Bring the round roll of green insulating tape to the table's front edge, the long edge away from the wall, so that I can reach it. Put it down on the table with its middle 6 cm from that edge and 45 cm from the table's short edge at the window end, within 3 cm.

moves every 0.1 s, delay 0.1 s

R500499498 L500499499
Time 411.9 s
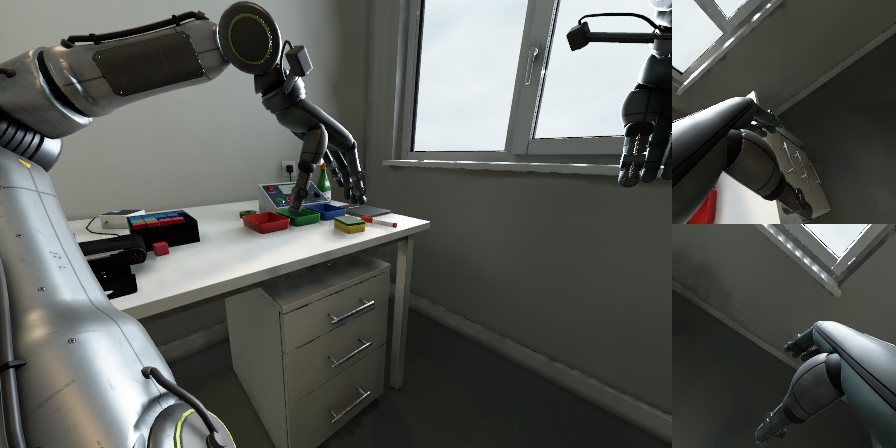C516 R609510349500600500577500564114t518487647i525624648m505625649r485625645l467623622e587517272 L496522360500600500423500436114t518513647i525376648m505376649r485375645l467377622e397496326

R500498498 L500498499
R500494498e499494500 L500494499e501495502
R500488498e499489500 L500488498e500490502
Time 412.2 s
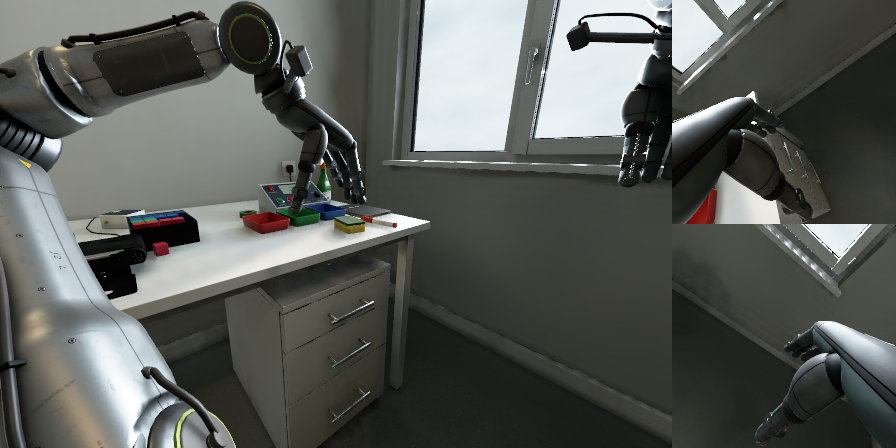C516 R609510349500600500577500564114t518487647i525624648m505625649r485625645l467623622e587517272 L496522361500600500423500436114t518513647i525376648m505376649r485375645l467377622e397496326

R499481498e499482501 L500481498e500483503
R499476498e499477500 L500476498e500478502
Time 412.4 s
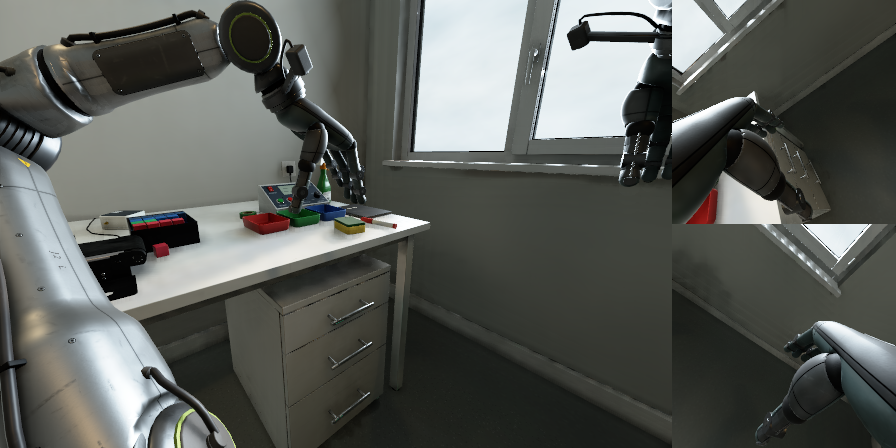C516 R609510349500600500577500564114t518487647i525624648m505625649r485625645l467623622e587516272 L496522360500600500423500436114t518513647i525376648m505376649r485375645l467377622e397495325

R500471499e497470499 L500470499e502472499
R500467499e495465498 L500467499e502469496
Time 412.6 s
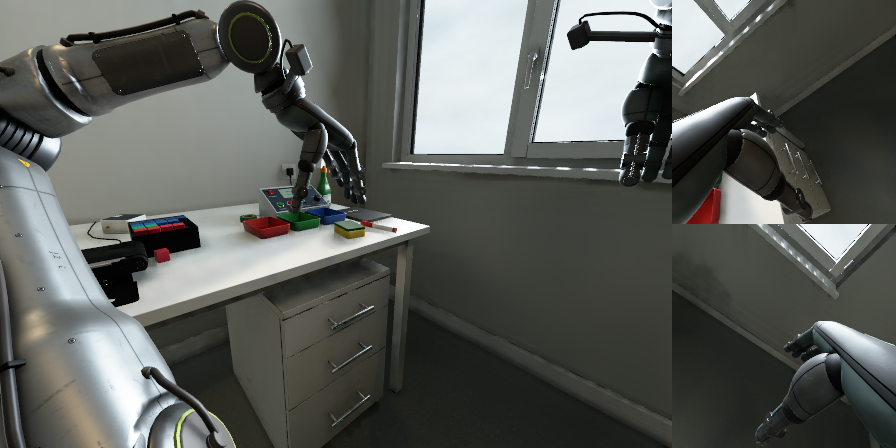C515 R611506349500600500578500563114t518487647i525624648m505625649r485625645l467623622e587512272 L498518362500600500422500437114t518513647i525376648m505376649r485375645l467377622e399492328

R500467498e495465498 L500467499e502469497
R500469498e497469499 L499470498e501472499
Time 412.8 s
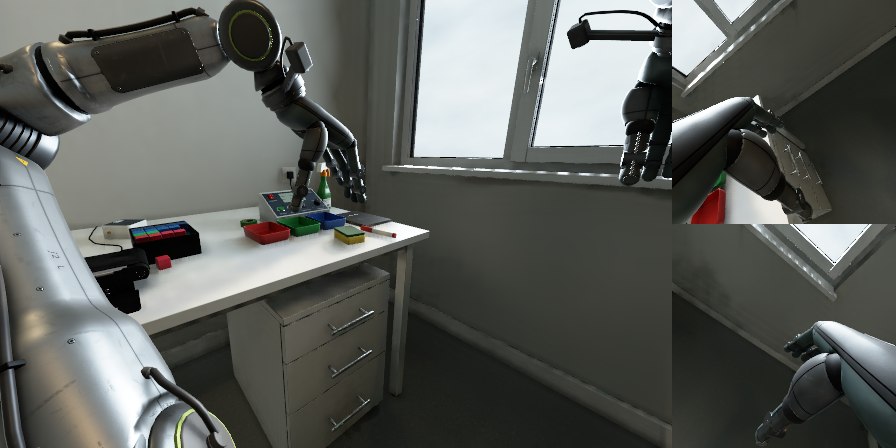C516 R611506346500600500578500563114t518487647i525624648m505625649r485625645l467623622e587512269 L499518359500600500422500437114t518513647i525376648m505376649r485375645l467377622e399491325

R500472499e499473500 L500472499e501474501
R500473499e499474500 L500472499e501474502
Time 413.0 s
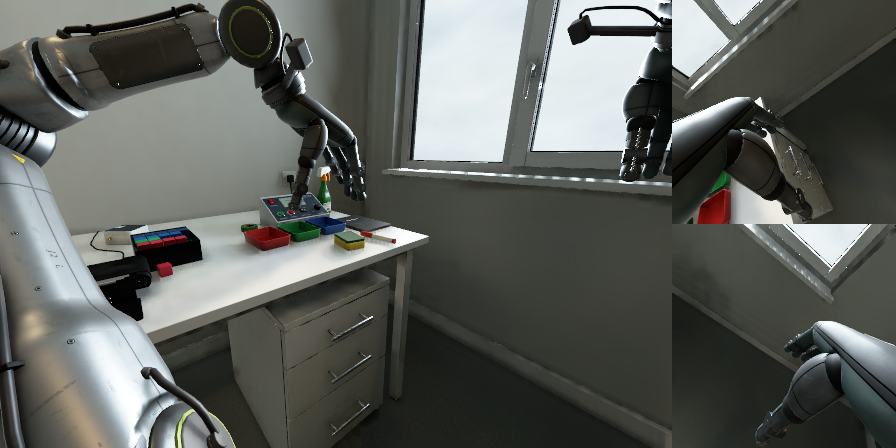C515 R609503348500600500578500563114t518487647i525624648m505625649r485625645l467623622e585509271 L497515360500600500422500437114t518513647i525376648m505376649r485375645l467377622e398489325

R499474498e500475501 L500473499e500475503
R500474498e499475501 L500473498e500475502
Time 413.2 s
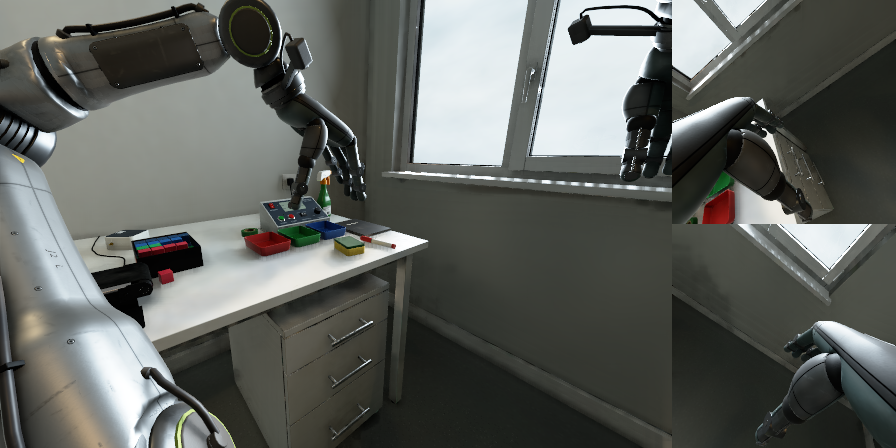C515 R611504350500600500577500563114t518487647i525624648m505625649r485625645l467623622e587509272 L498516362500600500423500437114t518513647i525376648m505376649r485375645l467377622e399490326

R500475498e500476501 L500474498e500476503
R500473498e499474500 L500473499e501475502
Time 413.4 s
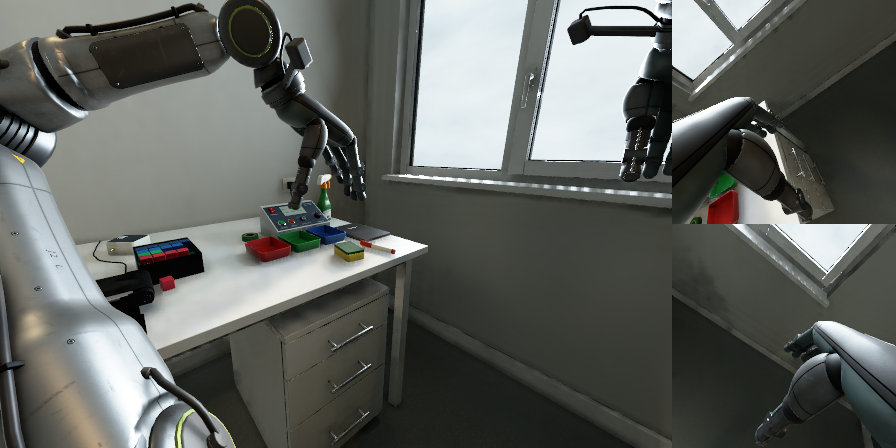C515 R613504347500600500578500563114t518487647i525624648m505625649r485625645l467623622e588510270 L500516360500600500422500437114t518513647i525376648m505376649r485375645l467377622e401490324

R500472498e498473500 L500473499e501475502
R500472498e498472500 L500472499e501474501
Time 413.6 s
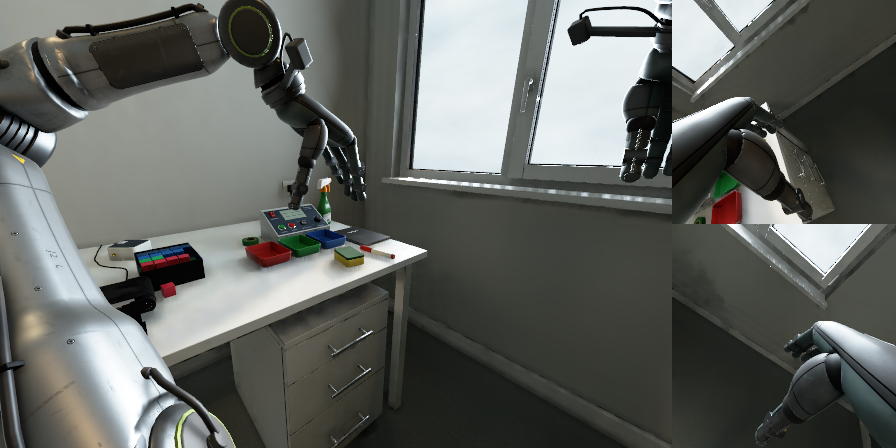C514 R611508348500600500578500562114t518487647i525624648m505625649r485625645l467623622e586513271 L498520362500600500422500438114t518513647i525376648m505376649r485375645l467377622e399493327

R500473498e498472500 L500472498e501474502
R500473498e499474501 L500473498e500475503
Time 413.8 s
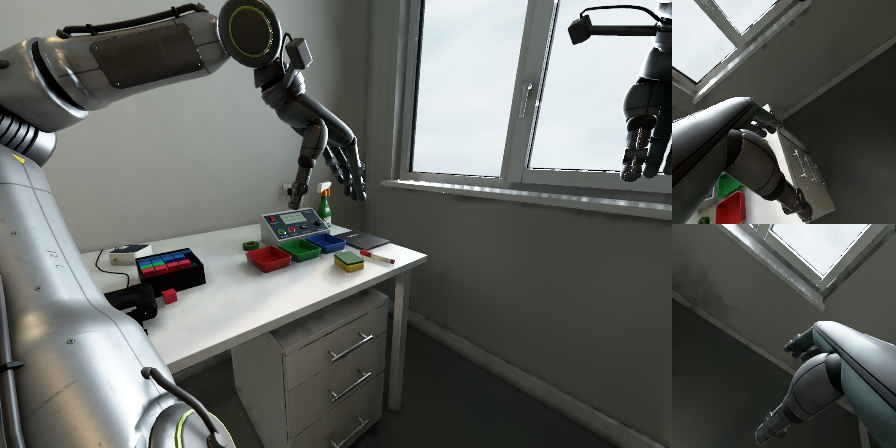C515 R610504349500600500578500563114t518487647i525624648m505625649r485625645l467623622e586509272 L497516362500600500422500437114t518513647i525376648m505376649r485375645l467377622e399490326

R500473498e499474501 L500473498e500475503
R499473498e499474501 L499473499e500475503
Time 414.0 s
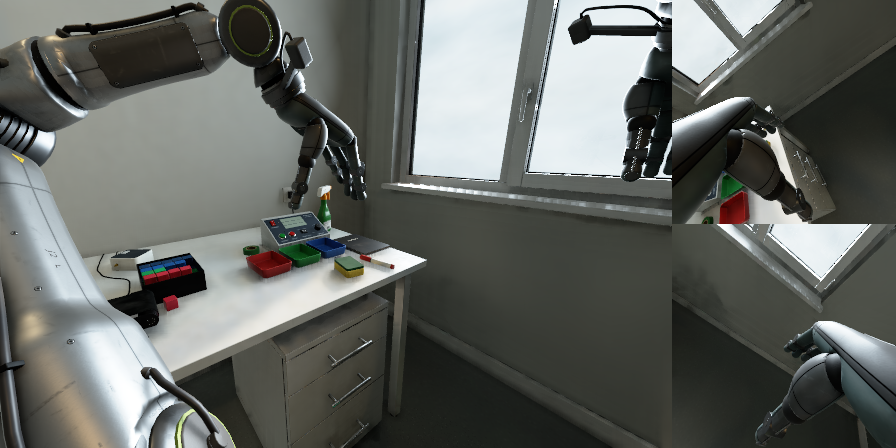C515 R608504349500600500578500563114t518487647i525624648m505625649r485625645l467623622e583509272 L495516362500600500422500437114t518513647i525376648m505376649r485375645l467377622e396490326

R499473498e498473500 L499472499e501474502
R499474498e499474501 L500473498e501475503
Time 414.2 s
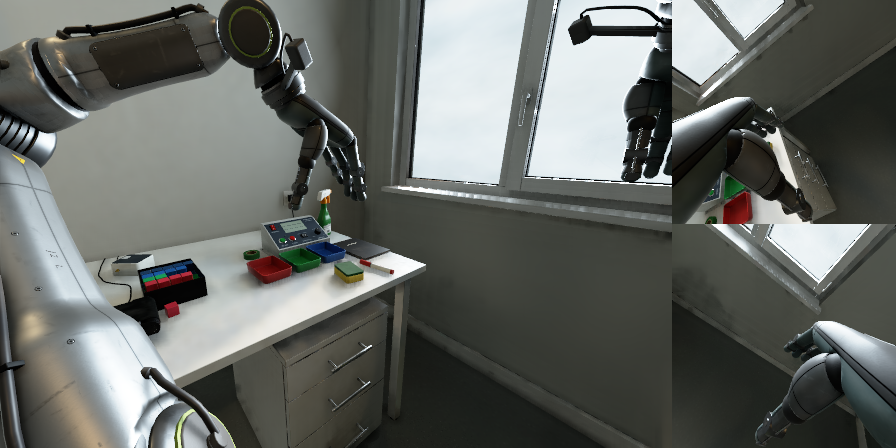C515 R608508345500600500578500563114t518487647i525624648m505625649r485625645l467623622e584514268 L496520358500600500422500437114t518513647i525376648m505376649r485375645l467377622e397494323

R500475498e500476501 L500474498e500476504
R500478498e502480502 L500478498e499478507
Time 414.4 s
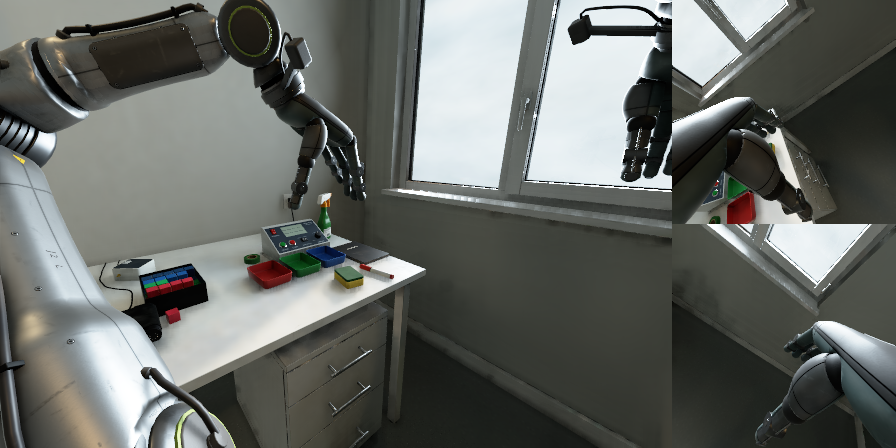C516 R611505350500600500577500564114t518487647i525624648m505625649r485625645l467623622e588511272 L498517361500600500423500436114t518513647i525376648m505376649r485375645l467377622e400492325

R500482498e502484503 L500482499e499483509
R500488499e501489502 L500488499e500489507
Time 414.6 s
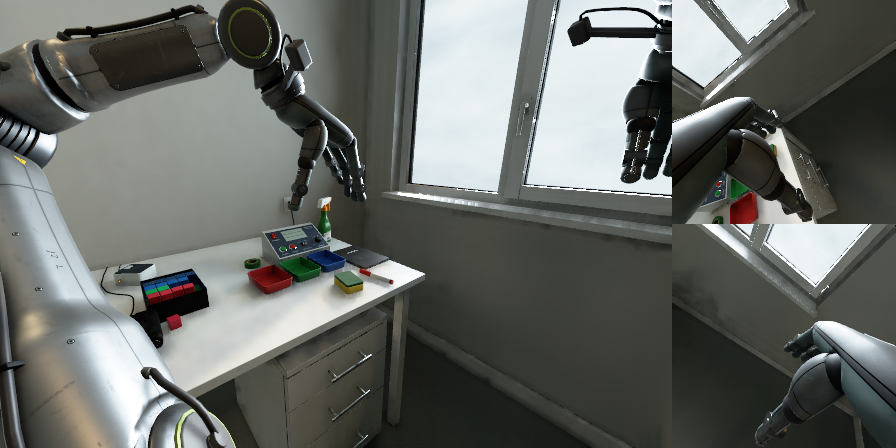C515 R606506352500600500577500564114t518487647i525624648m505625649r485625645l467623622e583512275 L493518363500600500423500436114t518513647i525376648m505376649r485375645l467377622e394492326

hold
hold
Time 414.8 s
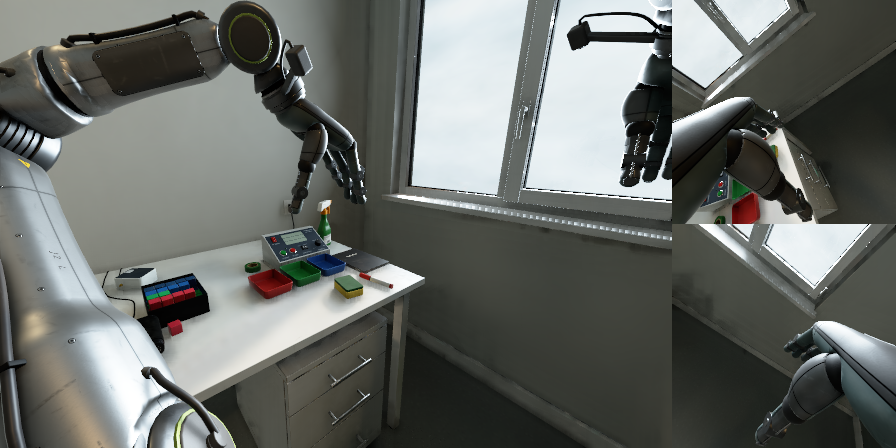C515 R610507347500600500578500563114t518487647i525624648m505625649r485625645l467623622e586513271 L497519360500600500422500437114t518513647i525376648m505376649r485375645l467377622e397493327

hold
R499498497
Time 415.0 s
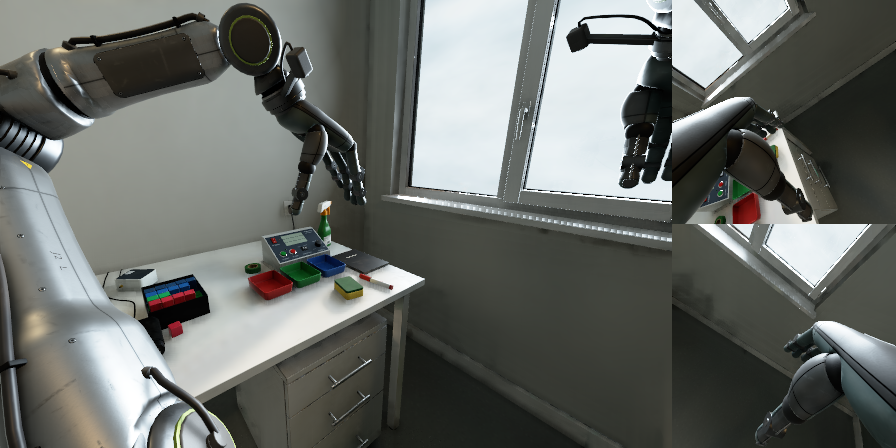C515 R610508347500600500578500563114t518487647i525624648m505625649r485625645l467623622e586514271 L497520360500600500422500437114t518513647i525376648m505376649r485375645l467377622e397494327

hold
hold
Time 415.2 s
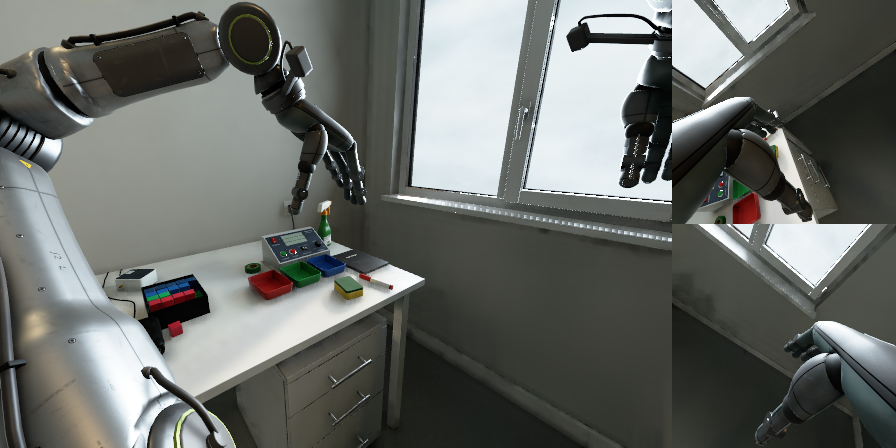C515 R610508347500600500578500563114t518487647i525624648m505625649r485625645l467623622e586514271 L497520360500600500422500437114t518513647i525376648m505376649r485375645l467377622e397493327

hold
Li501500500r500506501l500501500
Li502500500m501500500r500532498l501518507
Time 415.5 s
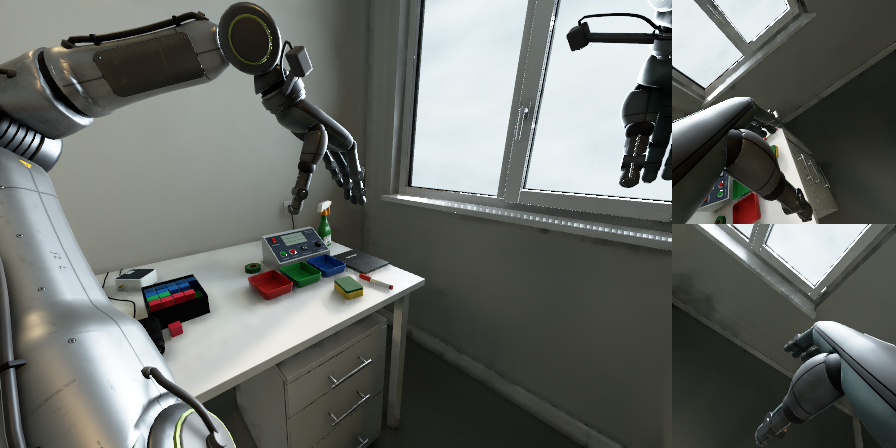C515 R610508347500600500578500563114t518487647i525624648m505625649r485625645l467623622e586514271 L497520360500600500422500437114t518513647i525376648m505376649r485376645l467378623e397493327

Li503500500m502500500r502569472l506554502
Lm502500500r503566442l509572472
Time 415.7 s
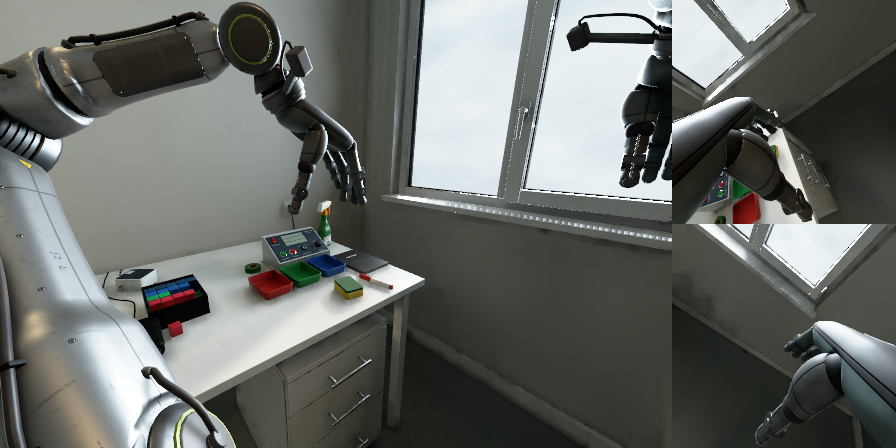C515 R610508347500600500578500563114t518487647i525624648m505625649r485625645l467623622e586514271 L497520360500600500422500437114t518513647i527376649m505376649r486400644l468390628e397493327

Lm502500500r499535443l506552444
Ll502518455
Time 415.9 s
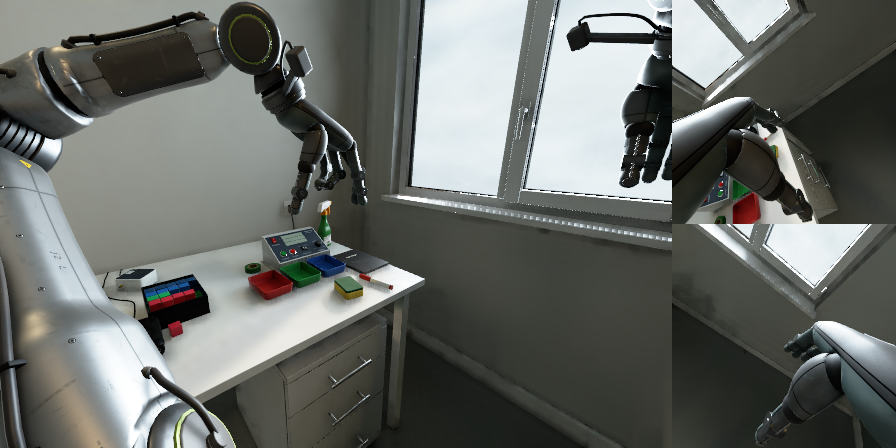C515 R610508347500600500578500563114t518487647i525624648m505625649r485625645l467623622e586514271 L497520360500600500422500437114t518513647i528376648m507376649r486451600l474448609e397493327

Lr501501493l500500479
Lr501500497l500498494
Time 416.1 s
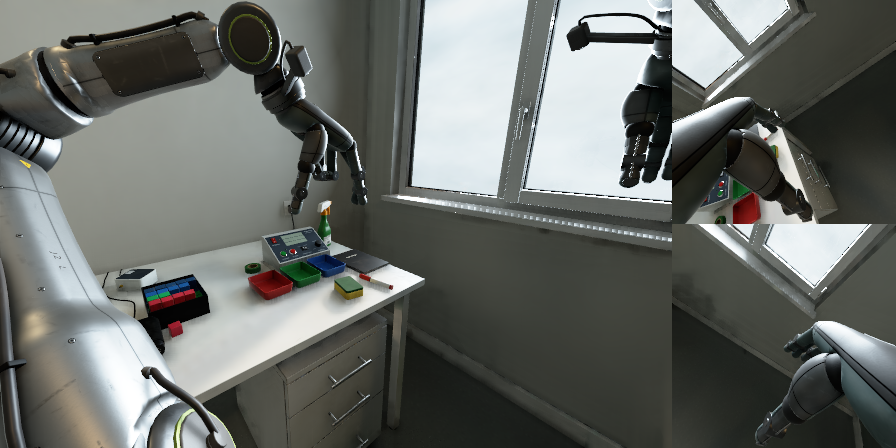C515 R610508347500600500578500563114t518487647i525624648m505625649r485625645l467623622e586514271 L497520360500600500422500437114t518513647i528376648m508376649r488452583l475454577e397493327

Ll500499496
L500497501r500499496l500499497
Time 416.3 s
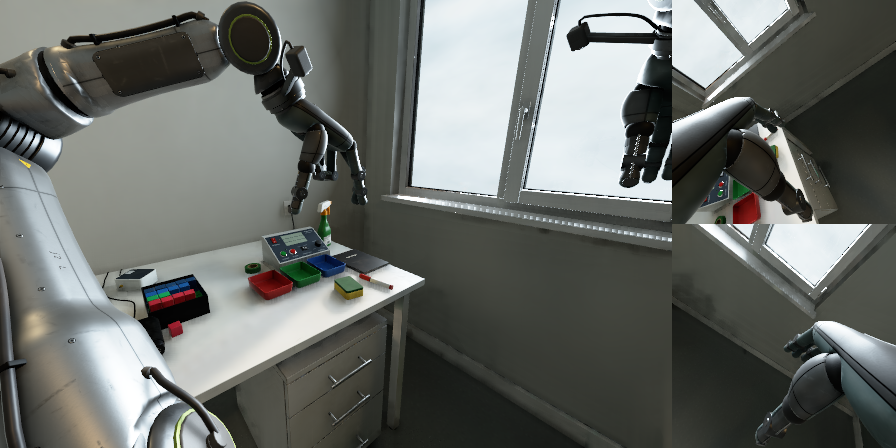C515 R610508347500600500578500563114t518487647i525624648m505625649r485625645l467623622e586514271 L497520360500600500422500437114t518513647i528376648m508376649r488452582l474454574e397493327

L499495506501499499500r500500498
L499492513502498497500l501500499
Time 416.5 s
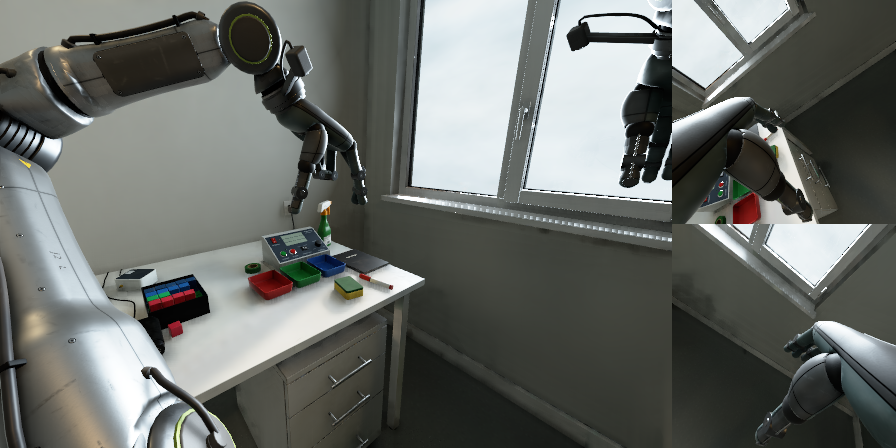C515 R610508347500600500578500563114t518487647i525624648m505625649r485625645l467623622e586514271 L497519361500600500422500437114t518513647i528376648m508376649r488452580l474453572e397493327

L498489520503496496500
L498485529504495494500
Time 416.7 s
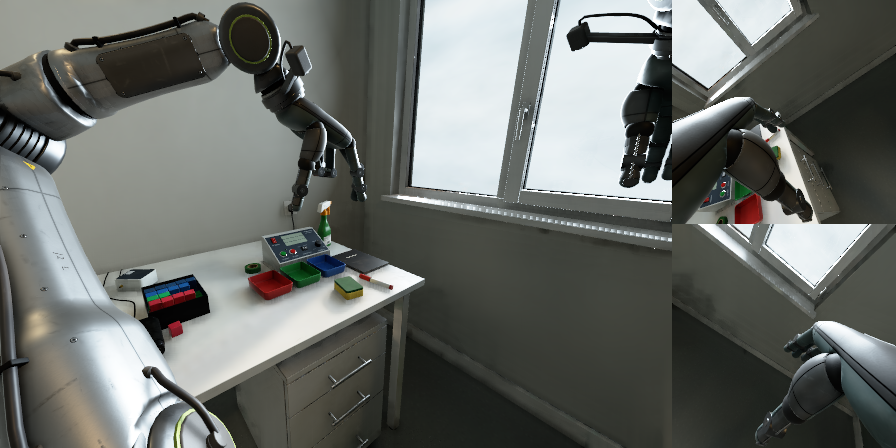C515 R610508347500600500578500563114t518487647i525624648m505625649r485625645l467623622e586514271 L497518363502600501423502436114t518513647i528376648m508376649r488452579l475453571e397494328

L496482536505494493500
L494480544505493492500
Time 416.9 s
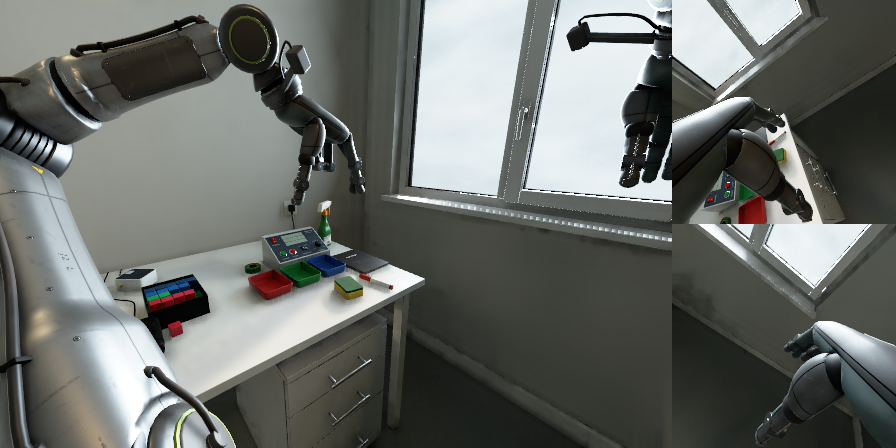C515 R610507347500600500578500563114t518487647i525624648m505625649r485625645l467623622e586514271 L497515371507600504426507433114t518513647i528376648m508376649r488452579l475453571e397497332

L491480551505491492500
L488480558506489491500
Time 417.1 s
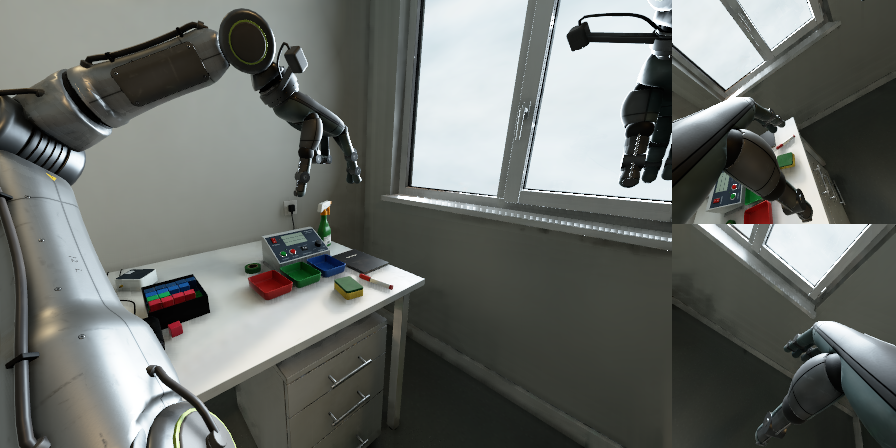C515 R610508347500600500578500563114t518487647i525624648m505625649r485625645l467623622e586514271 L496512377510599506428511431114t518513647i528376648m508376649r488452579l475453571e397498334

L484480565506486490500
L479482571506484490500
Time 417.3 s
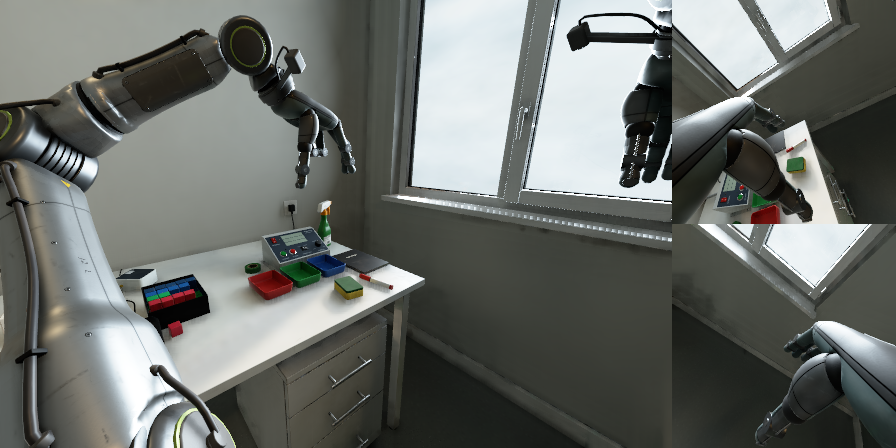C515 R610508347500600500578500563114t518487647i525624648m505625649r485625645l467623622e586514271 L494509388515598510434517427114t518513647i528376648m508376649r488452579l475453571e398501338

L474486576505483490500
L468492580504481490500
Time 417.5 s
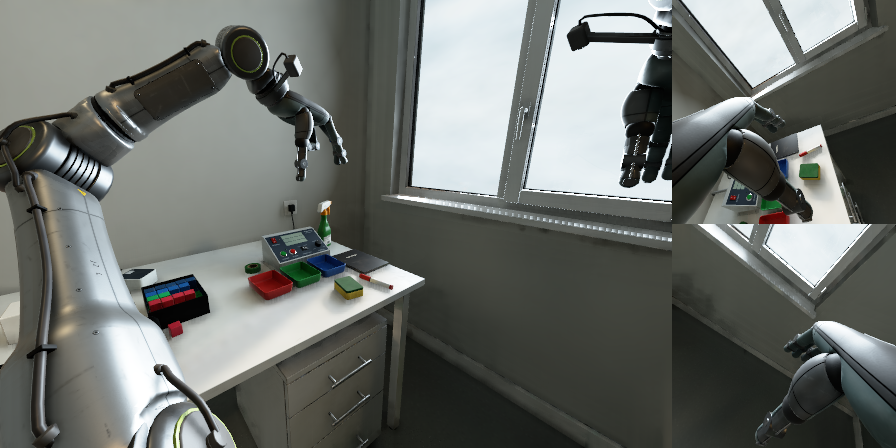C515 R610508347500600500578500563114t518487647i525624648m505625649r485625645l467623622e586514270 L491506401520597514443523421114t518513647i528376648m508376649r488452579l475453571e398505343

L463498584503479490500
L458507586501478491500
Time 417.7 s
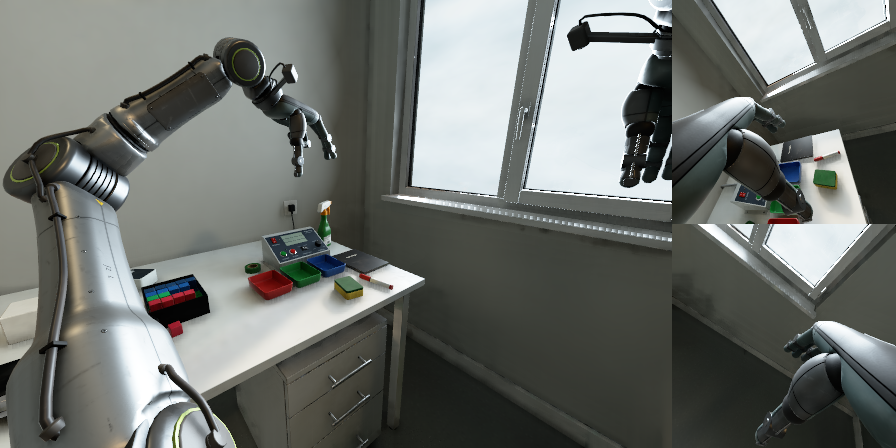C515 R610507347500600500578500563114t518487647i525624648m505625649r485625645l467623622e586514271 L486505415525595518453528416114t518513647i528376648m508376649r488452579l475453571e400510348

L454516586500476493500
L450525584499475494500e513533529
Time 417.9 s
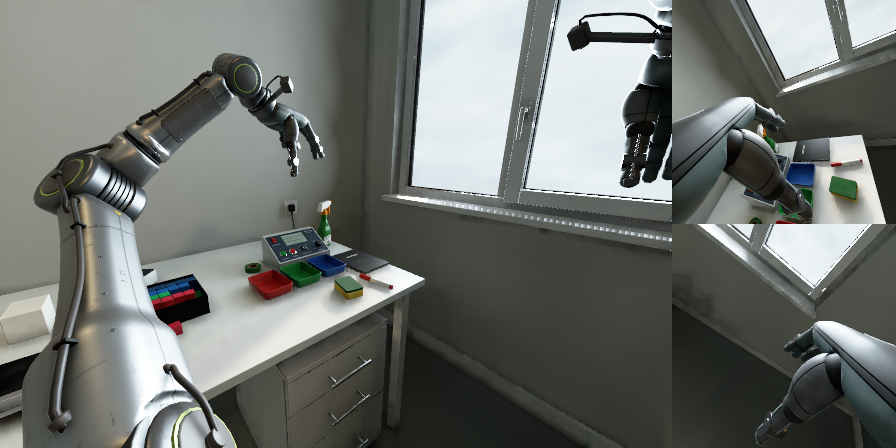C515 R610508347500600500578500563114t518487647i525624648m505625649r485625645l467623622e586514270 L479506430528594521466530411114t518513647i528376648m508376649r488452579l475453571e401516354

L447535580498474496500e514536529
L445544576496475497500
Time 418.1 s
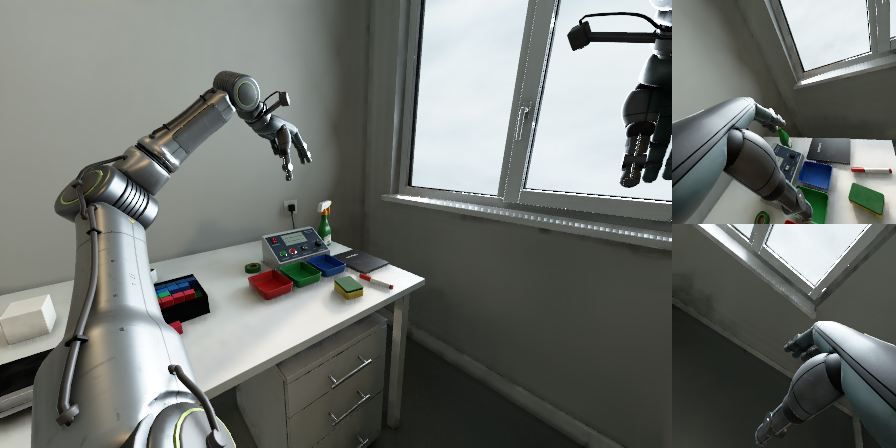C515 R610507347500600500578500563114t518487647i525624648m505625649r485625645l467623622e587514270 L470511445528593523480529406114t518513647i528376648m508376649r488452579l475453571e403521358

L444554570495475498500
L445561563494476500500
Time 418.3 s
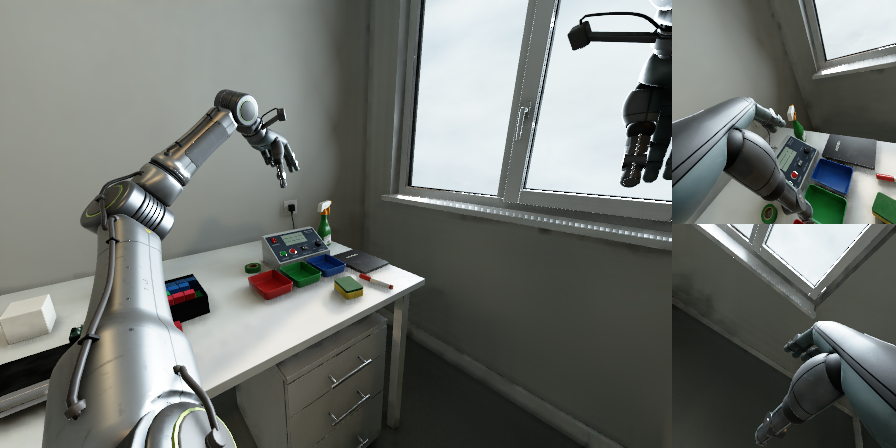C515 R610508347500600500578500563114t518487647i525624648m505625649r485625645l467623622e587514270 L458521462527593524498525403114t518513647i528376648m508376649r488452579l475453571e408531366

L446566555494476502500
L449569546493478504500
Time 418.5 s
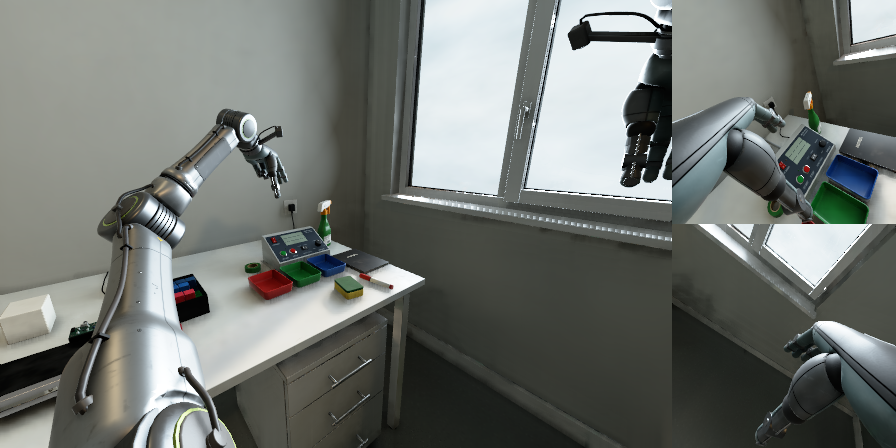C515 R610507347500600500578500563114t518487647i525624648m505625649r485625645l467623622e587514270 L451529470524594524509522403114t518513647i528376648m508376649r488452579l475453571e409533367

L453572539492480506500
L456572531492482507500
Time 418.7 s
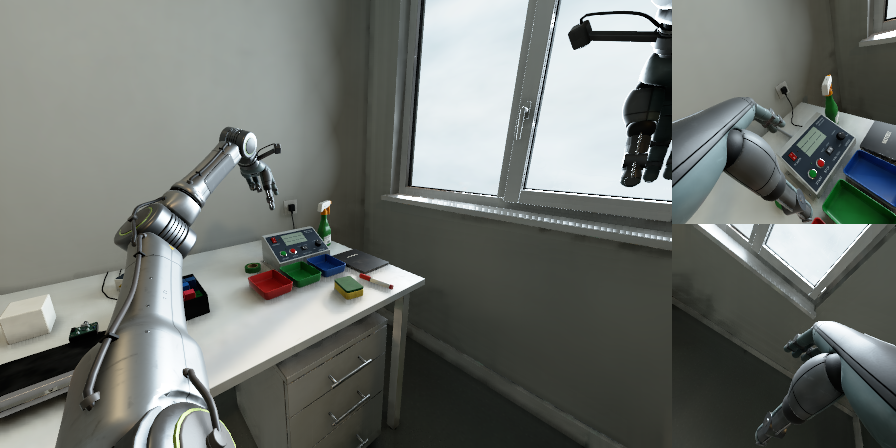C515 R610507347500600500578500563114t518487647i525624648m505625649r485625645l467623622e587514270 L442542478520596522521518404114t518513647i528376648m508376649r488452579l475453571e412539371

L460571523491484507500
L464567516492486508500
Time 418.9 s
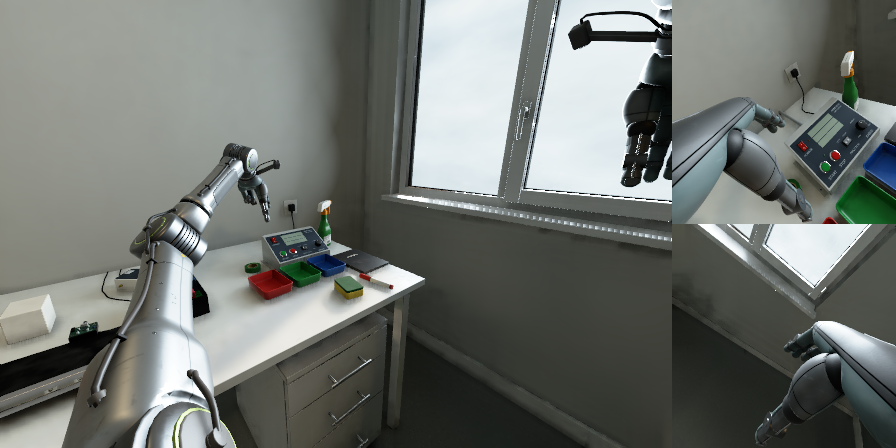C515 R610507347500600500578500563114t518487647i525624648m505625649r485625645l467623622e587514270 L434555483515597518530513405114t518513647i528376648m508376649r488452579l475453571e415545374

L469562510492487507500
L473556506492489507500
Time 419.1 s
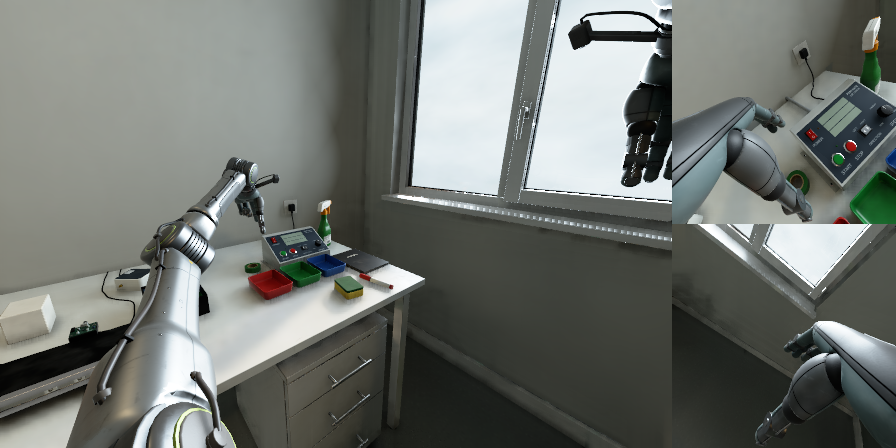C515 R610507346500600500578500563114t518487647i525624648m505625649r485625645l467623622e587514270 L428566486510599514537509407114t518513647i528376648m508376649r488452579l475453571e418550377

L477549503493491507500
L482541500494493506500
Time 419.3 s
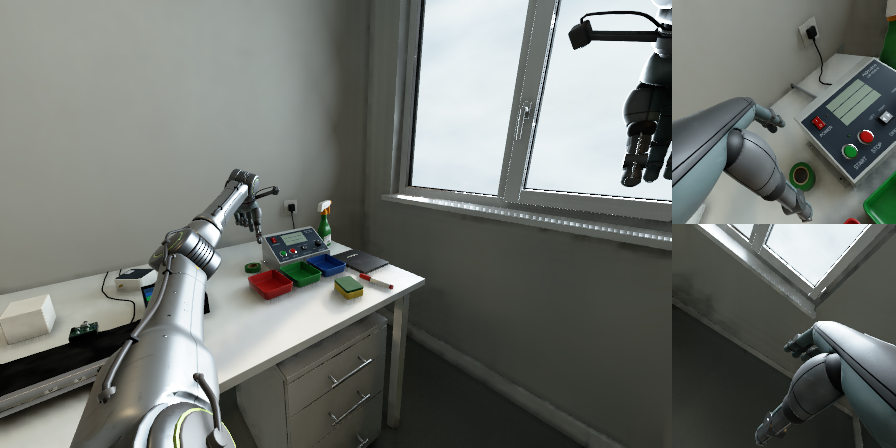C515 R610507346500600500578500563114t518487647i525624648m505625649r485625645l467623622e587514270 L423576487505599509543506410114t518513647i528376648m508376649r488452579l475453571e420554378

L486532498495494505500
L490522497496496504500
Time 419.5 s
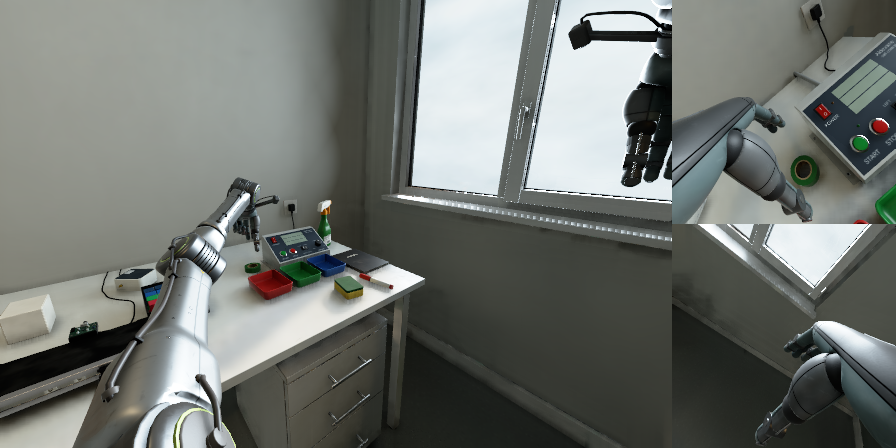C515 R610507346500600500578500563114t518487647i525624648m505625649r485625645l467623622e587514270 L419585488501600505547504412114t518513647i528376648m508376649r488452579l475453571e422559380

L494513497
L497506497499499502500
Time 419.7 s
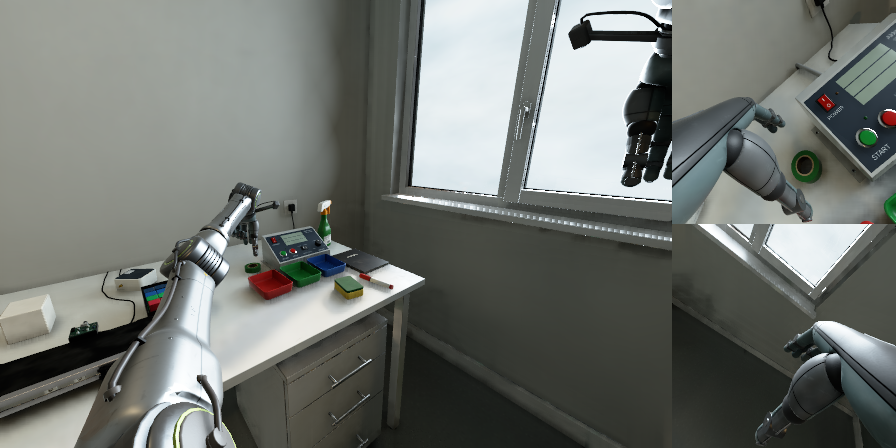C515 R610507346500600500578500563114t518487647i525624648m505625649r485625645l467623622e587514270 L418588487499600503548503412114t518513647i528376648m508376649r488452579l475453571e424560380

hold
hold
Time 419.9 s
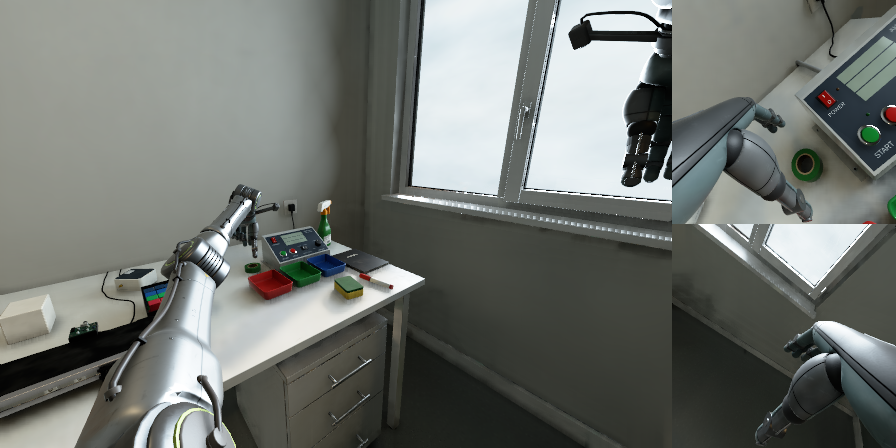C515 R610507346500600500578500563114t518487647i525624648m505625649r485625645l467623622e587514270 L418589487499600502548503412114t518513647i528376648m508376649r488452579l475453571e423560380

L500498498
hold
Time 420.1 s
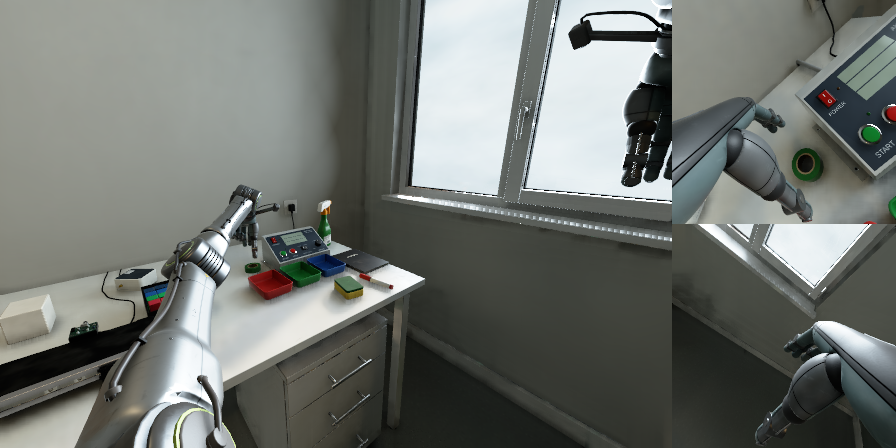C515 R610507346500600500578500563114t518487647i525624648m505625649r485625645l467623622e587514270 L418589487498600502548503413114t518513647i528376648m508376649r488452579l475453571e424560380

Lt500499501i500504501m500501500
L500500498t500495501i500507501m500505500
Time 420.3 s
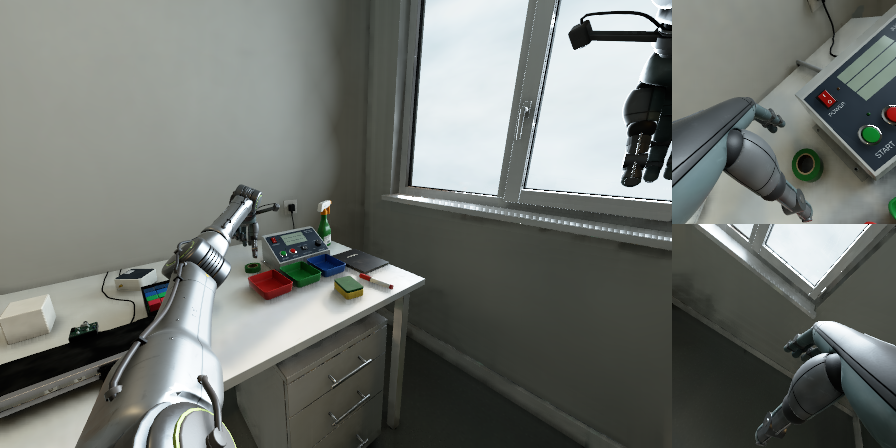C515 R610507346500600500578500563114t518487647i525624648m505625649r485625645l467623622e587514270 L418589487498600502548503413114t518513647i528377649m508376649r488452579l475453571e424560380

L500502498t500492501i500510500m500508500
L500505498t500490501i500510500m500510500
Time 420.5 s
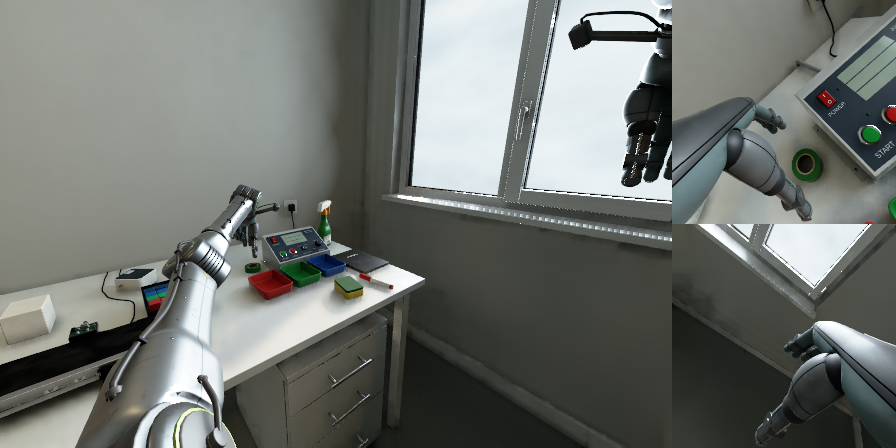C515 R610507346500600500578500563114t518487647i525624648m505625649r485625645l467623622e587514270 L418589487498600502548503413112t518510647i528382650m508379649r488452579l475453571e424560380

L499508499t500490501i500509500m500510500
L499511499500500499500i500504500m500505500
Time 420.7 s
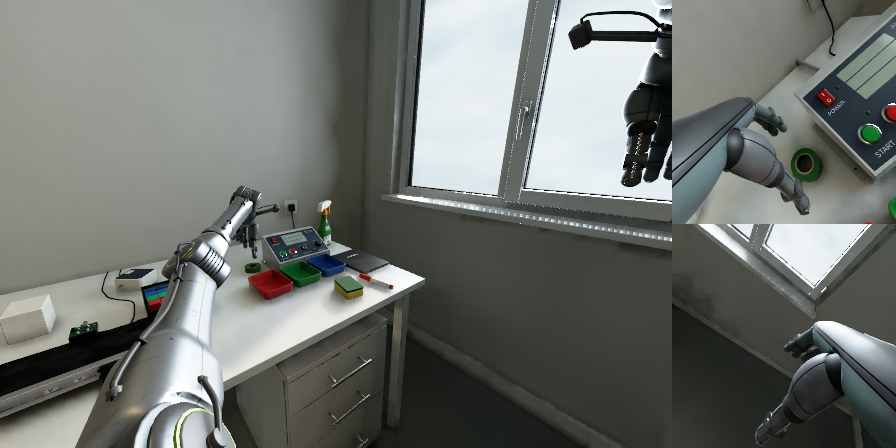C515 R610507346500600500578500563114t518487647i525624648m505625649r485625645l467623622e587514270 L418590488498600502548503413099t518504648i528389649m508386649r488452579l475453571e424561380

L499514499t500498498i500503500m500505500
L499516499t500499498m500504500
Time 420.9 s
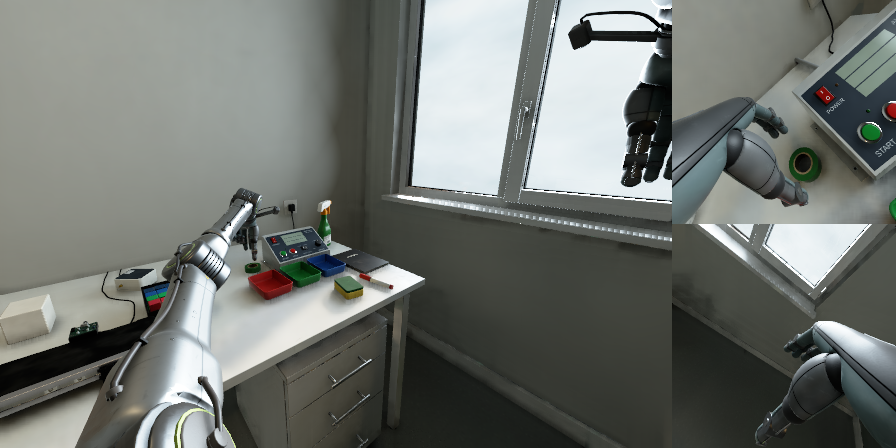C515 R610507346500600500578500563114t518487647i525624648m505625649r485625645l467623622e587514270 L418592488499600502548502412089t518498649i528392649m508389649r488452579l475453571e424562380

L499517500499500500500t500500499
L499517500i500499500m500501500
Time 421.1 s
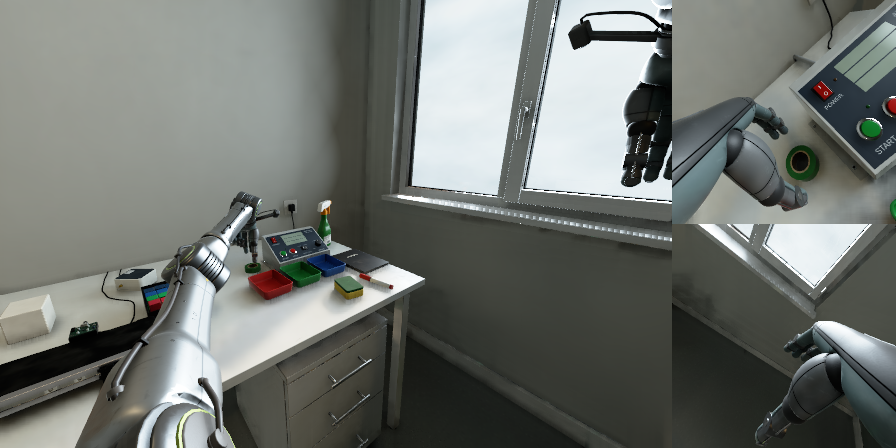C515 R610507346500600500578500563114t518487647i525624648m505625649r485625645l467623622e587514270 L417596488499600502548502413087t518498648i528393649m508392649r488452579l475453571e423563380

L499517500t500494501i500503500m500503500r500500499l500500499
L499516500t500498500i500501500m500501500l500501500
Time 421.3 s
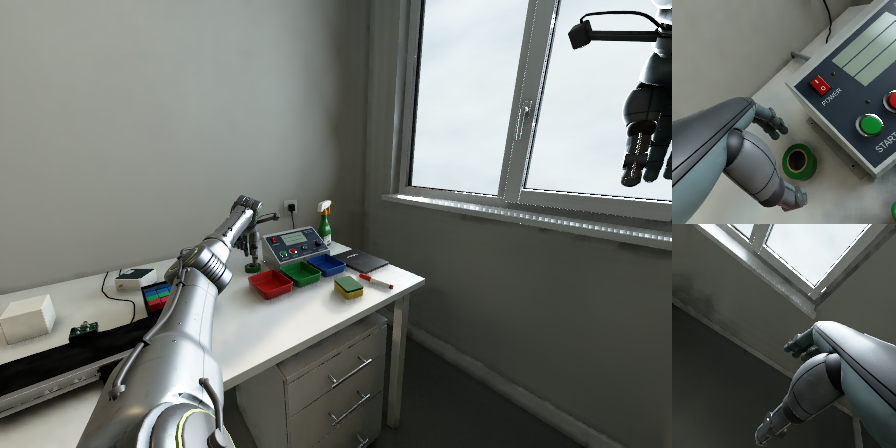C515 R610507347500600500578500563114t518487647i525624648m505625649r485625645l467623622e587514270 L417599489499600501548501412087t518498648i528393649m508393649r488452579l475453571e424564380

L499516500500500499500t500496500i500501500m500502500
L499514500t500501500i500499500m500499500
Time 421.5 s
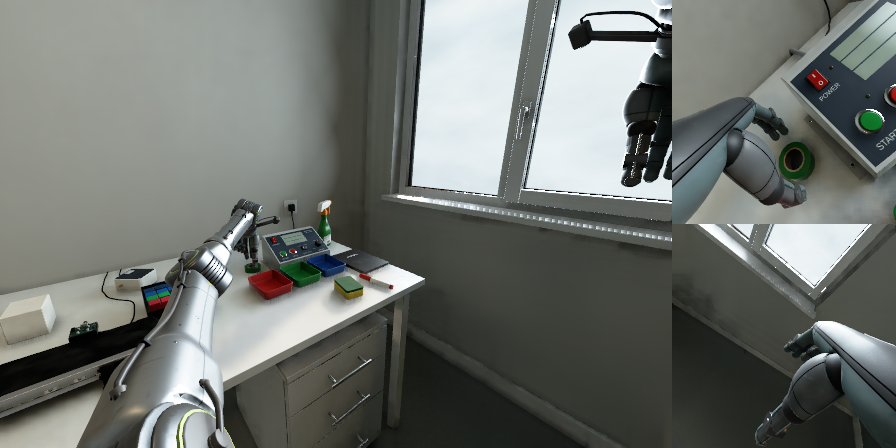C515 R610507346500600500578500563114t518487647i525624648m505625649r485625645l467623622e587514270 L417602489499600501548501412082t518495648i528395649m508394649r488452578l475454571e424566380

L499512499i500499500
L500508499
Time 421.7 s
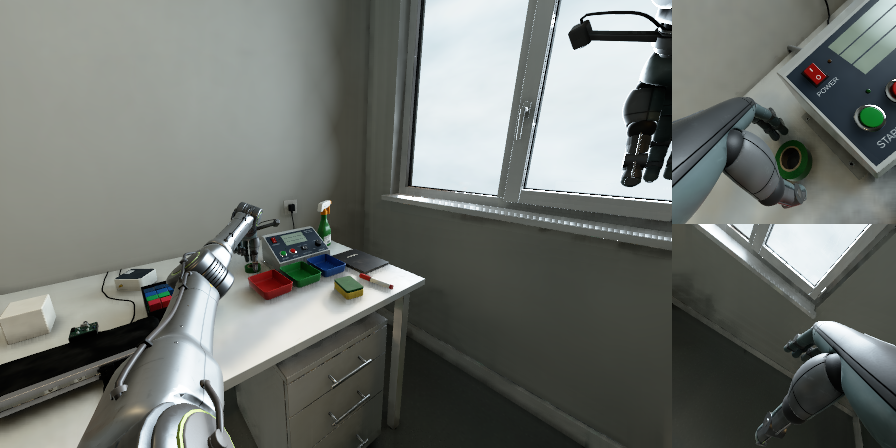C515 R610507346500600500578500563114t518487647i525624648m505625649r485625645l467623622e587514270 L417605489500600501548500412082t518495648i528394649m508394649r488452578l475454571e425567381

L500505498500500500500
L500502498
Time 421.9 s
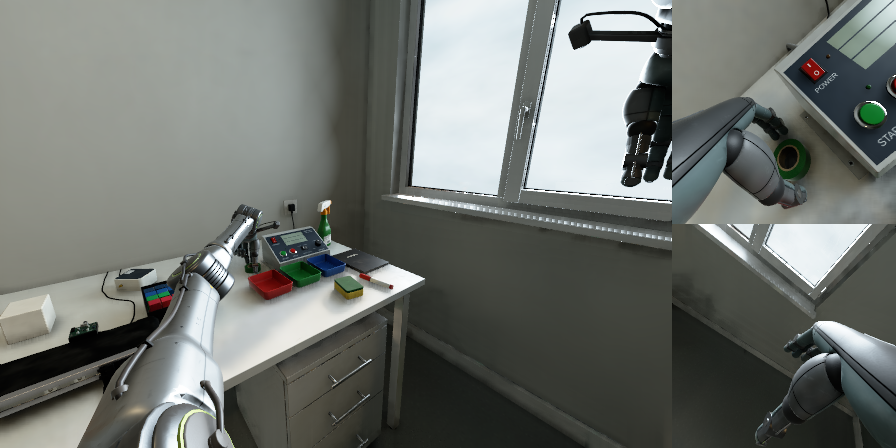C515 R610507346500600500578500563114t518487647i525624648m505625649r485625645l467623622e587514270 L417607490500600501548501412084t518496648i528394649m508394649r488452578l475454571e425568381

hold
hold
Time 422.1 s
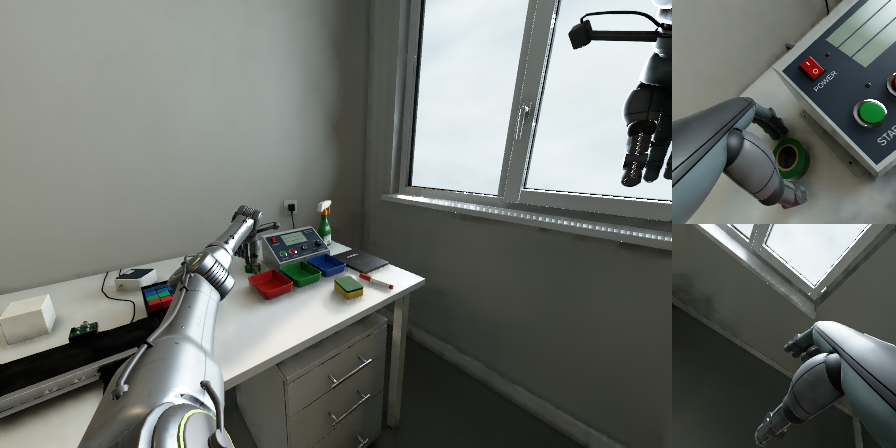C515 R610507346500600500578500563114t518487647i525624648m505625649r485625645l467623622e587514270 L417607490500600500548500412084t518496648i528394649m508394649r488452578l475454571e425568381

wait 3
L500498496
L500497495
hold
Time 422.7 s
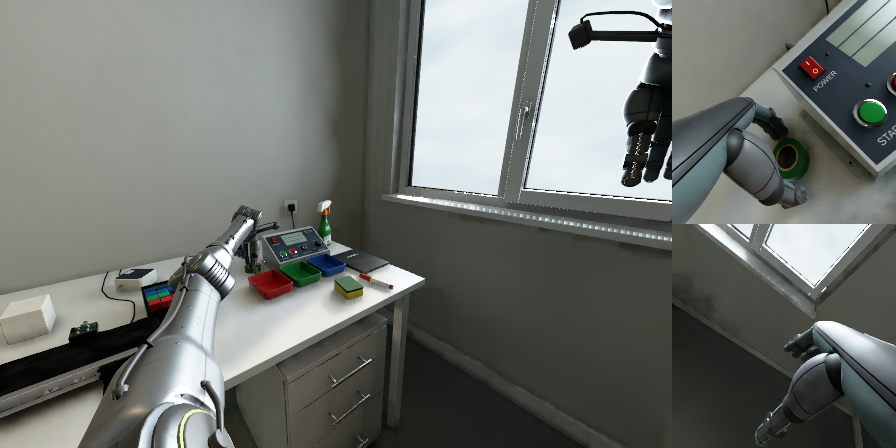C515 R610507346500600500578500563114t518487647i525624648m505625649r485625645l467623622e587514270 L417607489500600500548500412084t518496648i528394649m508394649r488452578l475454571e425568381

hold
hold
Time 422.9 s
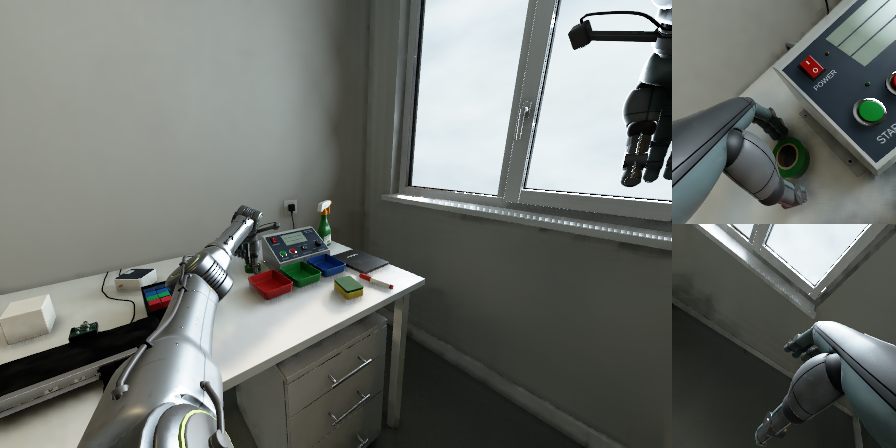C515 R610507346500600500578500563114t518487647i525624648m505625649r485625645l467623622e587514270 L417607489500600500548500412084t518496648i528394649m508394649r488452578l475454571e424568380

hold
L500499498t500499500i500502500m500503500
L499501499500499500500t500497500i500504500m500505500
L499502499i500504500m500505500
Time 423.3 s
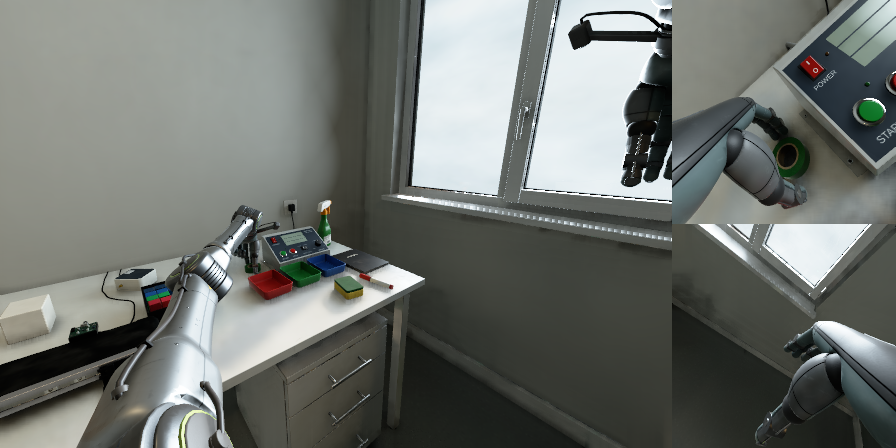C515 R610507346500600500578500563114t518487647i525624648m505625649r485625645l467623622e587514270 L417607489500600500548500412083t518495648i528394649m508394649r488452578l475454571e424568380

L500503499t500497500i500504500m500505500
Lt500497500i500504500m500505500
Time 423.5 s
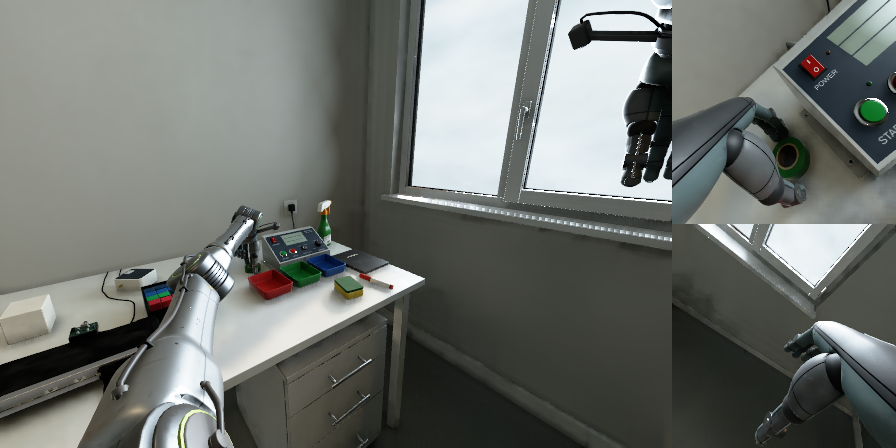C515 R610507346500600500578500563114t518487647i525624648m505625649r485625645l467623622e587514270 L417608489500600500549500413078t518493648i528397649m508398649r488452578l475454571e425568381

Lt500497500i500504500m500505500
Lt500497500i500504500m500505500
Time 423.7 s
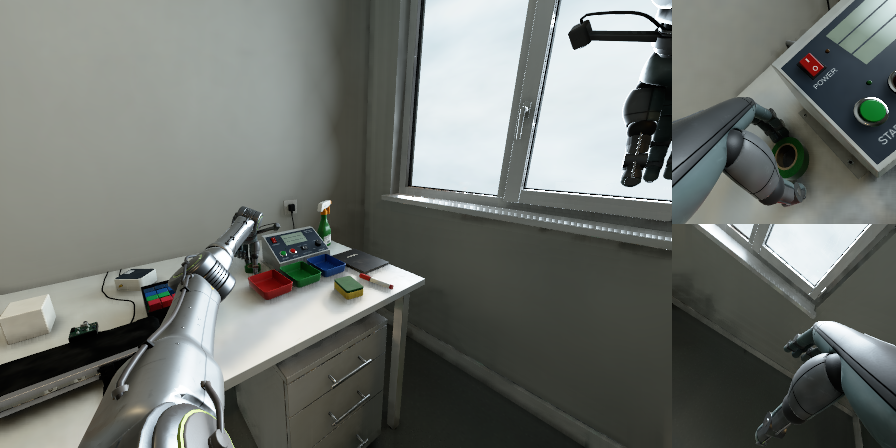C515 R610507346500600500578500563114t518487647i525624648m505625649r485625645l467623622e587514270 L417608489500600500549500413073t518492648i528400649m508401649r488452578l475454571e425569381

L500498498t500497500i500505500m500505500
Lt500497500i500505500m500505500
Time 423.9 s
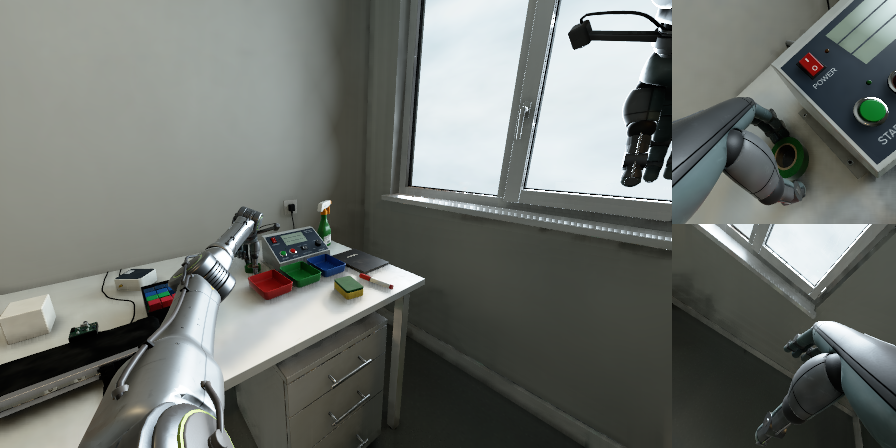C515 R610507346500600500578500563114t518487647i525624648m505625649r485625645l467623622e587514270 L417608489500600500549500413069t518490648i528402649m508404649r488452578l475454571e425569381

Lt500496500i500505500m500505500
Lt500496500i500505500m500505500
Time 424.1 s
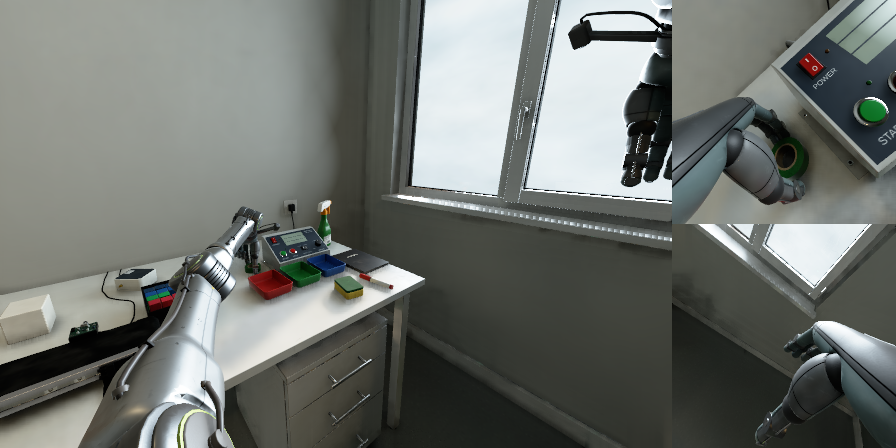C515 R610507346500600500578500563114t518487647i525624648m505625649r485625645l467623622e587514270 L417608490500600500549500413064t518488648i528406649m507407649r488452578l475454571e426568381

Lt500496500i500505500m500505500
Lt499500500i500505500m500501500
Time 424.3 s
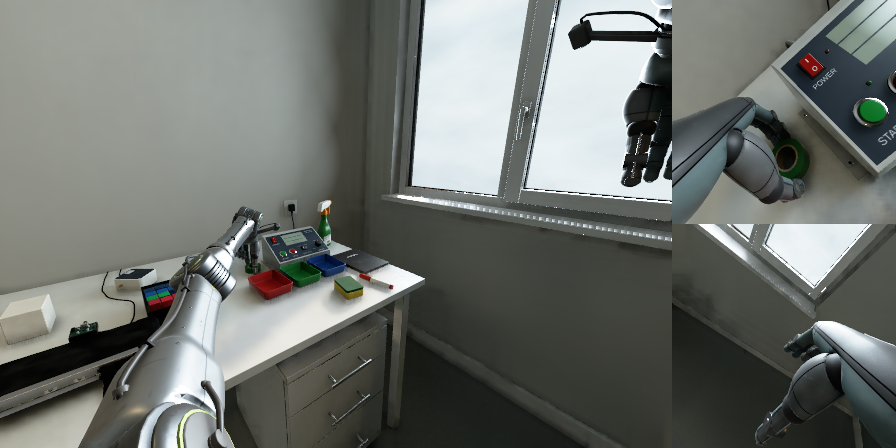C515 R610507346500600500578500563114t518487647i525624648m505625649r485625645l467623622e587514270 L417608490500600500549500413059t518486648i528409649m507410649r488452578l475454571e426568381

Li500506500
Lt500495499i500502499m500502499
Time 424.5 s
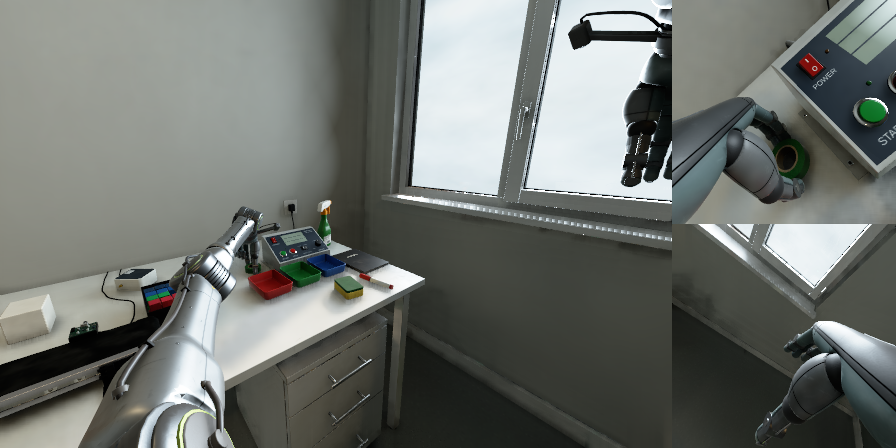C515 R610507346500600500578500563114t518487647i525624648m505625649r485625645l467623622e587514270 L417608490500600500549500413057t518486648i528411650m507411649r488452578l475454571e426568381

Lt501488499i500503499m500506499r500500498l500499498
Lt502482498i499505499m500508498r500500496l501500497
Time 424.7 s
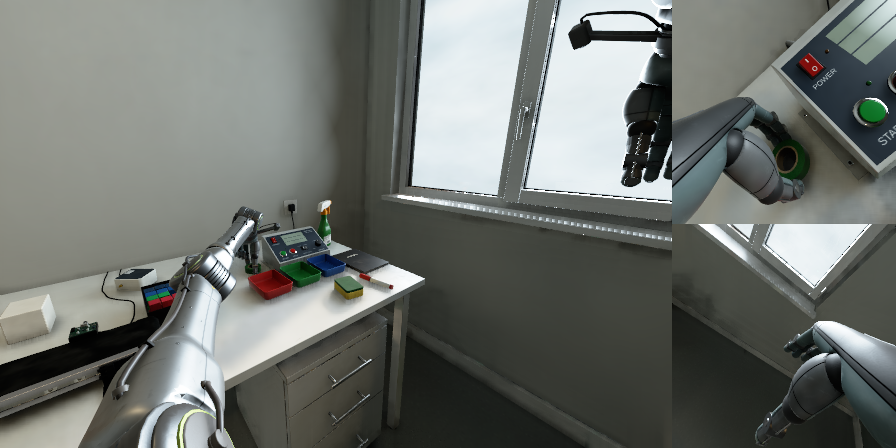C515 R610507346500600500578500563114t518487647i525624648m505625649r485625645l467623622e587514270 L417608490500600500549500413056t518486648i528412649m507412649r488452578l475454571e426568381

Lt502482498i499508499m500508498l501499497
L500497497t501482498i499509499m500510498r500500497l501499497
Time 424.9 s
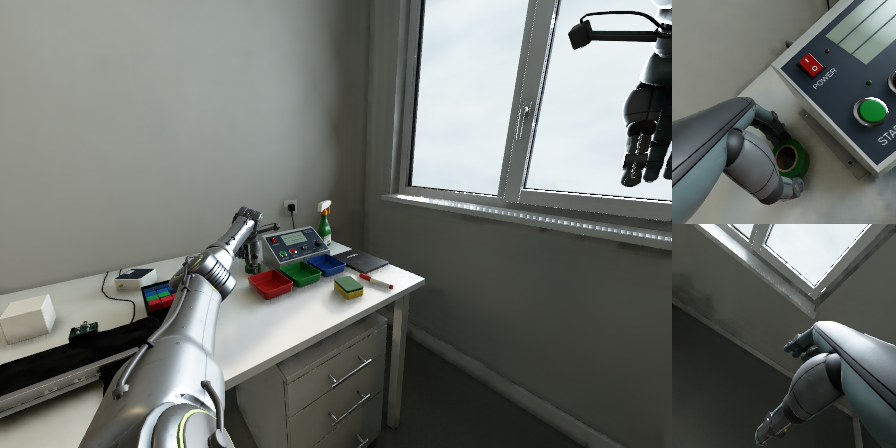C515 R610507346500600500578500563114t518487647i525624648m505625649r485625645l467623622e587514270 L417608490500600500549500413054t518484648i528412649m508412649r489452575l475453568e426569381

L500495497r500500497l501499497
L500491497r500500497l500500497
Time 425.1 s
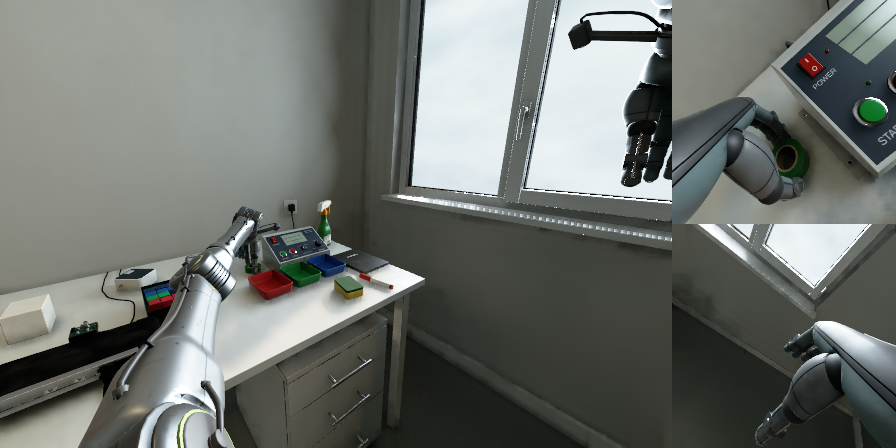C515 R610507346500600500578500563114t518487647i525624648m505625649r485625645l467623622e587514270 L417608490500600500549500413054t518484648i528412649m508412649r489452574l475453567e426569381

L500488497r500500497l500500497
L500485497500500500500r499499497l500500497
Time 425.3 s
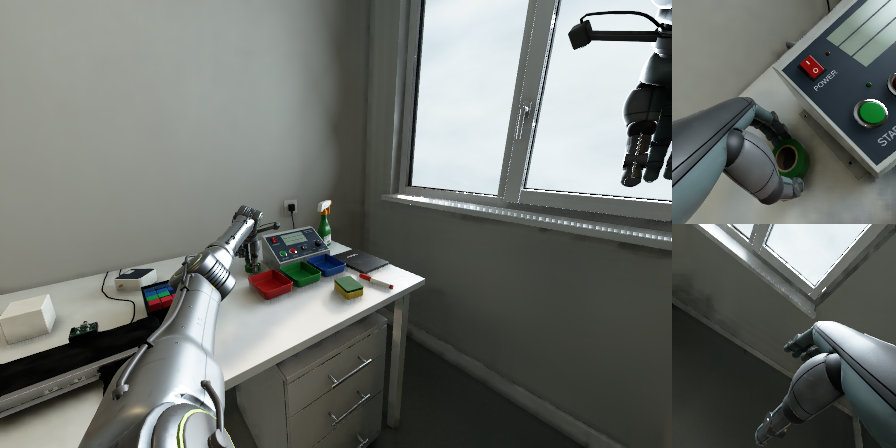C515 R610507346500600500578500563114t518487647i525624648m505625649r485625645l467623622e587514270 L417607489500600500549500413054t518485648i528412649m508413649r489452572l475453565e426568381

L501483496r499499497l500499497
L503480494
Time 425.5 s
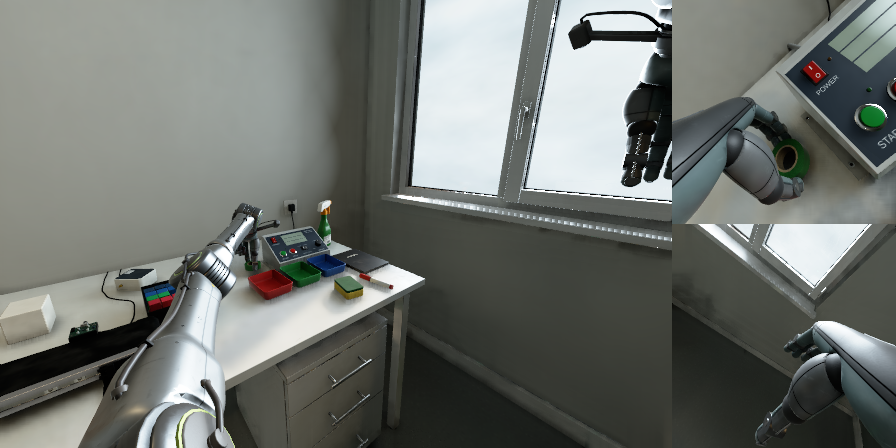C515 R610507346500600500578500563114t518487647i525624648m505625649r485625645l467623622e587514270 L417605489500600500549500413054t518485648i528412649m508413649r488452570l475452563e426567381

L505477492r500499498
L507476487l500499499
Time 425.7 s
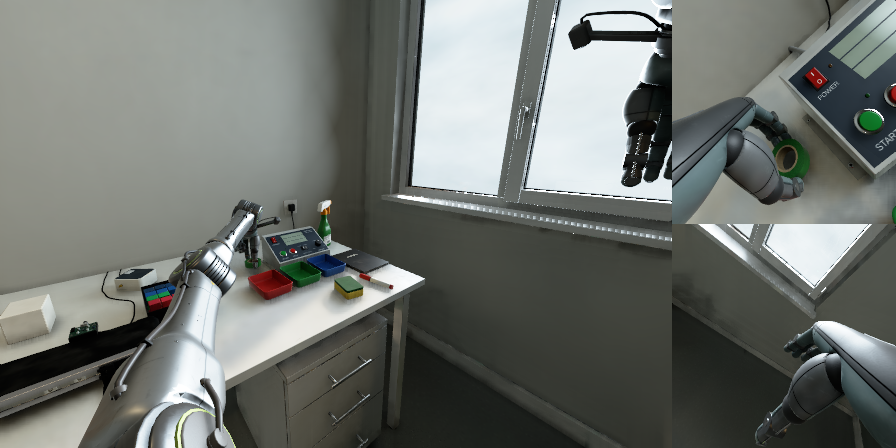C515 R610507346500600500578500563114t518487647i525624648m505625649r485625645l467623622e587514270 L418602489500600500549500413054t518485648i528412649m508413649r488451568l474452562e426566381

L510476483
L514480479t501482498r500498499l500499499
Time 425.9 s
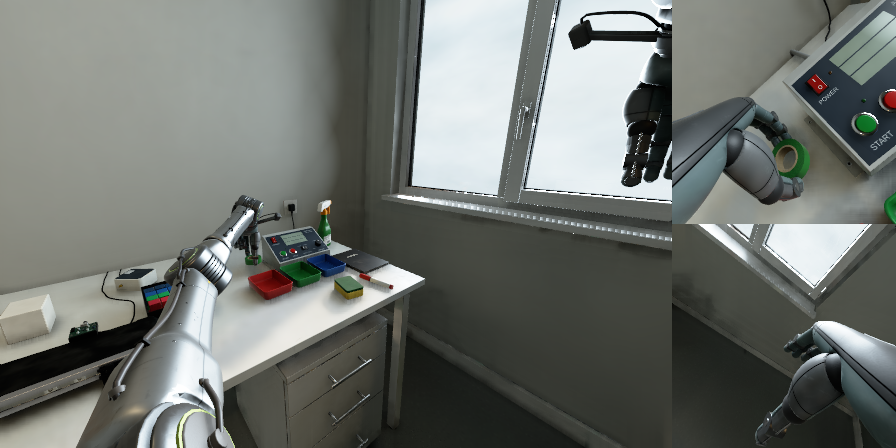C515 R610507346500600500578500563114t518487647i525624648m505625649r485625645l467623622e587514270 L419597486500600500549500413054t518485648i528412649m508413649r488451568l474451561e422564379

L517485477
L520490473
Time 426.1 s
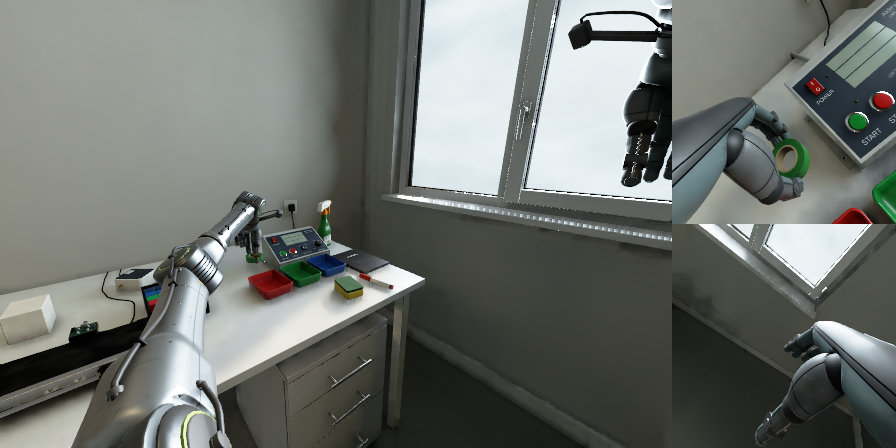C515 R610507346500600500578500563114t518487647i525624648m505625649r485625645l467623622e587514270 L422594483499600501549501413054t518485648i528412649m508413649r488449567l474450561e418563378

L523493470
L525494468
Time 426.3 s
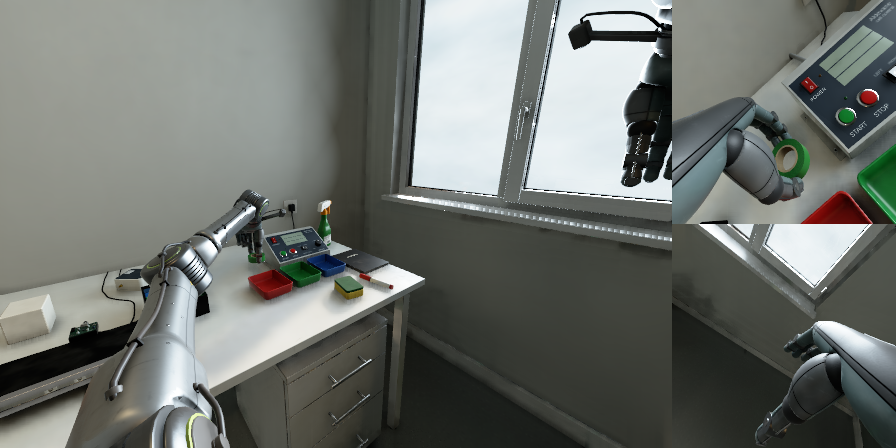C515 R610507347500600500578500563114t518487647i525624648m505625649r485625645l467623622e587514270 L425593480499600501549501413054t518485648i528412649m508413649r488449567l474450560e415562376

L527495466
L528497466
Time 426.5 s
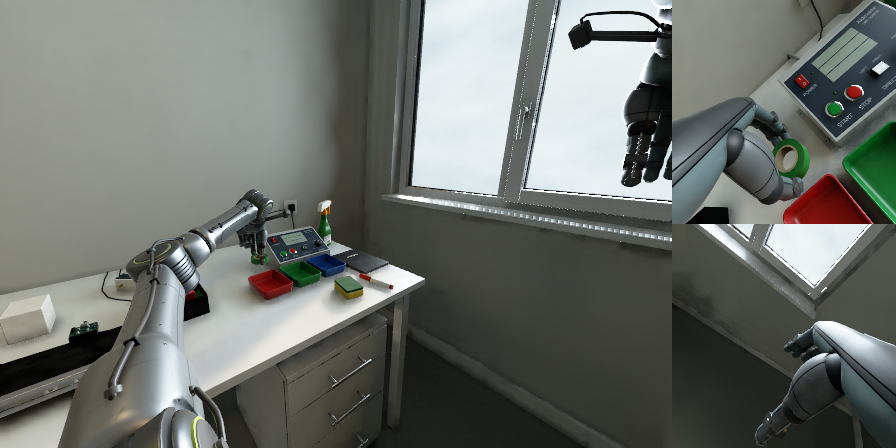C515 R610507346500600500578500563114t518487647i525624648m505625649r485625645l467623622e587514270 L430592474499600501549501413054t518485648i528412649m508413649r488449567l474450560e410559373

L528498466
L528499465
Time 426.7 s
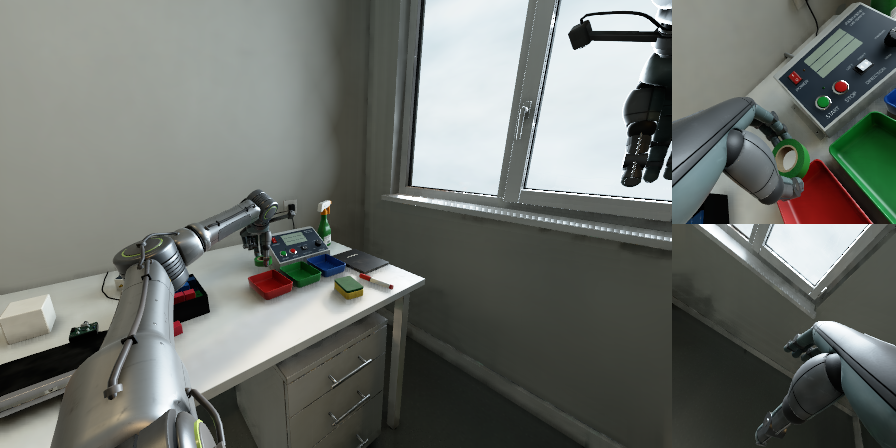C515 R610507346500600500578500563114t518487647i525624648m505625649r485625645l467623622e587514270 L435592469499600501549501413054t518485648i528412649m508413649r488449567l474450560e407556371

L528499465
L529499464
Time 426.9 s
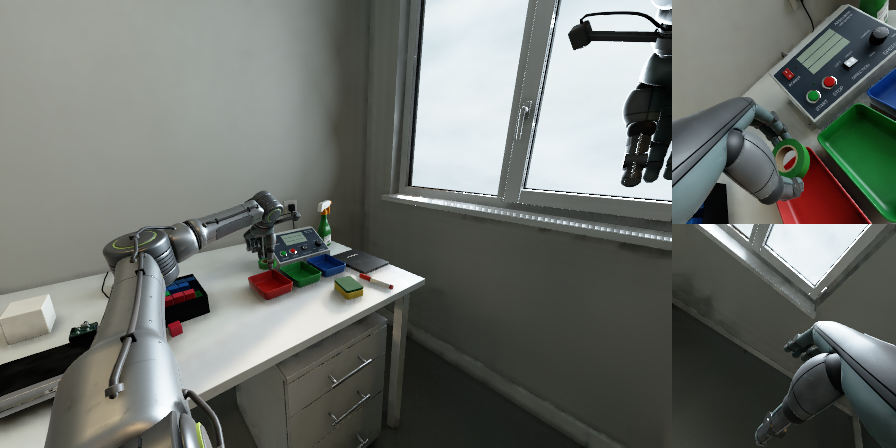C515 R610507347500600500578500563114t518487647i525624648m505625649r485625645l467623622e587514270 L441592462499600501549501413054t518485648i528412649m508413649r488449567l474450560e403548368

L529499464
L529499464499501499500
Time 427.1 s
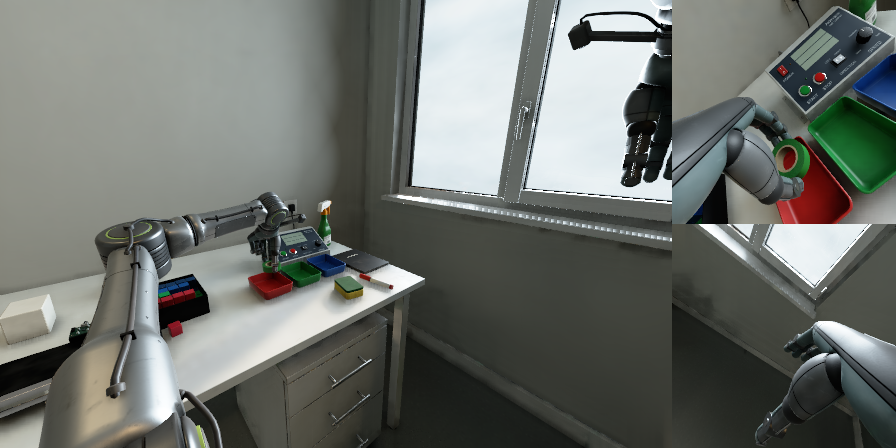C515 R610507347500600500578500563114t518487647i525624648m505625649r485625645l467623622e587514270 L445592458499600501549501413054t518485648i528412649m508413649r488449567l474450560e403546367

L529499464
L529499463499502499500
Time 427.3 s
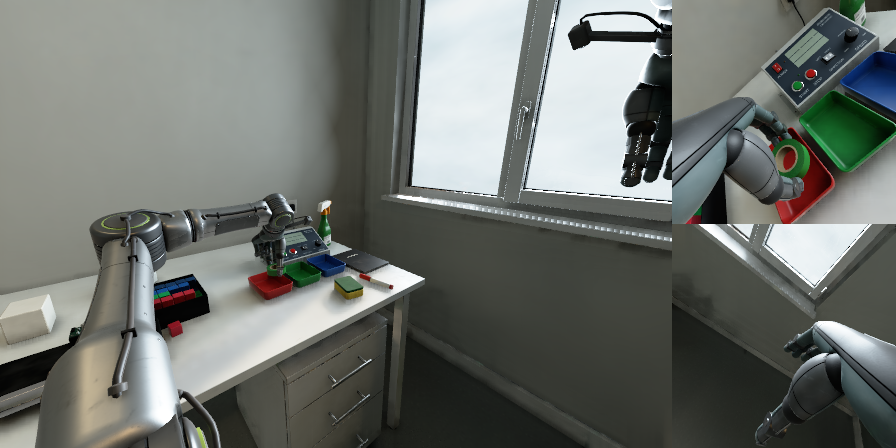C515 R610507347500600500578500563114t518487647i525624648m505625649r485625645l467623622e587514270 L451593450499600501549501413054t518485648i528412649m508413649r488449567l474450560e403539365

L528500463
L527500464499502500500
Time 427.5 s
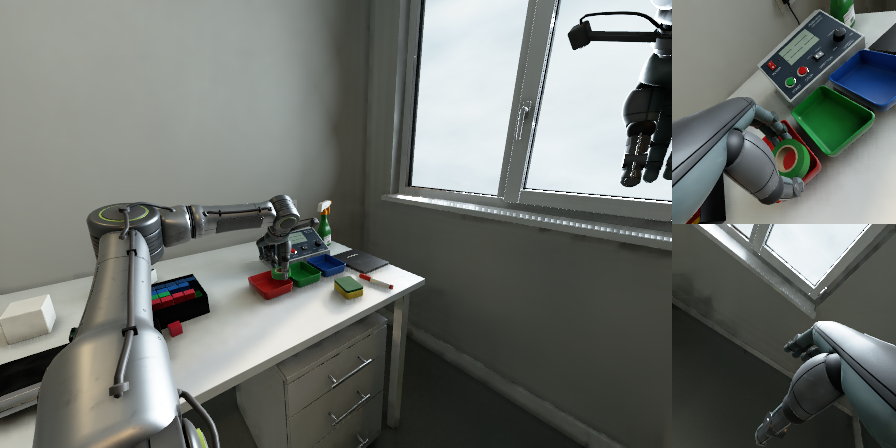C515 R610507347500600500578500563114t518487647i525624648m505625649r485625645l467623622e586514270 L455593446500600501548501412054t518485648i528412649m508413649r488449567l474450560e403537364

L527500465499503499500
L527500467499504499500
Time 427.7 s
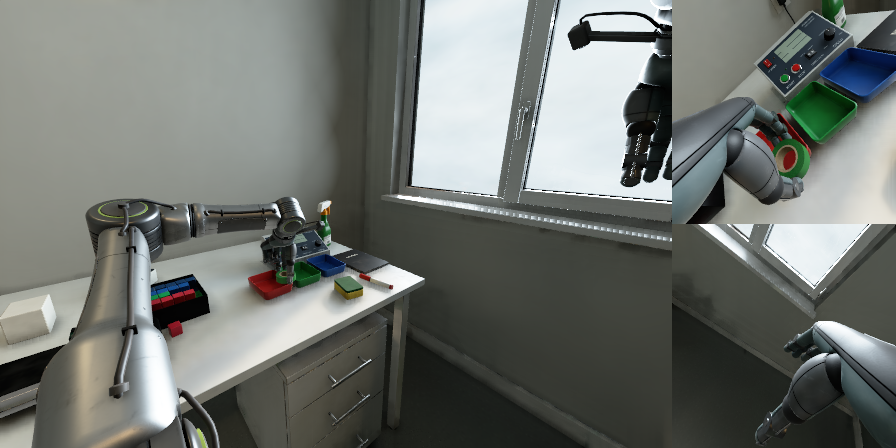C515 R610507347500600500578500563114t518487647i525624648m505625649r485625645l467623622e586514270 L460593440499600500547501412054t518485648i528412649m508413649r488449567l474450560e403535364

L526500468499505499500
L526501468499506500500
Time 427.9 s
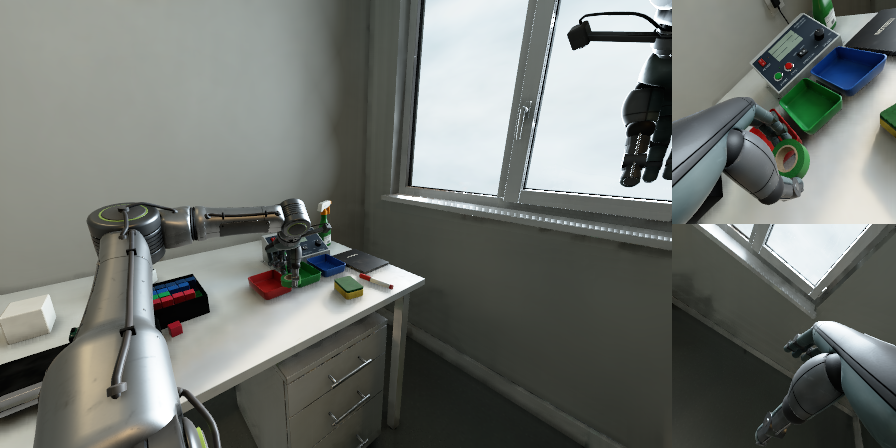C515 R610507347500600500578500563114t518487647i525624648m505625649r485625645l467623622e586514270 L466593433500600500544500410054t518485648i528412649m508413649r488449567l474450560e403539365

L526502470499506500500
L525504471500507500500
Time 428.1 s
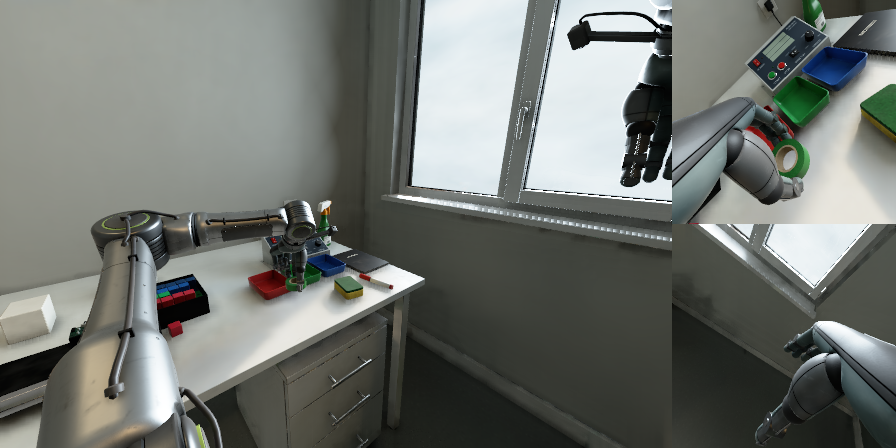C515 R610507347500600500578500563114t518487647i525624648m505625649r485625645l467623622e586514270 L470594429500600500542500409054t518485648i528412649m508413649r488449567l474450560e403541366

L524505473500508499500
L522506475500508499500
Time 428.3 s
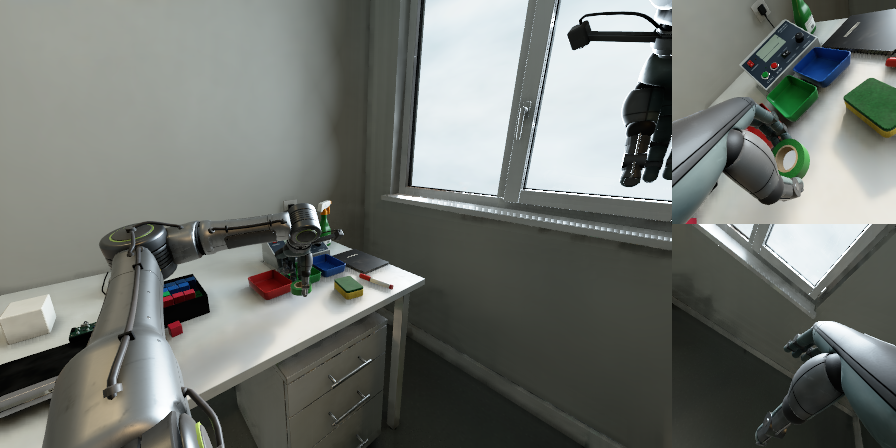C515 R610507347500600500578500563114t518487647i525624648m505625649r485625645l467623622e586514270 L474595425499600500538500408052t519484648i528415649m508412650r488449567l474450560e404547368

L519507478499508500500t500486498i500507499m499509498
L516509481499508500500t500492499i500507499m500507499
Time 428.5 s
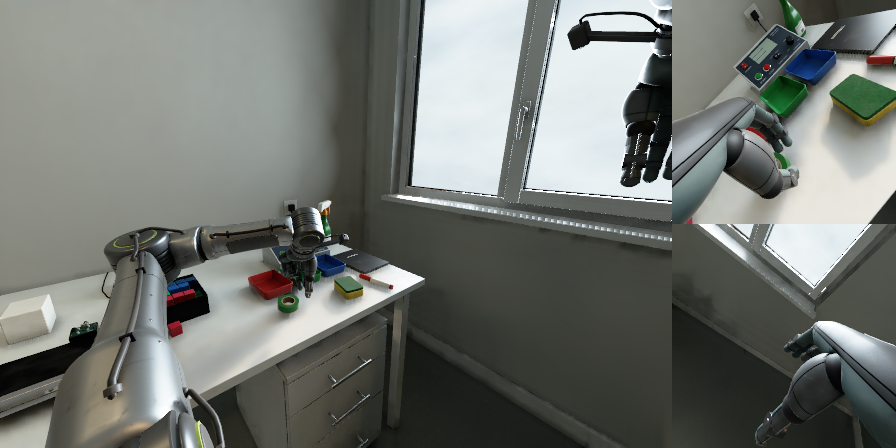C515 R610507347500600500578500563114t518487647i525624648m505625649r485625645l467623622e586514270 L478596421500600500534500406029t519468646i527421648m507422647r488449567l474450560e405550369

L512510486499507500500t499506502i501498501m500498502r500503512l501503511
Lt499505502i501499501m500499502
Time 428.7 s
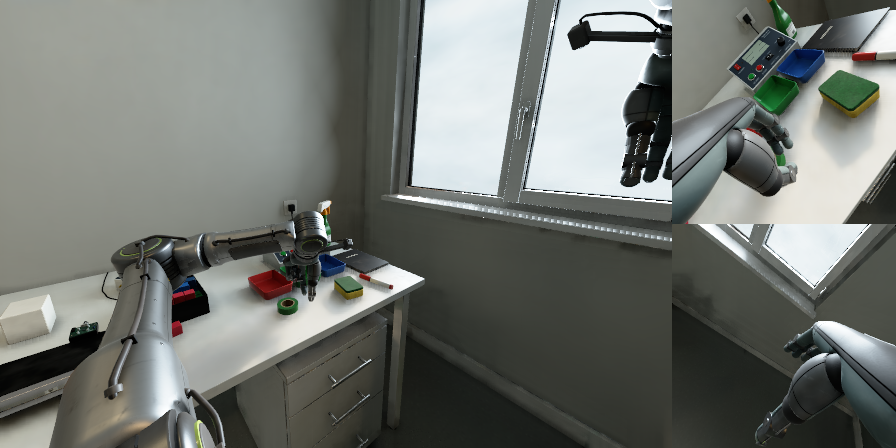C515 R610507347500600500578500563114t518487647i525624648m505625649r485625645l467623622e586514270 L481598418499600500529500404019t519463646i528425648m507426647r488449567l474451561e406555371

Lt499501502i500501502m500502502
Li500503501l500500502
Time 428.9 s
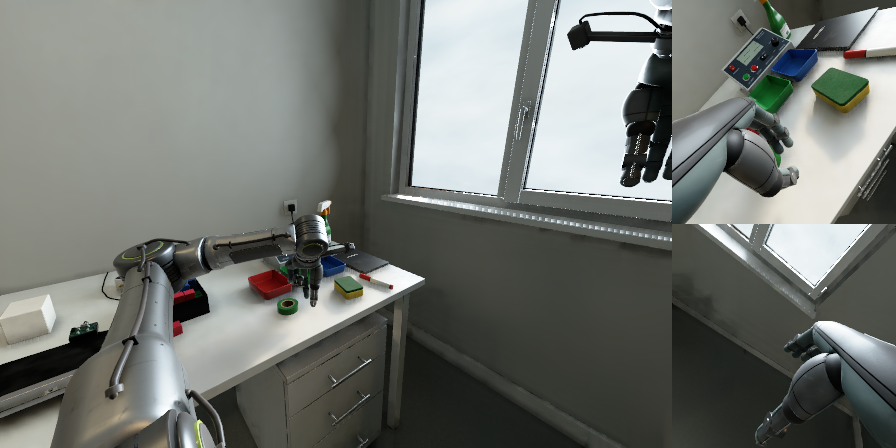C515 R610507347500600500578500563114t518487647i525624648m505625649r485625645l467623622e586514270 L482599416500600500527500404026t518468648i528423649m507425649r488452578l475453571e406557371

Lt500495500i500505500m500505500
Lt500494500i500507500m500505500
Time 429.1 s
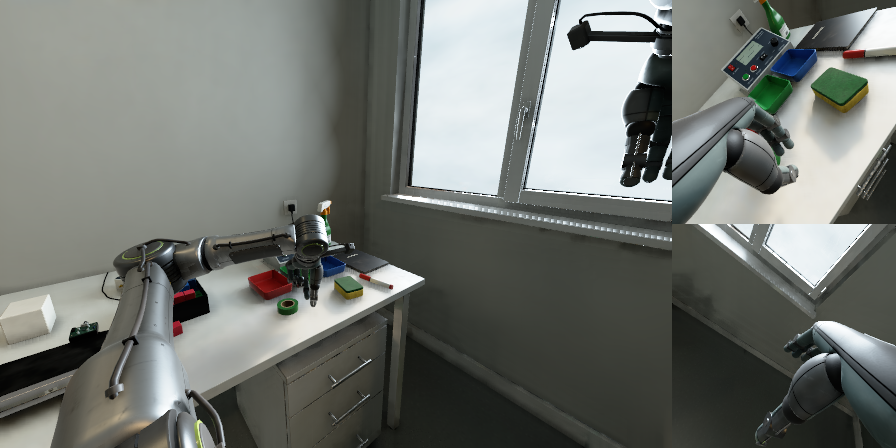C515 R610507347500600500578500563114t518487647i525624648m505625649r485625645l467623622e586514270 L482599416500600499527499404022t518466648i528425650m507427649r488452579l475453571e406557371

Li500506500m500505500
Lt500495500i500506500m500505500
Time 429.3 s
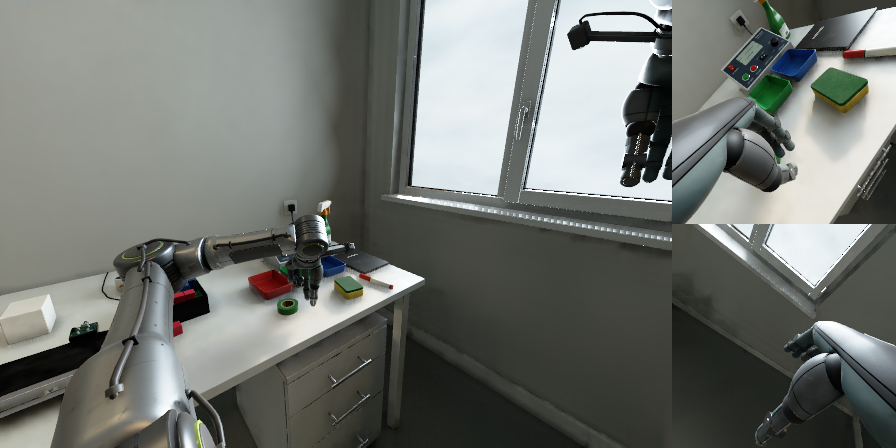C515 R610507347500600500578500563114t518487647i525624648m505625649r485625645l467623622e586514270 L482599416500600499527499404014t518462648i528430650m507430649r488452579l474454571e406557371

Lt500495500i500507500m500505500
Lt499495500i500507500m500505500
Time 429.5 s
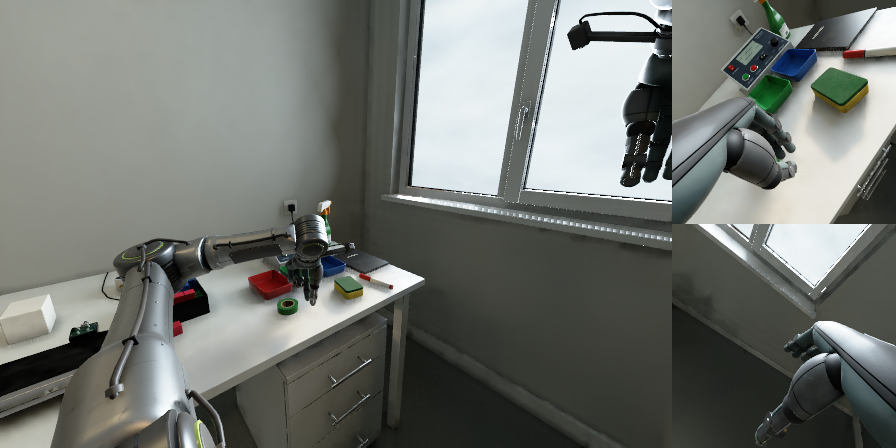C515 R610507347500600500578500563114t518487647i525624648m505625649r485625645l467623622e586514270 L482599416500600499527499404008t518459648i528433650m507433649r488452579l474454571e406557371

Lt499498500i500502500m500499500
Lt500503500i500489501m500492500
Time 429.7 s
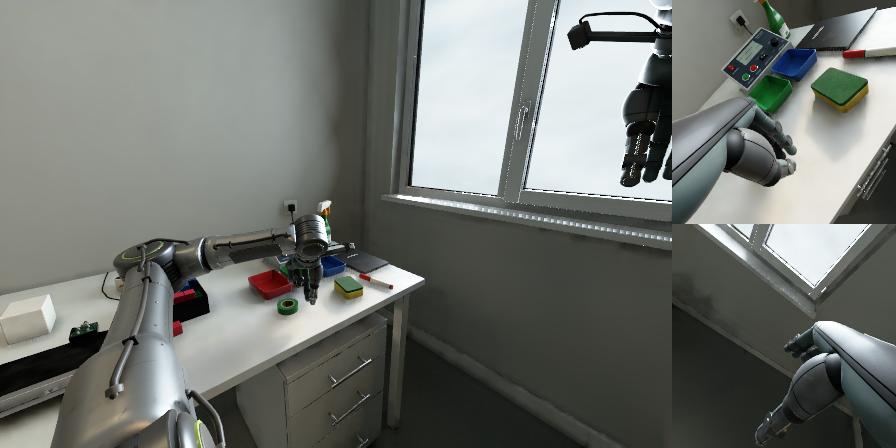C515 R610507347500600500578500563114t518487647i525624648m505625649r485625645l467623622e586514270 L482599416500600499527499404001t518456648i528438650m507436649r488452579l474454571e406557371

L498498499501499500500t500508500i500489499m500489500
L496499499501498500500t500510500i500484500m500488500
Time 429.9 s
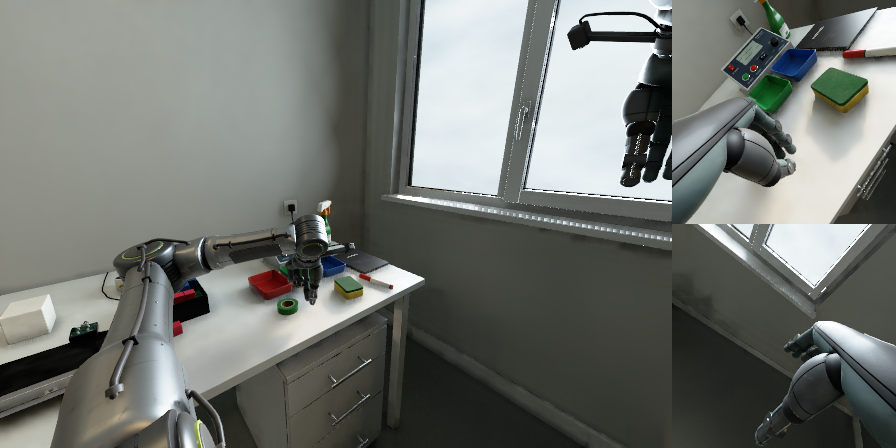C515 R610507347500600500578500563114t518487647i525624648m505625649r485625645l467623622e586514270 L482599417500600499527500404013t518460648i528429650m507429649r488452579l474454571e406557371

L494499500501496500500t500511500i500489499m500489500
L493499500500495500500t500511500i500489500m500489500
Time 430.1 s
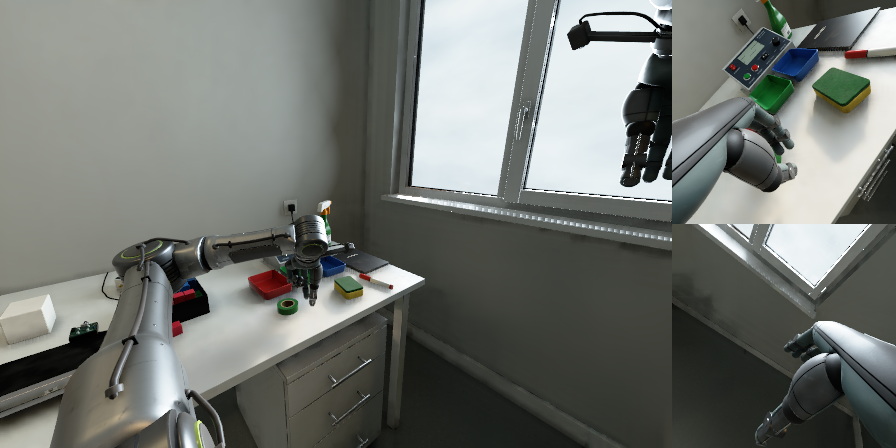C515 R610507347500600500578500563114t518487647i525624648m505625649r485625645l467623622e586514270 L482599417500600500528500404024t518465648i528422650m507423649r488452579l474454571e406557371

L492499501500494500500t500511500i500490500m500489500
L491499501500493500500t500511500i500490500m500489500
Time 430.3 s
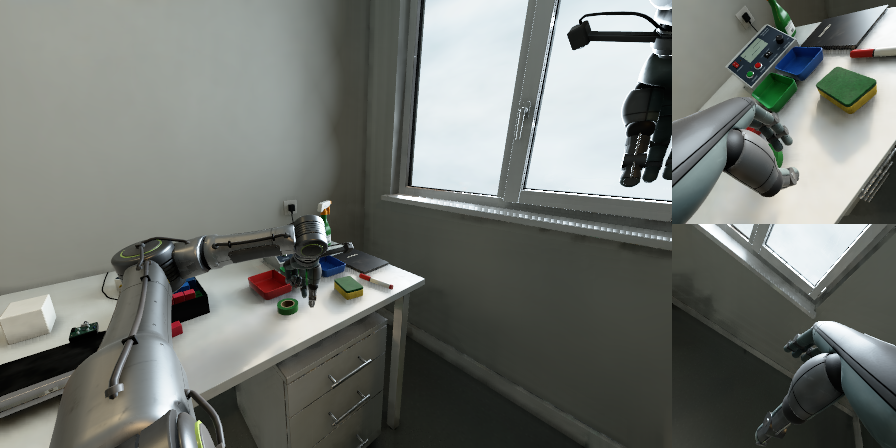C515 R610507347500600500578500563114t518487647i525624648m505625649r485625645l467623622e586514270 L481599417500600500531500405038t518472648i528416649m507416649r488452579l474454571e406556371

L489499502500493500500t500511500i500489500m500490500
L488499502500492500500t500511500i500489500m500490500
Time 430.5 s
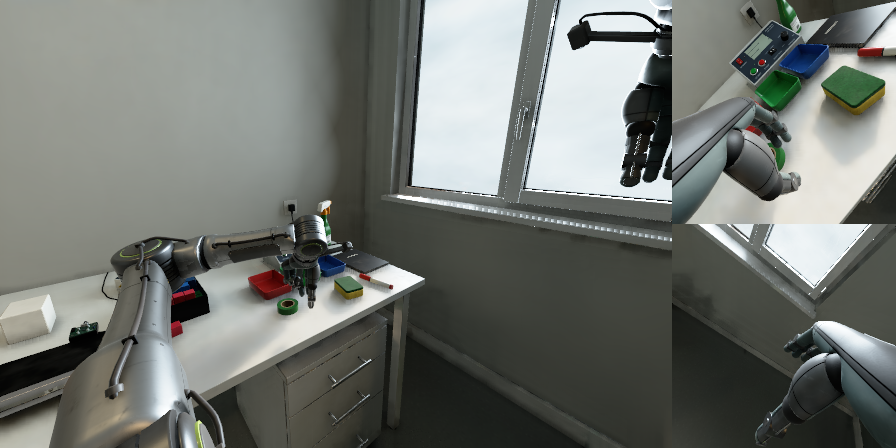C515 R610507347500600500578500563114t518487647i525624648m505625649r485625645l467623622e586514270 L479599417500600500535500406052t518479648i528409650m507409649r488452579l474454571e405556371

L488498502500492500500t500511500i500489500m500490500
L489498502500492500500t500509500i500492500m500491500
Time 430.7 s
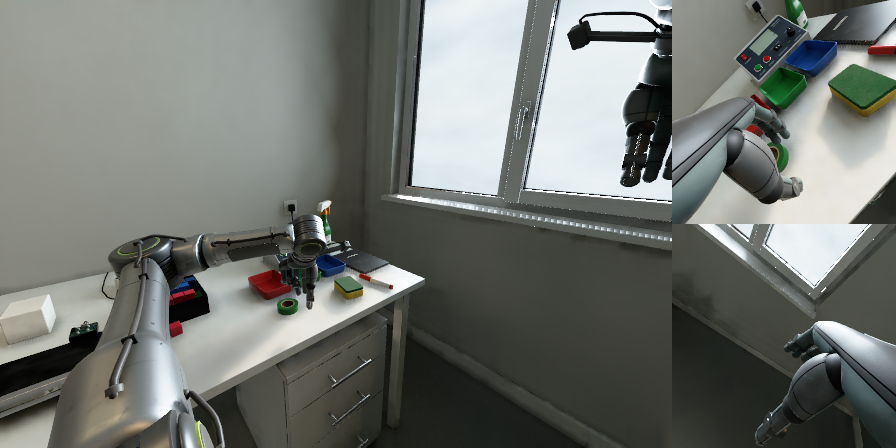C515 R610507347500600500578500563114t518487647i525624648m505625649r485625645l467623622e586514270 L477600418500600500539500408066t517486648i528402650m507402649r488452579l474454571e405555370

L489498502501492500500
L489499502501492500500
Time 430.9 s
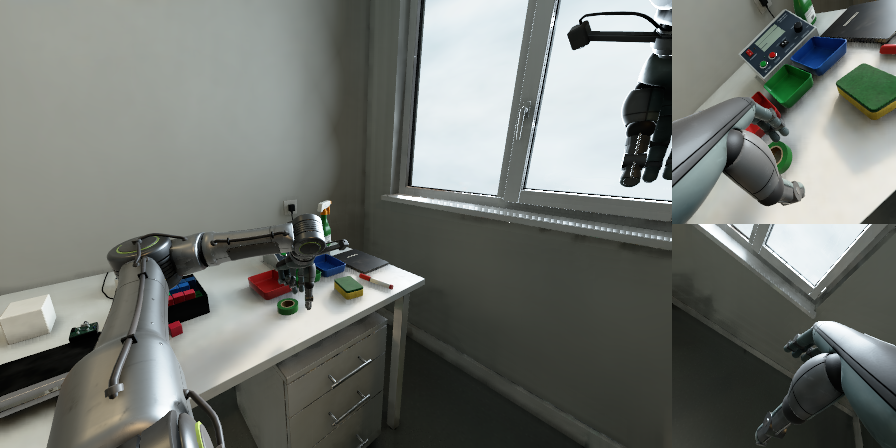C515 R610507347500600500578500563114t518487647i525624648m505625649r485625645l467623622e586514270 L475599419500600500544500410077t517492648i528396650m507396649r488452579l474454571e405554370

L489499502500493501500
L490499502500493501500
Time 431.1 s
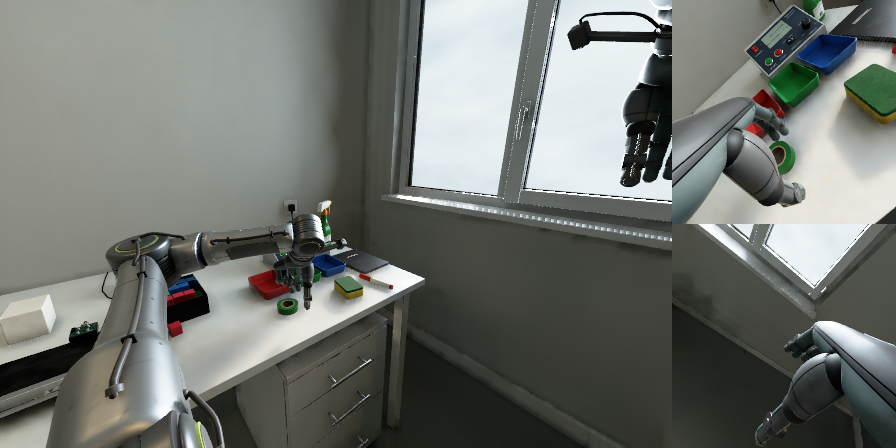C515 R610507347500600500578500563114t518487647i525624648m505625649r485625645l467623622e586514270 L474599419500600500548500412079t517493648i528396650m507395649r488452579l474454571e404553370

L491500502500494500500
L491500501500494500500
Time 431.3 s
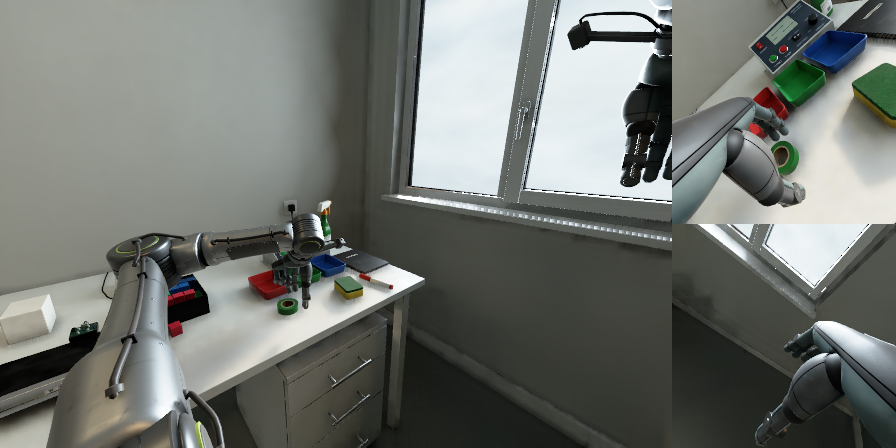C515 R610507347500600500578500563114t518487647i525624648m505625649r485625645l467623622e586514270 L472600420500600500552500414079t517493648i528396650m507395649r488452579l474454571e405554370

L490499501500494500500
L491498501500494500500
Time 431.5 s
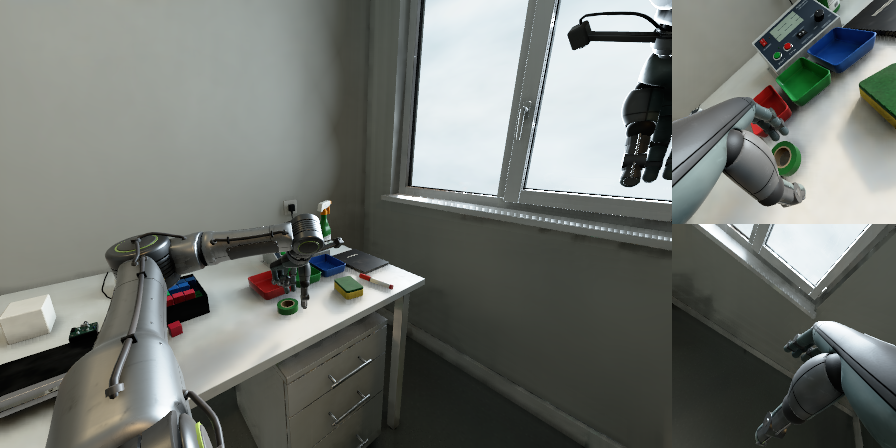C515 R610507347500600500578500563114t518487647i525624648m505625649r485625645l467623622e586514270 L471600420500600500555500416079t517493648i528396650m507395649r488452579l474454571e404553369

L491499501500494500500
L491499501500494500500
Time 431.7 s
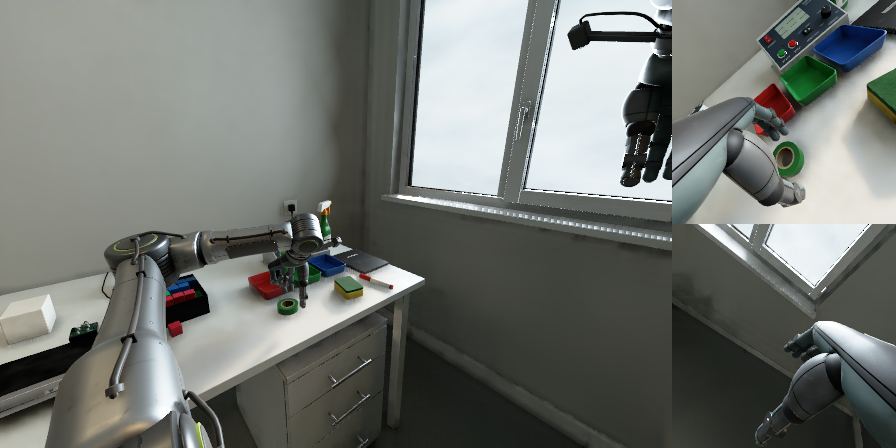C515 R610507347500600500578500563114t518487647i525624648m505625649r485625645l467623622e586514270 L469600421500600500558500418079t517493648i528396650m507395649r488452579l474454571e404553369

L491500501500494500500
L491500501501494500500
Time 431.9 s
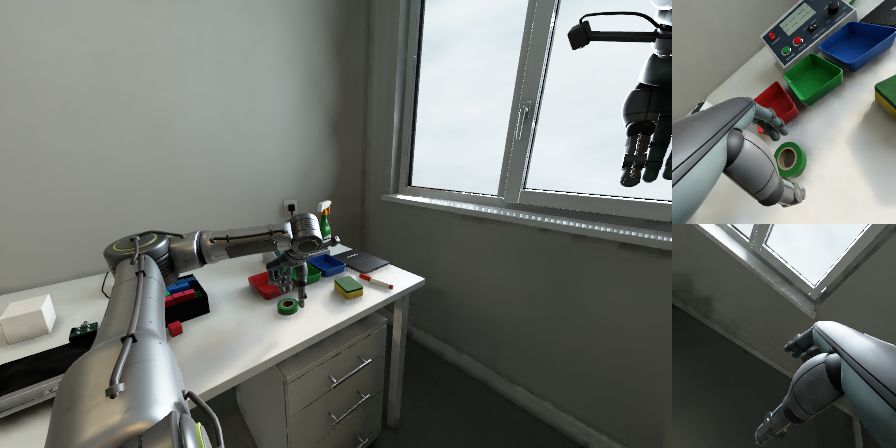C515 R610507347500600500578500563114t518487647i525624648m505625649r485625645l467623622e586514270 L468600421500600500561500421079t517493648i528396650m507395649r488452579l474454571e404552369

L491500501501494500500
L492500501500495501500
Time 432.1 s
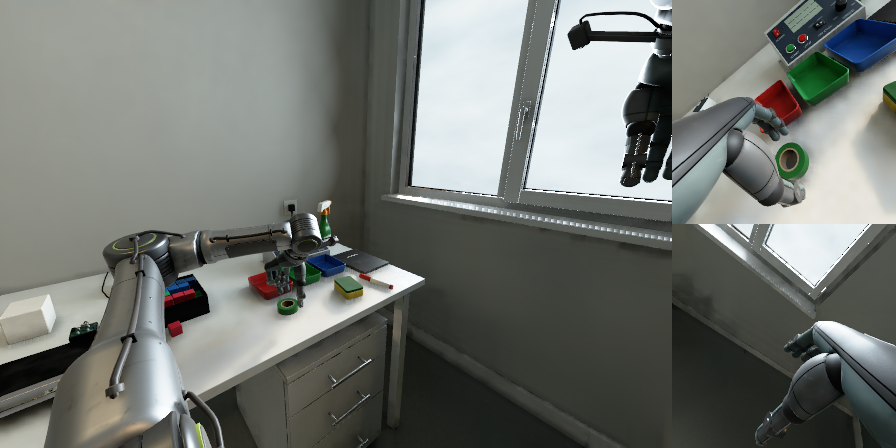C515 R610507347500600500578500563114t518487647i525624648m505625649r485625645l467623622e586514270 L467600422500600500563500423079t517493648i528396650m507395649r488452579l474454571e404552369

L493499501500496500500
L495500500500497500500
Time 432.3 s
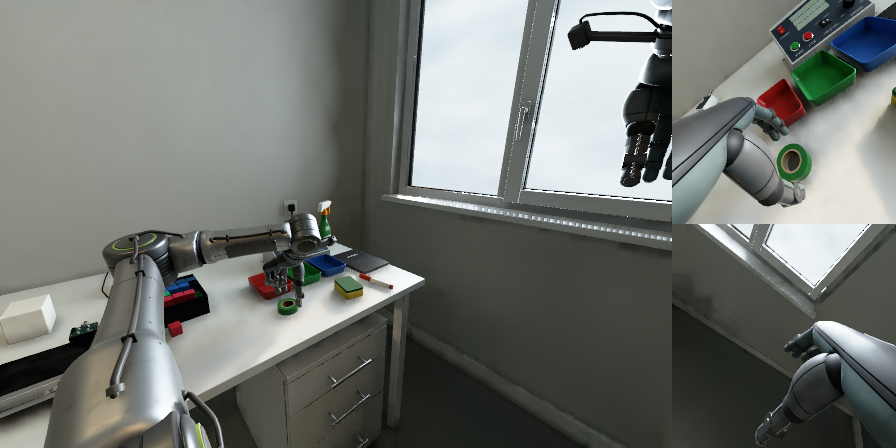C515 R610507347500600500578500563114t518487647i525624648m505625649r485625645l467623622e586514270 L465601422500600500566500425079t517493648i528396650m507395649r488452579l474454571e404552369

L495500499
L496501499500498500500
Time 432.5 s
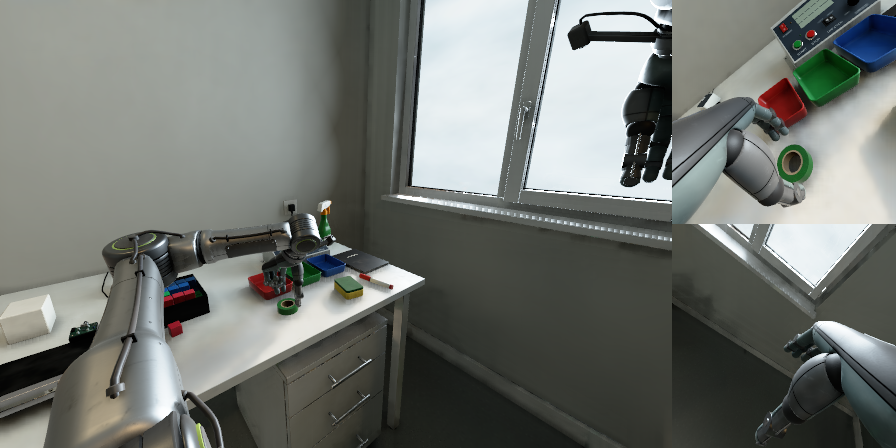C515 R610507347500600500578500563114t518487647i525624648m505625649r485625645l467623622e586514270 L465601422500600500567500426079t517493648i528396650m507395649r488452579l474454571e403552369

L497502499
L498503499
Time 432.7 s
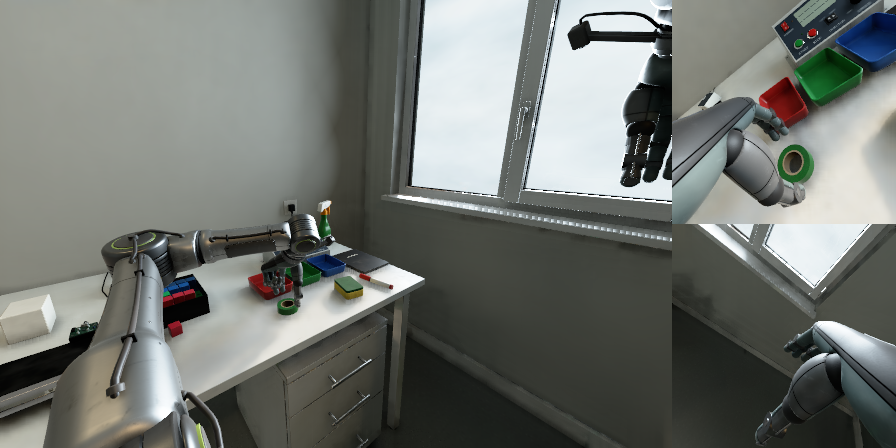C515 R610507347500600500578500563114t518487647i525624648m505625649r485625645l467623622e586514270 L464601423500600500568500427079t517493648i528396650m507395649r488452579l474454571e403551369

L498504499
L498505499
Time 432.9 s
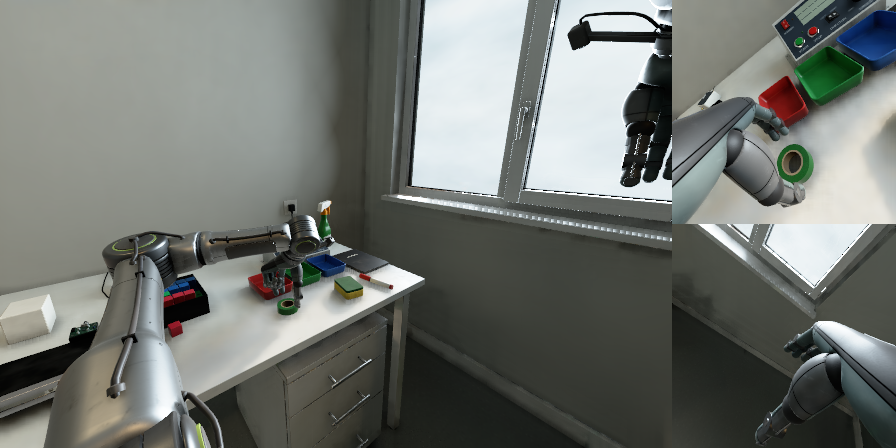C515 R610507347500600500578500563114t518487647i525624648m505625649r485625645l467623622e586514270 L464602423500600500568500427079t517493648i528396650m507395649r488452579l474454571e403553369

L499506498
L499506498500499500500
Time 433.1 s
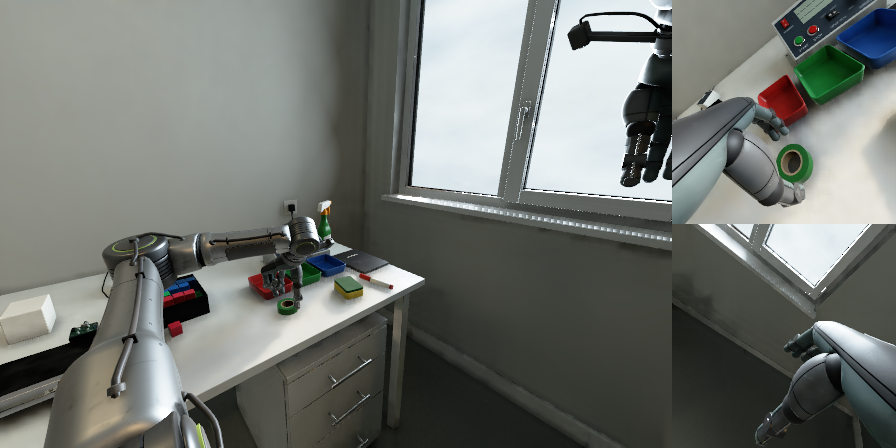C515 R610507347500600500578500563114t518487647i525624648m505625649r485625645l467623622e586514270 L464603423500600500568500427079t517493648i528396650m507395649r488452579l474454571e403553369

L499506498
L499505499
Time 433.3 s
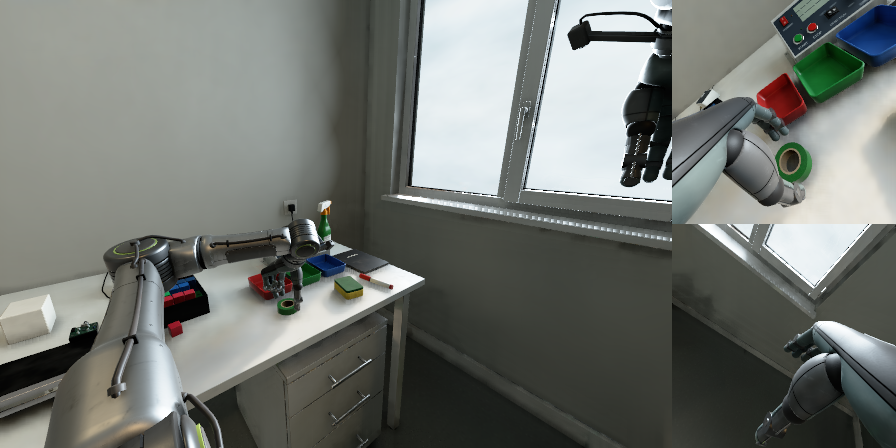C515 R610507347500600500578500563114t518487647i525624648m505625649r485625645l467623622e586514270 L464605423500600500569500427079t517493648i528396650m507395649r488452579l474454571e403555369

L499505499
L499504498
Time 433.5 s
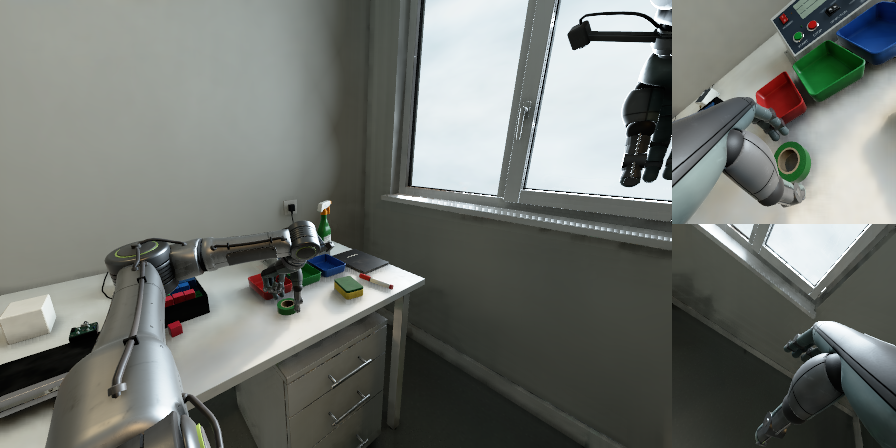C515 R610507347500600500578500563114t518487647i525624648m505625649r485625645l467623622e586514270 L464606423500600500569500427079t517493648i528396650m507395649r488452579l474454571e403556369

L499503498
hold
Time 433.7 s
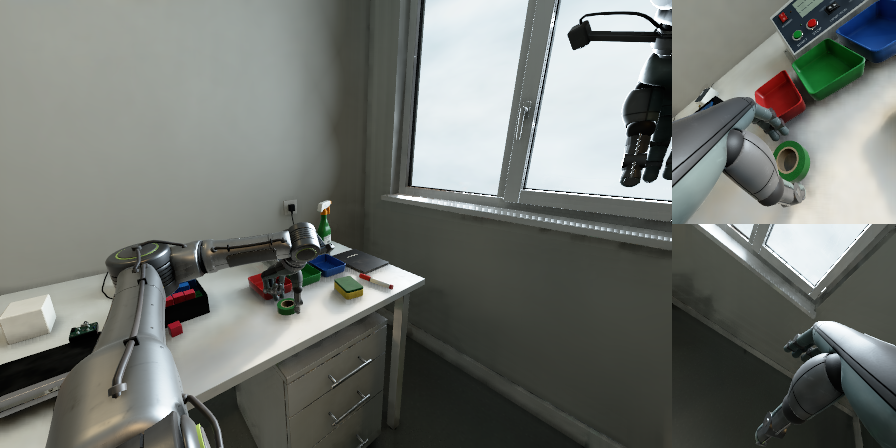C515 R610507347500600500578500563114t518487647i525624648m505625649r485625645l467623622e586514270 L464607423500600500569500427079t517493648i528396650m507395649r488452579l474454571e403557369

hold
hold
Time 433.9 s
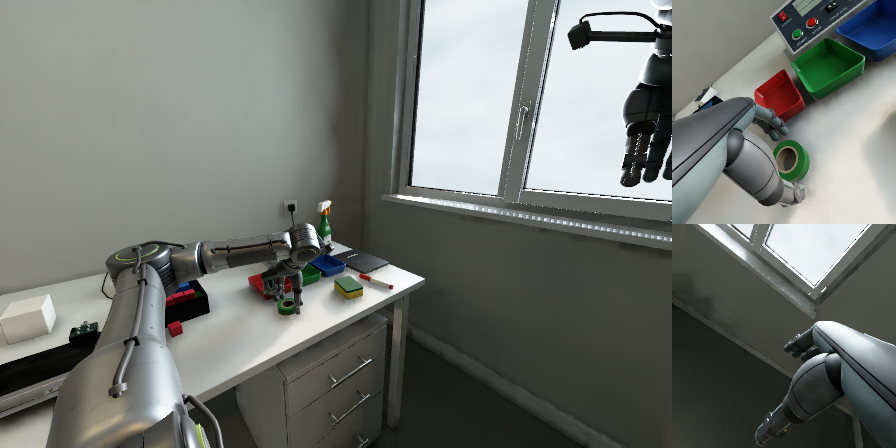C515 R610507347500600500578500563114t518487647i525624648m505625649r485625645l467623622e586514270 L464607423500600500569500427079t517493648i528396650m507395649r488452579l474454571e403558369

hold
hold
L499499499
L499499500
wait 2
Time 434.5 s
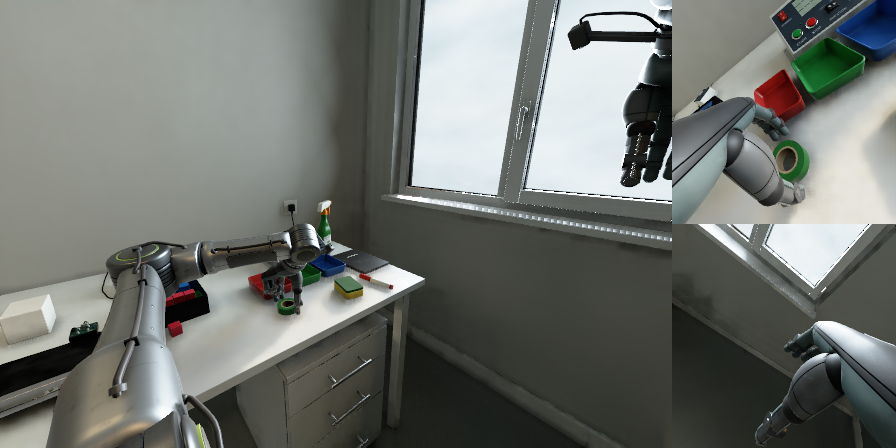C515 R610507347500600500578500563114t518487647i525624648m505625649r485625645l467623622e586514270 L464607423500600500569500427079t517493648i528396650m507395649r488452579l474454571e403558369

L499498499
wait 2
L499500498t500498500i500501500m500502500
L498501498t500494500i500504500m500506500
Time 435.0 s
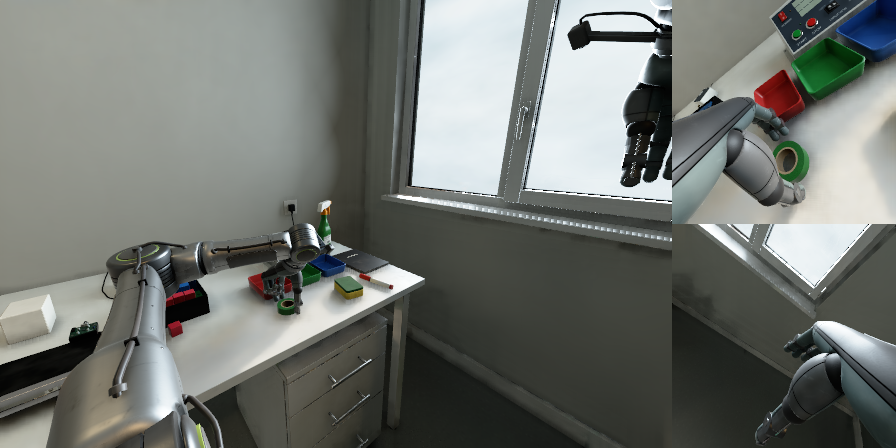C515 R610507347500600500578500563114t518487647i525624648m505625649r485625645l467623622e586514270 L464607423500600500569500427079t517493648i528396650m507395649r488452579l474454571e403558369

L498502498501501500500t500491500i500508500m500509500
L498502498t500489500i500510500m500510500
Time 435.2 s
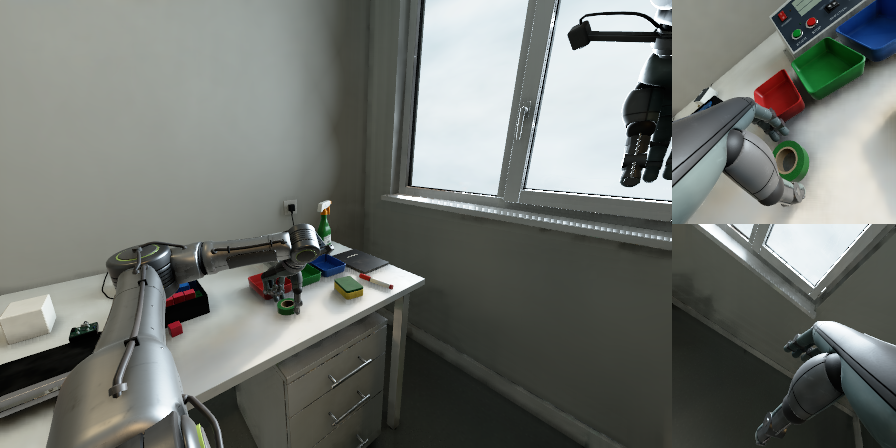C515 R610507347500600500578500563114t518487647i525624648m505625649r485625645l467623622e586514270 L463608423500600500569500427075t518491648i528397650m507398649r488452579l474454571e403558369

L499501498i500509500m500505500
Lt500497500i500504500m500505500
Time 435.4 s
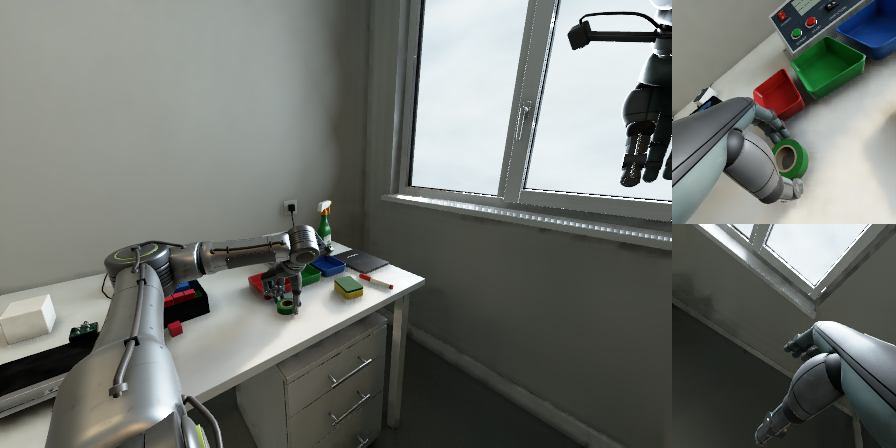C515 R610507347500600500578500563114t518487647i525624648m505625649r485625645l467623622e586514270 L463608423500600500568500427062t518484648i528404650m507404649r488452579l474454571e403557369

Lt500501500m500501500
Lt501497499i499502499m500503499r500500498l500500498
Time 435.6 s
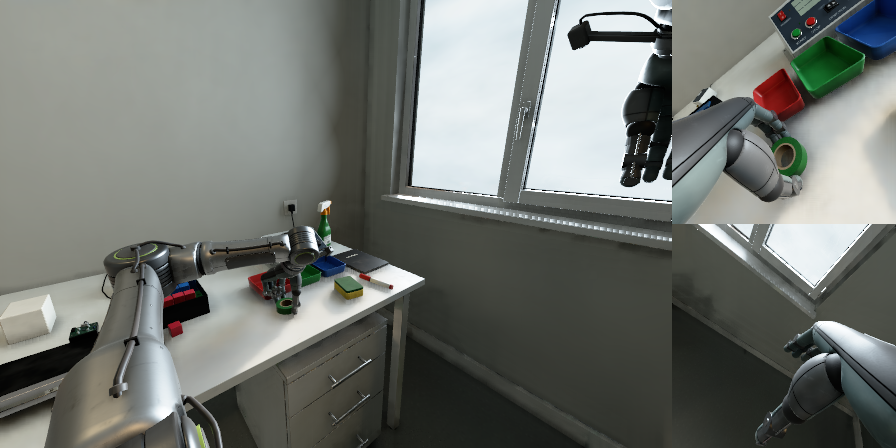C515 R610507347500600500578500563114t518487647i525624648m505625649r485625645l467623622e586514270 L463609423500600500568500427057t518482648i529407650m507406649r488452579l474454571e403557369

Lt501493499i499504499m500503499r500500496l501500497
hold
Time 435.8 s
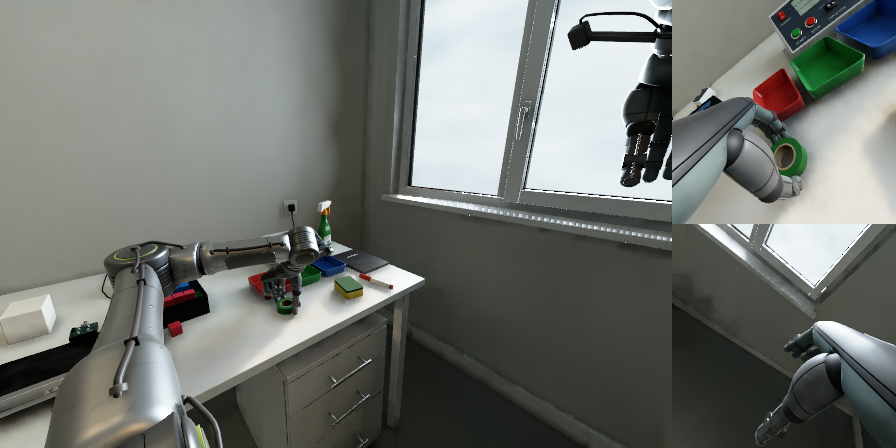C515 R610507347500600500578500563114t518487647i525624648m505625649r485625645l467623622e586514270 L463609423500600500568500427056t518482648i528408649m507407649r488452577l475453569e403558369

Lt500492500i500504500m500505500r500500496l501499497
Lr500500497l501499497
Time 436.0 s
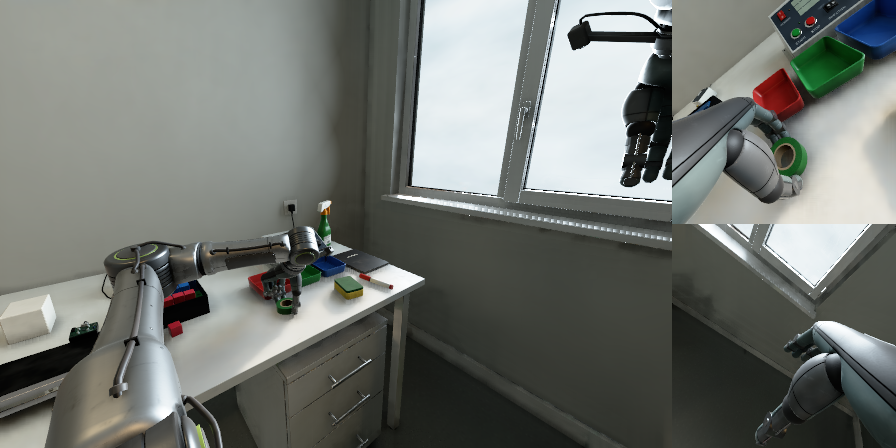C515 R610507347500600500578500563114t518487647i525624648m505625649r485625645l467623622e586514270 L463609423500600500568500427056t518482648i528408649m507407649r488452575l475453568e403558369

Lt500492499m500505499r500500497l501499497
Lr500499497l500500497
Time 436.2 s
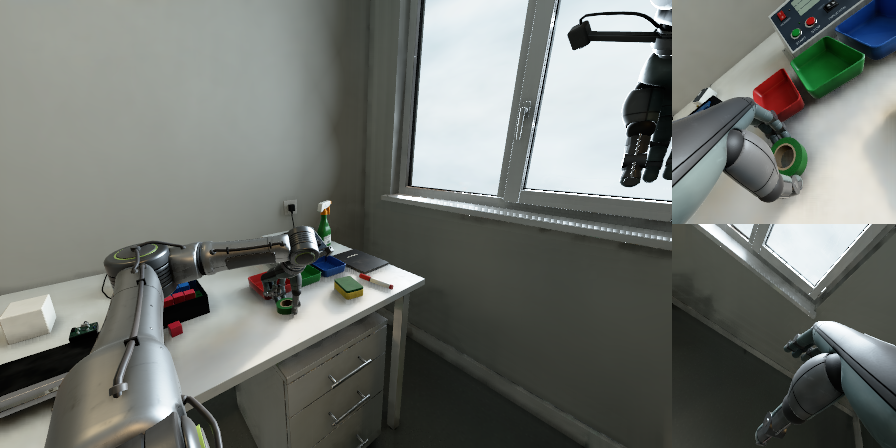C515 R610507347500600500578500563114t518487647i525624648m505625649r485625645l467623622e586514270 L463609423500600500568500427055t518481648i528409649m507408649r489452573l475453566e403558369

hold
Lm500504499r499499497l500500497
hold
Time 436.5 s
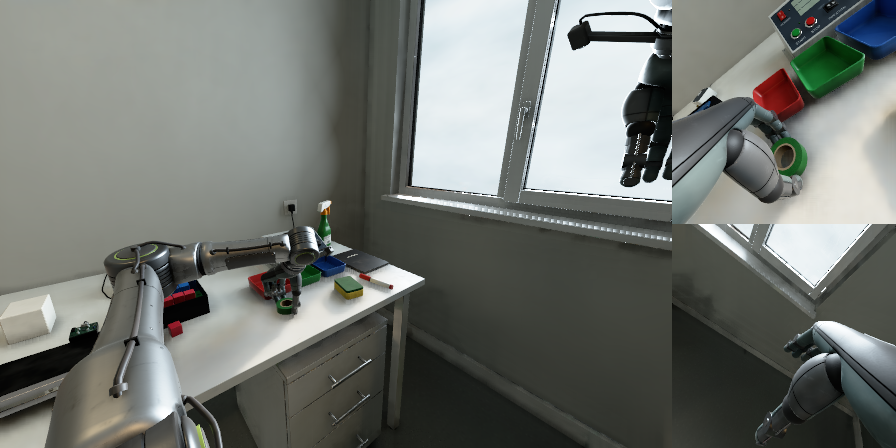C515 R610507347500600500578500563114t518487647i525624648m505625649r485625645l467623622e586514270 L463609423500600500568500427055t518482648i528409649m507408649r489451570l475453564e403558369

Lr500499497l500499498
hold
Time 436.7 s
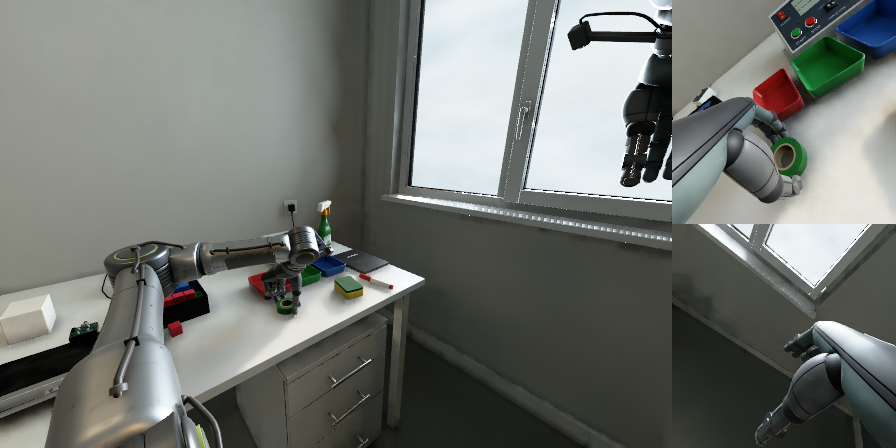C515 R610507347500600500578500563114t518487647i525624648m505625649r485625645l467623622e586514270 L463609423500600500568500427055t518481648i528409649m507408649r488451568l475452562e403558369

hold
L500497498r499498499l500499499
L502495497500502500500
L505493496500504500500
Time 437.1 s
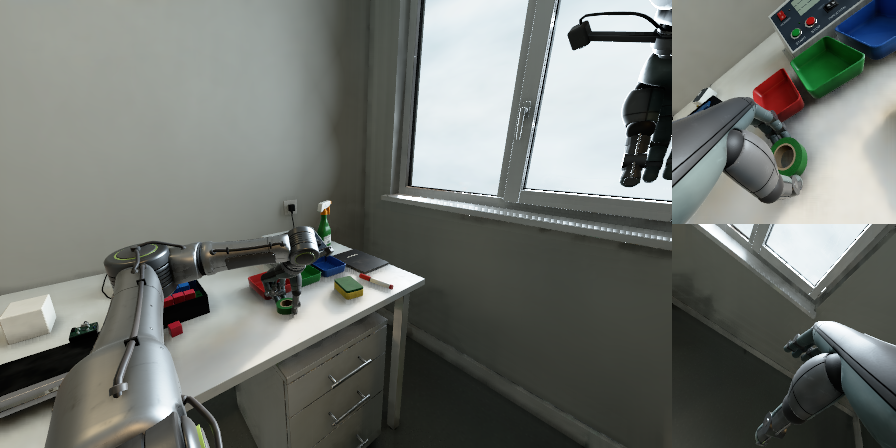C515 R610507347500600500578500563114t518487647i525624648m505625649r485625645l467623622e586514270 L463609423500600500568500427055t518481648i528409649m507408649r488450567l474451561e403558369

L508492496500506500500
L510493494500508500500
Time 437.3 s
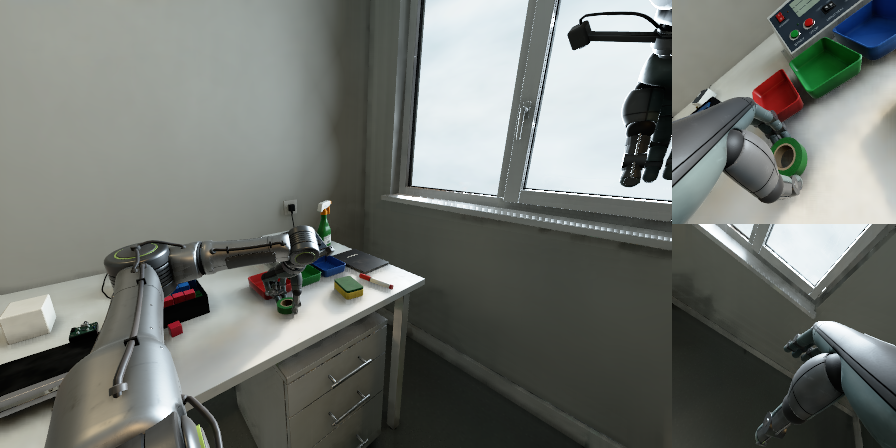C515 R610507347500600500578500563114t518487647i525624648m505625649r485625645l467623622e586514270 L464608422500600500567500426055t518481648i528409649m507408649r488449567l474451560e403557369

L512494493500509500500
L514496491500511500500
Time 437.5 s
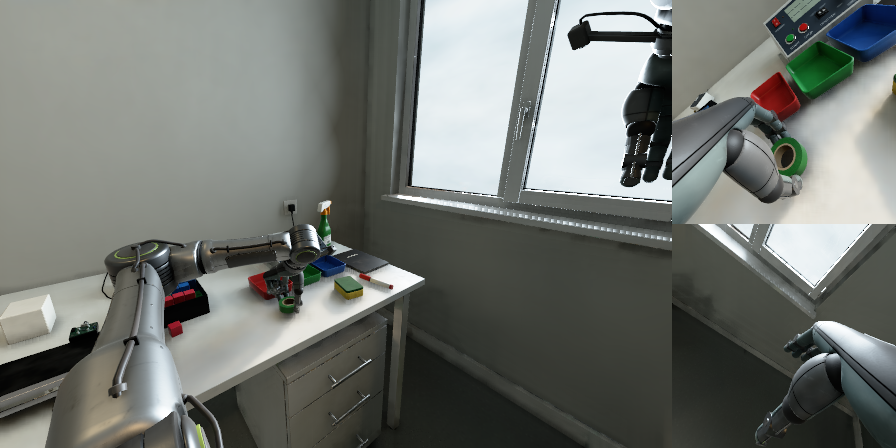C515 R610507347500600500578500563114t518487647i525624648m505625649r485625645l467623622e586514270 L466607422500600500562500422055t518481648i528409649m507408649r488449567l474451560e403557369

L516497491500512500500
L517498491500513500500
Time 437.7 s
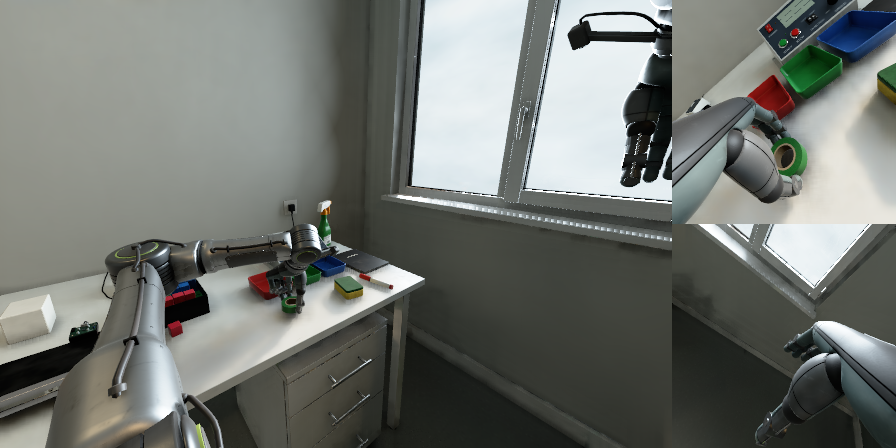C515 R610507347500600500578500563114t518487647i525624648m505625649r485625645l467623622e586514270 L468606421500600500559500419055t518481648i528409649m507408649r488449567l474451560e403557369

L518498490500513499500
L518498490500514499500
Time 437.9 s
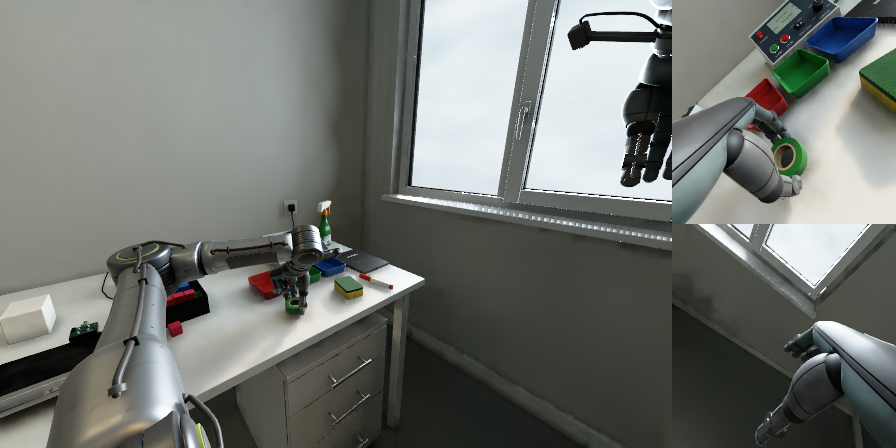C515 R610507347500600500578500563114t518487647i525624648m505625649r485625645l467623622e586514270 L471606419499600500552500415055t518481648i528409649m507408649r488449567l474451560e404558370

L518498489500514499500
L518499490500513500500
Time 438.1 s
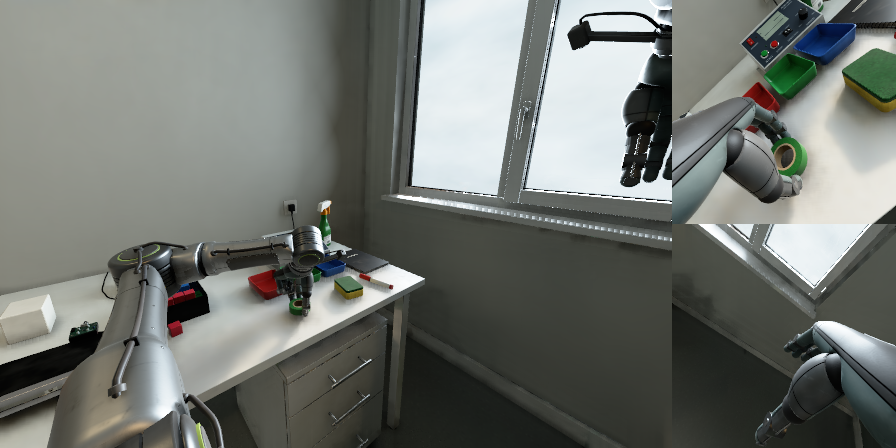C515 R610507347500600500578500563114t518487647i525624648m505625649r485625645l467623622e586514270 L474606418500600500545500411055t518481648i528409649m507408649r488449567l474451560e404558370

L517500491500513500500
L516502492500512500500
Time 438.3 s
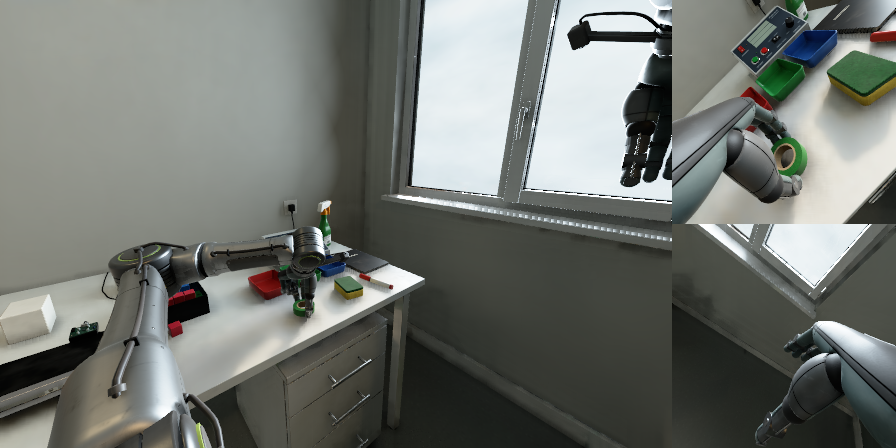C515 R610507347500600500578500563114t518487647i525624648m505625649r485625645l467623622e586514270 L478606416500600500538500407055t518481648i528409649m507408649r488449567l474451560e404559370

L515502492500511500500
L513503492500509499500
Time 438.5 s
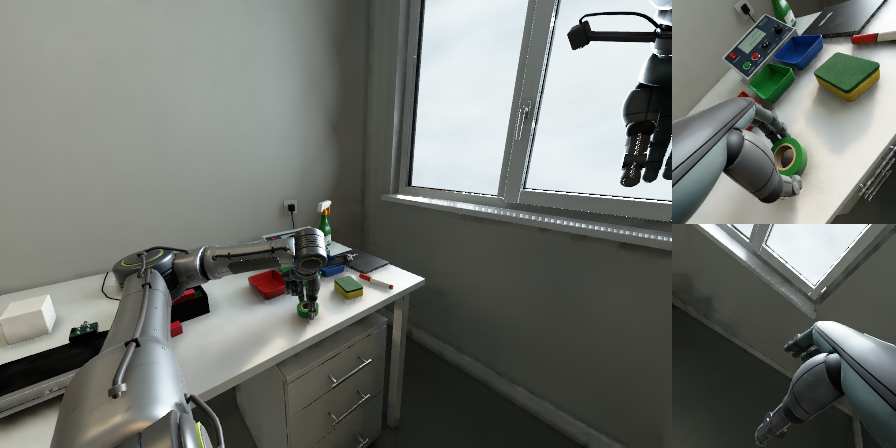C515 R610507347500600500578500563114t518487647i525624648m505625649r485625645l467623622e586514270 L480606415500600500530500405055t518481648i528409649m507408649r488449567l474451560e405562371

L511503493500508499500
L507503495500506499500
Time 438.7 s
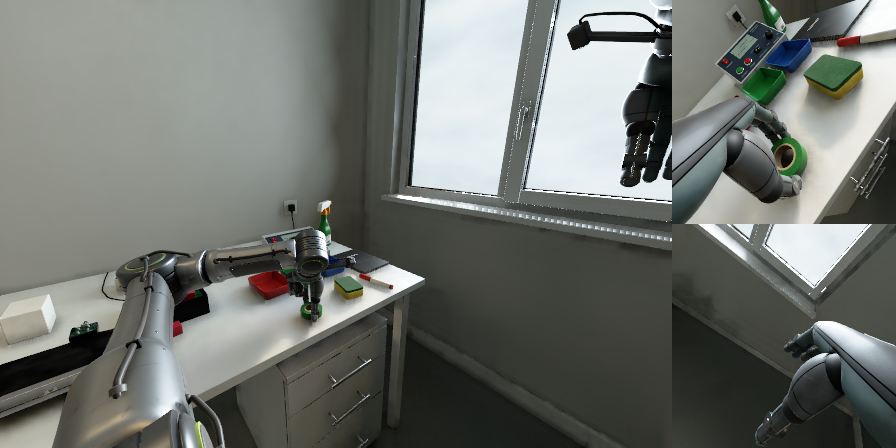C515 R610507347500600500578500563114t518487647i525624648m505625649r485625645l467623622e586514270 L483607414500600500525500403055t518481648i528409649m507408649r488449567l474451560e406564371

L505502497500504500500
L502501498500502500500
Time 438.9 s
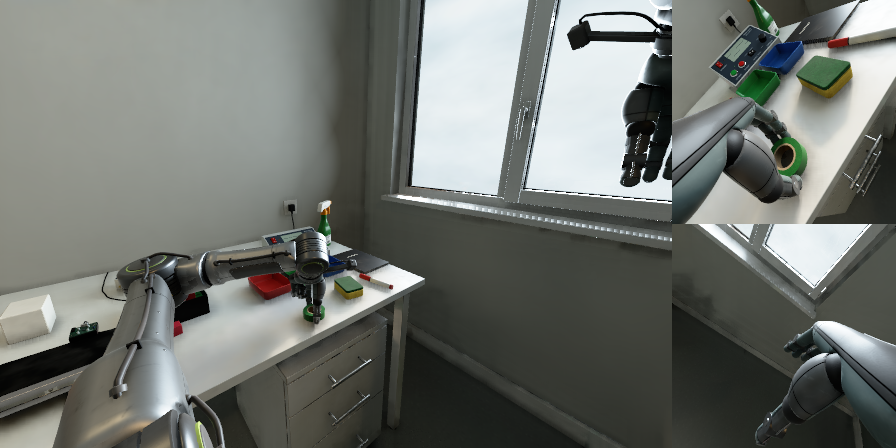C515 R610507347500600500578500563114t518487647i525624648m505625649r485625645l467623622e586514270 L485608413500600500521500402055t518481648i528409649m507408649r488449567l474451560e406565371

hold
hold
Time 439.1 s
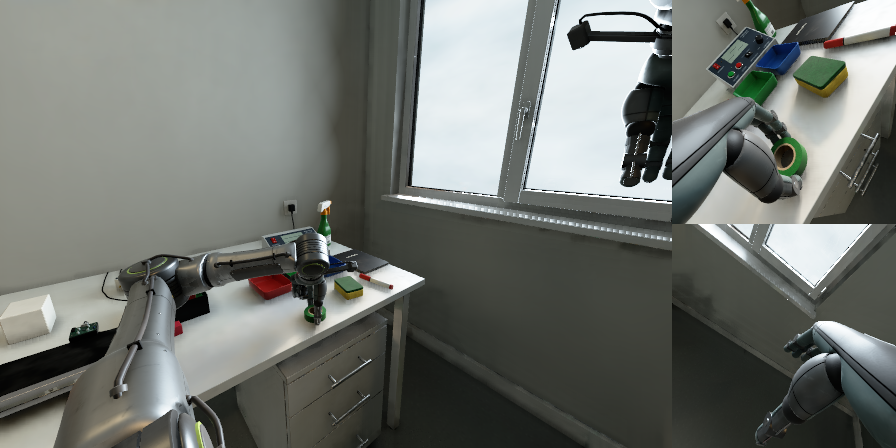C515 R610507347500600500578500563114t518487647i525624648m505625649r485625645l467623622e586514270 L485609413500600500519500402055t518481648i528409649m507408649r488449567l474451560e406566371

hold
Lt500496500i500502500m500502500
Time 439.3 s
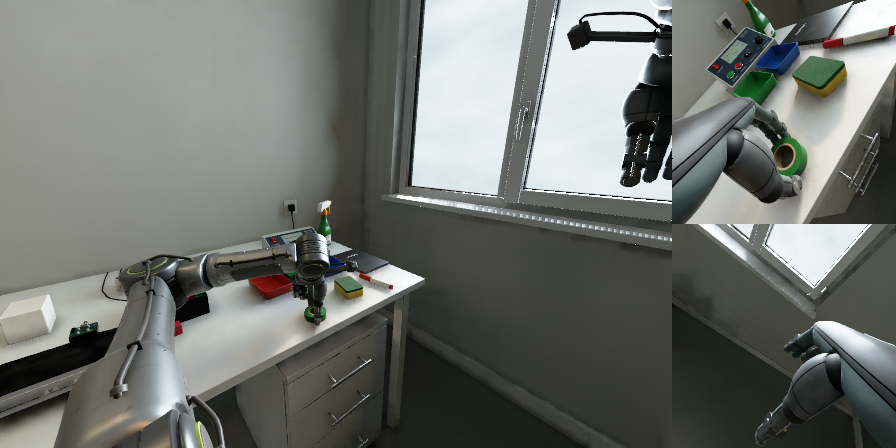C515 R610507347500600500578500563114t518487647i525624648m505625649r485625645l467623622e586514270 L485609413500600500519500402055t518481648i528409649m507408649r488449567l474451560e406566371

Lt500501500i500501500m500501500
Li500499500m500499500
hold
Lt500501500i500498500m500498500
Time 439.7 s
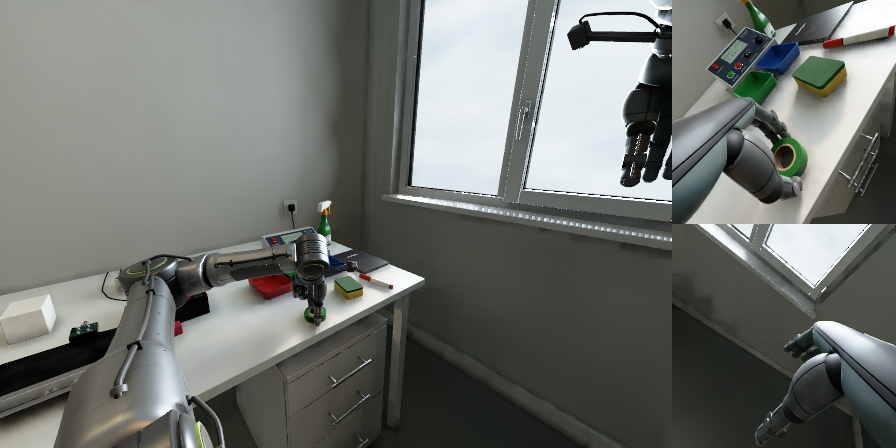C515 R610507347500600500578500563114t518487647i525624648m505625649r485625645l467623622e586514270 L485609413500600500519500402058t518483648i528408649m507407649r488449567l474451560e406566371

Li500498500
Lt500505500i500495500m500494500r500500501l500500501
Lt500507500i500492500m500490500r500500504l500501502
Lt500509500i500490500m500486500r500503507l501502506
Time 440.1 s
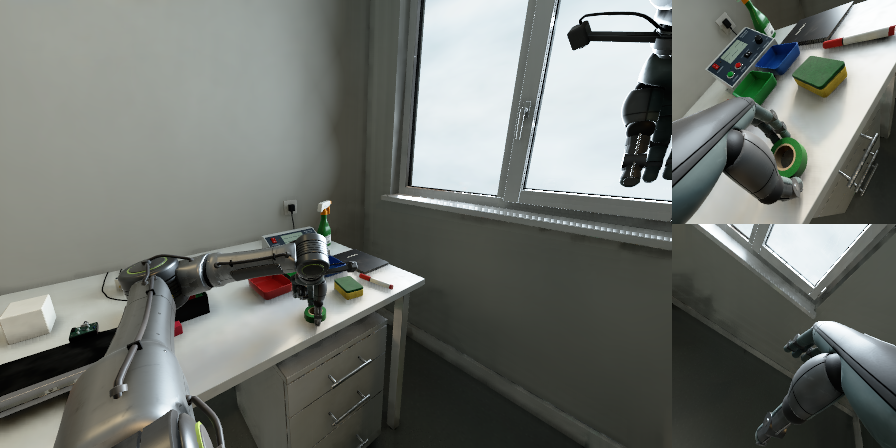C515 R610507347500600500578500563114t518487647i525624648m505625649r485625645l467623622e586514270 L485609413500600500519500402062t518485648i528405649m507405649r488449567l474451561e406566371

Lt500510500i500489500m500484499r500501504l501501504
Lt500511500i500489500m500484499r500503505l501503504
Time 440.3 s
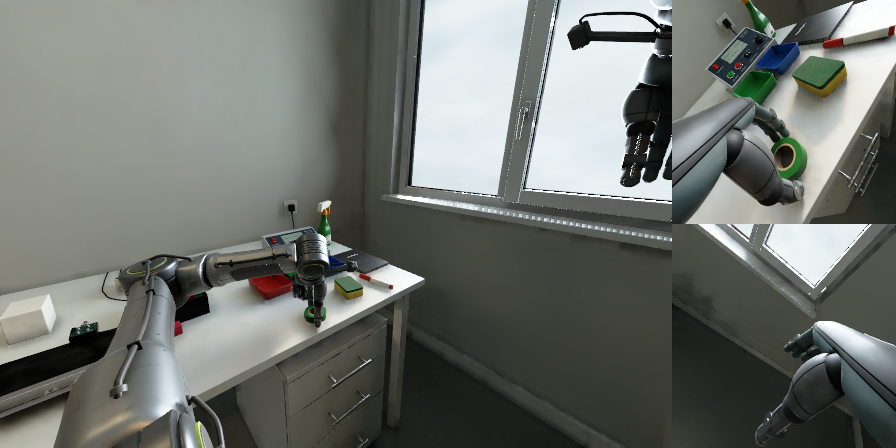C515 R610507347500600500578500563114t518487647i525624648m505625649r485625645l467623622e586514270 L485609413500600500519500402075t517490648i528399649m507396649r488450571l474452563e406566371

Lt500511500i500489500m500489499r500502504l501502504
Lt500511500i500490500m500494500r500502504
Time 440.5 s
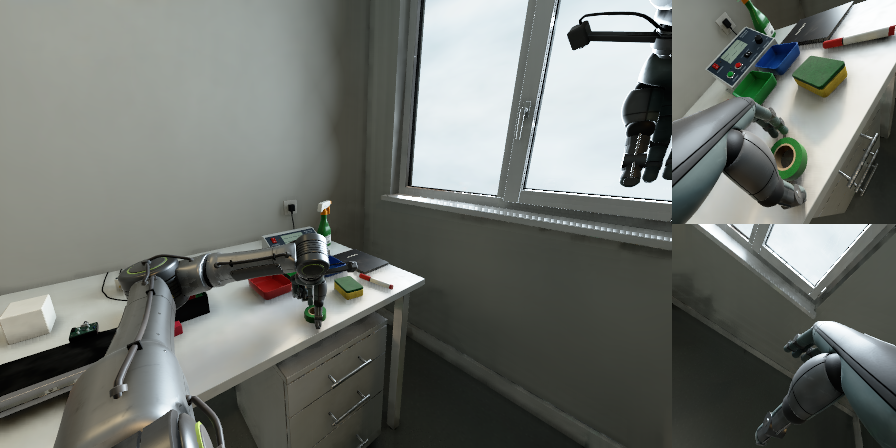C515 R610507347500600500578500563114t518487647i525624648m505625649r485625645l467623622e586514270 L485609413500600500519500402091t517497648i528391650m507385648r488451573l474453566e406566371

Lt501510499m500495500
Lt501508499i500492499m500495501r500499502l500499501
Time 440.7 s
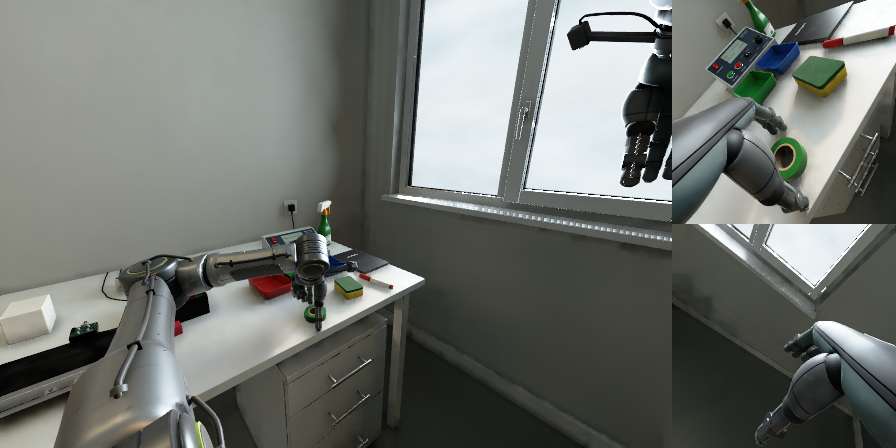C515 R610507347500600500578500563114t518487647i525624648m505625649r485625645l467623622e586514270 L485609413500600500519500402108t517507648i529382650m507380648r488453577l475455569e406566371

Ll500499501
Ll500499501
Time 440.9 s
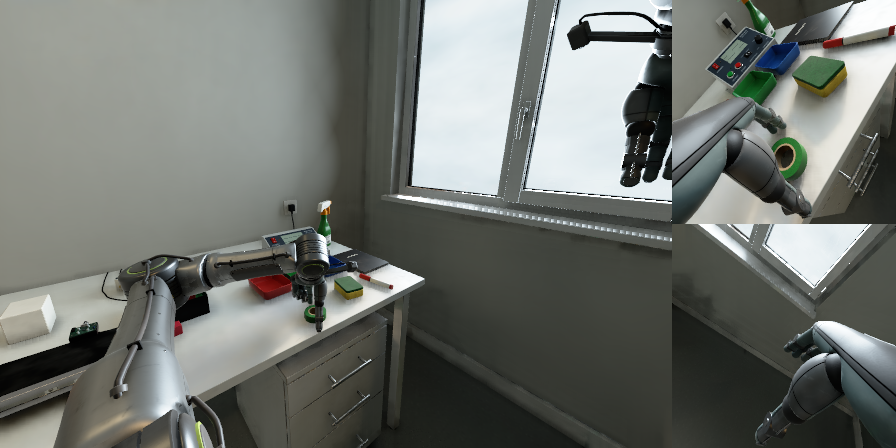C515 R610507347500600500578500563114t518487647i525624648m505625649r485625645l467623622e586514270 L485609413500600500519500402114t518511647i529379649m508377649r488453578l475454569e406566371

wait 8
L500496499
L500493499
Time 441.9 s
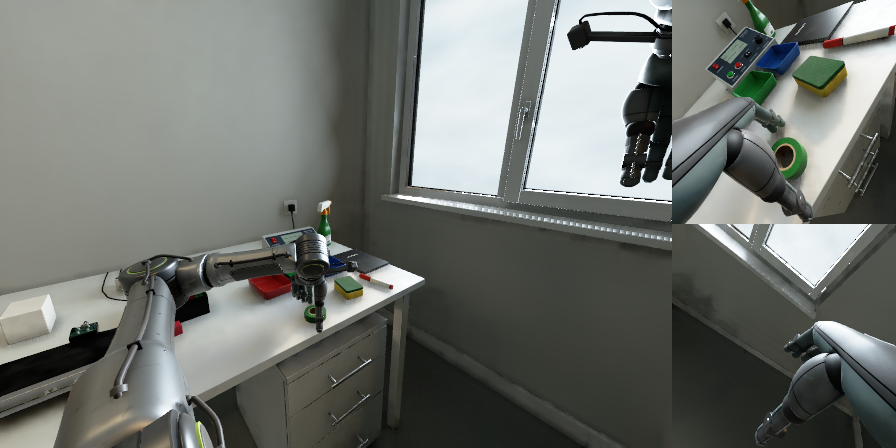C515 R610507347500600500578500563114t518487647i525624648m505625649r485625645l467623622e586514270 L485609413500600500519500402114t518513647i529376648m508375649r488452579l474453570e406566371

L500488498
L499485498
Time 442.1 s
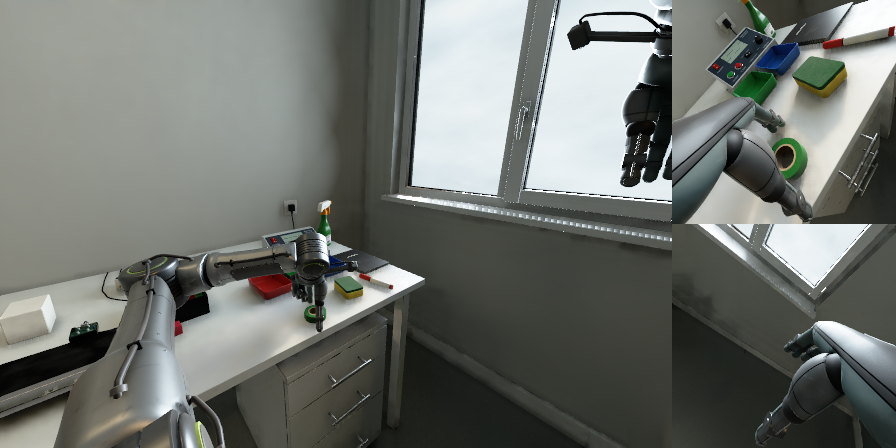C515 R610507347500600500578500563114t518487647i525624648m505625649r485625645l467623622e586514270 L486608413500600500519500402114t518513647i529376648m508375649r488452579l474453570e406566371

L499482498
L499480498
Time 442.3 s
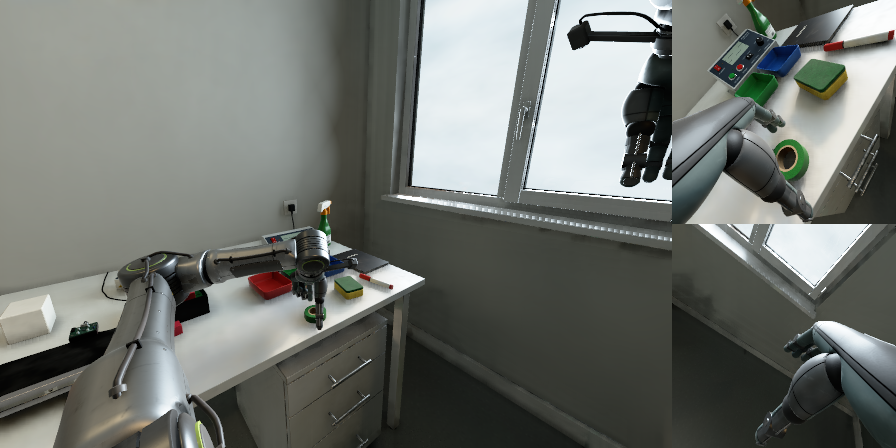C515 R610507347500600500578500563114t518487647i525624648m505625649r485625645l467623622e586514270 L486606412500600500519500402114t518513647i529376648m508375649r488452579l474453570e406563371

L500479499
L501478497500501500500
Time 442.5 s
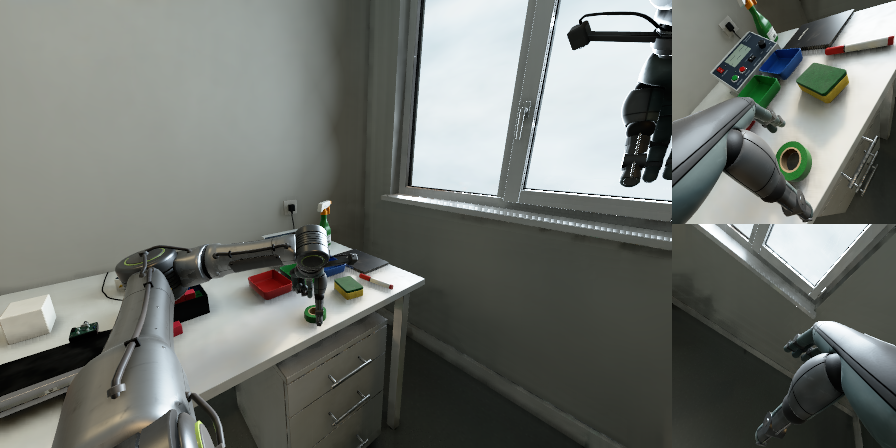C515 R610507347500600500578500563114t518487647i525624648m505625649r485625645l467623622e586514270 L485603412500600500519500402114t518513647i529376648m508375649r488452579l474453570e406560371

L502476495500502500500
L504474492500504500500
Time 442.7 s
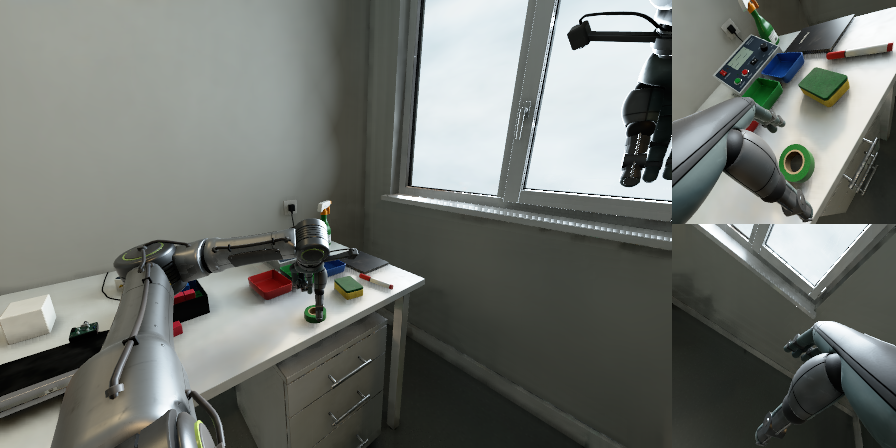C515 R610507347500600500578500563114t518487647i525624648m505625649r485625645l467623622e586514270 L486599412500600500519500402114t518513647i529376648m508375649r488452579l474453570e406557371

L507471489500505500500
L509471487500507500500
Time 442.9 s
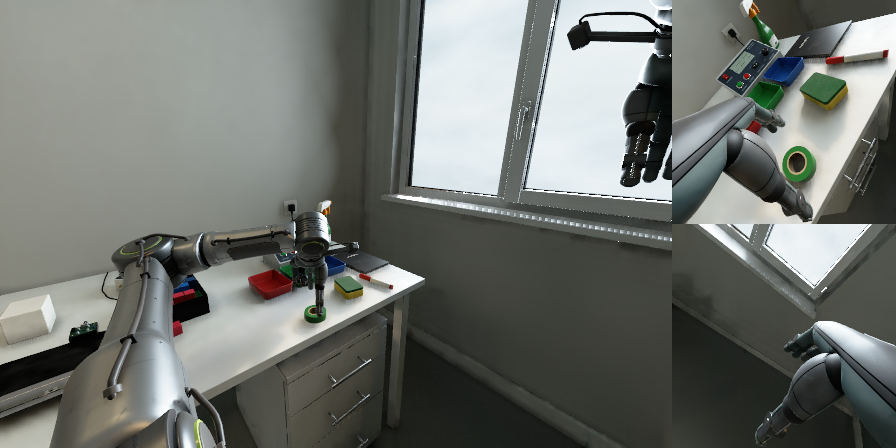C515 R610507347500600500578500563114t518487647i525624648m505625649r485625645l467623622e586514270 L486595411500600500517500401114t518513647i529376648m508375649r488452579l474453570e406553371

L510472486500508500500
L511475485500509500500
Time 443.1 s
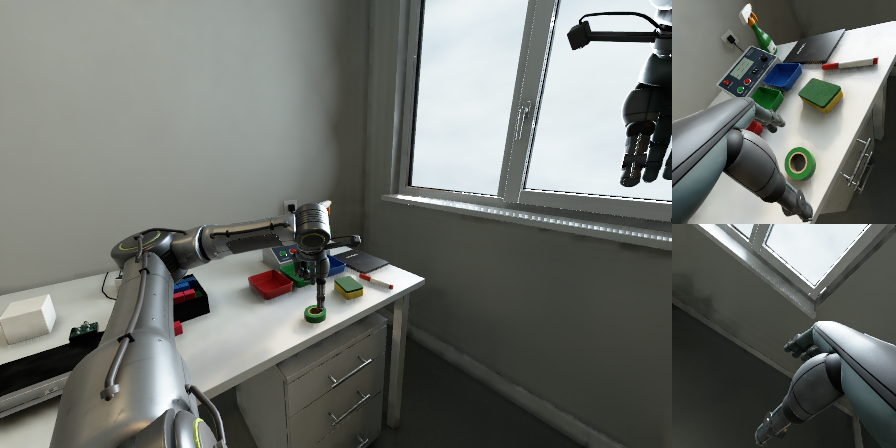C515 R610507347500600500578500563114t518487647i525624648m505625649r485625645l467623622e586514270 L488590409500600500513500401114t518513647i529376648m508375649r488452579l474453570e407551371

L512478483500510500500
L513480482500511500500
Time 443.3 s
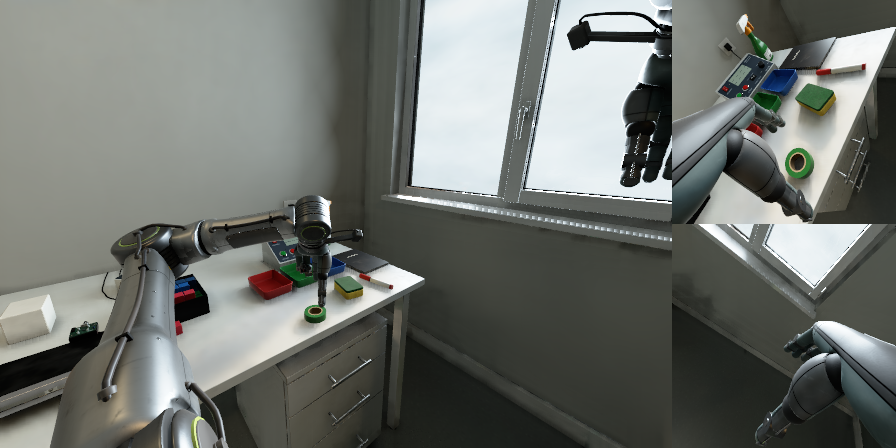C515 R610507347500600500578500563114t518487647i525624648m505625649r485625645l467623622e586514270 L490585406500600500507500400114t518513647i529376648m508375649r488452579l474453570e408548371

L513482481500512500500
L515482479500513500500
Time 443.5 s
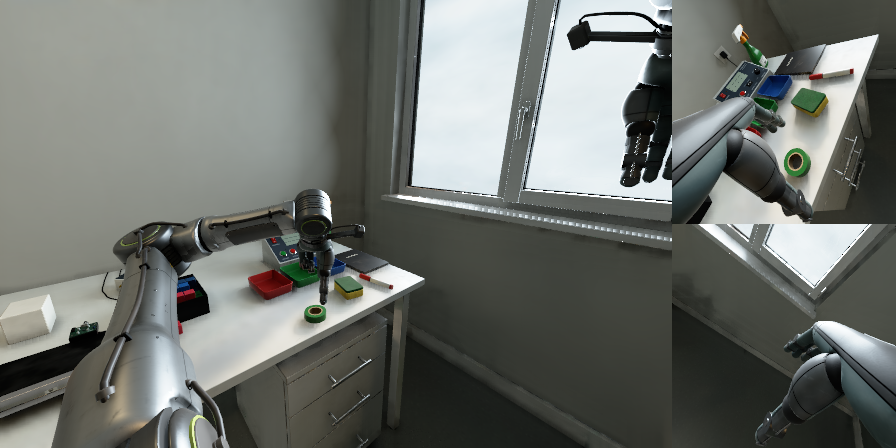C515 R610507347500600500578500563114t518487647i525624648m505625649r485625645l467623622e586514270 L492582404500600500502500400114t518513647i529376648m508375649r488452579l474453570e409548372

L516482478500514500500
L516484478500514499500
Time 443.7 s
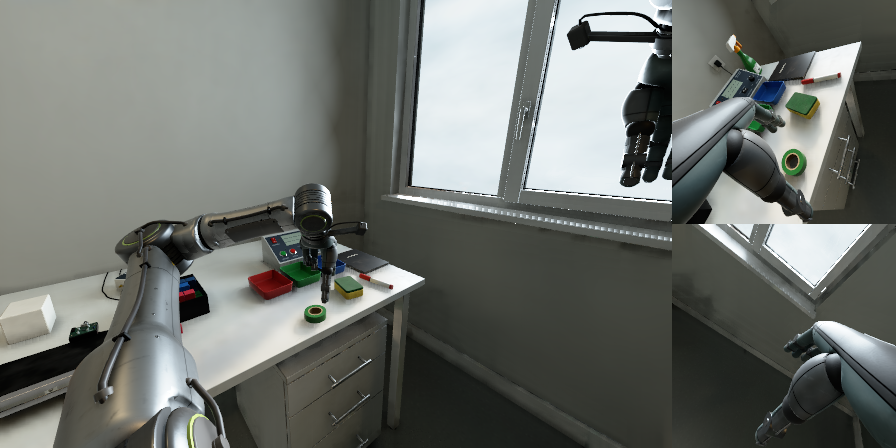C515 R610507347500600500578500563114t518487647i525624648m505625649r485625645l467623622e586514270 L494580401499600500494500400114t518513647i529376648m508375649r488452579l474453570e410548372

L516486479499514499500
L514487481499512500500
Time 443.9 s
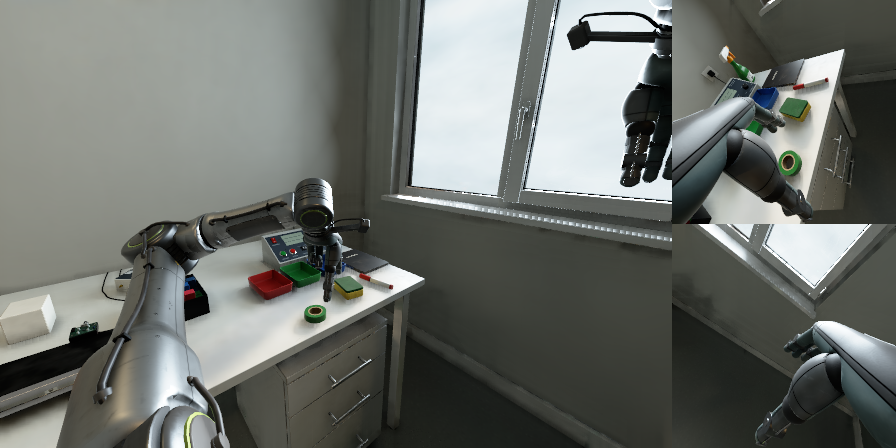C515 R610507347500600500578500563114t518487647i525624648m505625649r485625645l467623622e586514270 L497577397499600501485501401114t518513647i529376648m508375649r488452579l474453570e411548373

L513488483499511500500
L511491486500509500500
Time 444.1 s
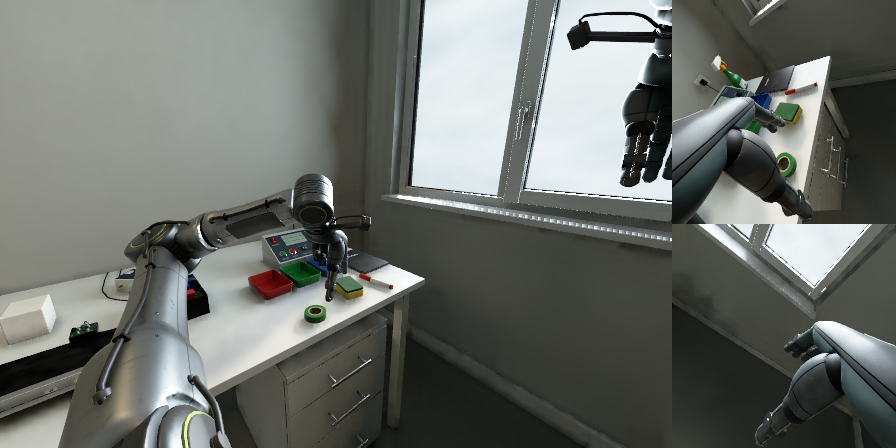C515 R610507347500600500578500563114t518487647i525624648m505625649r485625645l467623622e586514270 L500575394500600500478500403114t518513647i529376648m508375649r488452579l474453570e413549374

L508494489500507500500
L505496493
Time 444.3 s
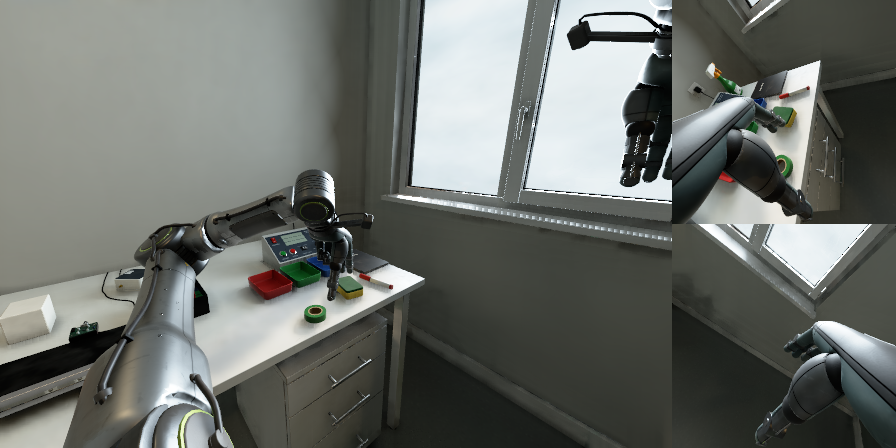C515 R610507347500600500578500563114t518487647i525624648m505625649r485625645l467623622e586514270 L502573392500600500472500404114t518513647i529376648m508375649r488452579l474453570e415551376

L502497496500502500500
hold
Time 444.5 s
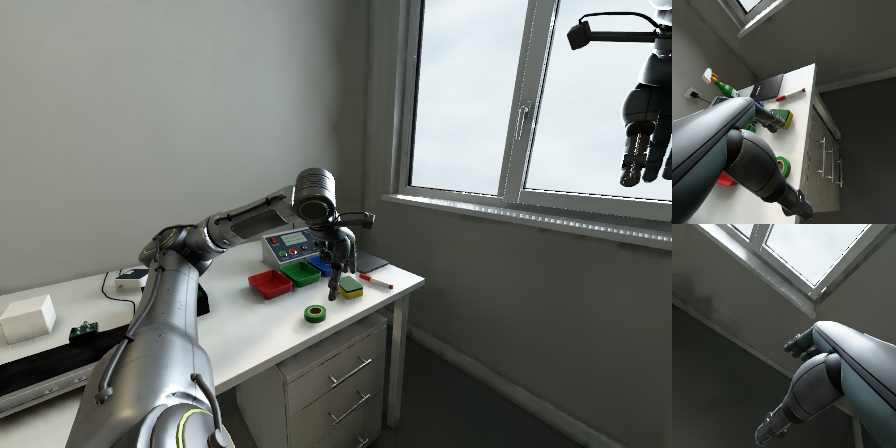C515 R610507347500600500578500563114t518487647i525624648m505625649r485625645l467623622e586514270 L503572390500600500469500405114t518513647i529376648m508375649r488452579l474453570e417552377

hold
hold
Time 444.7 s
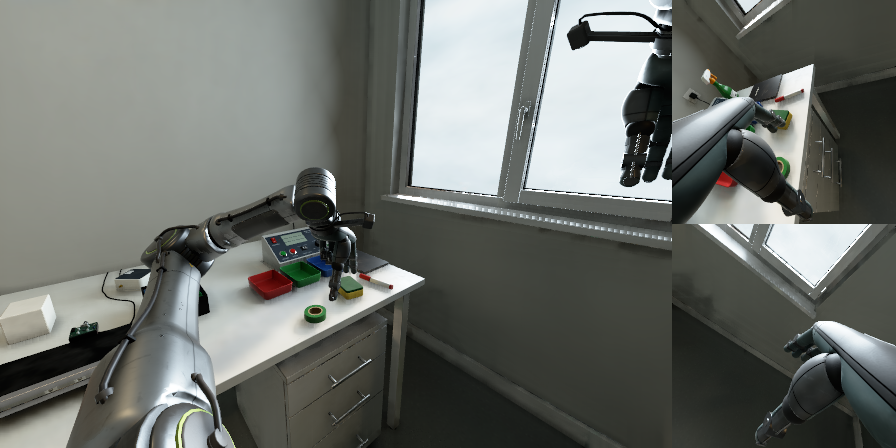C515 R610507347500600500578500563114t518487647i525624648m505625649r485625645l467623622e586514270 L503572390500600500468500405114t518513647i529376648m508375649r488452579l474453570e417552377

L500499499
hold
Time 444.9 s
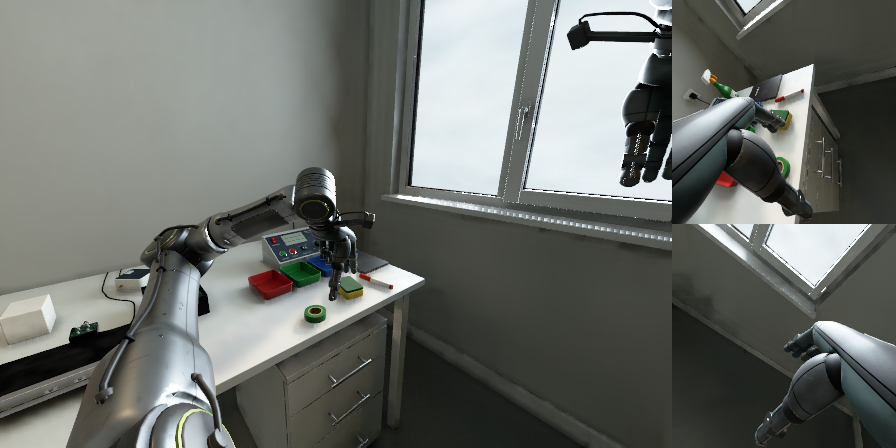C515 R610507347500600500578500563114t518487647i525624648m505625649r485625645l467623622e586514270 L503572390500600500468500405114t518513647i529376648m508375649r488452579l474453570e417552377

hold
hold
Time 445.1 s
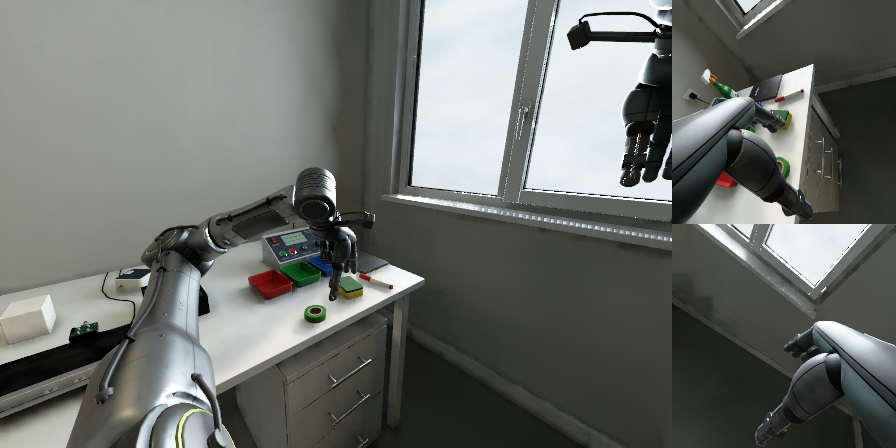C515 R610507347500600500578500563114t518487647i525624648m505625649r485625645l467623622e586514270 L503572390500600500468500405114t518513647i529376648m508375649r488452579l474453570e417552377

hold
hold
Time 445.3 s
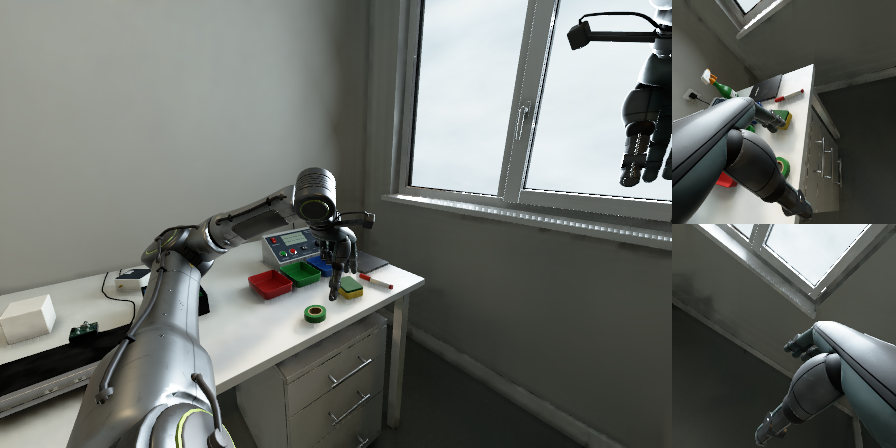C515 R610507347500600500578500563114t518487647i525624648m505625649r485625645l467623622e586514270 L503572390500600500468500405114t518513647i529376648m508375649r488452579l474453570e417552377

hold
hold
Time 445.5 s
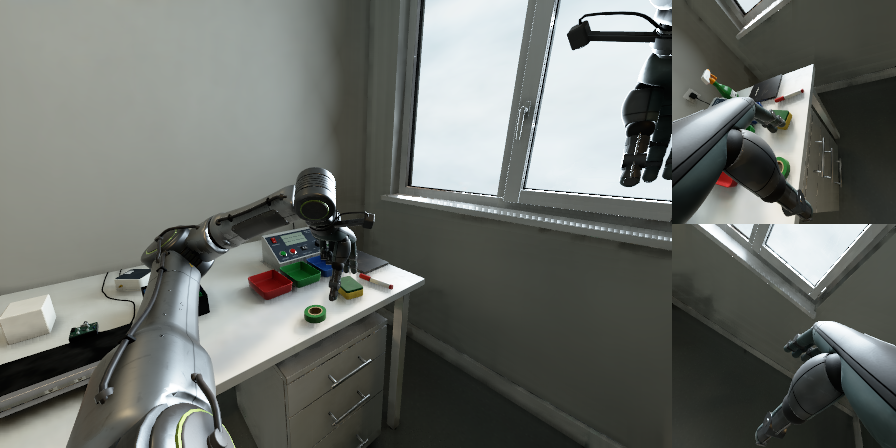C515 R610507347500600500578500563114t518487647i525624648m505625649r485625645l467623622e586514270 L503572390500600500468500405114t518513647i529376648m508375649r488452579l474453570e417552377

hold
hold
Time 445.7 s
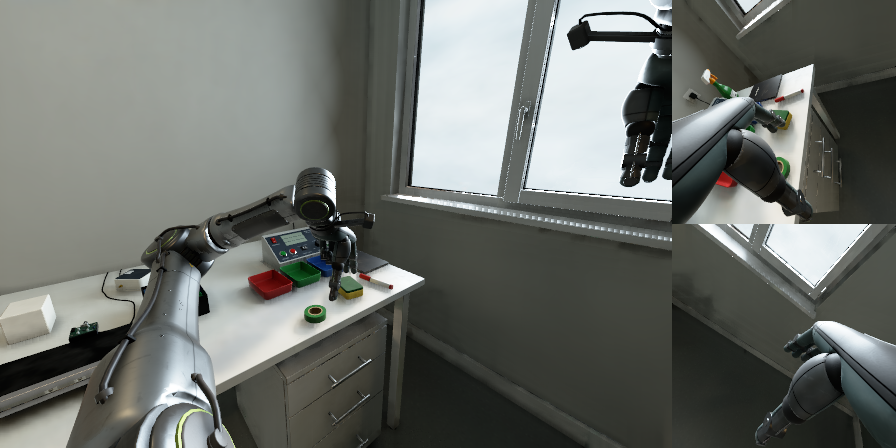C515 R610507347500600500578500563114t518487647i525624648m505625649r485625645l467623622e586514270 L503572390500600500468500405114t518513647i529376648m508375649r488452579l474453570e417552377

done
